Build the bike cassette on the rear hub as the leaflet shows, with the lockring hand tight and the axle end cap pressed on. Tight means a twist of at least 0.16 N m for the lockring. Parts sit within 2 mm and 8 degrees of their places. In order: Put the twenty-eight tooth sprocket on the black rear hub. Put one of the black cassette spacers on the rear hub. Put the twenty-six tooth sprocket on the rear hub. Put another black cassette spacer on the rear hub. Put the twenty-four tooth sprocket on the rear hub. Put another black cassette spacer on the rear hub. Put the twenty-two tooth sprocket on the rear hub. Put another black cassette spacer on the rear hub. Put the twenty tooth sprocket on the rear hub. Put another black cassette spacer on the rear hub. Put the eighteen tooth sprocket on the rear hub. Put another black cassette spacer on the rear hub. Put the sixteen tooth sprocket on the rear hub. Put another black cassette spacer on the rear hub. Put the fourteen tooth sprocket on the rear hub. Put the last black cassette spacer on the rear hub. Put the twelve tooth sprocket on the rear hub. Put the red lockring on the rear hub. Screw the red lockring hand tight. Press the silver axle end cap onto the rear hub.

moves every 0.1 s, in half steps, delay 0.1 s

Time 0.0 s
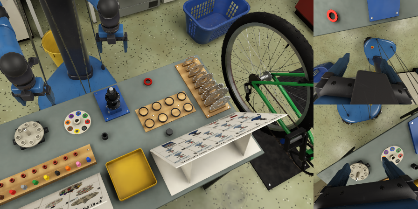C562 R404724366500600500600500509094e362683432 L468724433500600500400500491094e435689501

hold
B499502500
B497507501
B495514502
B493521503
B490528503
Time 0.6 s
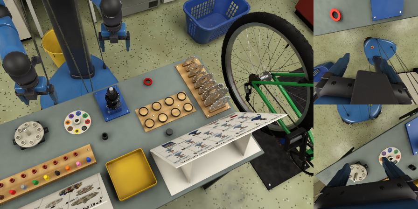C562 R408724368500600501600500510094e365683433 L472723435501600500400501490094e438689503

B488533504
B486537504
B485540505
B484542505
B484543505
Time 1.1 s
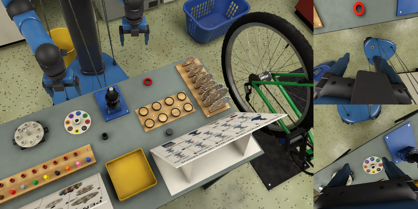C562 R430724378500600500599500511094e384683442 L493724446500600500401500488094e456689513

B484543505
B484542505
B485540505
B487536505
B488532504
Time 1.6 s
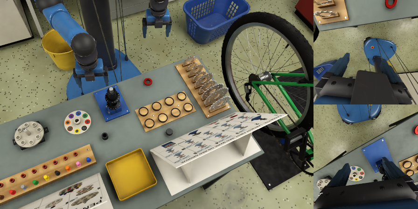C562 R455724390500600500599500513094e408683453 L516724459500600500401500487094e479689525

B490526503
B493520502
B496513502
B498506501
hold
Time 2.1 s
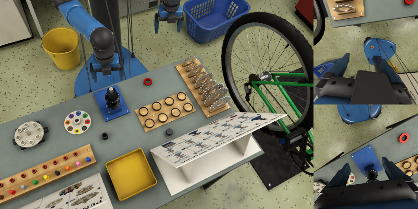C562 R467724396499600500599500514094e421683459 L528724465500600500401500486094e491689532

hold
hold
hold
hold
hold
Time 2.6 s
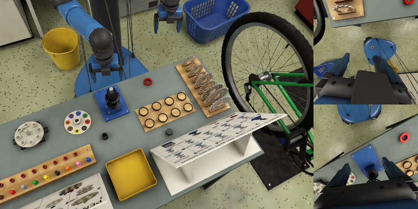C562 R466724395500600500599500514094e421683459 L527723465500600500401500486094e491689532

hold
hold
R498490500498508494500 L507494484496494498460
R500478502498516488500 L517488469492486494460
R498470500499524486500 L528484449486474492460
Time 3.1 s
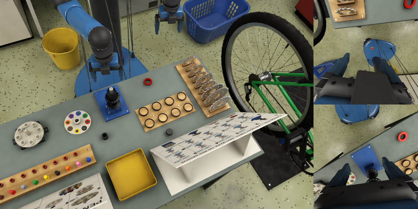C562 R466722395503600500599497510094e421683459 L529723463502600498402501482094e492690531

R494466496501530482500 L538482433482464489500
R488464492503536478500 L547476420484452491460
R484466489507540476500 L551472410488444496460
R481468483511546476500 L555474408490440498460
R477470477515548477500 L557476410490436498472
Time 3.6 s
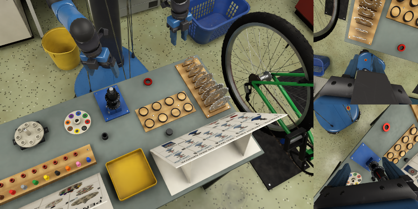C562 R464713394522598498595478476094e416685460 L541717442512599489419503442037e500693516

R473474477519548475500 L555476416490434500500
R471478479521548477500 L551478422490434500500
R471480481523548477500 L549478418492434500500
R473480481525546477500 L547478412494436502500
R471482479527544479500 L549480410496436502500
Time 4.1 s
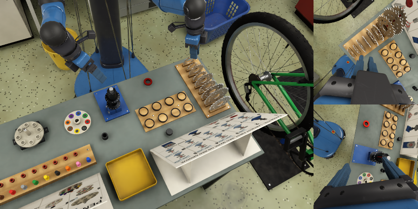C562 R456706388544590501566469432094e409685457 L556711417519598491469497405016e513691490

R471482477529542481500 L551484412500438502500
R471484477529540481500 L551488410504442502500
R469486477527536483500 L547494408504446502500
R471488481525530485500 L545506418504452500500
R473488485520526487500 L542520431504460498500
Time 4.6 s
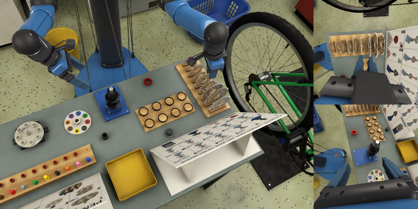C562 R447702381560580504529482406094e403684453 L570708392518598505525500403016e526677461

R475488485518522489500 L534536455500472498500
R477488485516518489500 L525548477498484498500
R480490487514514491500 L518550495498492498500
R482492487512512494500 L512542504
R486492490508508496500 L508534506
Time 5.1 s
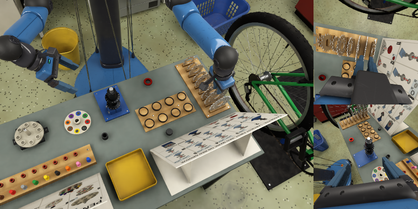C562 R441699377569572505510497401094e399682450 L578719383519598510545501410016e532666450

R490494494504506496500 L506524502
R494498498 L502512500
R498500500502500500500
L498500502
hold
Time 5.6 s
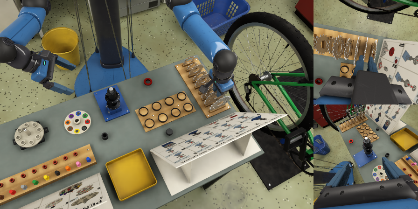C562 R439698375571570505507500400094e397681449 L579723384519598509544500410016e532666450

L500500502500500500484
hold
hold
hold
hold
hold
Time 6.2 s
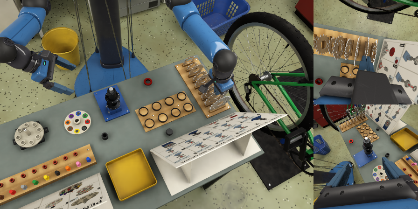C562 R439698375571571505507500400094e397681449 L579723384519598509544500410001e532666451

L500496500
L500478500
L494458498
L469444485
L437440472500504498500
L411448463502516490500
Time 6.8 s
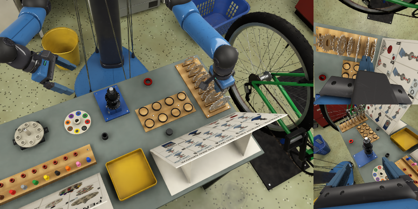C562 R439698375571571505507500400094e397681449 L576715383518598509544500410001e531666450

L395464460503530480500
L391476470505544472500
L397480482507552466500
L404486493509558462500
L406488499511562460500
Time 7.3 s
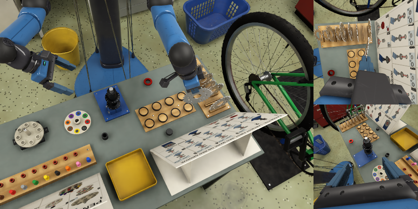C562 R439698375571570505507500400094e397681449 L548706374541591503513498401001e513671449

L410490507511564458500
R500498502 L413490513512564456500
L419492519514562456500
L425494521514560456500
L433496524514560454500
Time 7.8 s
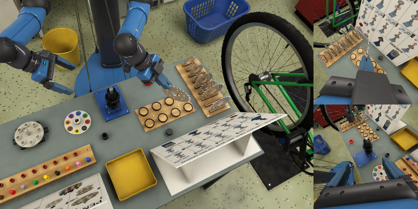C562 R439698375571571505507500400094e397681449 L523703376569569478455516412001e496682466

L439496524514560452500
L443498524512558452500
L443498524512556450500
L443496524512556448500
L443496522510556448500
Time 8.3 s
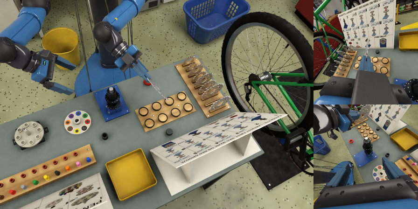C562 R439698375571570505507500400094e397681449 L505702383571540443431554452001e495691489

L443494522510554446500
L445490522508552444500
L445494518506552444500
L444498510504550444500
L442502502502546448500
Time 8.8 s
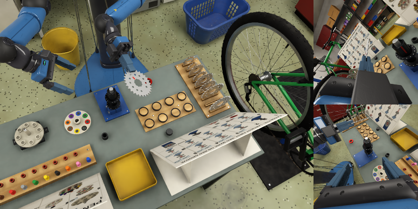C562 R439698375571570505507500400094e397681449 L489701389547515413455589491001e504693508

L442506494500542452500
L444512486498536456500
L451518484497528464500
L464526487499518480500
L478534493498508494500
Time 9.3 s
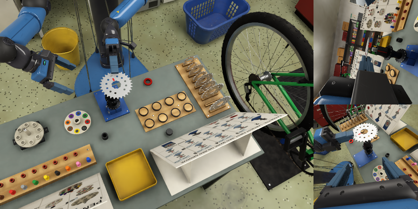C562 R439698375571571505507500400094e397681449 L474703387514501401497600500001e506693513

L490532498
L496524500500500500500
L500512500
hold
hold
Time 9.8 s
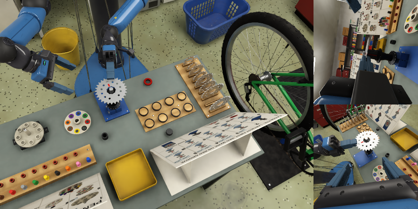C562 R439698375571571505507500400094e397681449 L470711386511500401500600500001e505693511

hold
L502502500498500500500
L504506500
L502508500498500500500
L500506500
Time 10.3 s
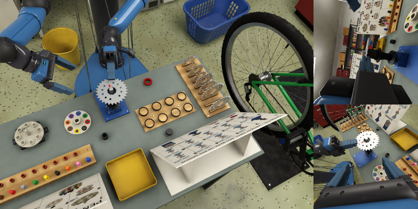C562 R439698375571570505507500400094e397681449 L471712386511499401500600499001e505693511

L500508500
L500510500
hold
hold
L498504502
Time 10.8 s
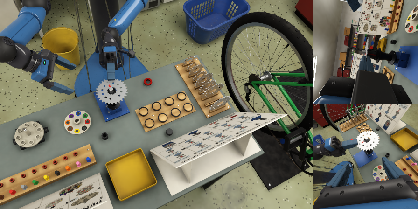C562 R439698376571571505507500400094e397681449 L471712386511497401500600497001e505693510

L498500502
L498498504
hold
L500498500
L500500496
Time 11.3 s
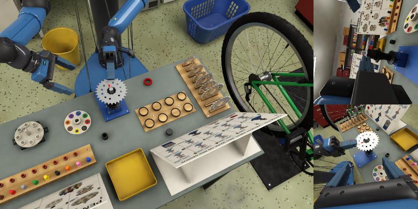C562 R439698375571570505507500400094e397681449 L471712386511499401500600499001e505693511

L502500498
L504500498
L502504498
L502506498
L502504498
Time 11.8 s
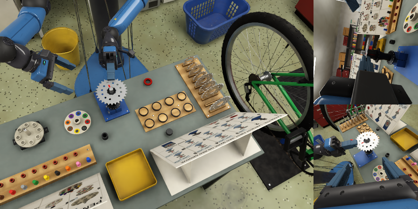C562 R439698376571570505507500400094e397681449 L471713386511499401500600499001e505693510

hold
hold
L502508498
L502518500
L502520498
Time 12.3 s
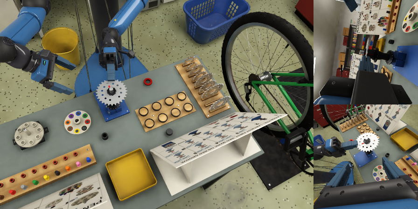C562 R439698376571570505507500400094e397681449 L471715386511499401500600499001e505693510

L504520498
L504518498
L504518498
L504514498
L504510498
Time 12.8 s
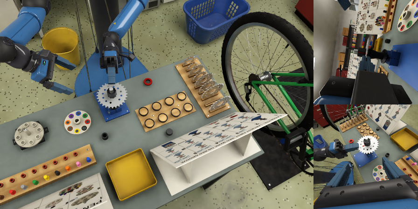C562 R439698376571570505507500400094e397681449 L471720386510499401500600499001e504693509

L504506500
hold
hold
L504500498500498500514
L504500498500498500507
hold
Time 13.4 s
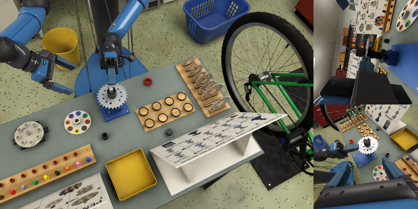C562 R439698376571570505507500400094e397681449 L471721386510499401500600499001e504693508

hold
L500500502
L498500506
L496500512
L495498518
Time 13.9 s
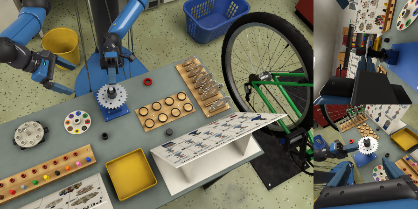C562 R439698375571571505507500400094e397681449 L471721387511499401500600499007e504693509

L497498524
L497500526
L497500522
hold
hold
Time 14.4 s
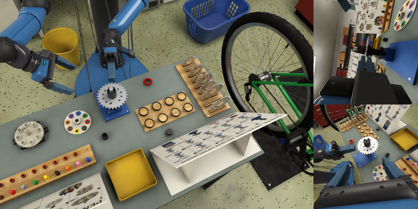C562 R439698376571571505507500400094e397681449 L470721392511499401500600499007e506693512

hold
L516494501504490508540
L536486501507480516540
L554478504513468526540
L566476506519458535540
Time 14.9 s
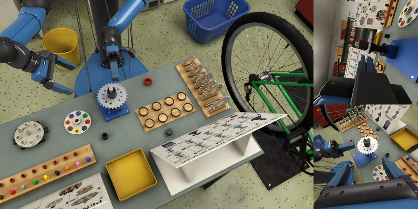C562 R439698375571570505507500400094e397681449 L476719392522504402491600502007e507693513

L570480503524450543540
L572486497528446547536
L569502484530446551500
L563518472532448553500
L551528462532452555500
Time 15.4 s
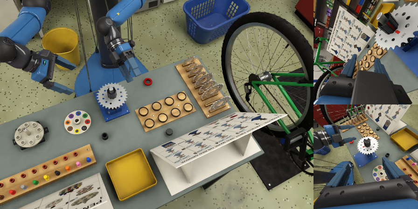C562 R439698376571570505507500400094e397681449 L494716391553544427446583511054e502693506

L538534455532454555500
L530542449532458559500
L522548447530464561500
L518554449528470561500
L512558452524476559500
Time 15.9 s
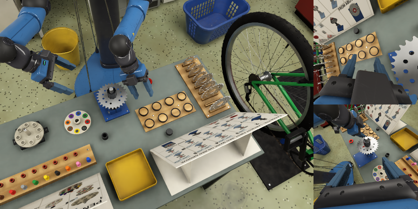C562 R439698375571570505507500400094e397681449 L504728377536587467408538500054e497687477

L505558462518482551500
L499558474512486542500
L494554488507492528500
L494546498503498514500
L494536504
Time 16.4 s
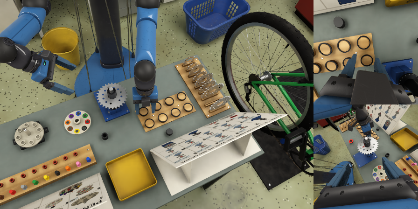C562 R439698375571571505507500400094e397681449 L505744369503599483401501490054e503679459

L494522504
L496510502498500500500
hold
L500500500
hold
L500500500500500500477
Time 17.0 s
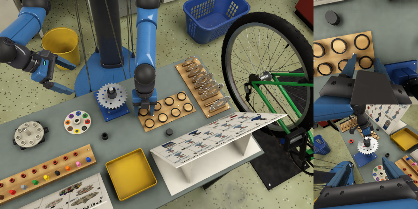C562 R439698375571571505507500400094e397681449 L504748369502599483401500490054e503678459

hold
hold
hold
hold
hold
L502496500
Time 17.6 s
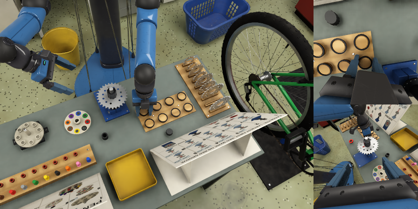C562 R439698375571570505507500400094e397681449 L503748369502599483401500490041e503678459

L500478500
L498454500
L496428502500504500500
L494406502500508500500
L488384500502510500500
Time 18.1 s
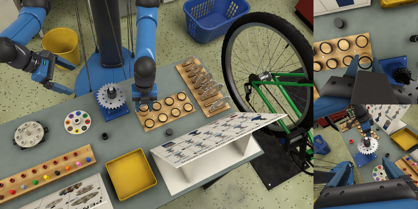C562 R439698375571570505507500400094e397681449 L503736369502598482400500492041e503679460

L478372499502512500500
L460376503502514500500
L440392506502514500500
L418430507500514500500
L404468507500512500500
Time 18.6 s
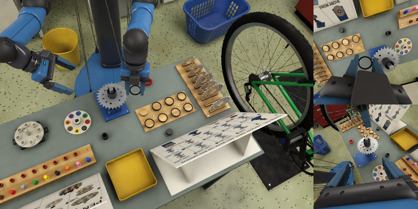C562 R439698375571571505507500400094e397681449 L492704370500598482400500504041e500676455

L408492509500510500500
L424508511500508500500
L452524508
L476536503
L492534502
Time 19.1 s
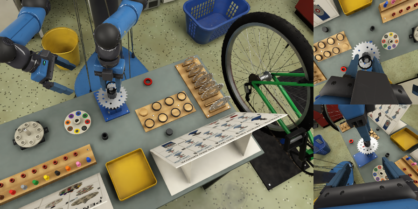C562 R439698375571570505507500400094e397681449 L472707372499598483401501510041e491675456

L498524500
L500512500
hold
L500498500
hold
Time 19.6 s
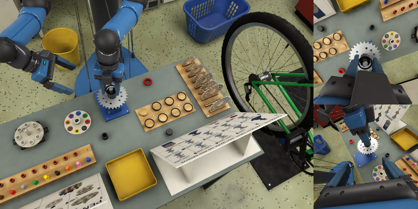C562 R439698375571570505507500400094e397681449 L472711372499598483401500510041e491676457

hold
hold
hold
L502498500
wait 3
L498506500
L498510500
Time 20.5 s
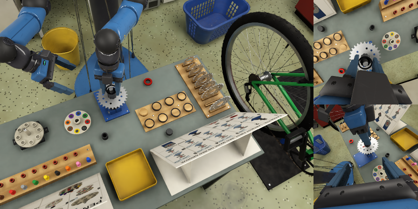C562 R439698375571570505507500400094e397681449 L472711372499598483401500510041e491676457

L498510502
L500508502
L502508500
L502508500500500502500
hold
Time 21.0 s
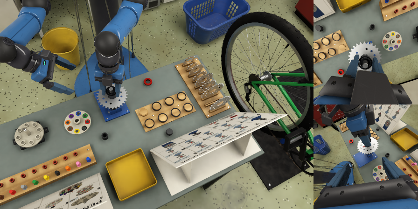C562 R439698376571570505507500400094e397681449 L472713372498598483401500510041e491676457

hold
hold
L502508500
L502516500
L502518498
L502518498
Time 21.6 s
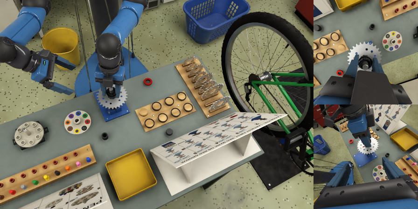C562 R439698376571570505507500400094e397681449 L472715372497598483401499511041e492677458

L502516498
L502514498
hold
hold
hold
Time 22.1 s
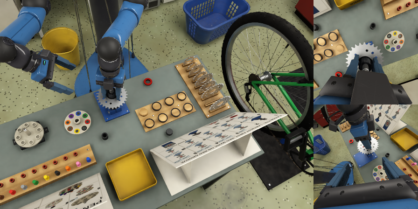C562 R439698376571570505507500400094e397681449 L472719372498598483401499510041e492677459

L502500498498500498514
L502500498498500498511
L502500498500500500500
hold
hold
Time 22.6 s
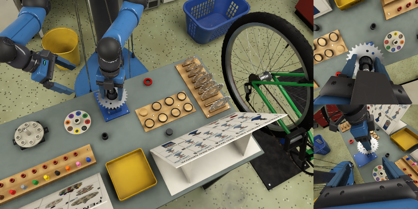C562 R439698375571570505507500400094e397681449 L472719372498598482401500510055e492677459

hold
L498484502
L498458500
L504436502
L516426511
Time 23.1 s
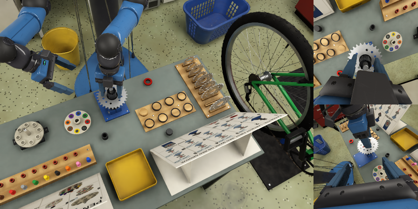C562 R439698375571570505507500400094e397681449 L472713372498598482401500511052e492677458

L518440511
L508472506
hold
hold
hold
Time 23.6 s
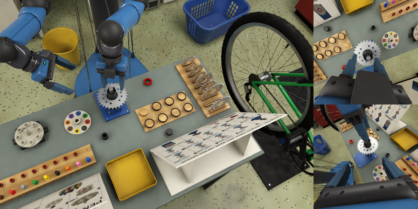C562 R439698376571571505507500400094e397681449 L474703374498598482401500510052e492676456

hold
L518500505500492500464
L540500507500484500500
L566500510498472502500
L584498515496460502500
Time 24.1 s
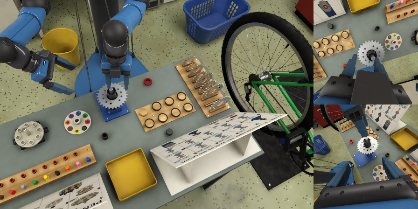C562 R439698375571570505507500400094e397681449 L480703374499598482400500502045e494676457

L597498520494448504500
L605500522494438504500
L607502522494432502500
L605500520496430502500
L603498520496428504500
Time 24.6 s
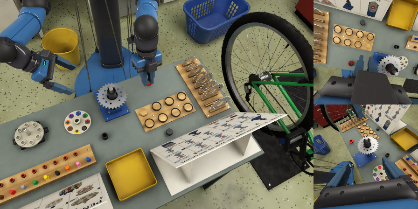C562 R439698376571570505507500400094e397681449 L509703380508597478415495448016e503681464

L603498520496426504500
L603502520498426502500
L605504518500426502500
L603506518500428502500
L603508520500430500500
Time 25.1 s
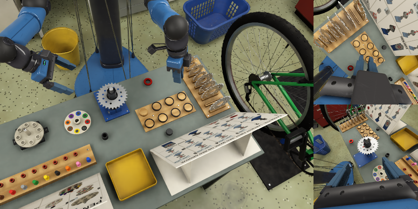C562 R439698376571570505507500400094e397681449 L538704385518597486471491405016e512681465

L603514522502432500500
L603520524504436500500
L597528521506444502500
L585536517508454502500
L564546512508466500500
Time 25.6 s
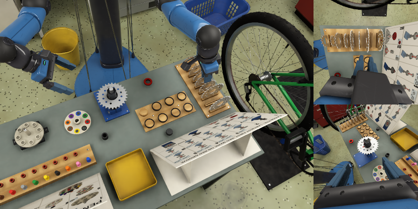C562 R439698375571570505507500400094e397681449 L566710391520598502530495405016e523677461

L542552506506478500500
L524550503504490500500
L512542502502498500500
L504532502
L500520500
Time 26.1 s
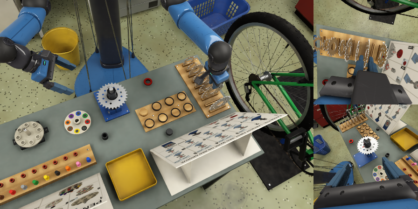C562 R439698375571571505507500400094e397681449 L575723392519598510544500410016e529674458

L500510500
hold
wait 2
L498500500500500500484
hold
L500498502
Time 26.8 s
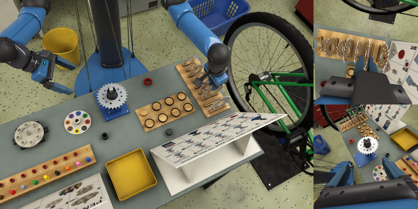C562 R439698375571570505507500400094e397681449 L575725392519598509544500410016e529674459

hold
hold
L500500500
L500488500
L498468502
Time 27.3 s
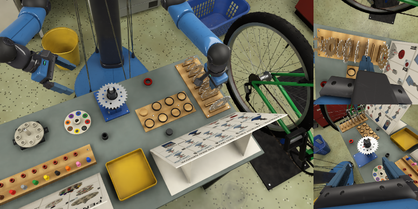C562 R439698375571571505507500400094e397681449 L575725392519598509544500410001e529674459

L482450493
L455440476
L429444463502508496500
L409462461503522486500
L399476464505536474500
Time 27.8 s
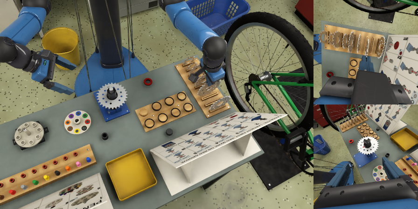C562 R439698376571571505507500400094e397681449 L566713388520598509541500409001e525673455

L399478472507548466500
L403478480507558462500
L408482489509562458500
L416484495512562456500
L422486499511562458500
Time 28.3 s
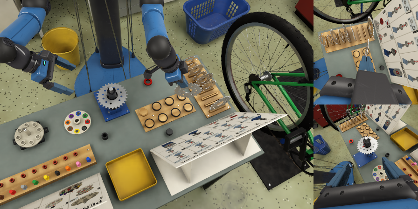C562 R439698375571570505507500400094e397681449 L539707380552585497494500400001e505679459

L426488501513562458500
L428490505514560454500
L430490509514560454500
L431488514514560454500
L435490514514558452500
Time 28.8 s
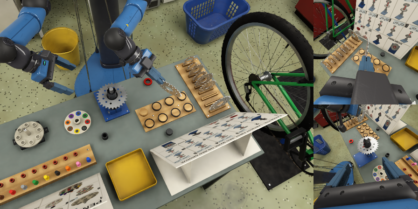C562 R439698375571570505507500400094e397681449 L517704381574559467444527422001e495687476

L437496514514556450500
L441498516512556450500
L445498516512556448500
L445494514510554446500
L441492514510552446500
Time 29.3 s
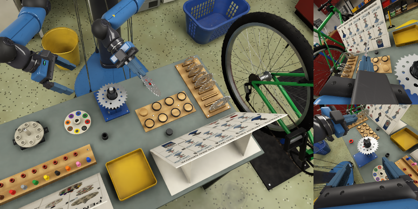C562 R439698375571570505507500400094e397681449 L498702386565528429436570468001e499693500

L442492510508552444500
L442494506506552444500
L442498502504548446500
L444500496502544450500
L448506490500540454500
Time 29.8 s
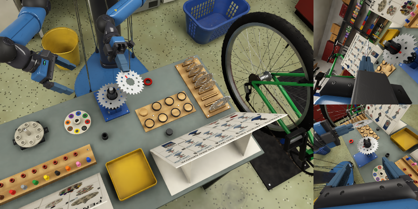C562 R439698376571570505507500400094e397681449 L483701388536508407469595496001e505693510

L452512486497532460500
L460522487499522472500
L472530489500512488500
L484532493500504496500
L496526498
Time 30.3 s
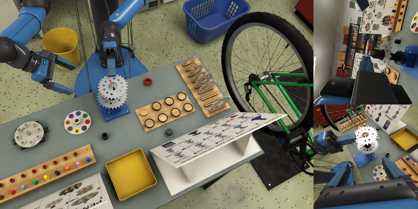C562 R439698375571571505507500400094e397681449 L471707385511500401500600500001e505693510

L502518502
hold
hold
hold
L498500498498502502500
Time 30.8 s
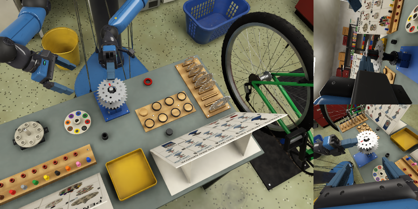C562 R439698376571571505507500400094e397681449 L471710385511500401500600500001e505693510

L498504498
L500506500498500500500
L500506500
L500506500
L500504500
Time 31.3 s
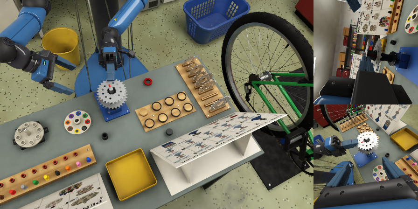C562 R439698375571571505507500400094e397681449 L471712384511499401500600499001e504693510

L500506502
L500508502
hold
hold
L500502500
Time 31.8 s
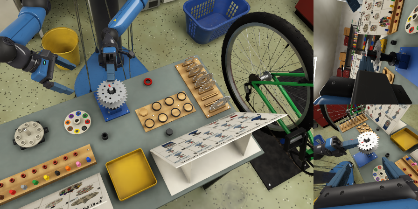C562 R439698376571570505507500400094e397681449 L471712385511498401500600497001e504693509

L500498500
hold
L498500500
L498502500
L500504498
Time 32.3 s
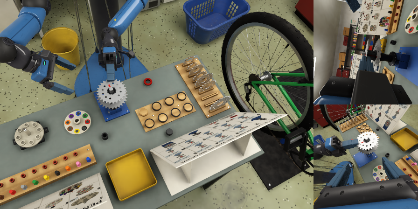C562 R439698375571571505507500400094e397681449 L471712384511499401500600499001e504693509

hold
L502504500
L502506500
L500510500
hold
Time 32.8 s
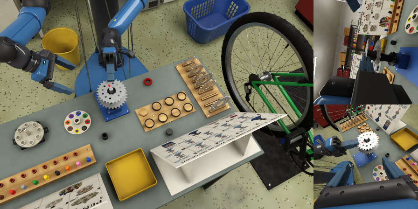C562 R439698376571570505507500400094e397681449 L471712384511498401500600498001e504693509

hold
hold
L500504500
L500498500
L500494500
L500492500
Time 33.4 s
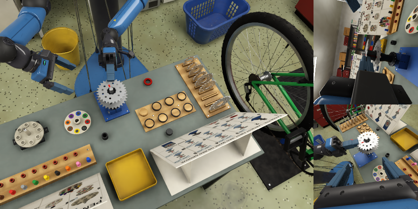C562 R439698376571570505507500400094e397681449 L471712384511498401500600498001e504693509

hold
L500496500
hold
hold
L502500500
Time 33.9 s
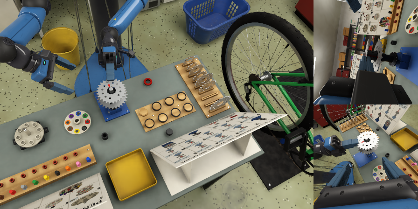C562 R439698376571570505507500400094e397681449 L470711384511499401500600499001e504693509

L502502500
L500504500
L500504502500500500500
L498502502
L498502500
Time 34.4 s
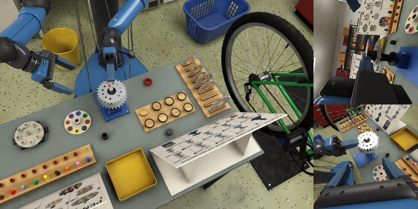C562 R439698375571570505507500400094e397681449 L471712384511499401500600499001e504693509

L500502498
L504504500
L502506500
L500508502
hold
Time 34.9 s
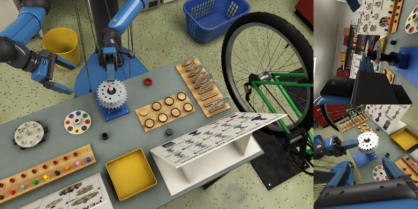C562 R439698376571570505507500400094e397681449 L471712384511498401500600498001e504693509

hold
L500504502
L500500504
L498500504
hold
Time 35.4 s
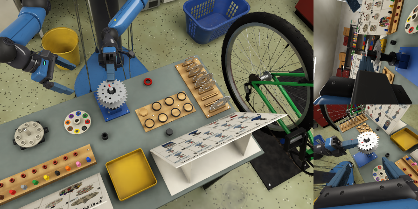C562 R439698375571570505507500400094e397681449 L470712385511499401500600499001e504693509

hold
L500498498
hold
L502500500
L502504500
L500506500
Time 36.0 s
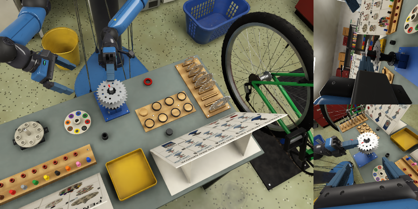C562 R439698376571570505507500400094e397681449 L470712385511499401500600499001e504693509

hold
L500500500
hold
hold
L500508500
L500518500
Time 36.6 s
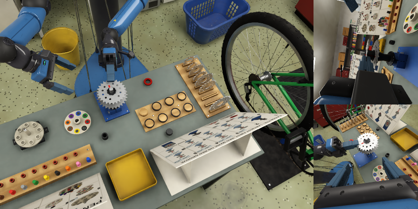C562 R439698375571570505507500400094e397681449 L470713385511499401500600499001e504693509

L500518500
L500514500
hold
hold
hold
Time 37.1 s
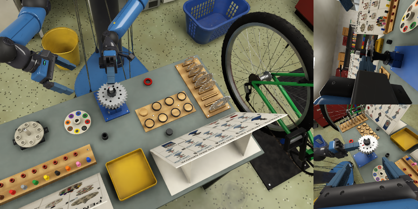C562 R439698375571570505507500400094e397681449 L470717385511499401500600499001e504693508

L502500502500500500514
L502500502500500500507
L500500500
hold
hold
hold
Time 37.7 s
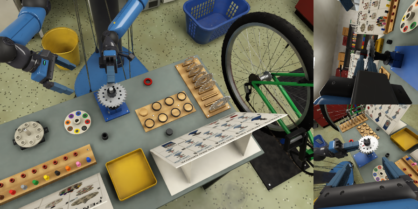C562 R439698376571570505507500400094e397681449 L470717385511499401500600499007e504693508

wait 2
L500500502
L500500504
L500500510
L499500518
L497500524
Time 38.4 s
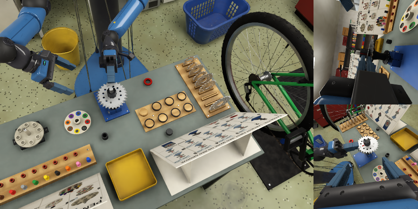C562 R439698375571570505507500400094e397681449 L470717386511499401500600499006e504693509

L495500526
L497500522
hold
hold
hold
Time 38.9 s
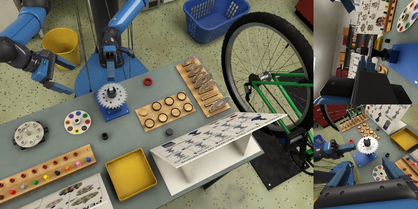C562 R439698376571570505507500400094e397681449 L470717391511499401500600499006e506693512

hold
hold
L516494505504494506540
L534490509510486512540
L556486510515476521540
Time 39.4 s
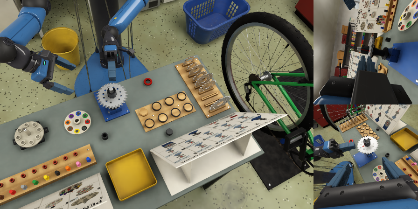C562 R439698375571570505507500400094e397681449 L472716391514502401496600501006e506693513

L572484509521466527540
L580486503527460535533
L582492493531454541500
L575504475532452545500
L564518458534454545500
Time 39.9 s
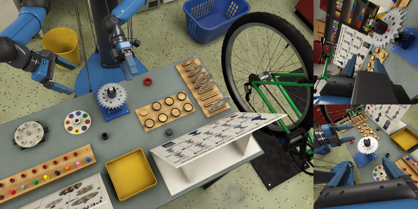C562 R439698376571570505507500400094e397681449 L493713391542534416461591517054e506693513

L548528444534454547500
L534534435532456549500
L532536433530458551500
L532536435530460551500
L528536433528462553500
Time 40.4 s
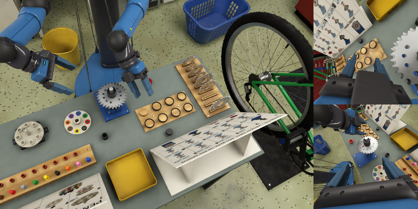C562 R439698375571570505507500400094e397681449 L505722374543576452418556515054e497689483

L524538433526464553500
L520544441522470551500
L516550453516476545500
L509554466511482536500
L503554480507486528500
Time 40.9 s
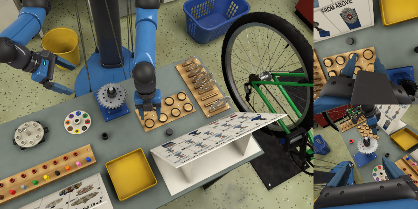C562 R439698375571571505507500400094e397681449 L511735358512597480401511495054e503673451

L500550490503492518500
L498542496
L496532498
L494520500500500500500
hold
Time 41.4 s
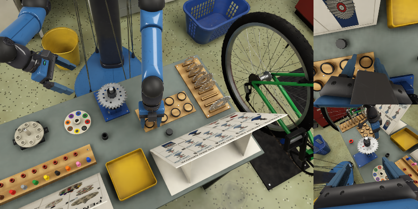C562 R439698375571571505507500400094e397681449 L510747356502599483401500490054e507663441

L500502500
L500500500498500500500
hold
hold
L500498500500500500477
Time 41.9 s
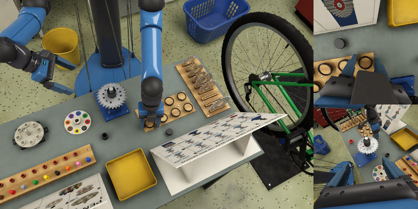C562 R439698376571571505507500400094e397681449 L510748356502598483401500490054e506663441

hold
L500500500
hold
hold
hold
L500496500
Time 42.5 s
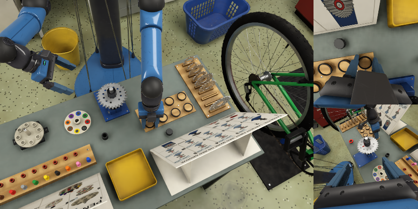C562 R439698375571570505507500400094e397681449 L510748356502599483401500490041e506663441

L500480500
L500462500
L496438502500502500500
L488418506500506500500
L474404513502508500500
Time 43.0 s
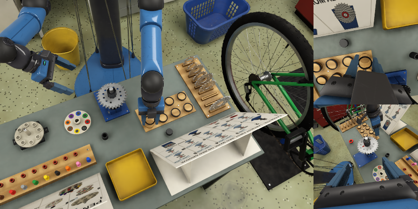C562 R439698375571570505507500400094e397681449 L509737355502598482400500491041e506667444

L461396519502510500500
L451392520502512500500
L445398520502514500500
L431416528502514500500
L419438535500512500500
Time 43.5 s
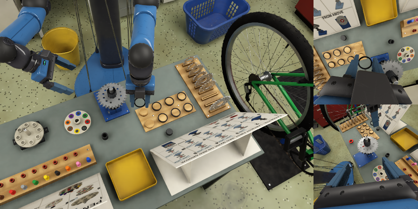C562 R439698375571570505507500400094e397681449 L497708361500598482400500502041e502670448

L417464539500510500500
L421486539502508500500
L429506535502506500500
L441516528
L463528517500502502500
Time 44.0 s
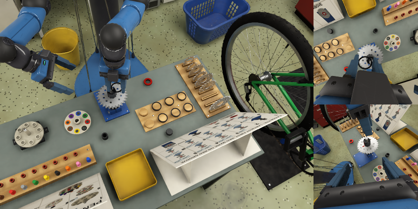C562 R439698376571570505507500400094e397681449 L476703371499599483400501510041e493674453

L484534507
L496528504
L500518502
hold
hold
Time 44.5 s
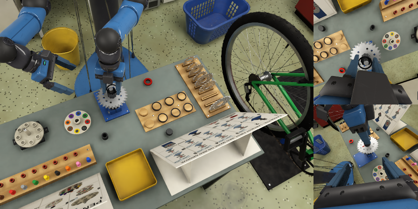C562 R439698375571571505507500400094e397681449 L472710372498599483401500510041e491676457

hold
hold
L498500498
L498502496
L498506498
L498508500
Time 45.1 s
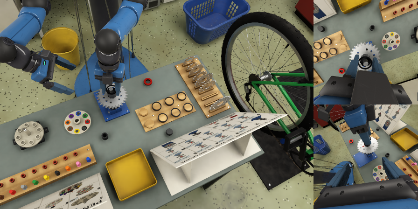C562 R439698375571571505507500400094e397681449 L472710372498599483401500510041e491676457

L496508502
hold
L500502498
hold
L502500498
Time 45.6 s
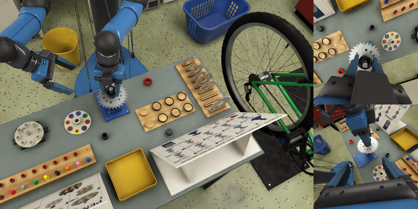C562 R439698376571570505507500400094e397681449 L471712372498599483401500510041e491676457

L502502500
L500504500
L500508502
hold
hold
hold
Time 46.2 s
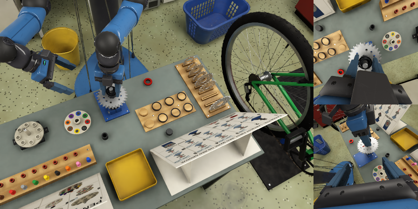C562 R439698376571571505507500400094e397681449 L472713372498598483401500510041e491676457

hold
hold
hold
L500508500
L500516500
L500518500
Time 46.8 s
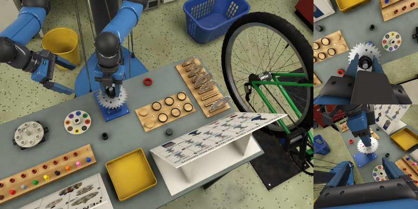C562 R439698376571570505507500400094e397681449 L472714372498598483401500510041e491676457

L500516500
L502514498
L502510498
L502504498
hold
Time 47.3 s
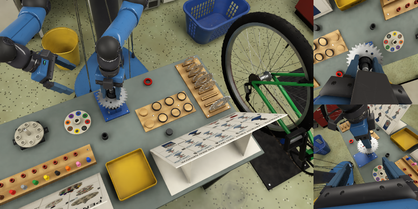C562 R439698376571570505507500400094e397681449 L472718372498599483401500510041e492677458

L502502498
hold
L502500498498500498515
L502500498498500498511
hold
hold
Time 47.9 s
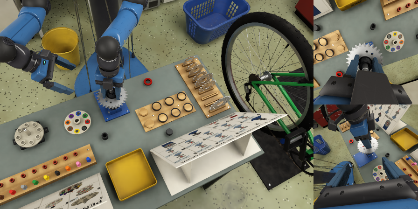C562 R439698376571570505507500400094e397681449 L472718372499598482401501510045e491677458

hold
hold
L498494502
L498472502
L502448500
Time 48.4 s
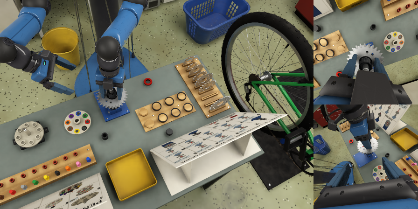C562 R439698375571570505507500400094e397681449 L472717372499598482401501510052e492677458

L512434504
L522432509
L516458509
L504486504
hold
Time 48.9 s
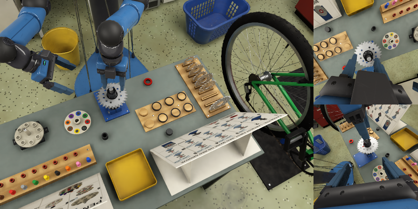C562 R439698375571570505507500400094e397681449 L475703373499598482401501510052e492675456

hold
hold
hold
L520502501500492500464
L540502503502484502500
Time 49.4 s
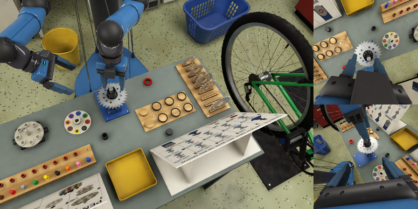C562 R439698375571570505507500400094e397681449 L475703373499598482400501510052e492675456

L564502504502472502500
L584500501500458500500
L598496502500446502500
L610496504500438502500
L616502506500432500500
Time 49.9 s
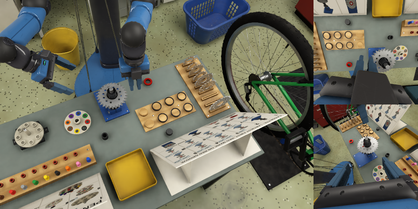C562 R439698375571570505507500400094e397681449 L497703373504599484404499471016e499677457

L618506508500430500500
L614506506500428500500
L610506502502426500500
L610506498504426498500
L610506496504428498500
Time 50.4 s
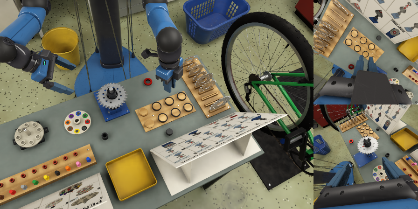C562 R439698376571570505507500400094e397681449 L533705374513599492452500412016e513674454

L610510500502428498500
L608514504502430496500
L608516504500434494500
L608518504498438494500
L602522504498446496500
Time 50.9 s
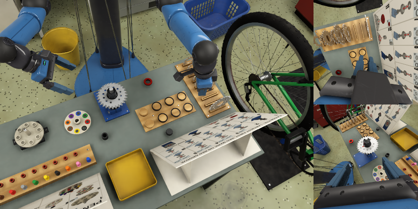C562 R439698375571570505507500400094e397681449 L563709375518598504516502401016e526665447

L590528503498454496500
L568540502500466496500
L546550504500478496500
L526552505498490498500
L512548504498498498500
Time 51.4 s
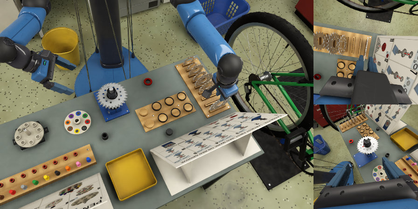C562 R439698375571571505507500400094e397681449 L580720376518598510544501410016e535657443

L506536504
L504522504
L502510502
L500504500
hold
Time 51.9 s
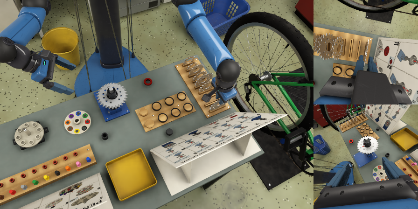C562 R439698375571571505507500400094e397681449 L582727377519598509544500410016e536656443

hold
L498498500500500500484
hold
hold
hold
hold
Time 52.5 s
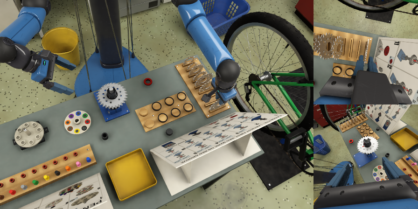C562 R439698375571570505507500400094e397681449 L581727377519598509544500410007e536656442

hold
L500496500
L500480502
L494460498
L471446485
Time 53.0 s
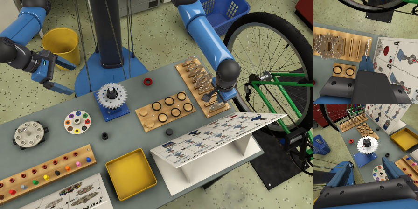C562 R439698375571571505507500400094e397681449 L582725377519598509544500410001e536656443

L441440470500502498500
L415450465502516490500
L401464466503532482500
L401470474505546474500
L404472485507556466500
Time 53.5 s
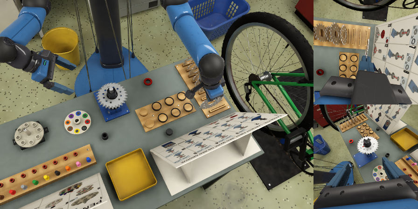C562 R439698375571571505507500400094e397681449 L564712369527596507532498405001e525660442

L406482497509562462500
L408488505509564460500
L414490511509564460500
L419488517511564458500
L423488523512564456500
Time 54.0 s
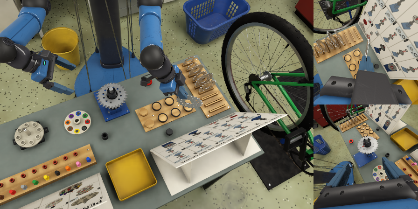C562 R439698375571571505507500400094e397681449 L535706369561578485468507406001e501678458

L427490525512564456500
L431490526512562454500
L433490528512560454500
L435492528512558452500
L437494526510558450500
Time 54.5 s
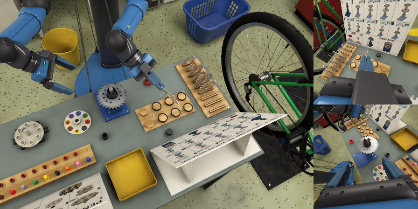C562 R439698375571570505507500400094e397681449 L515703376570552452430540441001e496689483

L439494526510556448500
L441492528508556446500
L441494528506554446500
L443496526506552444500
L439496520504552444500
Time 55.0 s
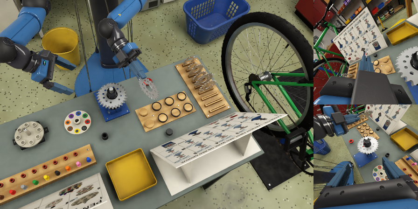C562 R439698375571570505507500400094e397681449 L498702384555524420441579484001e502693505

L435496514500550444500
L432500508498546446500
L432504500498540450500
L436508490496534456500
L444516486495528464500
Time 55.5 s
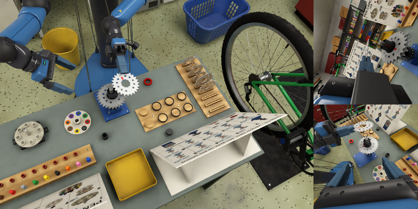C562 R439698376571571505507500400094e397681449 L482702387525505403482598501001e506693513

L460528487497518478500
L474536491
L488530496
L496522500500500500500
L500512500
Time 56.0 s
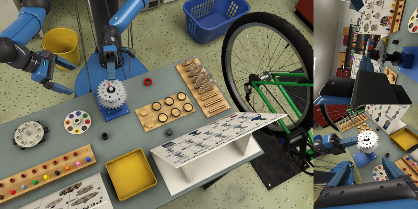C562 R439698375571571505507500400094e397681449 L472709384511500401500600500001e504693510

hold
hold
hold
L502498502
L502498504
L502500504
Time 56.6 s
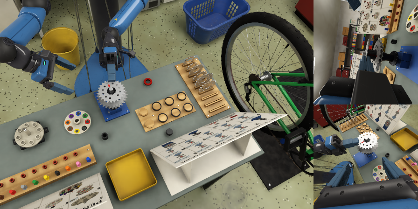C562 R439698375571570505507500400094e397681449 L472711384511500401500600500001e504693509

hold
L500502502
L500502502
hold
L500500500
hold
L502500500
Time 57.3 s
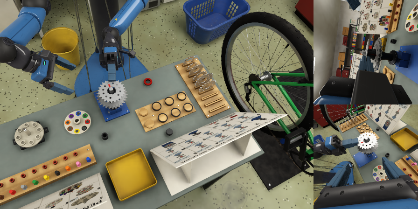C562 R439698375571570505507500400094e397681449 L472712384511500401500600500001e505693510

L502504500
L502508500
L502506500500500500500
L502504500
hold
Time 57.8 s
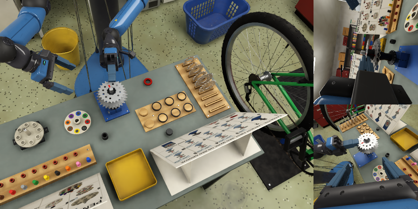C562 R439698376571570505507500400094e397681449 L472713384511499401500600499001e504693510

hold
L502506500
L500510498
L500512498
L500510500
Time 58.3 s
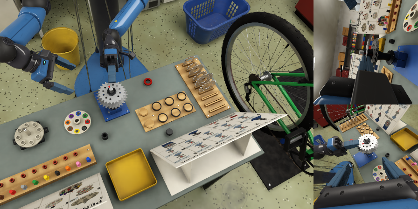C562 R439698376571570505507500400094e397681449 L472715384511499401500600499001e504693509

hold
hold
L500500500
hold
L502500500500500500514
L502498500500500500507
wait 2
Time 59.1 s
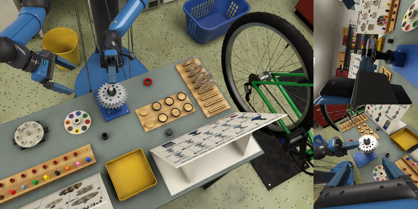C562 R439698375571570505507500400094e397681449 L472716384511500401500600500001e504693509

L500500500
hold
hold
L498500502
L498500506
L497500514
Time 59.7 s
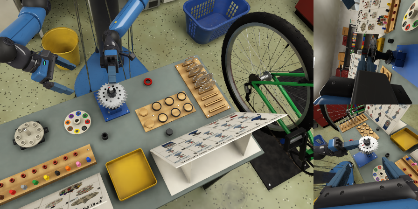C562 R439698375571570505507500400094e397681449 L472716384511500401500600500006e504693509

L497498522
L497498526
L499500526
L499498516
hold
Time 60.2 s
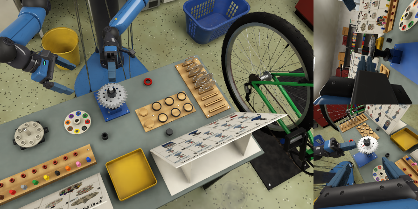C562 R439698376571570505507500400094e397681449 L471716390511500401500600500006e506693513

hold
L500502500
L504500502500498502540
L518496505504490508540
L536494507507480514540
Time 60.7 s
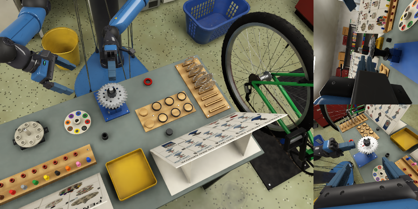C562 R439698375571570505507500400094e397681449 L472716391513500401498600500006e507693513

L556490510513468524540
L570488513519456535540
L576492509522448543529
L578500501528446547500
L574514493530446549500
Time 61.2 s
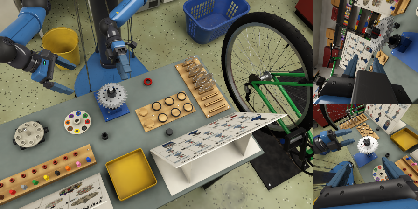C562 R439698376571570505507500400094e397681449 L487713393541521411471595509053e506693512

L569524484532446551500
L561532474532450555500
L555538466532454557500
L553542462532458559500
L551544460530462563500
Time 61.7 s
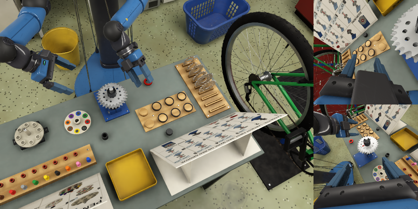C562 R439698376571570505507500400094e397681449 L505721388552568449424564508054e499692493

L545550464526468561500
L539556467522476559500
L527558475516482553500
L515558481510488542500
L504556486505494526500
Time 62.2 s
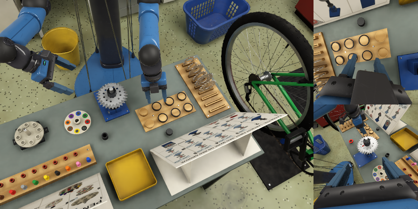C562 R439698375571571505507500400094e397681449 L517736378514597480401513493054e506684470

L496548494502498512500
L492536500
L496522500500500500500
L498510500
hold
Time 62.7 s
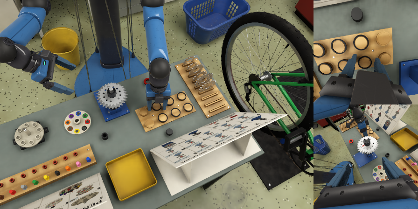C562 R439698375571570505507500400094e397681449 L517748376502599483401500490054e508682465

hold
L500500502500500500477
hold
hold
L500498500
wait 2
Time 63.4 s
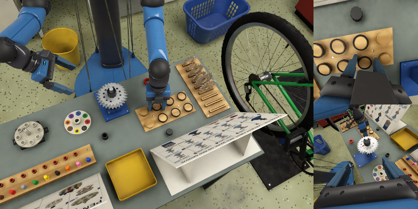C562 R439698375571570505507500400094e397681449 L517748376502599483401501490041e508682465

L500496500
L500480500
L500462502
L494436502500502500500
L484414499500506500500
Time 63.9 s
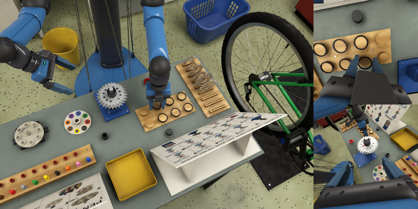C562 R439698375571570505507500400094e397681449 L517744376502598483401501490041e508682466

L470400499500508500500
L458392498502510500500
L444392498502512500500
L430400495502512500500
L414416491502512500500
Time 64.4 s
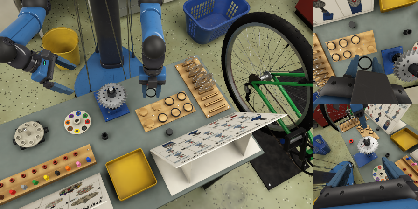C562 R439698376571570505507500400094e397681449 L508716376501598482400501498041e505681463

L404436489500512502500
L402462488500512502500
L406484491500508500500
L418502493500506500500
L432514496
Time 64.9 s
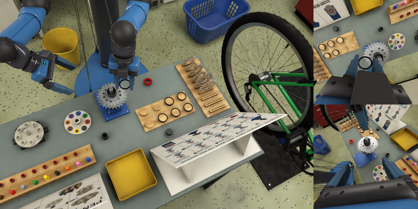C562 R439698375571571505507500400094e397681449 L482702373499599483400501508041e495675455

L458528496500502502500
L482536497
L496530500
L500518502
L500508502
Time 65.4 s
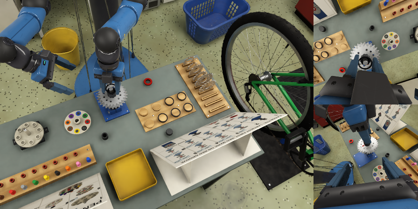C562 R439698375571571505507500400094e397681449 L472709372498599483401500510041e491675456

hold
hold
L500500500
L498502502
L498508500
L500512500
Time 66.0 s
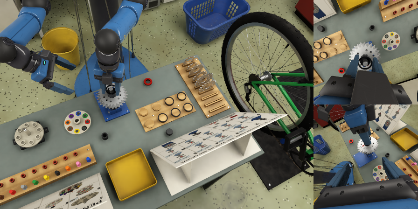C562 R439698375571570505507500400094e397681449 L472710372498599483401500510041e491676457

L502510500
L500508500
L498508500498500498500
L500506500
L500502500
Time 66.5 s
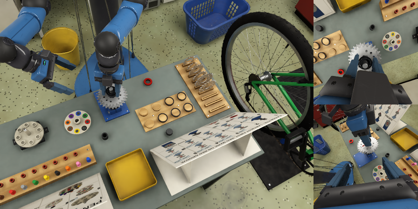C562 R439698375571570505507500400094e397681449 L472713372499598483401501510041e491676457

hold
hold
L500508502
L500516502
L498516500
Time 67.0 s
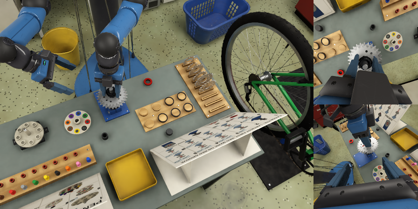C562 R439698375571570505507500400094e397681449 L472715372499598482401501510041e491676458

L498514500
hold
hold
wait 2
L500500502500500502514
L500500502500500502511
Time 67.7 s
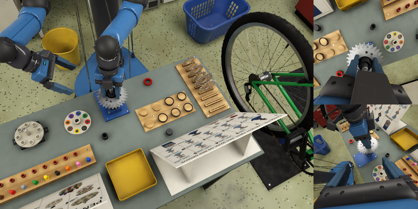C562 R439698375571571505507500400094e397681449 L471717372499598482401501510041e491677458

hold
hold
hold
hold
L500494500
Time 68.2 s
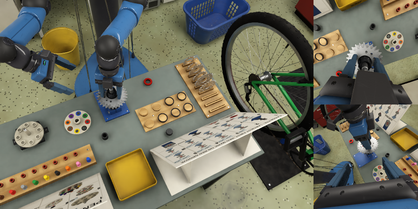C562 R439698375571570505507500400094e397681449 L471717372498598482401500510052e491677458

L498472498
L500448498
L510438504
L520440509
L516464507
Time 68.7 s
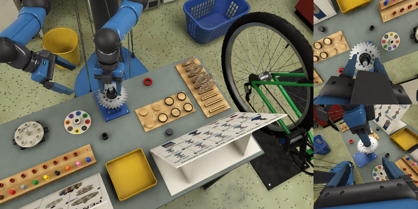C562 R439698375571570505507500400094e397681449 L472708372498598482401500510052e491676457

hold
L502500500
L500500500
L502500502500500498464
L518500507500494500500
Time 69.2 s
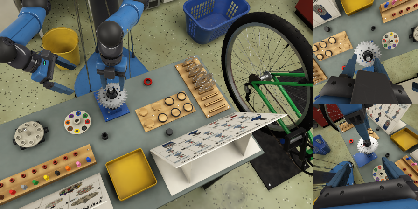C562 R439698375571571505507500400094e397681449 L474703373498598482401500510052e492675456

L535500515500484502500
L559498524496472502500
L577500531494460502500
L589504535494448504500
L597506535492440504500
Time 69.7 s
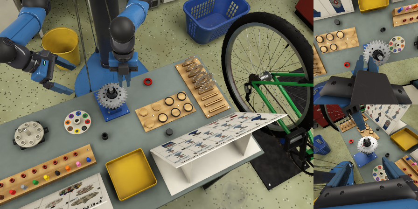C562 R439698375571570505507500400094e397681449 L487703378501598480401499489016e497680462

L601504534492434504500
L601502534494430504500
L601504536494428504500
L599508536494426504500
L597510535496426504500
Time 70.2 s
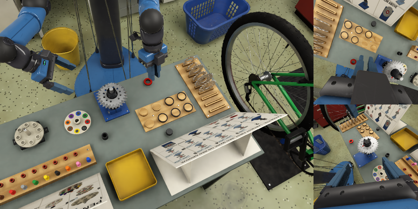C562 R439698375571570505507500400094e397681449 L515705388511597477427492432016e505686472

L593510535498426504500
L595512533498428502500
L599514532498430502500
L601516534498432502500
L597520535500436502500
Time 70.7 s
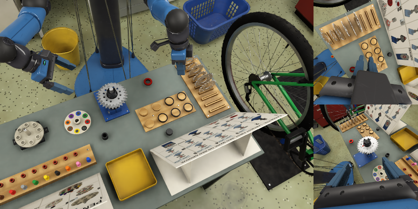C562 R439698375571570505507500400094e397681449 L542708397521597486490487401016e512687476

L587530535504444502500
L571538531508454502500
L553546520510466504500
L536552511512478504500
L522552507510488504500
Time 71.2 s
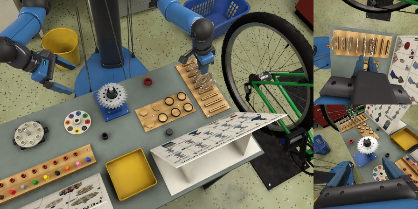C562 R439698376571571505507500400094e397681449 L564718405522598502539493408016e520685474

L512544504508496504500
L506532502
L502520502502500500500
L500508502
hold
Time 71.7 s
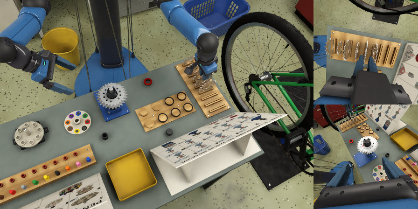C562 R439698375571571505507500400094e397681449 L568729407518598510544501410016e522684472

hold
L500500500500500500484
hold
hold
hold
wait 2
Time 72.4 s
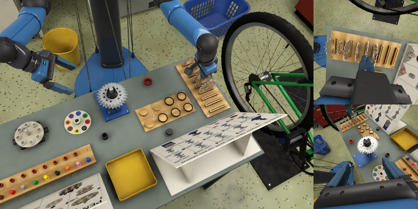C562 R439698375571571505507500400094e397681449 L568729407518598510544500410001e522684472

L500488500498500500500
L498468502496500498500
L482452495494502496500
L455444480488504494500
L427448469490510490500
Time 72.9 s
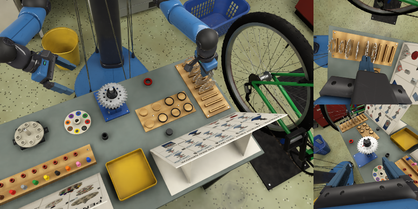C562 R439698375571571505507500400094e397681449 L565721405521598505543496410001e519685473

L405462463497522482500
L397474460505536474500
L401482464513548464500
L409484471517554459500
L417484477519556459500
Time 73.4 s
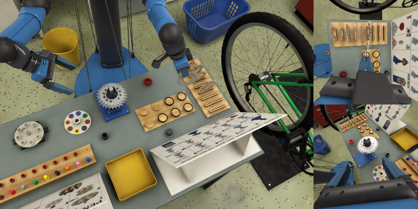C562 R439698375571571505507500400094e397681449 L541713396541591498516491402001e508686473

L423484481520558457500
L426488485518560457500
L432488492516560457500
L436486494516558455500
L442484496516558455500
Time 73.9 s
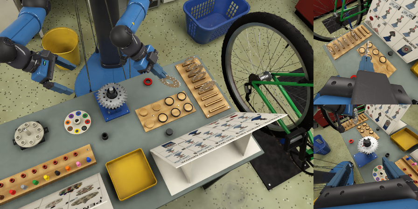C562 R439698375571571505507500400094e397681449 L519709391570568480460514409001e497688479

L446486496516558453500
L448488496514556452500
L448488498514556452500
L450488498514556450500
L452488496512554448500
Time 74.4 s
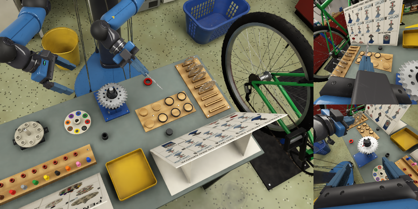C562 R439698375571570505507500400094e397681449 L503705390575539446434551446001e496691493

L454488494512554446500
L454488492512554446500
L450490488510552446500
L448490486506550446500
L448494486504548448500
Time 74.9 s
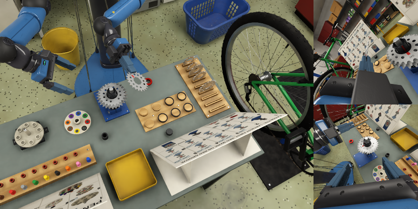C562 R439698376571570505507500400094e397681449 L490702388551514415453587486001e502693506

L450496486504544450500
L451502484502538454500
L453510482499534462500
L461522485501524474500
L472534489501512486500
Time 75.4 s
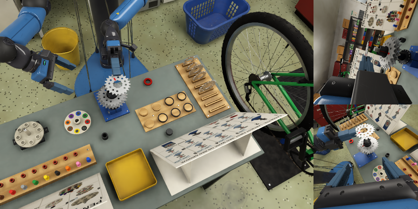C562 R439698376571571505507500400094e397681449 L476703384516500401494600499001e505693511

L484534495
L494526500
L500514500
hold
hold
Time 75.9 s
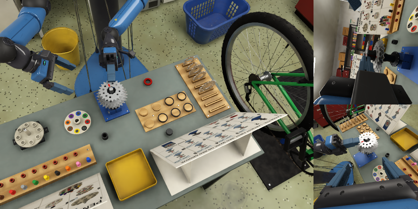C562 R439698375571570505507500400094e397681449 L472711383511500401500600500001e504693509

hold
L498500504
L498502504
L498502502498500502500
L500502500
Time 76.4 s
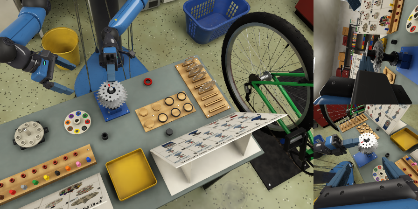C562 R439698375571570505507500400094e397681449 L471711383511500401500600500001e504693509

L500504500500500500500
L500506500
L500506500
L500506502
hold
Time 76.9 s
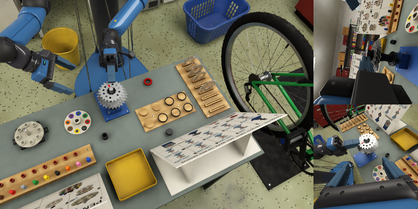C562 R439698376571571505507500400094e397681449 L471712383511500401499600499001e504693509

hold
hold
L500508502
L498514502
L498510502
hold
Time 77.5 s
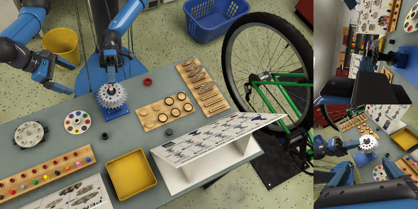C562 R439698375571571505507500400094e397681449 L471715383511499401499600499001e503693508

hold
L500500502500500500514
L500500502500502500507
hold
L498498502500500500500
hold
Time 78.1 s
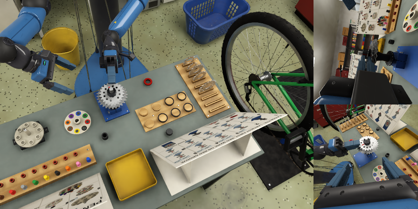C562 R439698375571571505507500400094e397681449 L471715383511499401499600499006e504693508

L500500504
L500500508
L499500514
L499498520
L497498524
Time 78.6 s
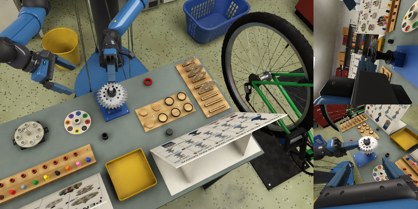C562 R439698375571570505507500400094e397681449 L471715386511500401499600499006e505693510

L495500526
L497500516
hold
L500500500
hold
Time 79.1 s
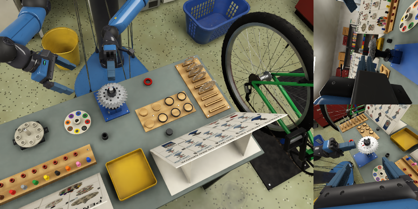C562 R439698376571570505507500400094e397681449 L470715390511499401499600499006e506693512

L504498502500498500540
L518496505504494504540
L536494507508486512540
L560492508513474520540
L578492509519464527529
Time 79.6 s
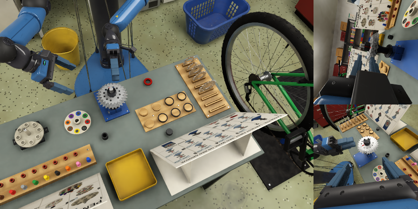C562 R439698376571570505507500400094e397681449 L476714391519505402493600503032e507693514

L586496505525456535500
L584504499531450541500
L579512487532450543500
L575520475532450545500
L567526462530452547500
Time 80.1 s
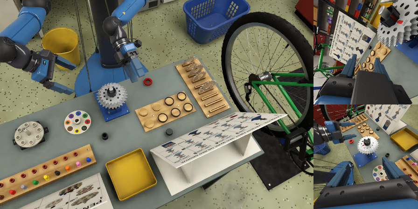C562 R439698376571570505507500400094e397681449 L499715390549542424453587517053e504693509

L560532454530454549500
L556536448532456551500
L554536444530460555500
L552536442526464557500
L548538442524468555500
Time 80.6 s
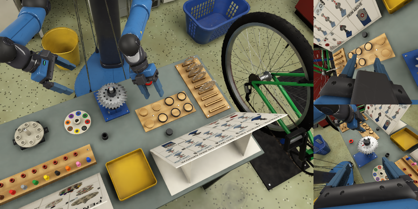C562 R439698375571570505507500400094e397681449 L515725376541583462412548509053e500688480

L542542447518472551500
L532548455514478547500
L519552471509484538500
L511554482505488528500
L502552492503494518500
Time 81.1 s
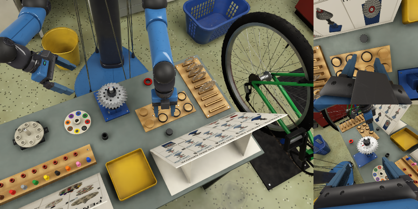C562 R439698375571571505507500400094e397681449 L525739363507598482401506491053e510675454

L496544496500498508500
L496532498
L496520500
hold
hold
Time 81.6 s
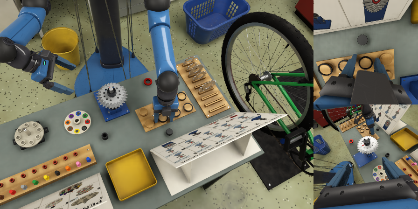C562 R439698375571570505507500400094e397681449 L524748362502599483401500490053e512670449

L500500500
hold
hold
L500498500500500500477
hold
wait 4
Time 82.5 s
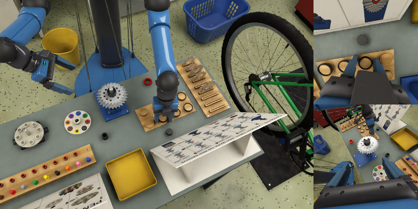C562 R439698375571570505507500400094e397681449 L524748362502599483401500490042e512671449

L500496500
L500480502
L496460504
L484436505500502500500
L468416509500506500500
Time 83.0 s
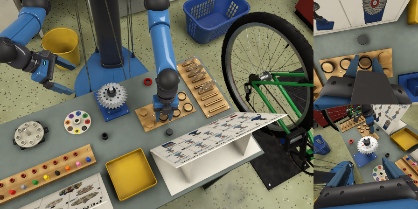C562 R439698375571570505507500400094e397681449 L524743362502598483401500490041e512672451

L452404512502510500500
L435402516502512500500
L425402513502512500500
L417406513502512500500
L405416515502512500500
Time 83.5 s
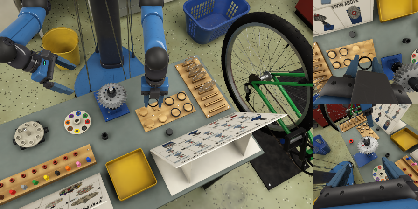C562 R439698376571570505507500400094e397681449 L509718366501598482400501498041e506675455

L397432516500512500500
L395458516500510500500
L399482516502508502500
L411500515502506502500
L429512513500504500500
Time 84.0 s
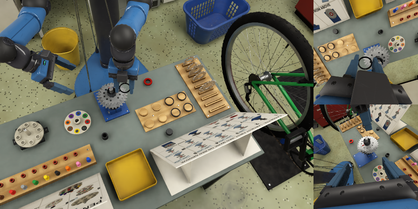C562 R439698376571570505507500400094e397681449 L482702370499599483400501508041e495674454

L456528510
L480536505500502502500
L494530502
L500520500
L500510498
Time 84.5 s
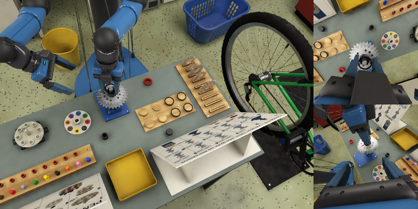C562 R439698375571571505507500400094e397681449 L471710372498599483401500510041e491675456

L500502500
hold
hold
L502502502
L504504500498500498500
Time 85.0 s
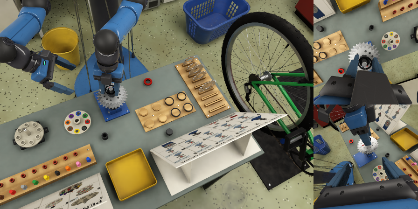C562 R439698375571570505507500400094e397681449 L471711372498599483401500510041e491676456

L504504500
L502504500
L502504500
L500504500
L500506500
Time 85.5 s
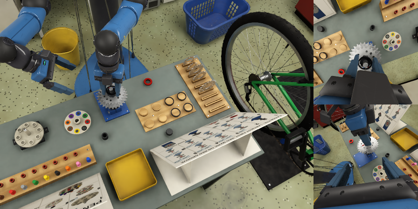C562 R439698375571570505507500400094e397681449 L472712372499598482401501511041e491676457

L500506500
L502506500
hold
hold
hold
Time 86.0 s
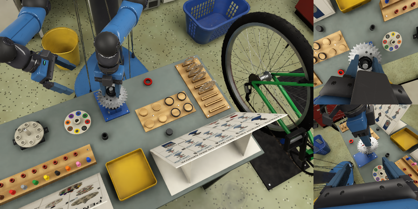C562 R439698375571570505507500400094e397681449 L472713372499598482401501511041e491676457

L500504500
L500510500
L500510500
L502508500
L502506500
hold
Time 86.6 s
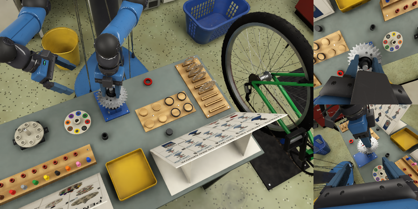C562 R439698375571570505507500400094e397681449 L472715372499598482401501511041e491677458

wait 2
L502500500500500500540
L502500500500500500540
L502500500500500500540
L502500500500500500540
L500500500500500500540
L500500502500500500538
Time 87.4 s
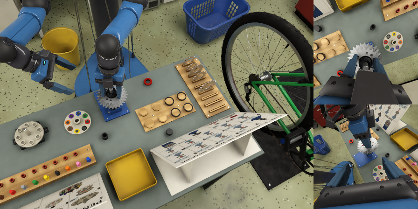C562 R439698375571570505507500400094e397681449 L472716372499598482401501510056e492677458

hold
hold
hold
hold
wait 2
L498488502
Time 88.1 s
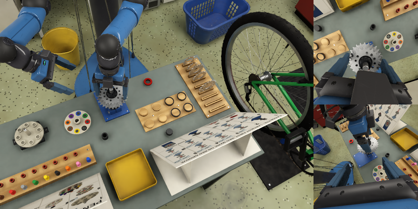C562 R439698375571570505507500400094e397681449 L472716372499598482401501510094e491677458

L498470506
L512452510498498500500
L535438517496496500500
L569450526496492500500
L603482538498488502500
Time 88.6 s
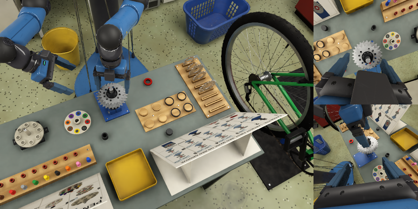C562 R439698375571570505507500400094e397681449 L475706374499598481400501509094e493677459

L623506542498484502500
L626514545498480500500
L626518545500480498500
L626524545502478498500
L625526540502476498500
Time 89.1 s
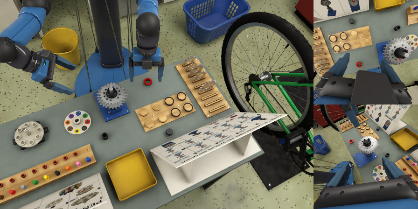C562 R439698376571570505507500400094e397681449 L507706386501598478400500493094e505684470

L629524539504476498500
L631522537504478500500
L627524533504478500500
L625528532504478500500
L623530534502480500500
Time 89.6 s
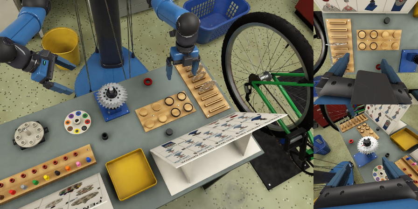C562 R439698375571570505507500400094e397681449 L543713396505598482404500472094e515686476

L611540532502482500500
L597552525502484498500
L570562513500488498500
L538570497
L514568491
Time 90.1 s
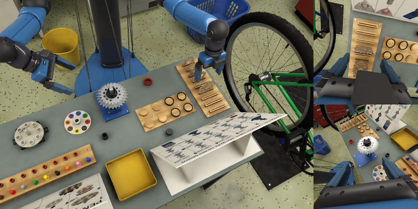C562 R439698376571571505507500400094e397681449 L571726403507599485410500457094e524685478

L502558490
L498544494
L498530496
L500516498
L500506500
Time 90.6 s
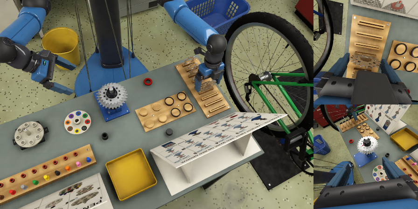C562 R439698375571570505507500400094e397681449 L572740401508599485410500456094e525685477

hold
hold
hold
L500500502
L500500506
hold
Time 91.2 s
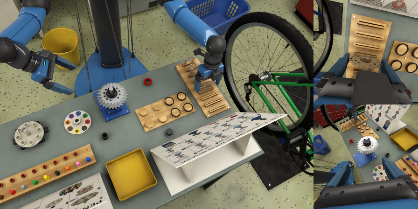C562 R439698375571570505507500400094e397681449 L572741401508599485410500457094e524685477

hold
hold
L498500500500500500480
hold
hold
hold
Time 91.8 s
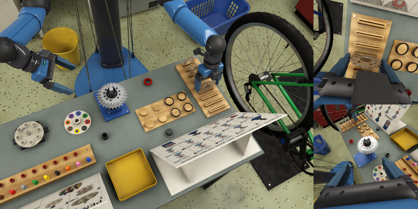C562 R439698375571570505507500400094e397681449 L572741402508599485410500456085e524685478

hold
hold
L500488500
L500472500
L486454492
L459440479
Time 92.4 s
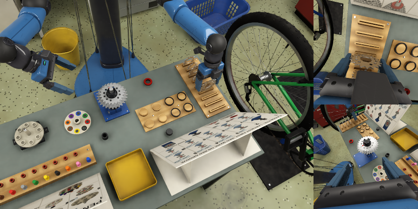C562 R439698375571571505507500400094e397681449 L572738402508599485410500456084e524685478

L433444468502508494500
L415458459505526484500
L411470459507542472500
L417474465509554464500
L423474473511562460500
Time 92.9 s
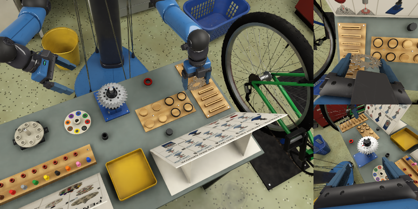C562 R439698375571571505507500400094e397681449 L554725393517597485404513474084e517686475

L433474480511564460500
L439474484511562460500
L441474484511562458500
L443472484512562456500
L444474486514560456500
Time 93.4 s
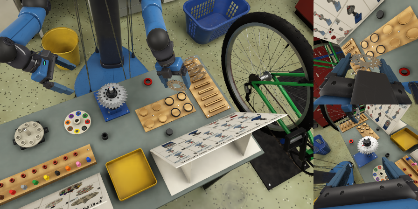C562 R439698376571571505507500400094e397681449 L535718387544587477420549534084e506688477

L444474488514560456500
L444476488512560456500
L444474488512558454500
L444472490512558452500
L442472488512558450500
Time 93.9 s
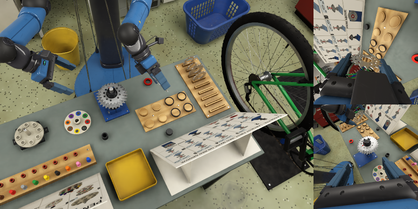C562 R439698375571570505507500400094e397681449 L519711383559568456478565573084e499690485

L438474486510556450500
L435476484508554450500
L434476486508554448500
L432476488506552446500
L430480489504550444500
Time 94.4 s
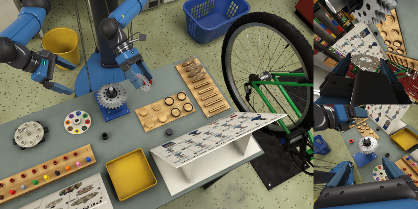C562 R439698375571570505507500400094e397681449 L502704379556545430549550571084e498692493

L430484487504548446500
L429490481502544450500
L431498478498538456500
L435508478497530462500
L447520482499522472500
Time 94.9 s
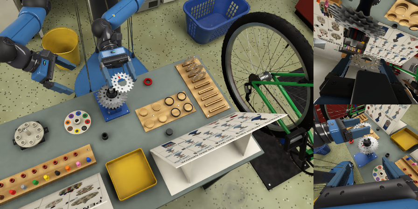C562 R439698376571571505507500400094e397681449 L482700375538522410591512541084e498692497

L464532489
L482534497500504498500
L494528502
L500518502
hold
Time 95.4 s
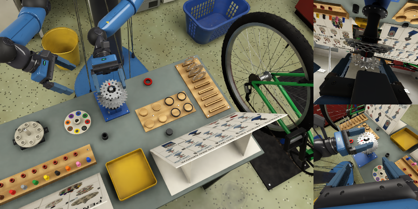C562 R439698375571570505507500400094e397681449 L473708372530517406595500531084e496692495

hold
hold
L498500500496498498500
L498502500494498498500
L498502500496500498500
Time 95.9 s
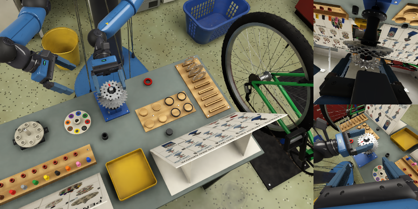C562 R439698375571570505507500400094e397681449 L473709372531516406595500532084e496692495

L500502500
L500504500
L500506500
L500506500
L500504500
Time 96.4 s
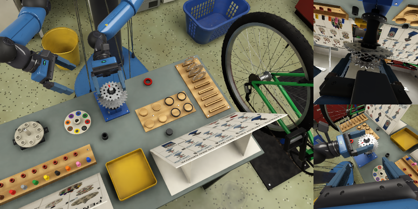C562 R439698375571570505507500400094e397681449 L473711372531514406595500531084e495692495

L500502500
hold
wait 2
L500504500
L500510500
L502512500
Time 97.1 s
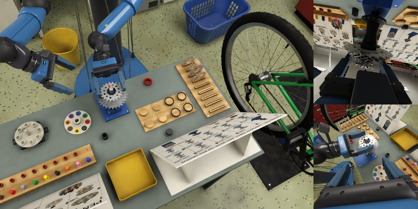C562 R439698375571570505507500400094e397681449 L473712372531514406595500532084e495692494

L502508502
hold
L502502500
hold
hold
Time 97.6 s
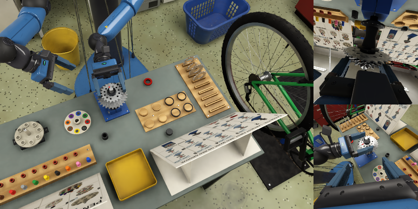C562 R439698375571570505507500400094e397681449 L473714372531514406595500531084e495692494

L500500500500500500514
hold
hold
hold
L500498502
L500496502
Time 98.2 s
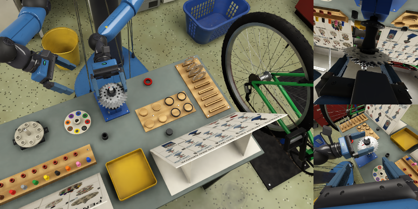C562 R439698375571571505507500400094e397681449 L473714372531514406595500531094e495692494

L500490504
L498480512
L493474522
L489472536
L488474544
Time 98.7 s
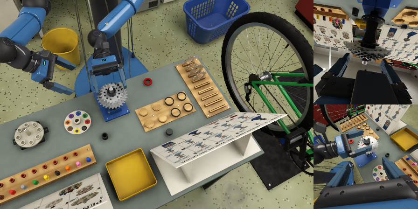C562 R439698375571570505507500400094e397681449 L472710375531515406595500531094e496692497

L493484528
L498494508
hold
hold
hold
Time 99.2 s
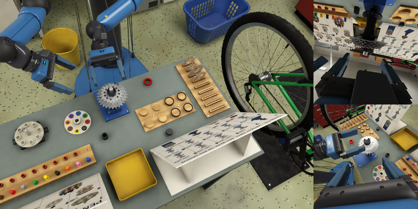C562 R439698376571570505507500400094e397681449 L471706381531514406595500531094e498693501

hold
L514502508502494510460
L527504515503486522500
L541504523503480532500
L551506530504472542500
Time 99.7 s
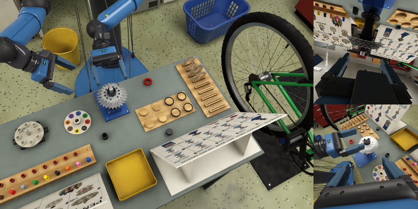C562 R439698376571570505507500400094e397681449 L474707382534518408593507536093e499693501

L557510534504464552500
L557514534502460558500
L557518528502456560500
L557518520502454558500
L556516514500452556500
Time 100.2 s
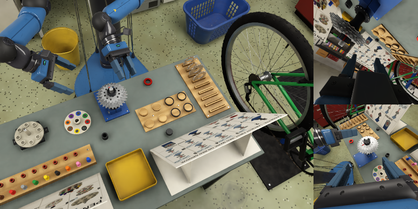C562 R439698376571570505507500400094e397681449 L489710391548542423561546564054e501693504

L554516510498450554500
L554520506498448554500
L552522500498448552500
L550524492498446550500
L550524488496446550500
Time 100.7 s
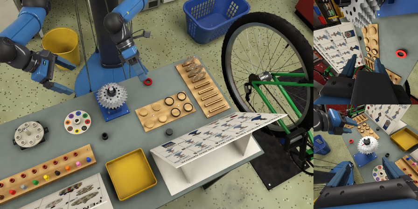C562 R439698376571570505507500400094e397681449 L505716392549571449488563576054e500692495

L551526486496444548500
L549526486498444548500
L549526486498444546500
L551528486498442544500
L551532486498442544500
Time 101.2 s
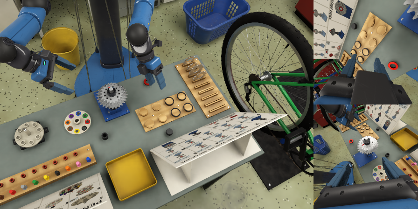C562 R439698375571570505507500400094e397681449 L518723389536588469430547554054e502690485

L547538486498444542500
L541542485499446538500
L534542487501452536500
L522546491501460530500
L510550496501466524500
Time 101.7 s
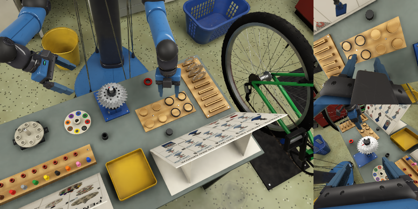C562 R439698375571571505507500400094e397681449 L531736384509598482401510503054e511685473

L502548498499480514500
L498542498500492506500
L496532498
L498522498
L500510500
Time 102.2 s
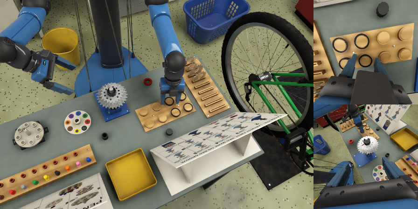C562 R439698376571571505507500400094e397681449 L531747383502599483401500490054e512685471

L500502500
hold
hold
L500500502500500500476
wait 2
L500498500
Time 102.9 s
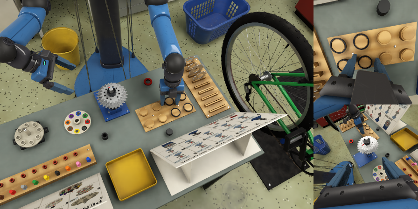C562 R439698375571570505507500400094e397681449 L531748383502599483401501490053e512685471

hold
hold
L500496500
L500480500
L496460500
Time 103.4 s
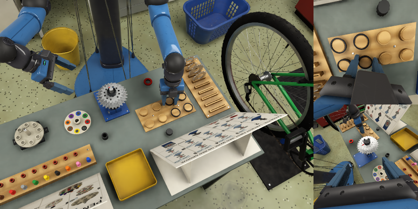C562 R439698375571571505507500400094e397681449 L531746383502599483401501490041e512685471

L482434499500502500500
L462412495500506500500
L440402492500508500500
L424400489502510500500
L412402485502512500500
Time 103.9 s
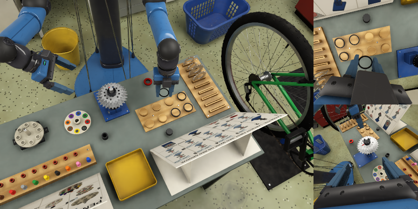C562 R439698376571571505507500400094e397681449 L521726382502598482400501494041e510685471

L405408481500512502500
L395420480500512502500
L387436480500512502500
L387458478498512500500
L393480478500510500500
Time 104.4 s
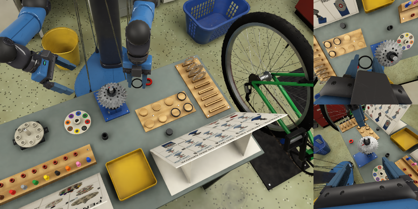C562 R439698375571571505507500400094e397681449 L493704377500598482400501506041e501680461

L407494481
L425506483500504502500
L452524490
L476536499
L490532504
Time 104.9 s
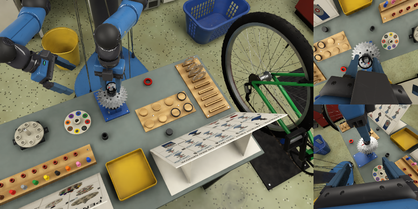C562 R439698375571570505507500400094e397681449 L472706372499598483401501510041e491675456

L498520502500500500500
L502510500
hold
hold
hold
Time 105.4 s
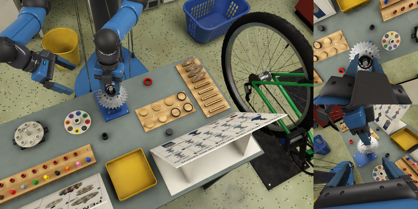C562 R439698375571570505507500400094e397681449 L472710373499598483401500510041e491676457

L500504502
L500510502
L500512502
L500508500
L500506500
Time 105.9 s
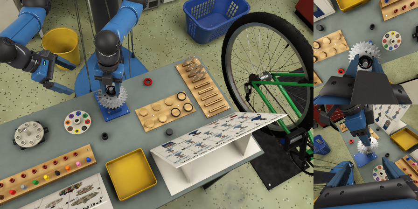C562 R439698375571571505507500400094e397681449 L472713373499598483401500510041e491676458

L500506500
hold
hold
L500500500
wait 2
L500504500
L502508498
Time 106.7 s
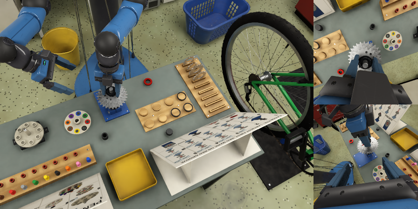C562 R439698375571570505507500400094e397681449 L472714373499598483401501510041e491677458

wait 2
L500500498
hold
L500500498500500500540
L500500498500500500540
L500500498500500500540
L500498498498500500540
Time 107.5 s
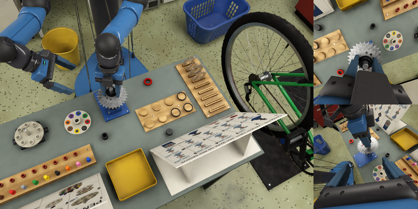C562 R439698376571570505507500400094e397681449 L472715373499599483401500510041e491677458

L500498498498500500540
L500500500500500500539
hold
hold
hold
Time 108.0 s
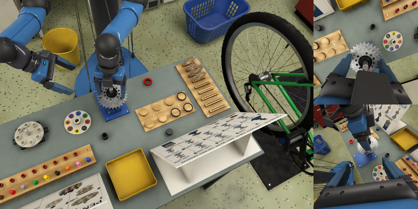C562 R439698375571570505507500400094e397681449 L472715372499599483401500510088e491677458

hold
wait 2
L500496500
L500478504
L504460508498500500500
L523448523496498502500
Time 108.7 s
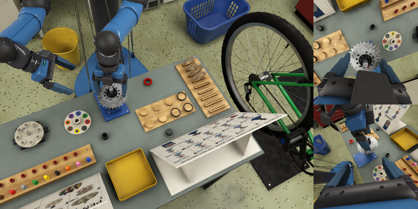C562 R439698375571570505507500400094e397681449 L472711373499598482401500510089e491676458

L549446540492494502500
L576468551492490502500
L598496558494484502500
L608512566496482500500
L610520570498480498500
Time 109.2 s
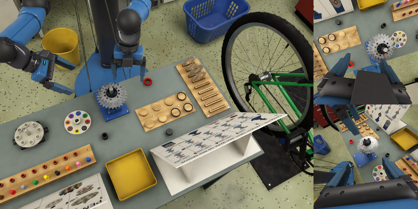C562 R439698376571570505507500400094e397681449 L491703385499597475400499501089e498683468

L610524570500478498500
L610526568500478498500
L608528568502478498500
L608530570504476498500
L606530570506476500500
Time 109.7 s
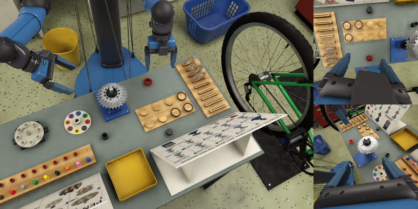C562 R439698375571570505507500400094e397681449 L524711406505597476402500478089e508691490

L604532568506478500500
L608536566508480500500
L610538564508480500500
L598548554506482500500
L581558539504486500500
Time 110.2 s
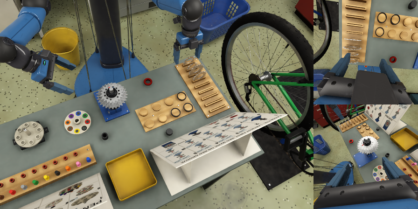C562 R439698376571570505507500400094e397681449 L550720422507598482408500461089e510692497

L555568520504492500500
L530574505502496500500
L514566497
L506554494
L504538494
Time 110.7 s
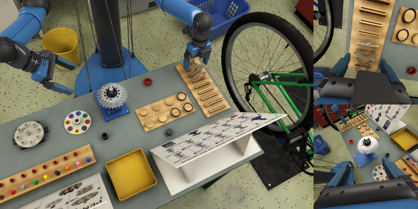C562 R439698375571571505507500400094e397681449 L561738425507599485410500456089e511692499

L502524496
hold
L500504500
hold
hold
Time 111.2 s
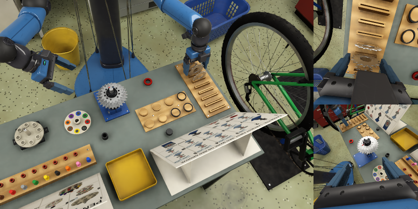C562 R439698376571571505507500400094e397681449 L561742424507599485410500456089e511692499

L502498500
L502498498
L502500498
hold
hold
hold
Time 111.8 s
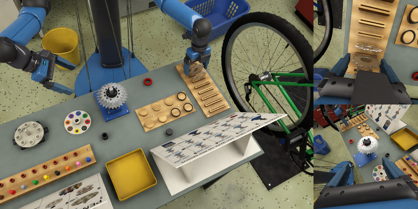C562 R439698375571570505507500400094e397681449 L562742424507599485410500456089e511692498

L500498500500500500476
hold
hold
hold
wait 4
L500490500
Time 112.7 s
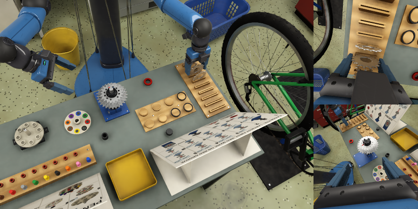C562 R439698375571571505507500400094e397681449 L562742424507599485410500456076e511692498

L500470500
L484454491
L457446478
L431448466502508494500
L413456457505524482500
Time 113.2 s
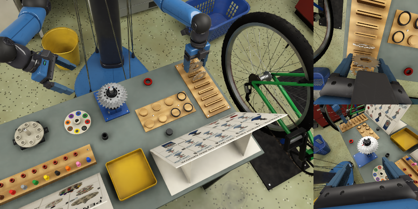C562 R439698376571571505507500400094e397681449 L557733422508598485410500456076e511692497

L411464457507542472500
L421470463511556464500
L433474468511562462500
L441474468511562460500
L447474466513562458500
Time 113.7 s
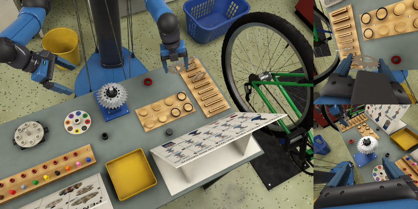C562 R439698375571570505507500400094e397681449 L535724411529594485404529498076e506692495

L451474464513562458500
L453474462513560458500
L453474458513560458500
L455476458514560456500
L457474462514560454500
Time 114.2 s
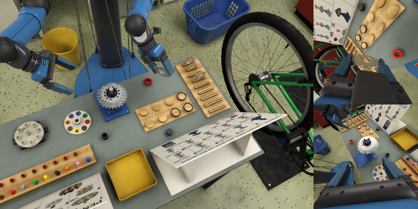C562 R439698375571571505507500400094e397681449 L520716399554578469445561557076e501692493

L457472464512560454500
L455472464512558454500
L455472464512556452500
L453472462512556450500
L451472460510556448500
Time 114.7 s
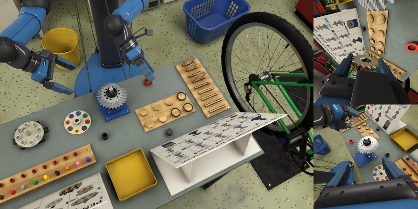C562 R439698376571571505507500400094e397681449 L509709390562558447507563577076e499692494

L447470460508556448500
L443472462506554448500
L439474464504552446500
L435482466504548446500
L431492470502544450500
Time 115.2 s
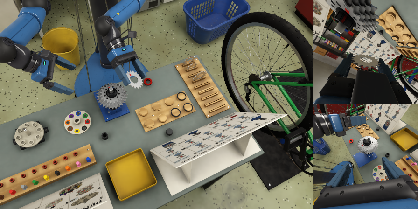C562 R439698375571571505507500400094e397681449 L493701379550534421571535560076e498692497

L431500474500538456500
L435510478499532462500
L447518484499522474500
L464528491498512488500
L482532495
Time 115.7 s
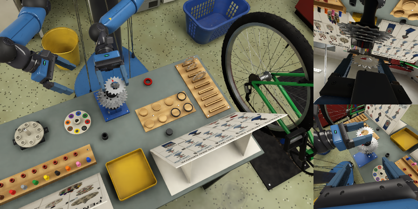C562 R439698375571571505507500400094e397681449 L476703372532518407594501533076e496692496

L494526498
L498516500
hold
hold
hold
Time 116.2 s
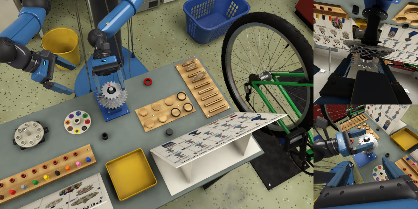C562 R439698375571571505507500400094e397681449 L473709371531517406595500531076e496692495

L500500500498498500500
L500502500494498498500
L498504500
L498508502
L500506502
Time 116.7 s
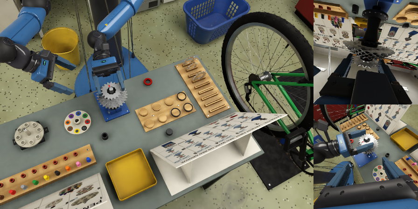C562 R439698375571570505507500400094e397681449 L473710371532514406595500532076e495692494

L502506502
L500506502
L500510502
hold
hold
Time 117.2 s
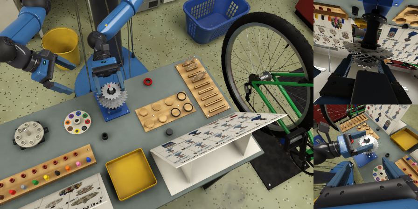C562 R439698376571571505507500400094e397681449 L473711372532514406595500532076e495692494

hold
L500498500
hold
L500504500
L500510500
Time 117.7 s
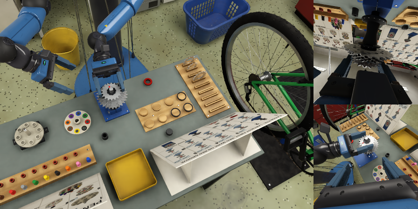C562 R439698376571570505507500400094e397681449 L473711372532514406595500532076e495692494

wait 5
L500502500
hold
hold
L500502500500500500514
hold
hold
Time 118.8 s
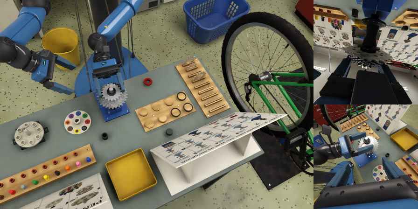C562 R439698376571570505507500400094e397681449 L473713372532514406595500532076e495692494

hold
hold
hold
L500496502
L498492504
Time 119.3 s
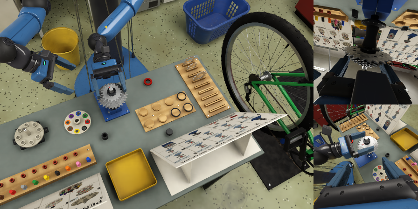C562 R439698375571570505507500400094e397681449 L473713372532514406595500532090e495692494

L496486510
L493478518
L491472528
L489470540
L491478536
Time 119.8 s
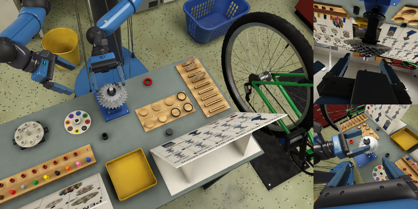C562 R439698375571570505507500400094e397681449 L471708377531514406595500532090e496692497

L495490518
hold
hold
hold
hold
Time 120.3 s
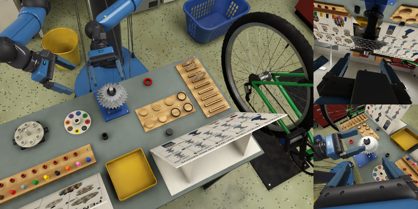C562 R439698375571570505507500400094e397681449 L470706380532514406595500532090e498693500

L514502508502494510464
L529506517503488520500
L545510526505482532500
L559512532506474544500
L569514534506464552500
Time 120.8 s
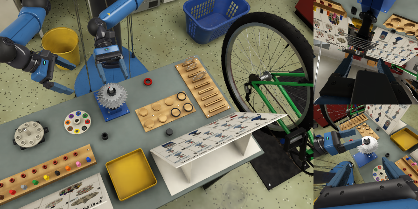C562 R439698376571570505507500400094e397681449 L480708386539526412587521545060e500693504

L571514533506458558500
L569516524504456560500
L569518516502454558500
L566520506502452556500
L560522496500450554500
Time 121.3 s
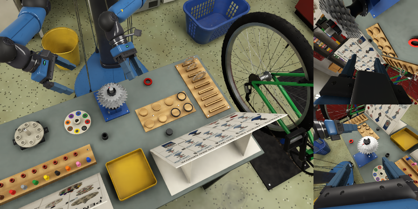C562 R439698376571570505507500400094e397681449 L497712391549552430544554572054e502693504

L556526488500448552500
L553526484498448552500
L551524478498446550500
L551522476498444550500
L549522472498444548500
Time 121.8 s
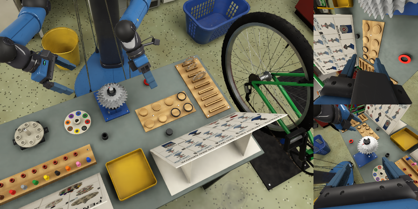C562 R439698375571570505507500400094e397681449 L512719387546576455474560575054e500692492

L549524470498444546500
L549526468498442546500
L551528468498440544500
L553528468498440542500
L551530468499442540500
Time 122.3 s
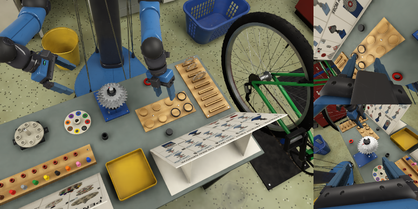C562 R439698375571571505507500400094e397681449 L526727378527593474416536541054e505686473

L549538470499446538500
L543546476501452534500
L529548483501458528500
L514548489499466522500
L502546494499480514500
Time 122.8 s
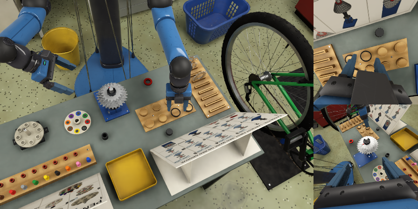C562 R439698375571571505507500400094e397681449 L538739371506598483400505496054e515678459

L496542500500492506500
L494532500
L496520498498500500500
L498510498
L500504500500500500500
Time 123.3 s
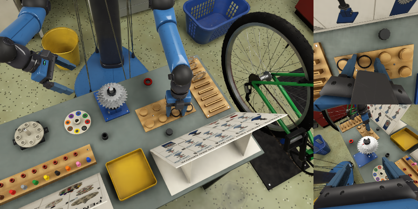C562 R439698376571570505507500400094e397681449 L537748370502598483401500490054e517675456

hold
hold
L500504500500500500476
hold
hold
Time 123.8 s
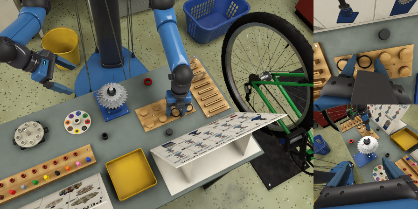C562 R439698376571570505507500400094e397681449 L537748370501598483401500489054e517675456

hold
hold
hold
L498490500
L498470498
L490448498500502500500
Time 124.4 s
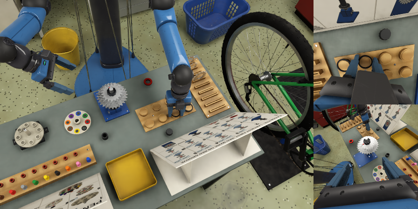C562 R439698375571571505507500400094e397681449 L537747370502598483401500489041e517676457

L478432499500504500500
L458420502502506500500
L436414504502508500500
L422414505502510500500
L414414507502510500500
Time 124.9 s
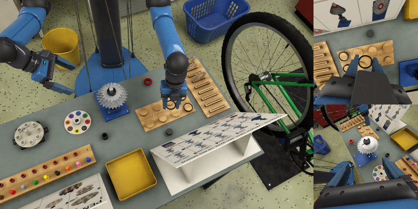C562 R439698376571571505507500400094e397681449 L528728370501598483400500494041e513677458

L408418507500510500500
L404428505500510500500
L398438506502510500500
L390446508502510500500
L390462510500508502500
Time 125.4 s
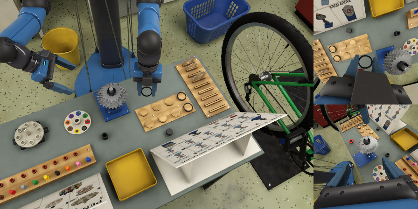C562 R439698375571571505507500400094e397681449 L502707372500599483400501504041e503677457

L398478508500508502500
L412494507
L426506505500504500500
L448520502
L474534499
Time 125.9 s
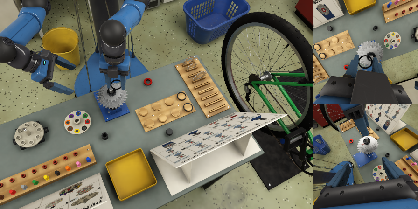C562 R439698375571570505507500400094e397681449 L475703374499599483400501510041e492675456

L492536500
L500526498
L502514498
L502506500
hold
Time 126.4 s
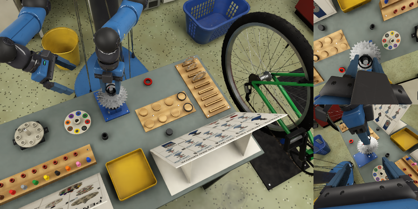C562 R439698375571571505507500400094e397681449 L472710373499599483401501510041e491676457

hold
hold
L500508500
L498516500498500502500
L498514502
L498504502
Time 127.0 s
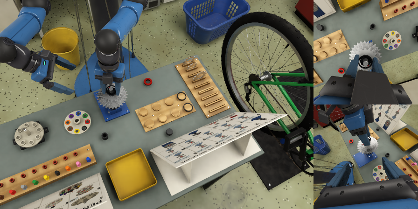C562 R439698375571570505507500400094e397681449 L472712373498598483401500510041e491677458

L498500500
L498500498
L500500498
L502500500
L500504500
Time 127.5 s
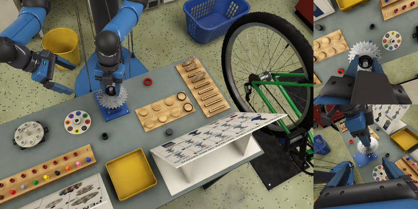C562 R439698376571571505507500400094e397681449 L472713373498598482401500510041e491677458

L498508500
hold
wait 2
L498500500500500500540
L498500500500500500540
L498500500500500500540
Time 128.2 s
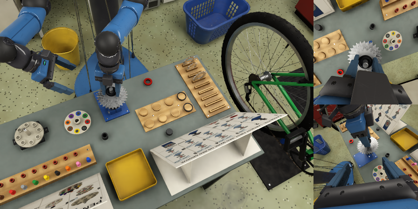C562 R439698376571571505507500400094e397681449 L472714373498598482401500510041e491677459

L498500500500500500540
L498500500500500500540
L500500500500500500529
hold
hold
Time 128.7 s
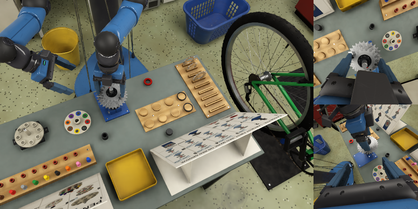C562 R439698375571570505507500400094e397681449 L471714373498598482401500510081e491677458

hold
hold
L500488502
L500470506
L513456514498498502500
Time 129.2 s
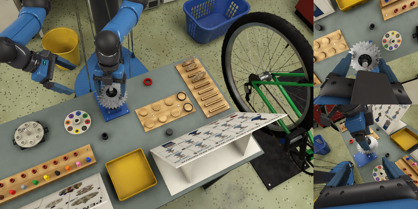C562 R439698375571570505507500400094e397681449 L471712373498598482401500510082e491677458

L539450527494496502500
L569464538494492500500
L596490547496486500500
L610510552496484500500
L610518556498482500500
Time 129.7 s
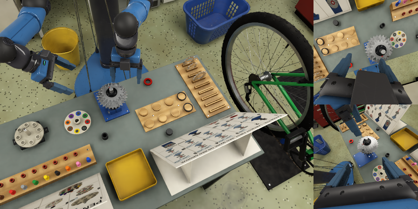C562 R439698376571570505507500400094e397681449 L489704383499597477400500502082e497682465

L610522558500478500500
L612526558502478498500
L614526556502478498500
L614528556504476498500
L612532558506478498500
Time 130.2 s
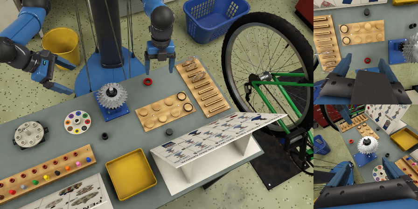C562 R439698375571570505507500400094e397681449 L520711399503597478402499482082e507689481

L612534556506478500500
L614536554506478500500
L612540554506480500500
L602546548504482500500
L591554539502484498500
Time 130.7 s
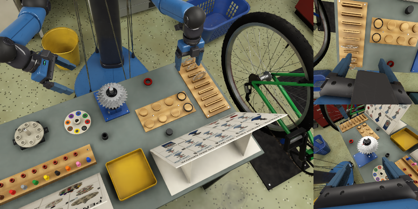C562 R439698375571570505507500400094e397681449 L551721414506598484407500463082e513691490

L569564526500490498500
L542570508500494498500
L522566495
L512556488
L506542490
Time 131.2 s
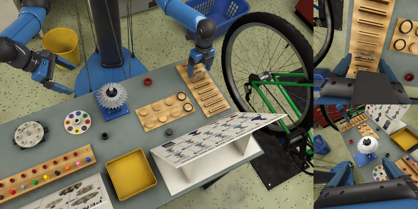C562 R439698376571571505507500400094e397681449 L564738417508599485410500456082e515691492

L502526496
L500514500
hold
hold
hold
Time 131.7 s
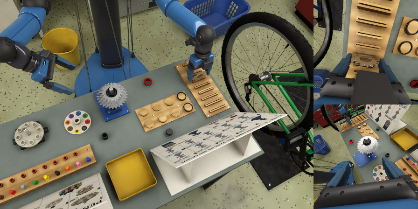C562 R439698376571571505507500400094e397681449 L565744417508599485410501456082e516691492

L500500500
L500500500500500500475
hold
hold
hold
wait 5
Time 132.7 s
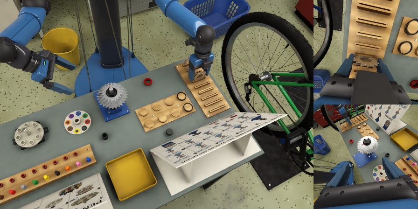C562 R439698375571570505507500400094e397681449 L565744416508599485410501456068e516691492

hold
L500488502
L500468502
L484450493
L457440480
L431446468502508494500
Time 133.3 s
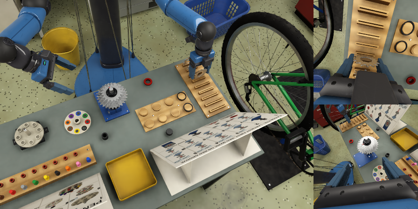C562 R439698375571571505507500400094e397681449 L564737416508598485410501456068e515691491

L413462457505526484500
L414472455507542474500
L423472461509554464500
L435472466511562460500
L441474470511564460500
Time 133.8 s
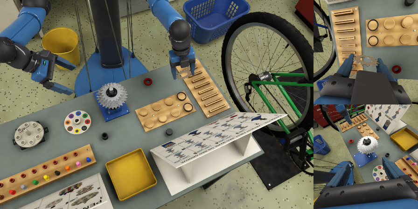C562 R439698375571571505507500400094e397681449 L542726405523596485403521485068e509691489

L445472470511562460500
L447470470513562458500
L449470470514562456500
L453472470512560456500
L455474470514560456500
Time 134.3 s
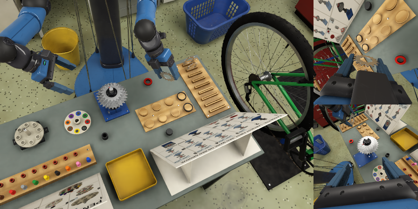C562 R439698376571571505507500400094e397681449 L527719397549584474429555544068e503691489

L453472470514560456500
L451472470512558454500
L449472470512558452500
L447472472512556452500
L447472470510556450500
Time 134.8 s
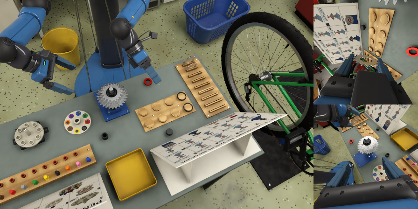C562 R439698375571571505507500400094e397681449 L513711388561563452493565576068e499691492

L445470470510556448500
L441470470508554448500
L439472470506552446500
L433474468506552446500
L429480469504548448500
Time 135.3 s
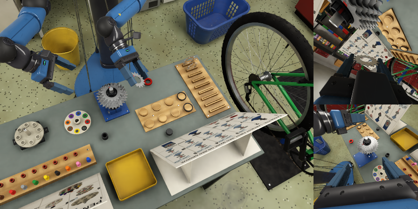C562 R439698375571571505507500400094e397681449 L495702379552537423566539564068e498692496

L431488474500544450500
L435498478500538454500
L439504480499532462500
L449516484499522474500
L464530491498510488500
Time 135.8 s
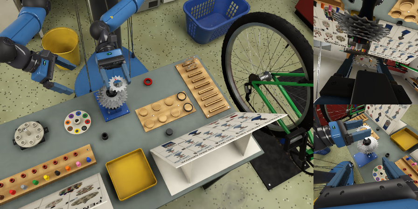C562 R439698375571571505507500400094e397681449 L478701373534520408593505536068e497692496

L480534495498504498500
L494528498
L498516500
hold
hold
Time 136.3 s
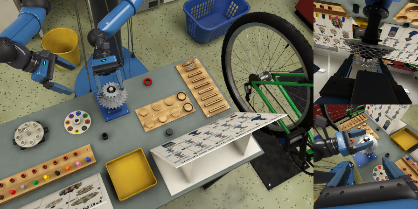C562 R439698375571570505507500400094e397681449 L473708371531517406595500531068e495692494

L502500500
hold
L500502500
L500508502500498498500
L500510502
L500506500
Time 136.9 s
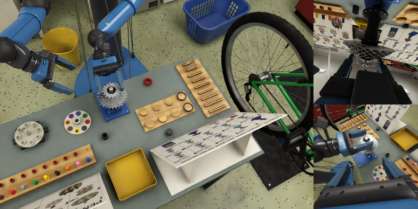C562 R439698375571570505507500400094e397681449 L473709371531517407595500532068e495692494

L500506500
L500510500
L500508500
hold
hold
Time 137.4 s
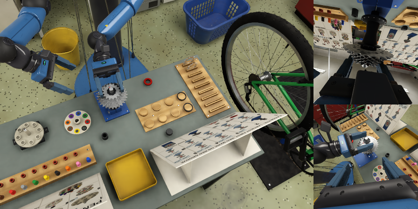C562 R439698375571570505507500400094e397681449 L473711371532517407595500532068e495692494

L500500500500500500514
hold
hold
hold
hold
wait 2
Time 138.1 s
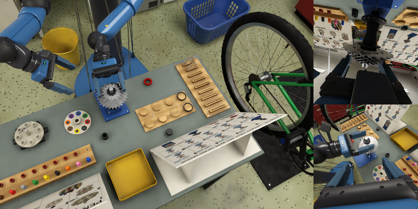C562 R439698375571570505507500400094e397681449 L473712371532517407595500532082e495692494

L500496502
L500490504
L496482512
L489472522
L485468535
L485472541
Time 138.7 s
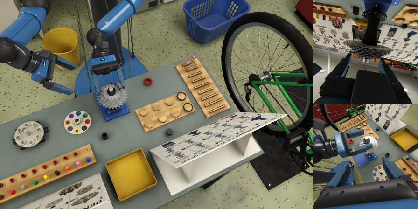C562 R439698375571570505507500400094e397681449 L472707375532517407595500532082e496692497

L491484528
hold
hold
hold
hold
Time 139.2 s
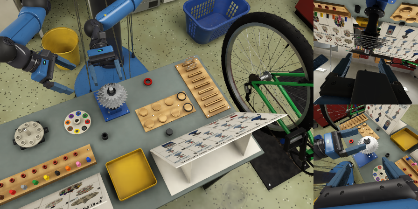C562 R439698376571570505507500400094e397681449 L470704380532517407595500532082e497692499

L516502509502494508472
L535508519503488518500
L551512530505478532500
L561516536504470544500
L567520538504462550500
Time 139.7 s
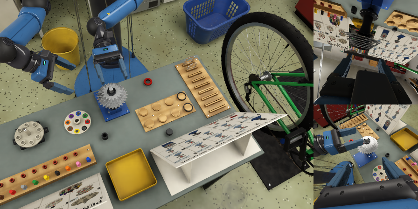C562 R439698376571570505507500400094e397681449 L477706383537524410590512541071e499693502

L569522536504456556500
L567522530502454558500
L567520524500452556500
L565520520500450554500
L563520516500448554500
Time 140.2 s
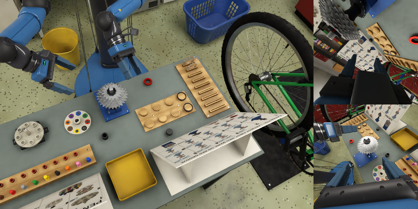C562 R439698375571570505507500400094e397681449 L496712392551550430549550571054e501693504

L562522512498446552500
L558522508496446550500
L558520500496446548500
L558520494496444548500
L558520492496442548500
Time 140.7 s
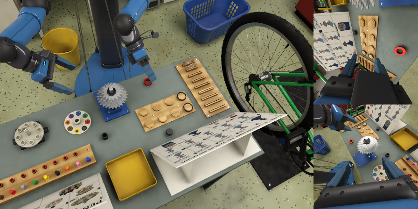C562 R439698376571570505507500400094e397681449 L513718395549574455480560577054e501692497

L560522492496442546500
L562524492496442544500
L564528494496442544500
L564530496496442544500
L564532496498442542500
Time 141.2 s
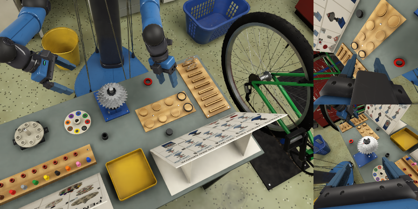C562 R439698375571570505507500400094e397681449 L530725392531592475420539545054e506690485

L560538494499446538500
L554544494499452534500
L538550495499460528500
L520554497499468522500
L506550498500480512500
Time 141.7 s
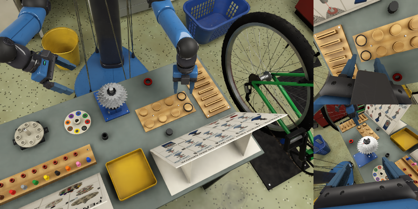C562 R439698375571571505507500400094e397681449 L545737391507598483400506499054e515686476

L500542498500492504500
L496532498
L496522498498500500500
hold
L500502500
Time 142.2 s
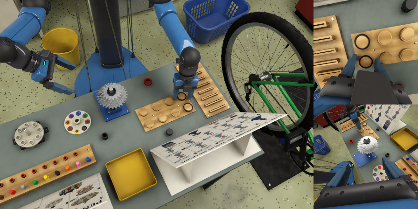C562 R439698375571570505507500400094e397681449 L545748390502599483401500490054e517686475

hold
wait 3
L500500500500500500476
hold
hold
hold
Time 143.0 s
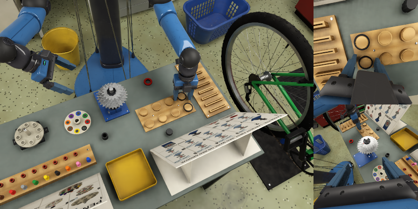C562 R439698375571570505507500400094e397681449 L545748390502598483401500490046e517686475

L500498502
hold
L500488500
L500470500
L490446496
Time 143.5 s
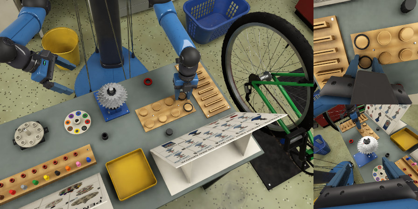C562 R439698375571570505507500400094e397681449 L545746390502598483401500490041e517686475

L472426491500504500500
L449416484502508500500
L421416481502508500500
L403420477502508500500
L397424472500510502500
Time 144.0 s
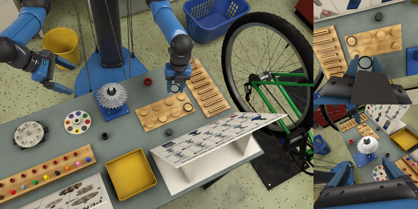C562 R439698376571571505507500400094e397681449 L531725386502599483400501494041e513685473

L397428470500510502500
L397430472500510500500
L393436474498512500500
L387450476496510502500
L385464478498508502500
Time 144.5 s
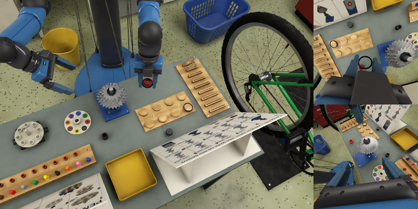C562 R439698375571571505507500400094e397681449 L502706379500598482400501505041e504681463

L389476480500508502500
L399490482502506502500
L414504485502504500500
L438518488502504500500
L464532493
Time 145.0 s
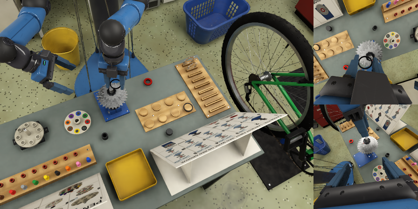C562 R439698375571571505507500400094e397681449 L474703373499598483401501510041e493676456

L484536497
L498528498
L502516498
L502506500
hold
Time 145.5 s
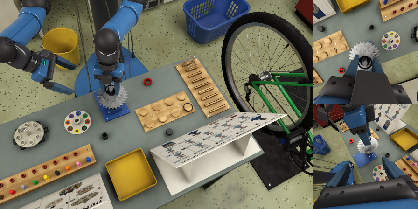C562 R439698375571571505507500400094e397681449 L471710372498599483401500511041e491676457

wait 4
L502498500
hold
L500498500
hold
hold
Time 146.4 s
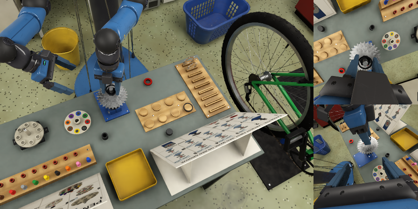C562 R439698375571570505507500400094e397681449 L472710372498599483401500511041e491676457

L500506500
L500512500
L498512500
L498508500
L500504500
L500504500
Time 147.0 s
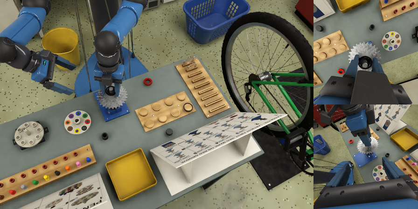C562 R439698375571571505507500400094e397681449 L471712372499599483401500511041e491676457

hold
hold
L502502500
L502500502
hold
L500500502
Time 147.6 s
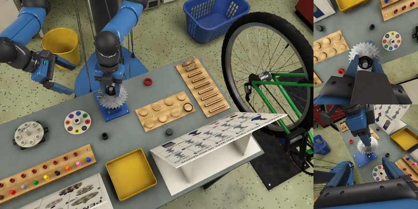C562 R439698375571570505507500400094e397681449 L472712372499599483401500511041e491676457

hold
L498500498
L500500498
L502502500
hold
L500504500
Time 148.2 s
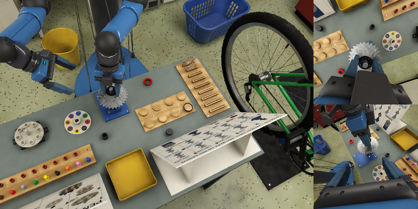C562 R439698376571570505507500400094e397681449 L472713372498599483401500511041e491676457

hold
hold
L500502500500500500533
hold
L500500500
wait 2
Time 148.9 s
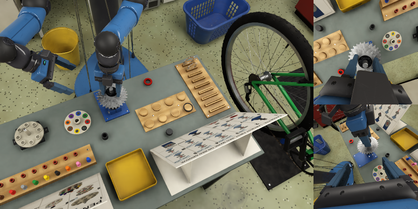C562 R439698376571570505507500400094e397681449 L472713372499599483401500511053e491676457

hold
hold
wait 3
L500496502
L500478506498500500500
L506460512
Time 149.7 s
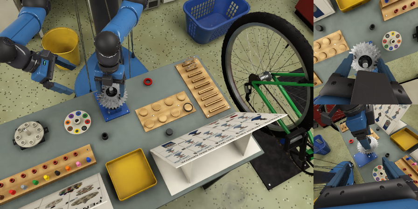C562 R439698375571570505507500400094e397681449 L472711373499598482401500511074e491676458

L523452531494496502500
L544456552492492502500
L572478571492488502500
L591504581492486502500
L599522586496484500500
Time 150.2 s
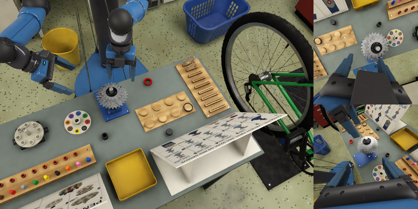C562 R439698375571570505507500400094e397681449 L484703385499597476400499504074e496683467

L599528584498480500500
L597530582500478498500
L597530580502478498500
L599528580504478498500
L601528582504478498500
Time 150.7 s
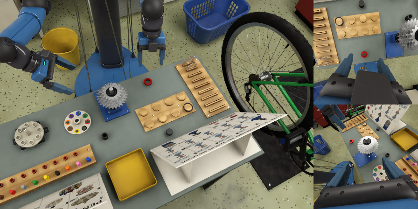C562 R439698375571570505507500400094e397681449 L514711410504597475402499482074e505692495

L599532582506478500500
L595536581508478500500
L595538579510480500500
L597542578508480500500
L590550567506482500500
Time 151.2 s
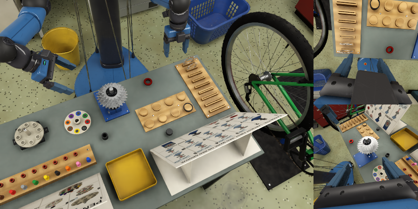C562 R439698376571570505507500400094e397681449 L541721432506598482407500463074e504693509

L574556555504486500500
L553562534502490498500
L531568515
L518562503
L510550496500498500500
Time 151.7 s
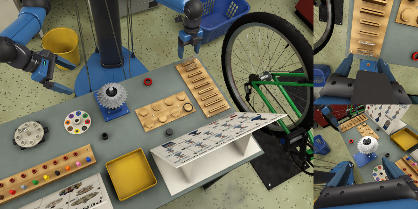C562 R439698376571571505507500400094e397681449 L553736440508599485410500457074e501693512

L506536494
L504524496
hold
L500502500
hold
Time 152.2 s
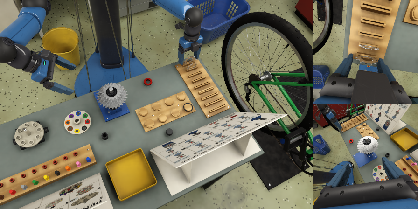C562 R439698376571571505507500400094e397681449 L555744439508599485410500456074e502693512

hold
L500500500500500500476
hold
hold
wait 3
L500496502
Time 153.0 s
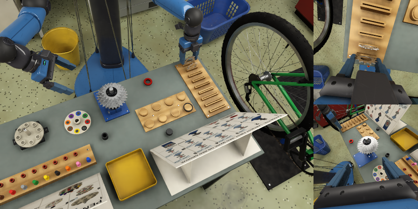C562 R439698375571570505507500400094e397681449 L555744439507599485410500456060e502693512

L498478502
L492460498
L468446489
L441442476502504498500
L423450461504518488500
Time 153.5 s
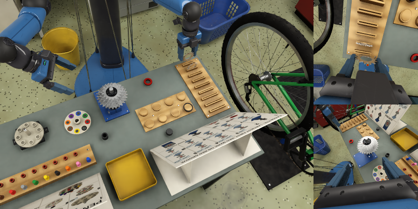C562 R439698375571571505507500400094e397681449 L550734437508598485410501456060e502693512

L416460451507534478500
L420468449509548470500
L430472449511558464500
L440472450513562460500
L448470452513564460500
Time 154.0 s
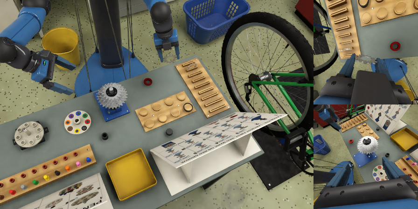C562 R439698375571571505507500400094e397681449 L528724424529595486404529497060e504693509

L454474454513564460500
L458476454513562458500
L460476455513560458500
L462472451513562458500
L464472449514562456500
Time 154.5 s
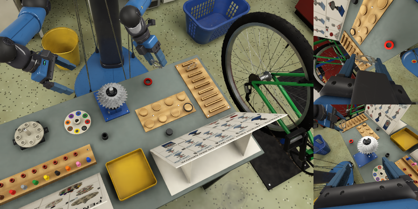C562 R439698375571571505507500400094e397681449 L516717411553580473439558553060e503693502

L462472447512560454500
L462472447512558454500
L464472449512558452500
L464472449512558450500
L460472451510556450500
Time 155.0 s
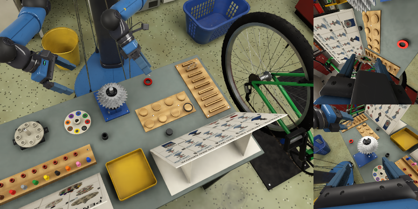C562 R439698375571571505507500400094e397681449 L506709396562559448507562578060e500693499

L456470448508554450500
L454472446508554448500
L448474446506554446500
L442478448504552446500
L438486456502548448500
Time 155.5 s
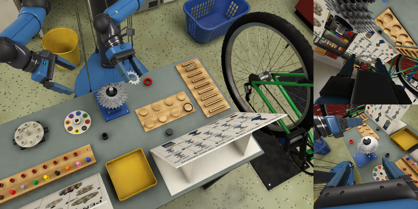C562 R439698375571571505507500400094e397681449 L492702381551534421571535561060e498692498

L433494466500542454500
L433502474499536460500
L439508482499528468500
L456522488499516482500
L478532491498506494500
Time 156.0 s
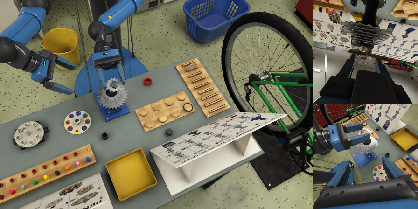C562 R439698375571571505507500400094e397681449 L475702373532518407594501533060e497692497

L490530496
L498522500
L502510502
L502502502
hold
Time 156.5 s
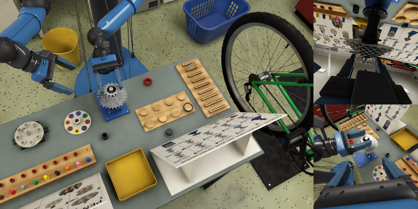C562 R439698375571571505507500400094e397681449 L473708373531517406595500531060e496692495

hold
L498506500500502500500
L498512500
L500512500
L500508500
L500506500
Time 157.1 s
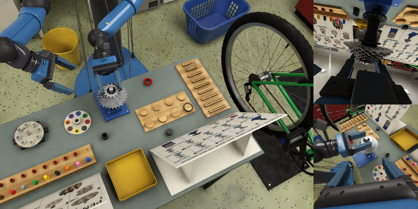C562 R439698375571570505507500400094e397681449 L473710372530517406595500531060e496692495

L500504502
L500502502
hold
hold
L500502502500500498515
L500502502500500498514
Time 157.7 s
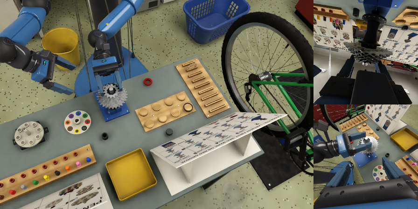C562 R439698375571570505507500400094e397681449 L473710372530516406595500531060e496692495

hold
hold
hold
hold
L500496500
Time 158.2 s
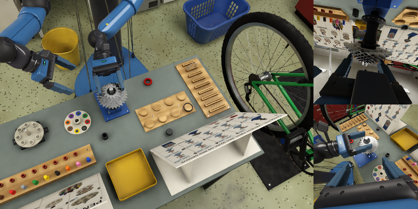C562 R439698376571570505507500400094e397681449 L473711373530516406595500531074e496692495

L500494500
L496486508
L493476518
L489472530
L489472542
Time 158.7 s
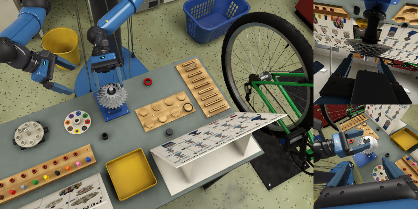C562 R439698375571570505507500400094e397681449 L472707375530516406595500531074e496692497

L491478536
L495490518
hold
hold
hold
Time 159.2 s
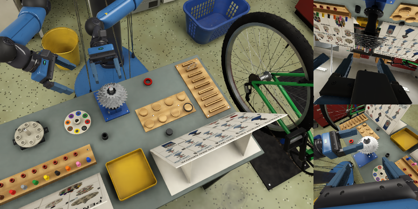C562 R439698376571570505507500400094e397681449 L470704381530516406595500531074e498693501

hold
L516504509502494510480
L533508519503488520500
L553514530505480530500
L569518536506472542500
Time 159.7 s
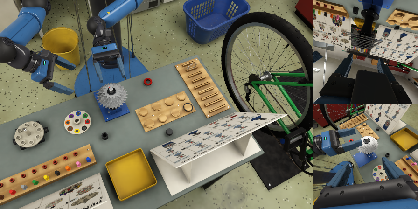C562 R439698375571570505507500400094e397681449 L475705384534522409593509537072e500693502

L577522537508464552500
L577522533506458556500
L575522525504452558500
L572520515504450556500
L570522505502450554500
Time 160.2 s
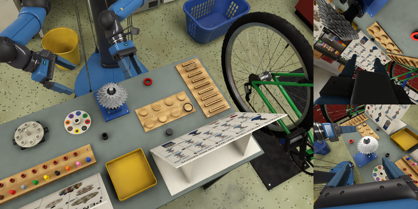C562 R439698376571570505507500400094e397681449 L496711392548548427556547568054e503693507

L570524497500448554500
L570524493500446552500
L566522488498444550500
L563520484498444550500
L561518480498444548500
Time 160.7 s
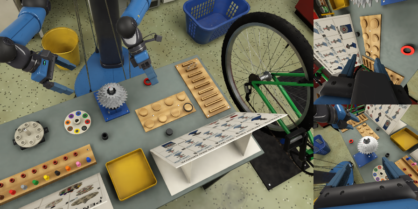C562 R439698375571570505507500400094e397681449 L515718390548573452488560579054e501692497

L561520478496442546500
L563522476496440546500
L565522476498440544500
L565522476498440544500
L569524476496440542500
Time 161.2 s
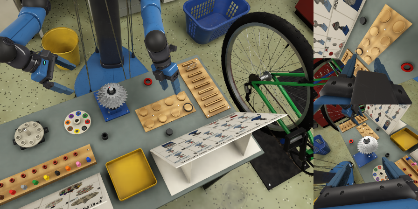C562 R439698375571570505507500400094e397681449 L532724384532591473425541551054e506688479

L573528477497442540500
L567538478499446538500
L555546482499450534500
L538550487499458528500
L522552493499468522500
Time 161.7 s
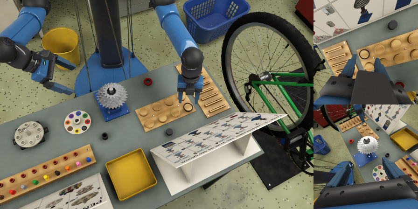C562 R439698375571571505507500400094e397681449 L550735378508598483400509503054e518680464

L508550494498480512500
L500546498498492504500
L496534498
L498520498500500500500
L498510500
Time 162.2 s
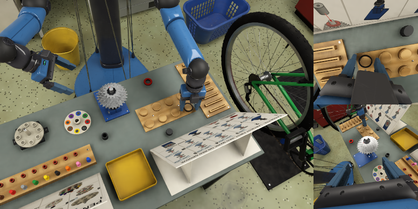C562 R439698376571571505507500400094e397681449 L552747376502599483401500490054e523677461

hold
hold
hold
L500496500
L500492500
hold
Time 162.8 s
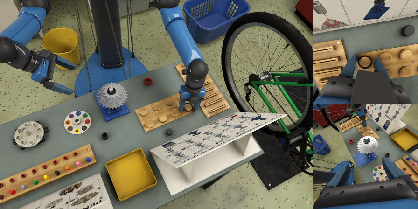C562 R439698375571570505507500400094e397681449 L551747376502599483401500490054e522677460

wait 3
L500500502500500500476
hold
hold
L500498500
hold
hold
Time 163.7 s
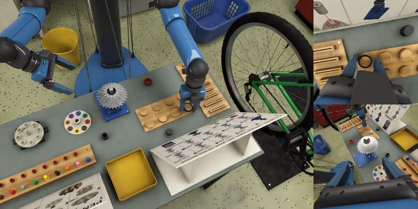C562 R439698375571570505507500400094e397681449 L551747377502599483401500490043e522677460

L500496500
L498478500
L494456500
L478430497500502500500
L454412496500506500500
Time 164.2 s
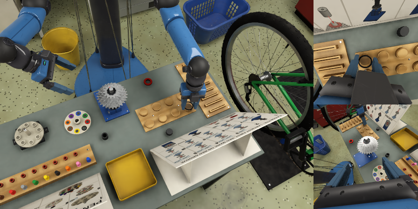C562 R439698375571571505507500400094e397681449 L551742376502598483401500490041e522678461

L422414495500508500500
L396424492502508500500
L386430490502510500500
L384432488502510500500
L384434492500510502500
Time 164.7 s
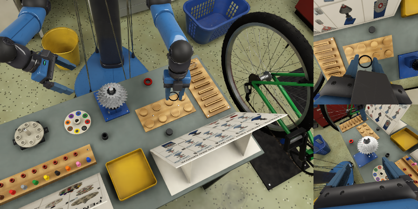C562 R439698376571571505507500400094e397681449 L529720375502598483400501497041e513679461

L384436494500510502500
L380442498500510502500
L378452498498510500500
L384472496498508500500
L394488494500506502500
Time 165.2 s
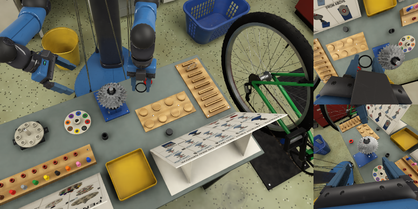C562 R439698375571571505507500400094e397681449 L496704373500598482400501506041e501677457

L408500495502506502500
L422508497
L448524500
L472534499
L488532500
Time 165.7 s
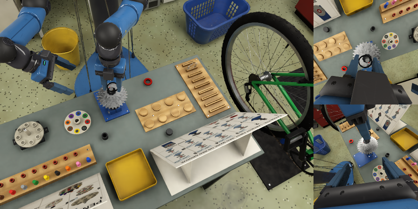C562 R439698375571570505507500400094e397681449 L473705372499598483401501510041e491675455

L498522500
hold
hold
hold
hold
L502502504
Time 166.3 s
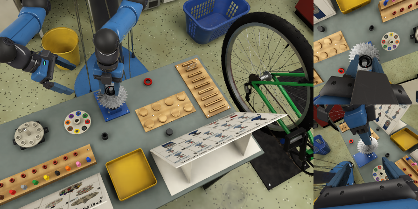C562 R439698375571570505507500400094e397681449 L471710372499598483401500510041e491676456

L504506504
L504504504
L502502502
L500502500
L500504500
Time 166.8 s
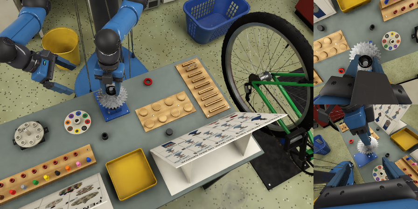C562 R439698375571571505507500400094e397681449 L472711373499598483401500510041e491676457

L500504502
hold
hold
hold
L502500500500500500525
L500500502
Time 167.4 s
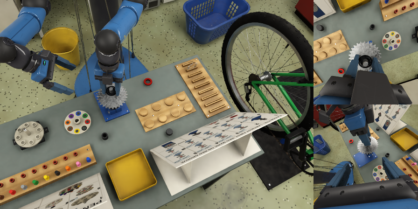C562 R439698375571570505507500400094e397681449 L472712373498598483401500510041e491676458

hold
hold
hold
hold
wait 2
L500496500
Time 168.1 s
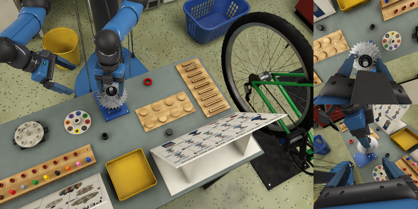C562 R439698375571570505507500400094e397681449 L472712373499598483401500510066e491677458

L500480504
L506464512498500502500
L529460531494498502500
L558468550492492502500
L582490563494488502500
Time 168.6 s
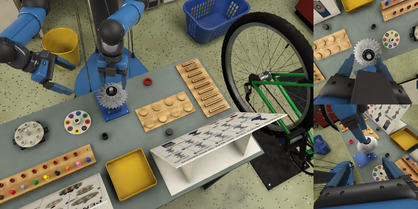C562 R439698375571570505507500400094e397681449 L476705378498598479400500509066e493678460

L600512570496486500500
L603526572498482498500
L599532572498480498500
L599532572500480500500
L599532574502478500500
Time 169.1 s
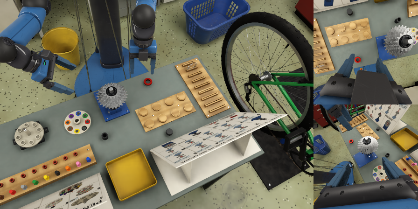C562 R439698375571570505507500400094e397681449 L503709397501597475400499493066e503689480

L601534576504476498500
L601536576506478498500
L603538574508478500500
L604538570508478500500
L600538568506480500500
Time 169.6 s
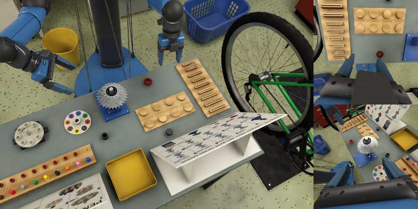C562 R439698376571570505507500400094e397681449 L534720419505598481405499470066e507693500

L594540563506482500500
L582546555504484498500
L570554545502486498500
L553560530500490498500
L533562515500494498500
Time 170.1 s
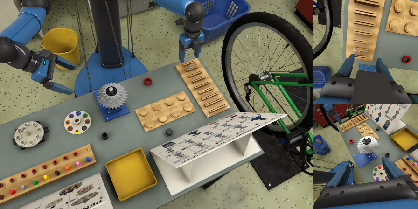C562 R439698376571570505507500400094e397681449 L554731432507599484409500458066e506693505

L518558505
L508548496
L504534494
L502522496
L500512498
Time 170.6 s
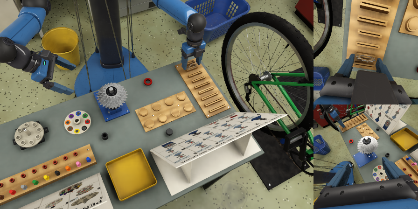C562 R439698375571571505507500400094e397681449 L557744432508599485410500456066e506693506

hold
hold
hold
L500496504
L502494504
hold
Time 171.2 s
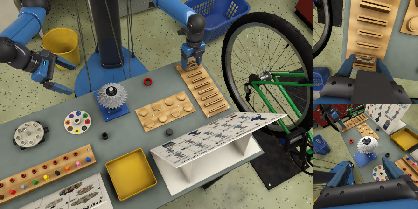C562 R439698375571570505507500400094e397681449 L557745432508598485410500456066e506693506

hold
hold
L500500502500500500476
hold
hold
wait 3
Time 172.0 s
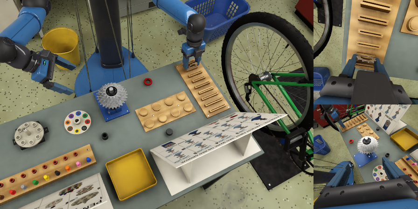C562 R439698375571570505507500400094e397681449 L558745432508598485410500456053e506693506

L500488500
L502470500
L486454494
L457446480
L431450468502508494500
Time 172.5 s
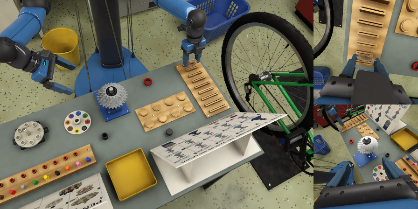C562 R439698376571571505507500400094e397681449 L553736430508598484410501456052e506693506

L415460459505526484500
L416470455509542474500
L428472455511554466500
L438472456511562462500
L443470458511564460500
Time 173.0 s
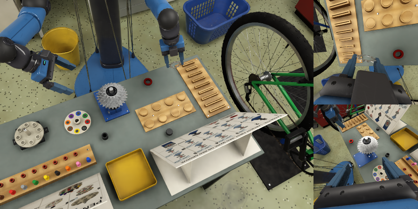C562 R439698375571571505507500400094e397681449 L534727420526596486404525491052e505693504

L449470460513562458500
L455470460513562458500
L459470459513562458500
L459470459513562458500
L460472457514560456500
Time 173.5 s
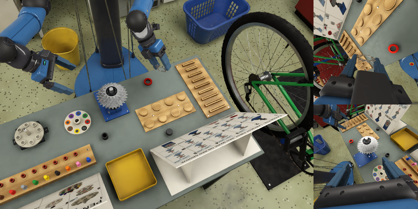C562 R439698375571571505507500400094e397681449 L521719408551582474434557549052e503693500

L462470455512560456500
L462466453512560454500
L458464450512558452500
L456466450512556452500
L456468452512556452500
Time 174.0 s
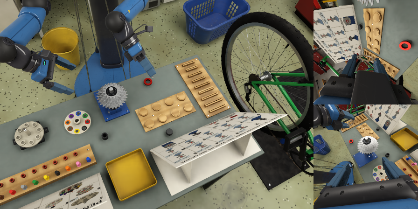C562 R439698376571571505507500400094e397681449 L509710395561561450500563577052e500692497

L454468452510556450500
L450468452508556448500
L444470452506554446500
L438476454504552444500
L433484458502550446500
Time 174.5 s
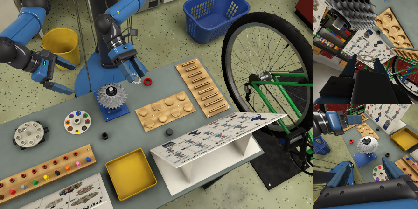C562 R439698376571571505507500400094e397681449 L495701381553537423566539564052e498692497

L431490466500544452500
L431498474500538456500
L433506478499532462500
L445518482499522474500
L466528489498512488500
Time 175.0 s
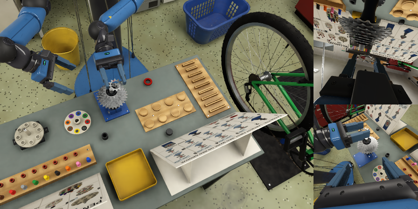C562 R439698376571571505507500400094e397681449 L476701373533518408594503534052e497692496

L484532495
L496526498
L500518500
hold
hold
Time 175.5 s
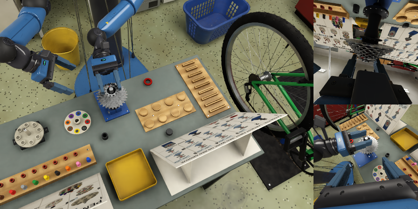C562 R439698375571571505507500400094e397681449 L473708372531517406595500531052e496692495

hold
L500502502502498500500
L500504504502496500500
hold
L500502502
L502504500
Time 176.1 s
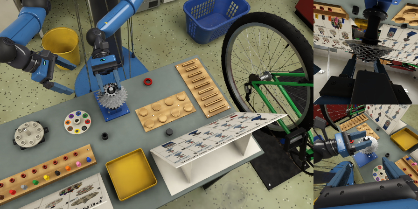C562 R439698375571570505507500400094e397681449 L473708372532518407594500533052e495692494

L502504500
L500504500
L500504502
hold
hold
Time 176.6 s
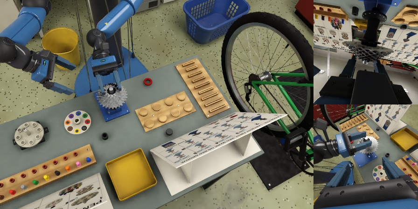C562 R439698375571570505507500400094e397681449 L473709372532518407594500533052e495692494

L500502502500500500514
hold
hold
hold
hold
L500500500
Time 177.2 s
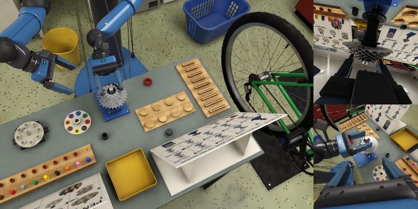C562 R439698376571570505507500400094e397681449 L473710372532517407594500533066e495692494

L500488500502498502500
L500468504502496508500
L500458510503488526500
L501464516508476552500
L503472520513468573500
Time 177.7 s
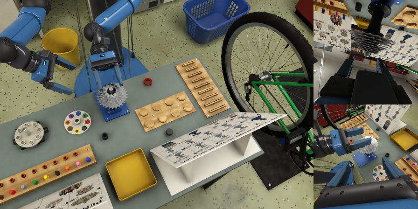C562 R439698375571570505507500400094e397681449 L473703374536525410591513540066e495692494

L505478524515468585500
L505482526517474593500
L505484528519480595500
L507484530519490589500
L507486530515498579500
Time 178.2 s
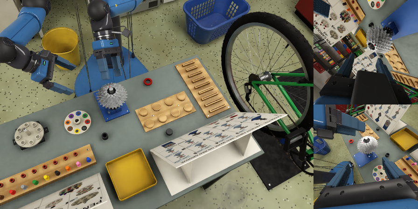C562 R439698375571570505507500400094e397681449 L474698381517564425542564564066e495691491

L505486526512504562500
L503486522508506542500
L501490514505504524500
L500498506502502510500
L500500500
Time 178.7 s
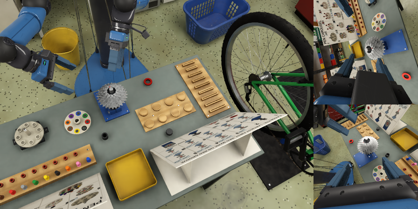C562 R439698376571570505507500400094e397681449 L475694387484571431514571569066e500692495

hold
hold
B500499505
B502494517
B505488534
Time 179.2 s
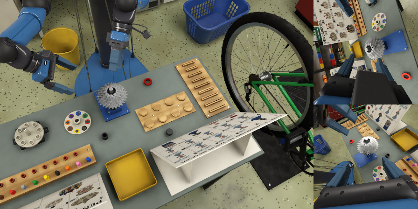C562 R441698375571571506508500400094e398681448 L477694387485570431513571569066e501692495

B507482548
B508479557
B508478562
B508479560
B507482551
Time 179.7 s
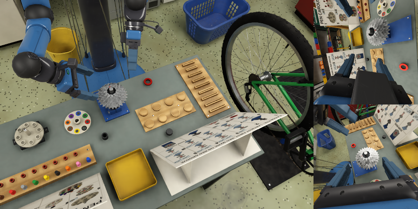C562 R460698370568570520528500404094e403681435 L493695389500571429499571571066e496692500

B505487538
B502493521
hold
hold
hold
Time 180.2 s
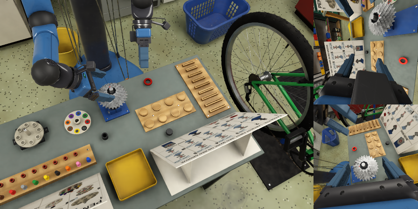C562 R470698370566571527537500407094e408681427 L501695392506570429492571570066e492692503

hold
hold
hold
R484498503496508502500 L502514508504490508490
R464496511494518506500 L505530516509478520500
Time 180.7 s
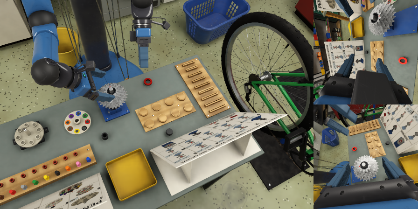C562 R470698370566571526537500407094e408681427 L501695392506571430491571570066e492692503

R439494520490528512500 L507542522517466531500
R421492525485540517500 L507552526523452539500
R409492529483552523500 L509556526524438545500
R401492530483560529500 L511558528528430545500
R397496528485566529500 L511558528530426543500
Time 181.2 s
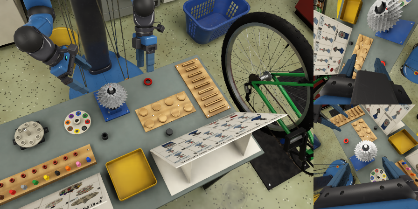C562 R449696376557582492500490400094e401689444 L503709398506585448438545565056e493692502

R397502526485566525500 L509558526531422539500
R405500527487558522500 L509556526531420533500
R417496525489546516500 L507556528531420529500
R437496520492532510500 L507556526529424523500
R457498514494520506500 L509556522525430515500
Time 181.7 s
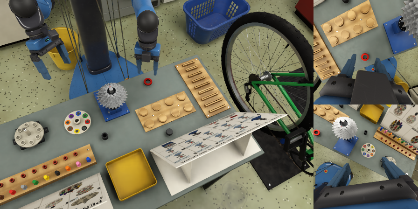C562 R424695384527587459453474416094e395693468 L506725406503598479400505506056e494690495

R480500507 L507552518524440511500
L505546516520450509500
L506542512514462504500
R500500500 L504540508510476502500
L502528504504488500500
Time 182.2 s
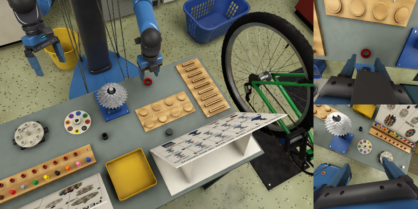C562 R420695385523587456449472419094e393693473 L508739410501600499409500459056e495689490

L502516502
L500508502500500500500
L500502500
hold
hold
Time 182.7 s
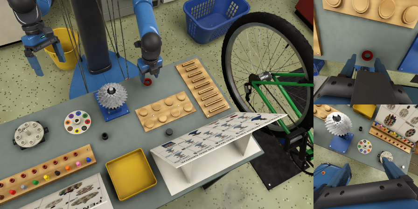C562 R420695385523587456449472419094e393693473 L508742411501600500410501456056e495689490

hold
hold
L482500493
L464502487
L466500487
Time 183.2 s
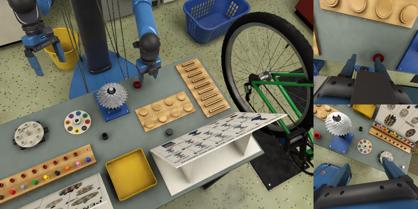C562 R420695385523587456449472419094e393693473 L505742409501600500410501456056e495689489

L476498491
L488498496
L496500498
L500500500
hold
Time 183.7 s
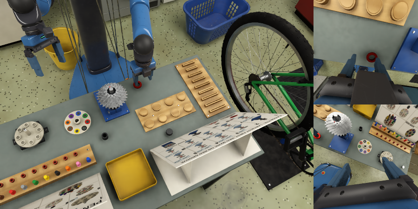C562 R420695385523587456449472419094e393693473 L501742408501600500410501456056e494688487

L498500500
L486500494
L474500489
L474498489
L482498493
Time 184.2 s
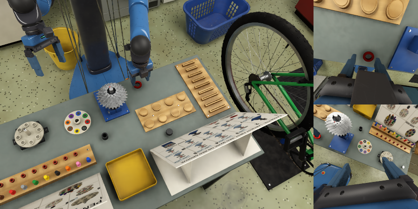C562 R420695385523587456449472419094e393693473 L497742406501600500410501456056e493688486

L490498498
hold
hold
hold
L502520500
L502538500
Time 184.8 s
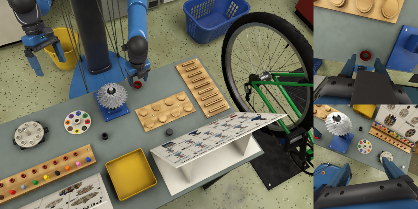C562 R420695385523587456449472419094e393693473 L496742406501600500410501456056e492688485

L500536502
L500524502
L500512502
hold
hold
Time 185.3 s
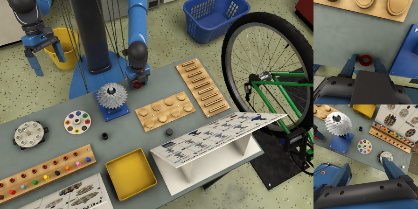C562 R420695385523587456449472419094e393693473 L496750406501600500410501456056e492688486

hold
L500500500500500500472
hold
hold
hold
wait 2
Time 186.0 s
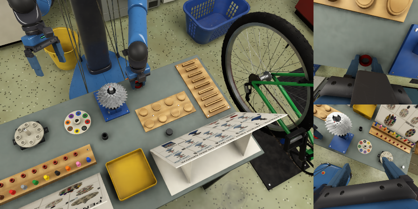C562 R420695385523587456449472419094e393693473 L496750406501600500410501456038e492688486

hold
hold
L498488500
L498468500500498500500
L498446502500482500500
L498426502498456500500
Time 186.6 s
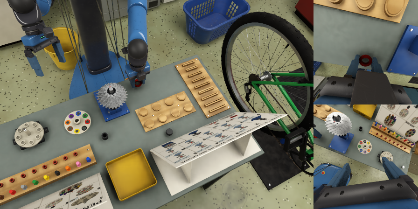C562 R420695385523587456449472419094e393693473 L495745406501600500411501454038e492688486

L496414498494432502500
L494410492488416504500
L491414486484408507500
L485420481480406509500
L479428475482406511500
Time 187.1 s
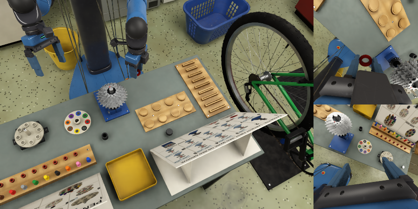C562 R420695385523587456449472419094e393693473 L493719403500599487474487404038e492688486

L471438465485408517500
L464448455491408520500
L458460444497406520500
L454470438499410520500
L454476436501418520500
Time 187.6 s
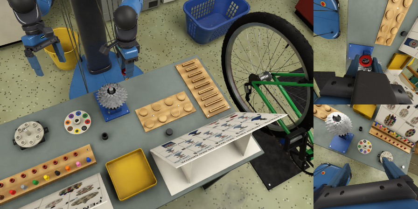C562 R420695385522587456449472419094e393693473 L483706390499598480560484422038e488682474

L458480438507428516500
L462484447516440511500
L468490457518454505500
L475500465518468501500
L483508477518482501500
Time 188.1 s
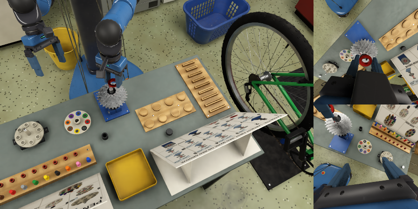C562 R420695385522587456449472419094e393693473 L473703376500600493592498462038e483669455

L492512492512492500500
L498510500506498498500
hold
hold
hold
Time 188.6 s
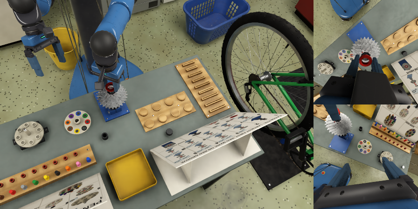C562 R420695385523587456449472419094e393693473 L472705375500600500594500465038e482665452

hold
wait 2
L500500498
hold
L500500500
hold
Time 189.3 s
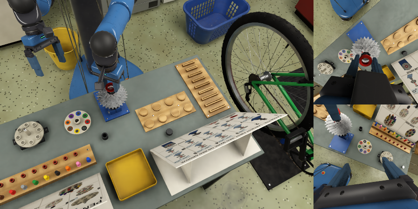C562 R420695385523587456449472419094e393693473 L472706374500600500594500465038e482665452

hold
L500510502
L500518504
L500518504
L500516502
L500512500
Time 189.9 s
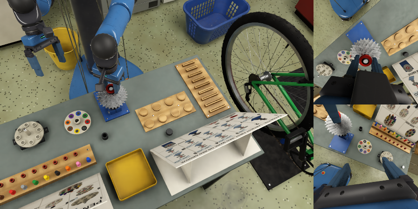C562 R420695385523587456449472419094e393693473 L472709375500600500594500465038e482666453

L500506500
L500504502
L500504502
hold
hold
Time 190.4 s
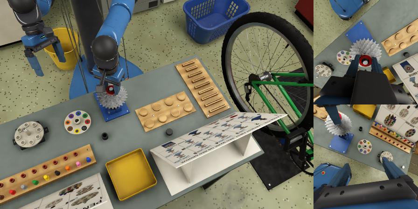C562 R420695385523587456449472419094e393693473 L472710375500600499594500465038e482666453

hold
L500504502502524500500
L500504502502554500500
L500504502500584500500
L500504500500606500500
L500506502502614500500
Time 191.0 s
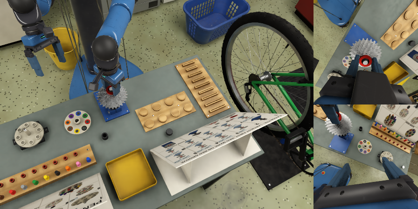C562 R420695385523587456449472419094e393693473 L473710375500600499574500433038e483666453

L498506502502616500500
L498506502502618500500
L498506500502618500500
L498504500502618500500
L498504500500618500500
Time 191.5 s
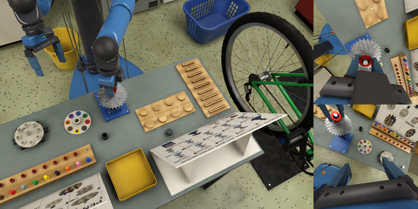C562 R420695385523587456449472419094e393693473 L473711374500600500473500404038e483666452

L498504502502616500500
L498504502502616498500
L498504502502618500500
L498504502502618500500
L498504504500616498500
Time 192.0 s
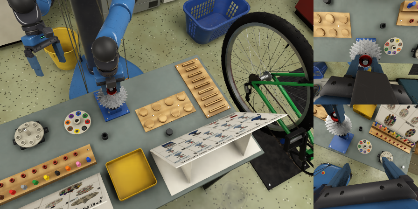C562 R420695385523587456449472419094e393693473 L472711373500600500402500482038e482665452

L498504504500618498500
L500506504502618498500
L500506504502618498500
L500506504500616498500
L500506506500616500500
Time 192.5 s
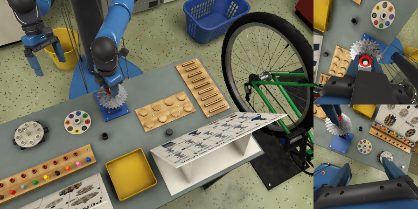C562 R420695385523587456449472419094e393693473 L471711374500600500441501581038e482665452

L502506504500618500500
L502506504500618500500
L502506504500616498500
L502506502500616498500
L502504502502618500500
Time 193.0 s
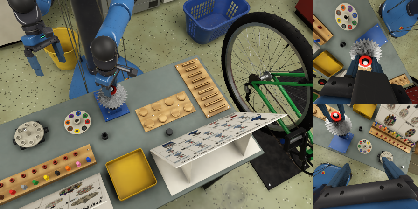C562 R420695385523587456449472419094e393693473 L471711375500600499546501589038e482666453

L502504502502614500500
L502504502500592500500
L500504500500566500500
L500504500500536500500
L500504500500512500500
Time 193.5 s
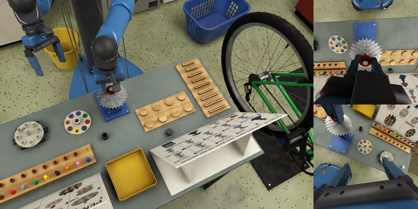C562 R420695385523587456449472419094e393693473 L472711375500600499599500517038e482666453

hold
hold
L500504500500502500514
L500504500500502500510
hold
hold
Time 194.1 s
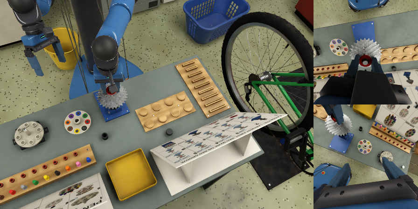C562 R420695385523587456449472419094e393693473 L472711375500600499599500511041e482666453

hold
hold
L500498502500474500500
L500498502500426500500
L500500500500396500500
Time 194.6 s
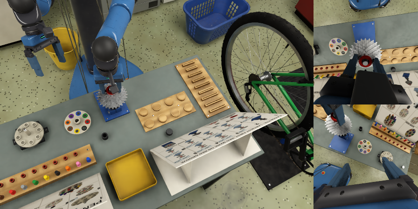C562 R420695385523587456449472419094e393693473 L472711375500600499596500527048e482666453

L502500500500388500500
L502500500500386500500
L502500500500384500500
L500498500500384500500
L500498500500384500500
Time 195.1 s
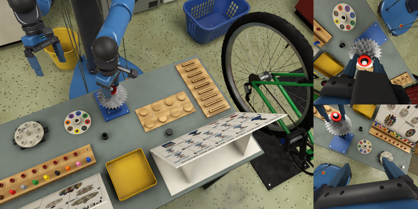C562 R420695385523587456449472419094e393693473 L472711375500600499519500598048e483666453

L500498502500384500500
L500498500500384500500
L500498500500386500500
L498500498500386500500
L498500498500384500500
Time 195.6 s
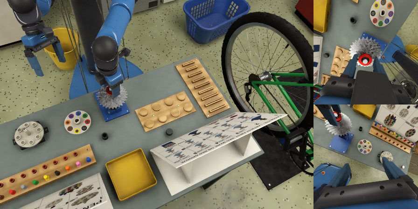C562 R420695385523587456449472419094e393693473 L472711375501600500428501569048e482666453

L500500500500384500500
L500500500500384500500
L500500500500384500500
L500498502500386500500
L500498502498386500500
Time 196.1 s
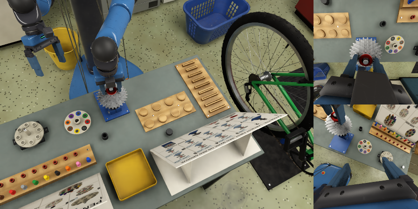C562 R420695385523587456449472419094e393693473 L472711374501600501406501465048e482666452

L500498502498384500500
L500498500500384500500
L500498500500384500500
L500498500500384500500
L500500500500384500500
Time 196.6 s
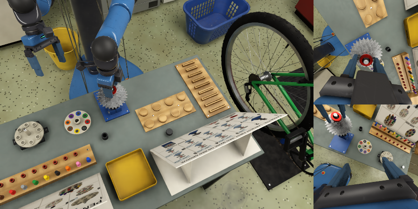C562 R420695385523587456449472419094e393693473 L472711374500600501490501400048e482666453

L500500500498386500500
L500500500498386500500
L500498500500386500500
L500498500500414500500
L500500500500458500500
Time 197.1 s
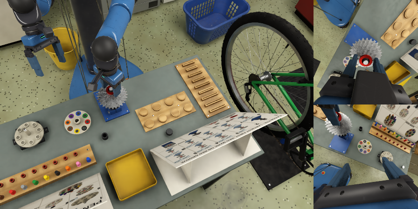C562 R420695385523587456449472419094e393693473 L472711374500600500585500447048e482666452

hold
hold
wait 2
L500498502
hold
hold
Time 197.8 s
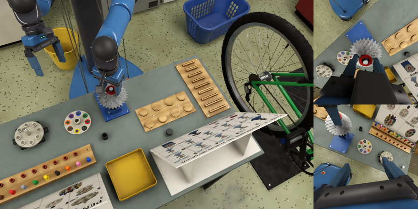C562 R420695385523587456449472419094e393693473 L472710375500600500593500463048e482666453

L500500502500500500460
L500500502500500500460
L500500500500500500460
hold
L500498500
L500498502500500500461
L500498502500508500500
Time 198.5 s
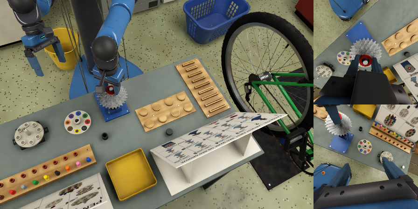C562 R420695385523587456449472419094e393693473 L472711375500600500593500463038e482666453

L498498502500550500500
L498498502500592500500
L498498502500610500500
L498498502500616500500
L498498502500618500500
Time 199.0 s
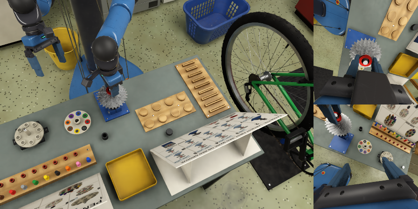C562 R420695385522587456449472419094e393693473 L473711374500600500548500412038e482666453

L498498504500616500500
L498498504502616500500
L498498504502618500500
L498498506500616500500
L498498506502616500500
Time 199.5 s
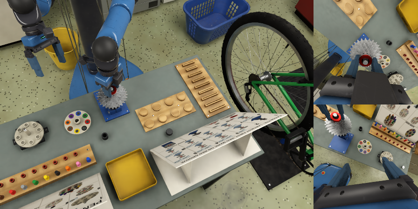C562 R420695385523587456449472419094e393693473 L472711374500600500442500419038e482666453

L498498508502618500500
L498498508502616500500
L500498508502616498500
L500498508502616500500
L500498508502616498500
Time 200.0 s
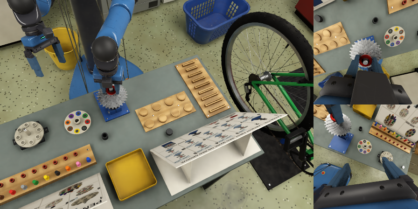C562 R420695385523587456449472419094e393693473 L472711374500600499404500527038e483666453

L500498508502618498500
L500498508502616498500
L500498508502616498500
L502498506502616498500
L504498506500616498500
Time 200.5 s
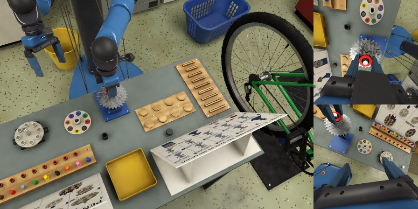C562 R420695385523587456449472419094e393693473 L471711374500600500483500599038e482666453

L504498506500616500500
L504500504502616500500
L504498504500616498500
L506498502500616498500
L504498502500616500500
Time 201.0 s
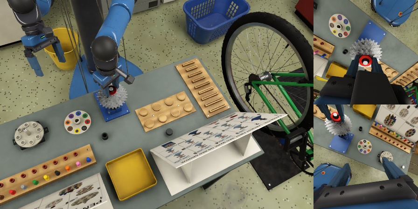C562 R420695385523587456449472419094e393693473 L472711375500600499574501567038e482666453

L504500502500606500500
L504500502500566498500
hold
hold
hold
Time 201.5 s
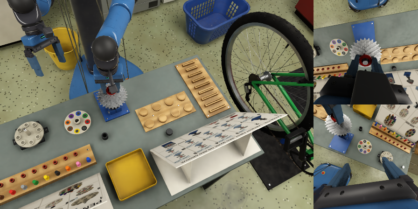C562 R420695385523587456449472419094e393693473 L472711375500600499599500511038e482666453

L502500502500500500514
L502500502500500500510
hold
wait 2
L500498500
L500498500500474500500
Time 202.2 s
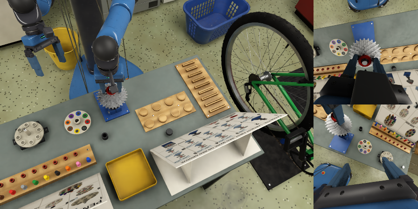C562 R420695385523587456449472419094e393693473 L472711375500600499599500511048e483666453

L500500498500426500500
L500500500500394500500
L500500500500386500500
L500500500500386500500
L498498500500386500500
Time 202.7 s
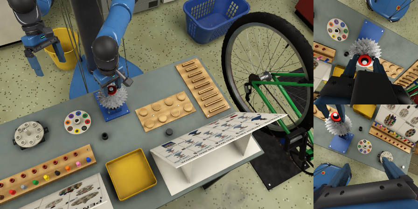C562 R420695385523587456449472419094e393693473 L472711375500600499568500573048e483666453

L498496500500384500500
L500498500500384500500
L500498500500384500500
L500500500500384500500
L500500500500384500500
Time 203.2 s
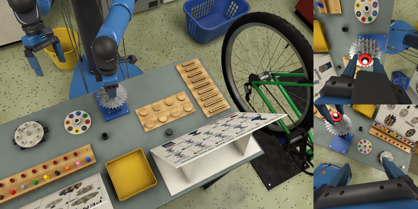C562 R420695385523587456449472419094e393693473 L472711375501600500465501593048e482666453

L500500500500386500500
L500500500500386500500
L500500502500384500500
L500498502500384500500
L500498502500384500500
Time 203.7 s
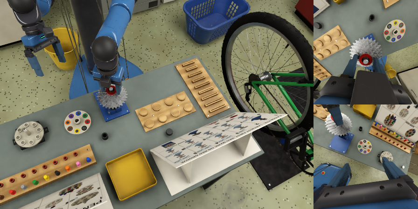C562 R420695385523587456449472419094e393693473 L472711375501600500400501498048e482666453

L500498500500386500500
L502500502498386500500
L502500502498384500500
L500500500500384500500
L498500500500384500500
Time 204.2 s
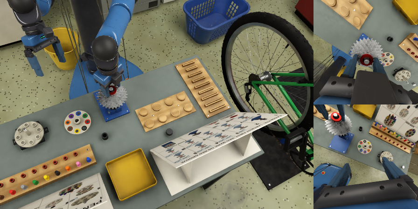C562 R420695385523587456449472419094e393693473 L472711375501600500448500415048e482666453

L498500500500384500500
L498500500500386500500
L500498500498386500500
L500498500498386500500
L500500500500384500500
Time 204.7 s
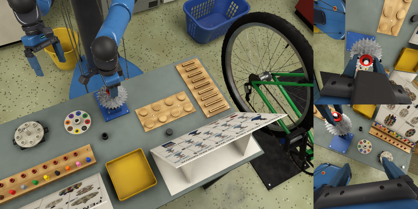C562 R420695385523587456449472419094e393693473 L472711375500600500554500416048e482666453

L500500500500412500500
L500500500500460500500
L500500500500490500500
hold
hold
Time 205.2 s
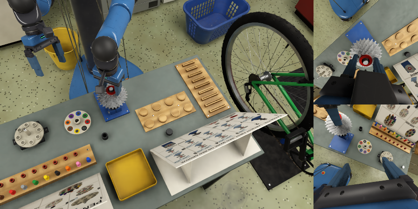C562 R420695385523587456449472419094e393693473 L472711375500600500593500464048e482666453

L500498502500502500460
L500498502500502500460
L500500500500500500460
L498500500500500500460
hold
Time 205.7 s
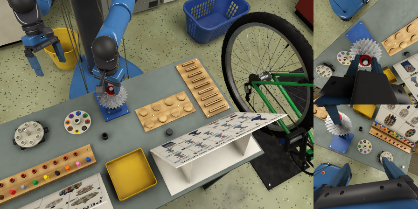C562 R420695385523587456449472419094e393693473 L472711375500600500593500463038e482666453

hold
L498500500500526500500
L500500500500572500500
L500500500500604500500
L498500500500614500500
L498500502500616500500
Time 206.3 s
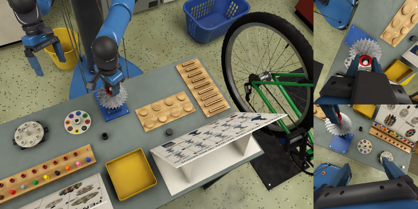C562 R420695385523587456449472419094e393693473 L473711374500600500566500425038e482666453

L498500502500616500500
L496500504502616500500
L496500504502618500500
L496500504502616500500
L498500506502616500500
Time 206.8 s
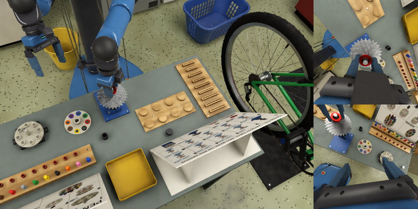C562 R420695385522587456449472419094e393693473 L472711374501600500461500408038e482666453

L498502506502616500500
L500502506502616500500
L500502506502616500500
L500502506502616498500
L502502506502616498500
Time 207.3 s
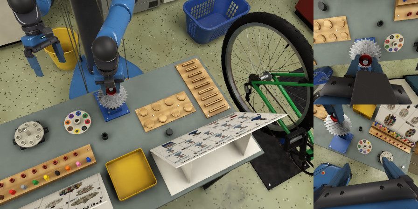C562 R420695385523587456449472419094e393693473 L472711374500600499400500495038e482666453

L502502506502616498500
L502502506502616498500
L504500506502616498500
L504500504502614498500
L504500504500614498500
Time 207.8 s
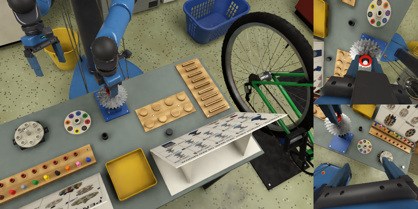C562 R420695385523587456449472419094e393693473 L471711374500600500452500588038e482666452

L506500502500616498500
L506500502500616498500
L506500502500616500500
L506500502500614500500
L504500500500614498500
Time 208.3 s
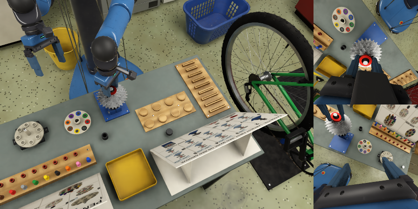C562 R420695385523587456449472419094e393693473 L472711375500600500558500582038e482666453

L504500500500614498500
L502500498500588500500
L502500498500542500500
hold
hold
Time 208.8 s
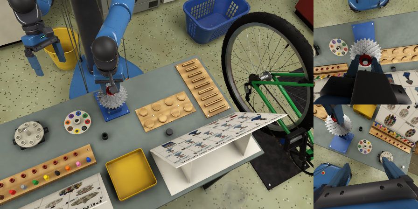C562 R420695385523587456449472419094e393693473 L472711375500600500599500511038e482666452

L500500498498498500514
L500500498498498500510
hold
hold
L500500500500492500500
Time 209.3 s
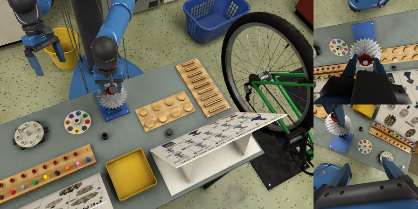C562 R420695385523587456449472419094e393693473 L472711375500600499599500511052e482666453

L500498502500452500500
L502498502500408500500
L502500502500388500500
L500500502500384500500
L500498500500384500500
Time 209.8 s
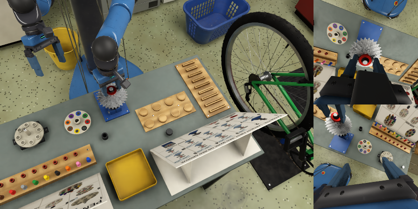C562 R420695385523587456449472419094e393693473 L472711375500600499576500565048e482666453

L500498500500386500500
L500500500500386500500
L498500502500384500500
L498498500500384500500
L500498500500384500500
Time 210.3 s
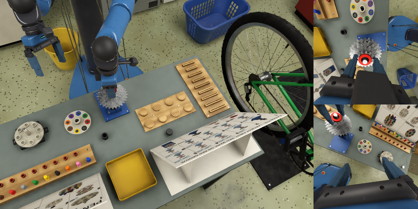C562 R420695385523587456449472419094e393693473 L472711375501600500475501597048e482666453

L502500500500384500500
L502502500500384500500
L500502500500386500500
L500500500500386500500
L500498500500384500500
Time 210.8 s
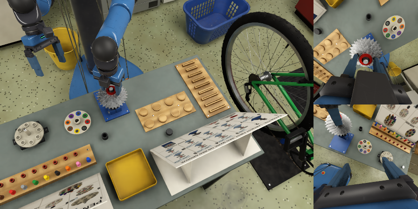C562 R420695385523587456449472419094e393693473 L472711375501600500402501521048e482666453

L500498500500384500500
L500500500500384500500
L500500500498384500500
L500500500498384500500
L498500500500386500500
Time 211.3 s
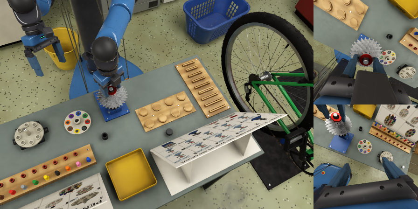C562 R420695385523587456449472419094e393693473 L472711374500600500439501421048e482666453

L498500500500386500500
L500500500500384500500
L500500502500384500500
L500498502498384500500
L500500502498386500500
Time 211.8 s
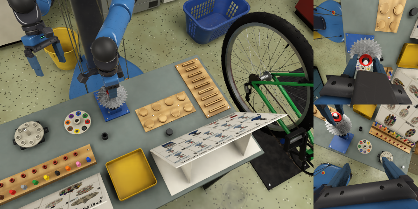C562 R420695385523587456449472419094e393693473 L472711374500600500554500416048e482666453

L500500500500394500500
L500498500500434500500
hold
L500500500500498500500
L500500500
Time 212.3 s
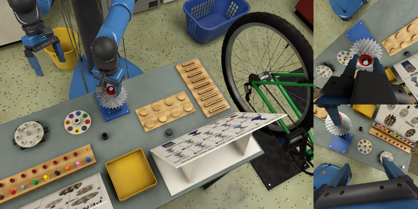C562 R420695385523587456449472419094e393693473 L472711374500600500593500463048e482666453

L500500500500500500460
L500500502500500500460
L500500500500500500460
L500500500
L500498500500500500460
L500498502500500500490
L500498502500508500490
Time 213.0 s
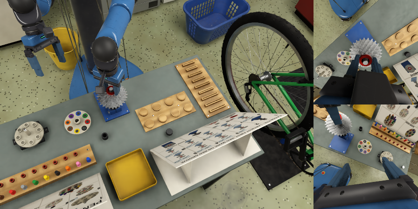C562 R420695385523587456449472419094e393693473 L472711374500600500593500463038e482666453

L500498502500550500490
L500498502500592500500
L500498502500610500500
L500498502500616500500
L498498502500616500500
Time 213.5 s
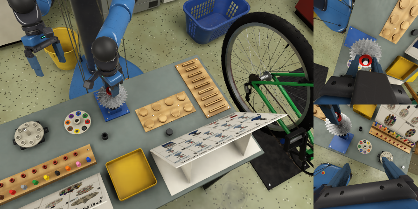C562 R420695385523587456449472419094e393693473 L472711374500600500557500418038e482666453

L498498502500616500500
L498498504502616500500
L498498504502616500500
L498498504500616500500
L498498504502616500500
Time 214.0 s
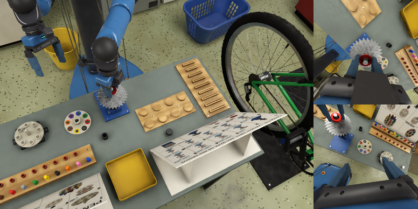C562 R420695385523587456449472419094e393693473 L472711374500600500451500413038e482666453

L498498504502616500500
L498498504500616500500
L498498504500616500500
L498498504502614498500
L500498504502614498500
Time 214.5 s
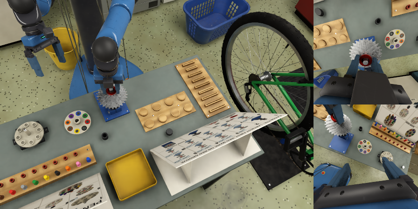C562 R420695385523587456449472419094e393693473 L472711374500600500400500506038e482666453

L500498504500616500500
L500498504500616500500
L500500504500616498500
L502500504500616498500
L502498502500616500500
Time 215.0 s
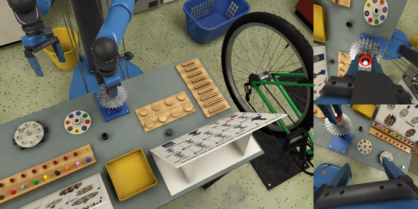C562 R420695385523587456449472419094e393693473 L472711374500600500462501592038e482666453

L502498502500616500500
L504498502500616500500
L502498502500618500500
L500498504500618498500
L500498504500616500500
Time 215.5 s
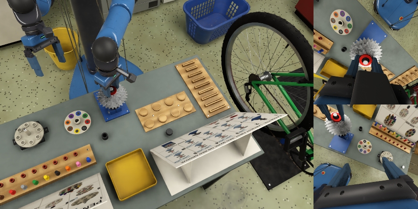C562 R420695385523587456449472419094e393693473 L472711374500600500566500575039e482666453

L500500504500608500500
L502500502500566500490
L502500502500524500490
L502500500500506500490
L502500500500502500490
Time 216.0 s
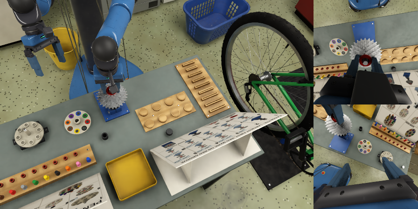C562 R420695385523587456449472419094e393693473 L472711375500600499599500512038e482666453

hold
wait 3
R488508490498496504460 L500500500500502500514
R475518477498490510460 L500500500500502500512
R457524462497482516460
R442530450495472522500 L502496500
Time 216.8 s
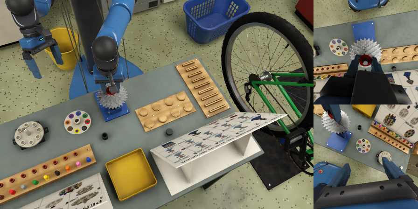C562 R417697383521587456453469417094e394693473 L472711375500600499599500512038e482666453

R428536441497462530500 L506480504494500500500
R420540435497456536460 L512462512488496502500
R424540435497454536500 L531462531480492503500
R428540437499452536500 L550470550472486505500
R430540437501448536500 L568476568472478507500
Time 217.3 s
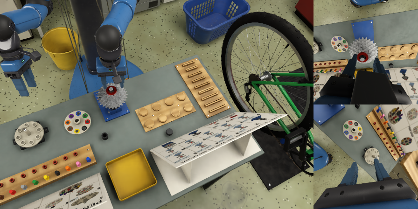C562 R396709364511591460501460409044e393692457 L477704379498599487599504516050e486676464

R430542435505444538500 L581482579474474507500
R428544431507440538500 L589488585478468505500
R429546427507438536500 L591490589480464505500
R425546425509440532500 L587490591482464503500
R425544427511444528500 L583492593486464501500
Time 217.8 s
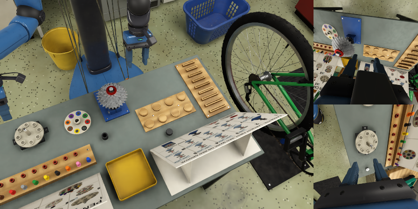C562 R378720347501595467557473422044e390689442 L498700400499594465591515538050e493688487

R430542433511448526500 L585492595488462502500
R438540444509454520500 L589490593490462502500
R448536450507462516500 L595490593492464500500
R456534454506470512500 L599492596494464498500
R467534465504478508500 L593492587496470498500
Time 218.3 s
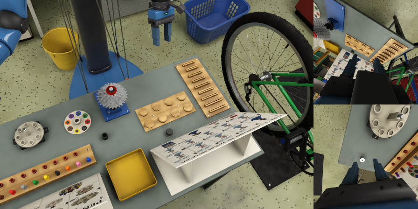C562 R359732330494597476590495456044e382679422 L522697426512589456573523564050e493693511

R477534479504486506500 L579490575496476498500
R488528490502492504500 L560494558496484498500
R496520496 L541498541496490498500
R500510500 L521500525498494498500
R500502500
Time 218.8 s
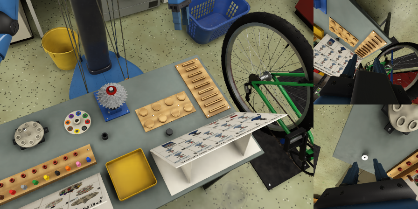C562 R354741325492597478595500468044e379673414 L541695444521586454560526576050e489693520

L502500500
hold
L502500500
hold
hold
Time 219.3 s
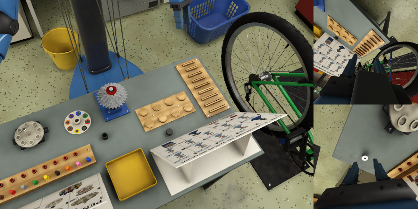C562 R354741324492597478595500467044e379673414 L542695445522586455559525577050e488693520

R502498500
hold
hold
R498520500
R498540500
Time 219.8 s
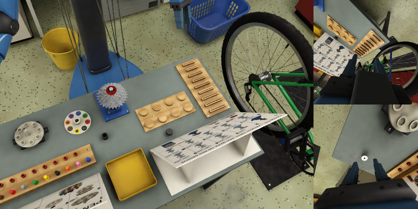C562 R354742324492597478595500467044e379673414 L542695445522586455559525577050e488693520

R498536502
R500524502
R500512502
hold
hold
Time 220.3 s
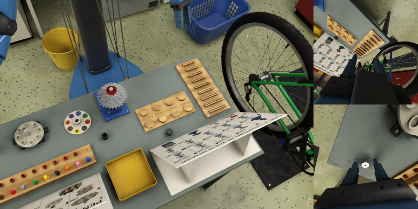C562 R354749325492597478595500467044e379671413 L542695445522586455559525577050e488693520

R500498502500500500465
hold
R500500500
hold
hold
hold
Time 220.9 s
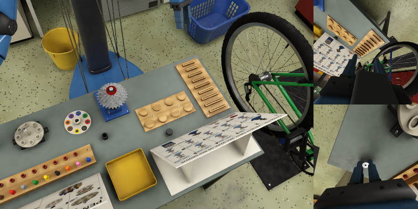C562 R354749325492597478595500467019e379672413 L542695445522586455559525577050e488693520

R502488502
R504470502
R520454513500496500500
R543444530500492500500
R568444548500486500500
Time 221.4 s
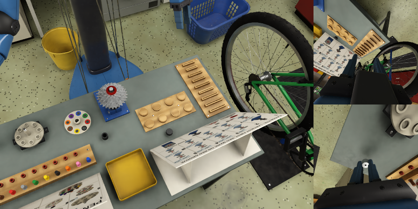C562 R356743326492597477595500469018e380674416 L542695445522586455559525577050e488693520

R590450561500480500500
R599456572502476500500
R601462574502474500500
R603464572502474500500
R604464568502472498500
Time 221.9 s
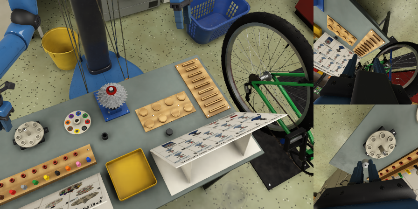C562 R382728345496597476599501490018e392688439 L542695445522586455559525577050e488693520

R606464564502470498500
R608468560500470498500
R612468554500470498500
R612468548500468500500
R617464540500468500500
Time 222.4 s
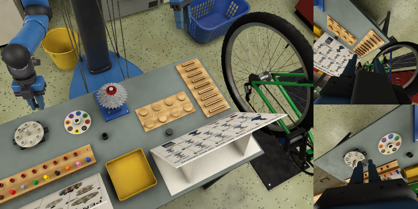C562 R409719360503597476599501515018e397691449 L542695445522586455559525577050e488693520

R625462532498470498500
R629460527496472496500
R627458523494472496500
R619462520494474496500
R611466518496478494500
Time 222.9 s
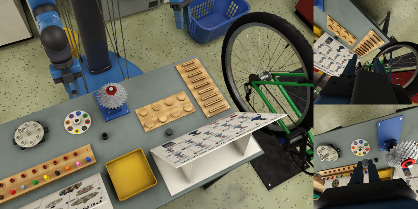C562 R443709369510596474591501542018e405690448 L542695445522586455559525577050e488693520

R600474514500482496500
R586480511504484500500
R568488510506488502500
R552498508506492504500
R534508505506496504500
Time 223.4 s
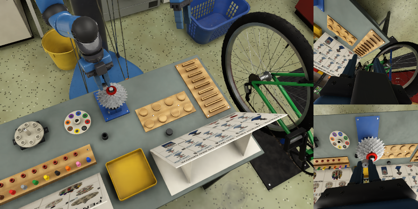C562 R468702373515596477583500556018e416686441 L542695445522586455559525577050e488693520

R518516503504498502500
R506514500
R500506500
hold
R500500500
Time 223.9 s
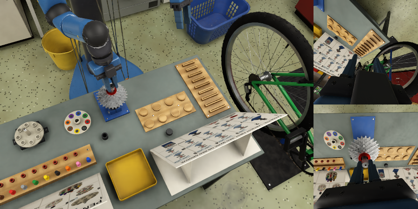C562 R473705374514597480582500558018e419684440 L542695445522586455559525577050e488693520

hold
hold
R496498502
R494498502
R496500500
R498502498
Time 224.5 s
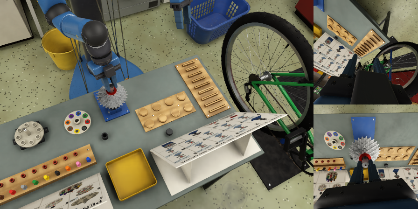C562 R473705374514597480582500558018e419685440 L542695445522586455559525577050e488693520

R500504498
R500506500
R500508500
R500510500
hold
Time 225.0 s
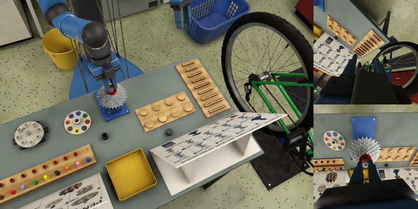C562 R472707374514597480582500558018e418685440 L542695446522586455559525577050e488693520

hold
hold
R500504498
R500510498
R500512498
R500510498
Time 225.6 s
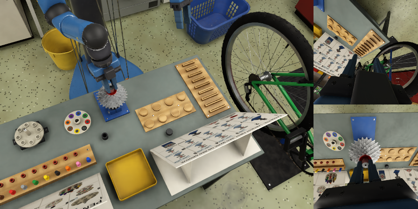C562 R473708374514597481582500558018e418685441 L542695446522586455559525577050e488693520

R498512498
R498514498
hold
R500512498
R500508498
R500504500
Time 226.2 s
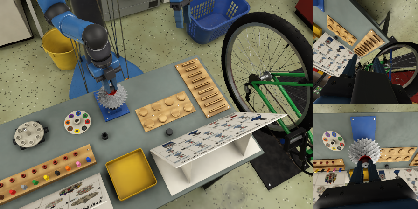C562 R473709374514597480582500558018e418685441 L542695446522586454559525577050e488693520

R500498498
R500494498
R500492498
hold
hold
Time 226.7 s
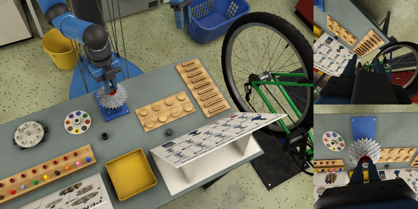C562 R473709374514597481582500558018e418685441 L542695445522586455559525577050e488693520

R500492498500500500540
R500492498500500500540
R500492498498500500540
R500494500498500500538
hold
hold
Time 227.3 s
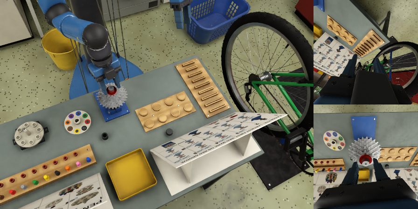C562 R473708373513597480582500558051e418685441 L542695445522586455559525577050e488693520

hold
hold
R498490502500500498500
R494470508496500496500
R481456523488500490500
R464454545479498481500
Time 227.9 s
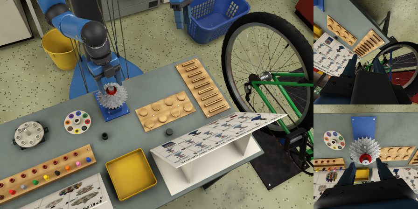C562 R472705374515597479582500558060e418685441 L542695445522586455559525577050e488693520

R452460558473498477500 L498498502
R450468560473498477500
R458476551479498481500
R471484535485500485500
R485490519492500492500
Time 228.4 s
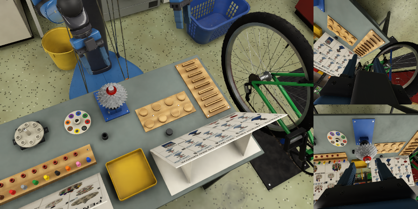C562 R461694388533585459580497559060e401693461 L542695446522586455559525577050e488693520

R496496506
R500500500
hold
hold
hold
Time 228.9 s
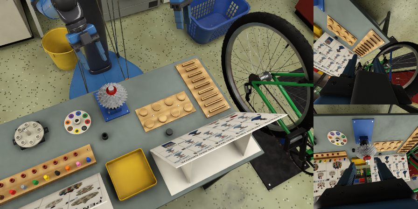C562 R459693390536582456580496560060e397693466 L542695445522586455559525577050e488693520

hold
R498500502
hold
hold
R500500500
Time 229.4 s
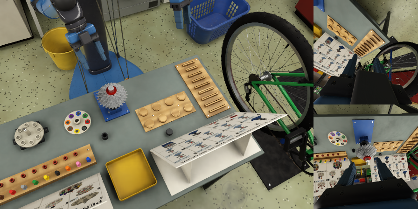C562 R458693391536582456580496560060e397693466 L542695445522586455559525577050e488693520

hold
hold
R500500500
hold
hold
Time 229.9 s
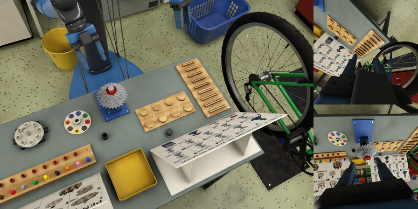C562 R458693391536582456580496560060e397693466 L542695445522586455559525577050e488693520

hold
hold
hold
hold
hold
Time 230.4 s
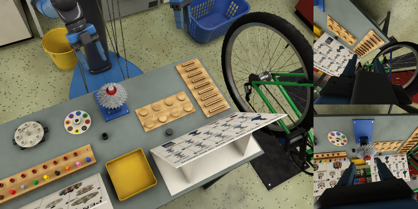C562 R458693391536582456580496560060e397693466 L542695445522586455559525577050e488693520

done
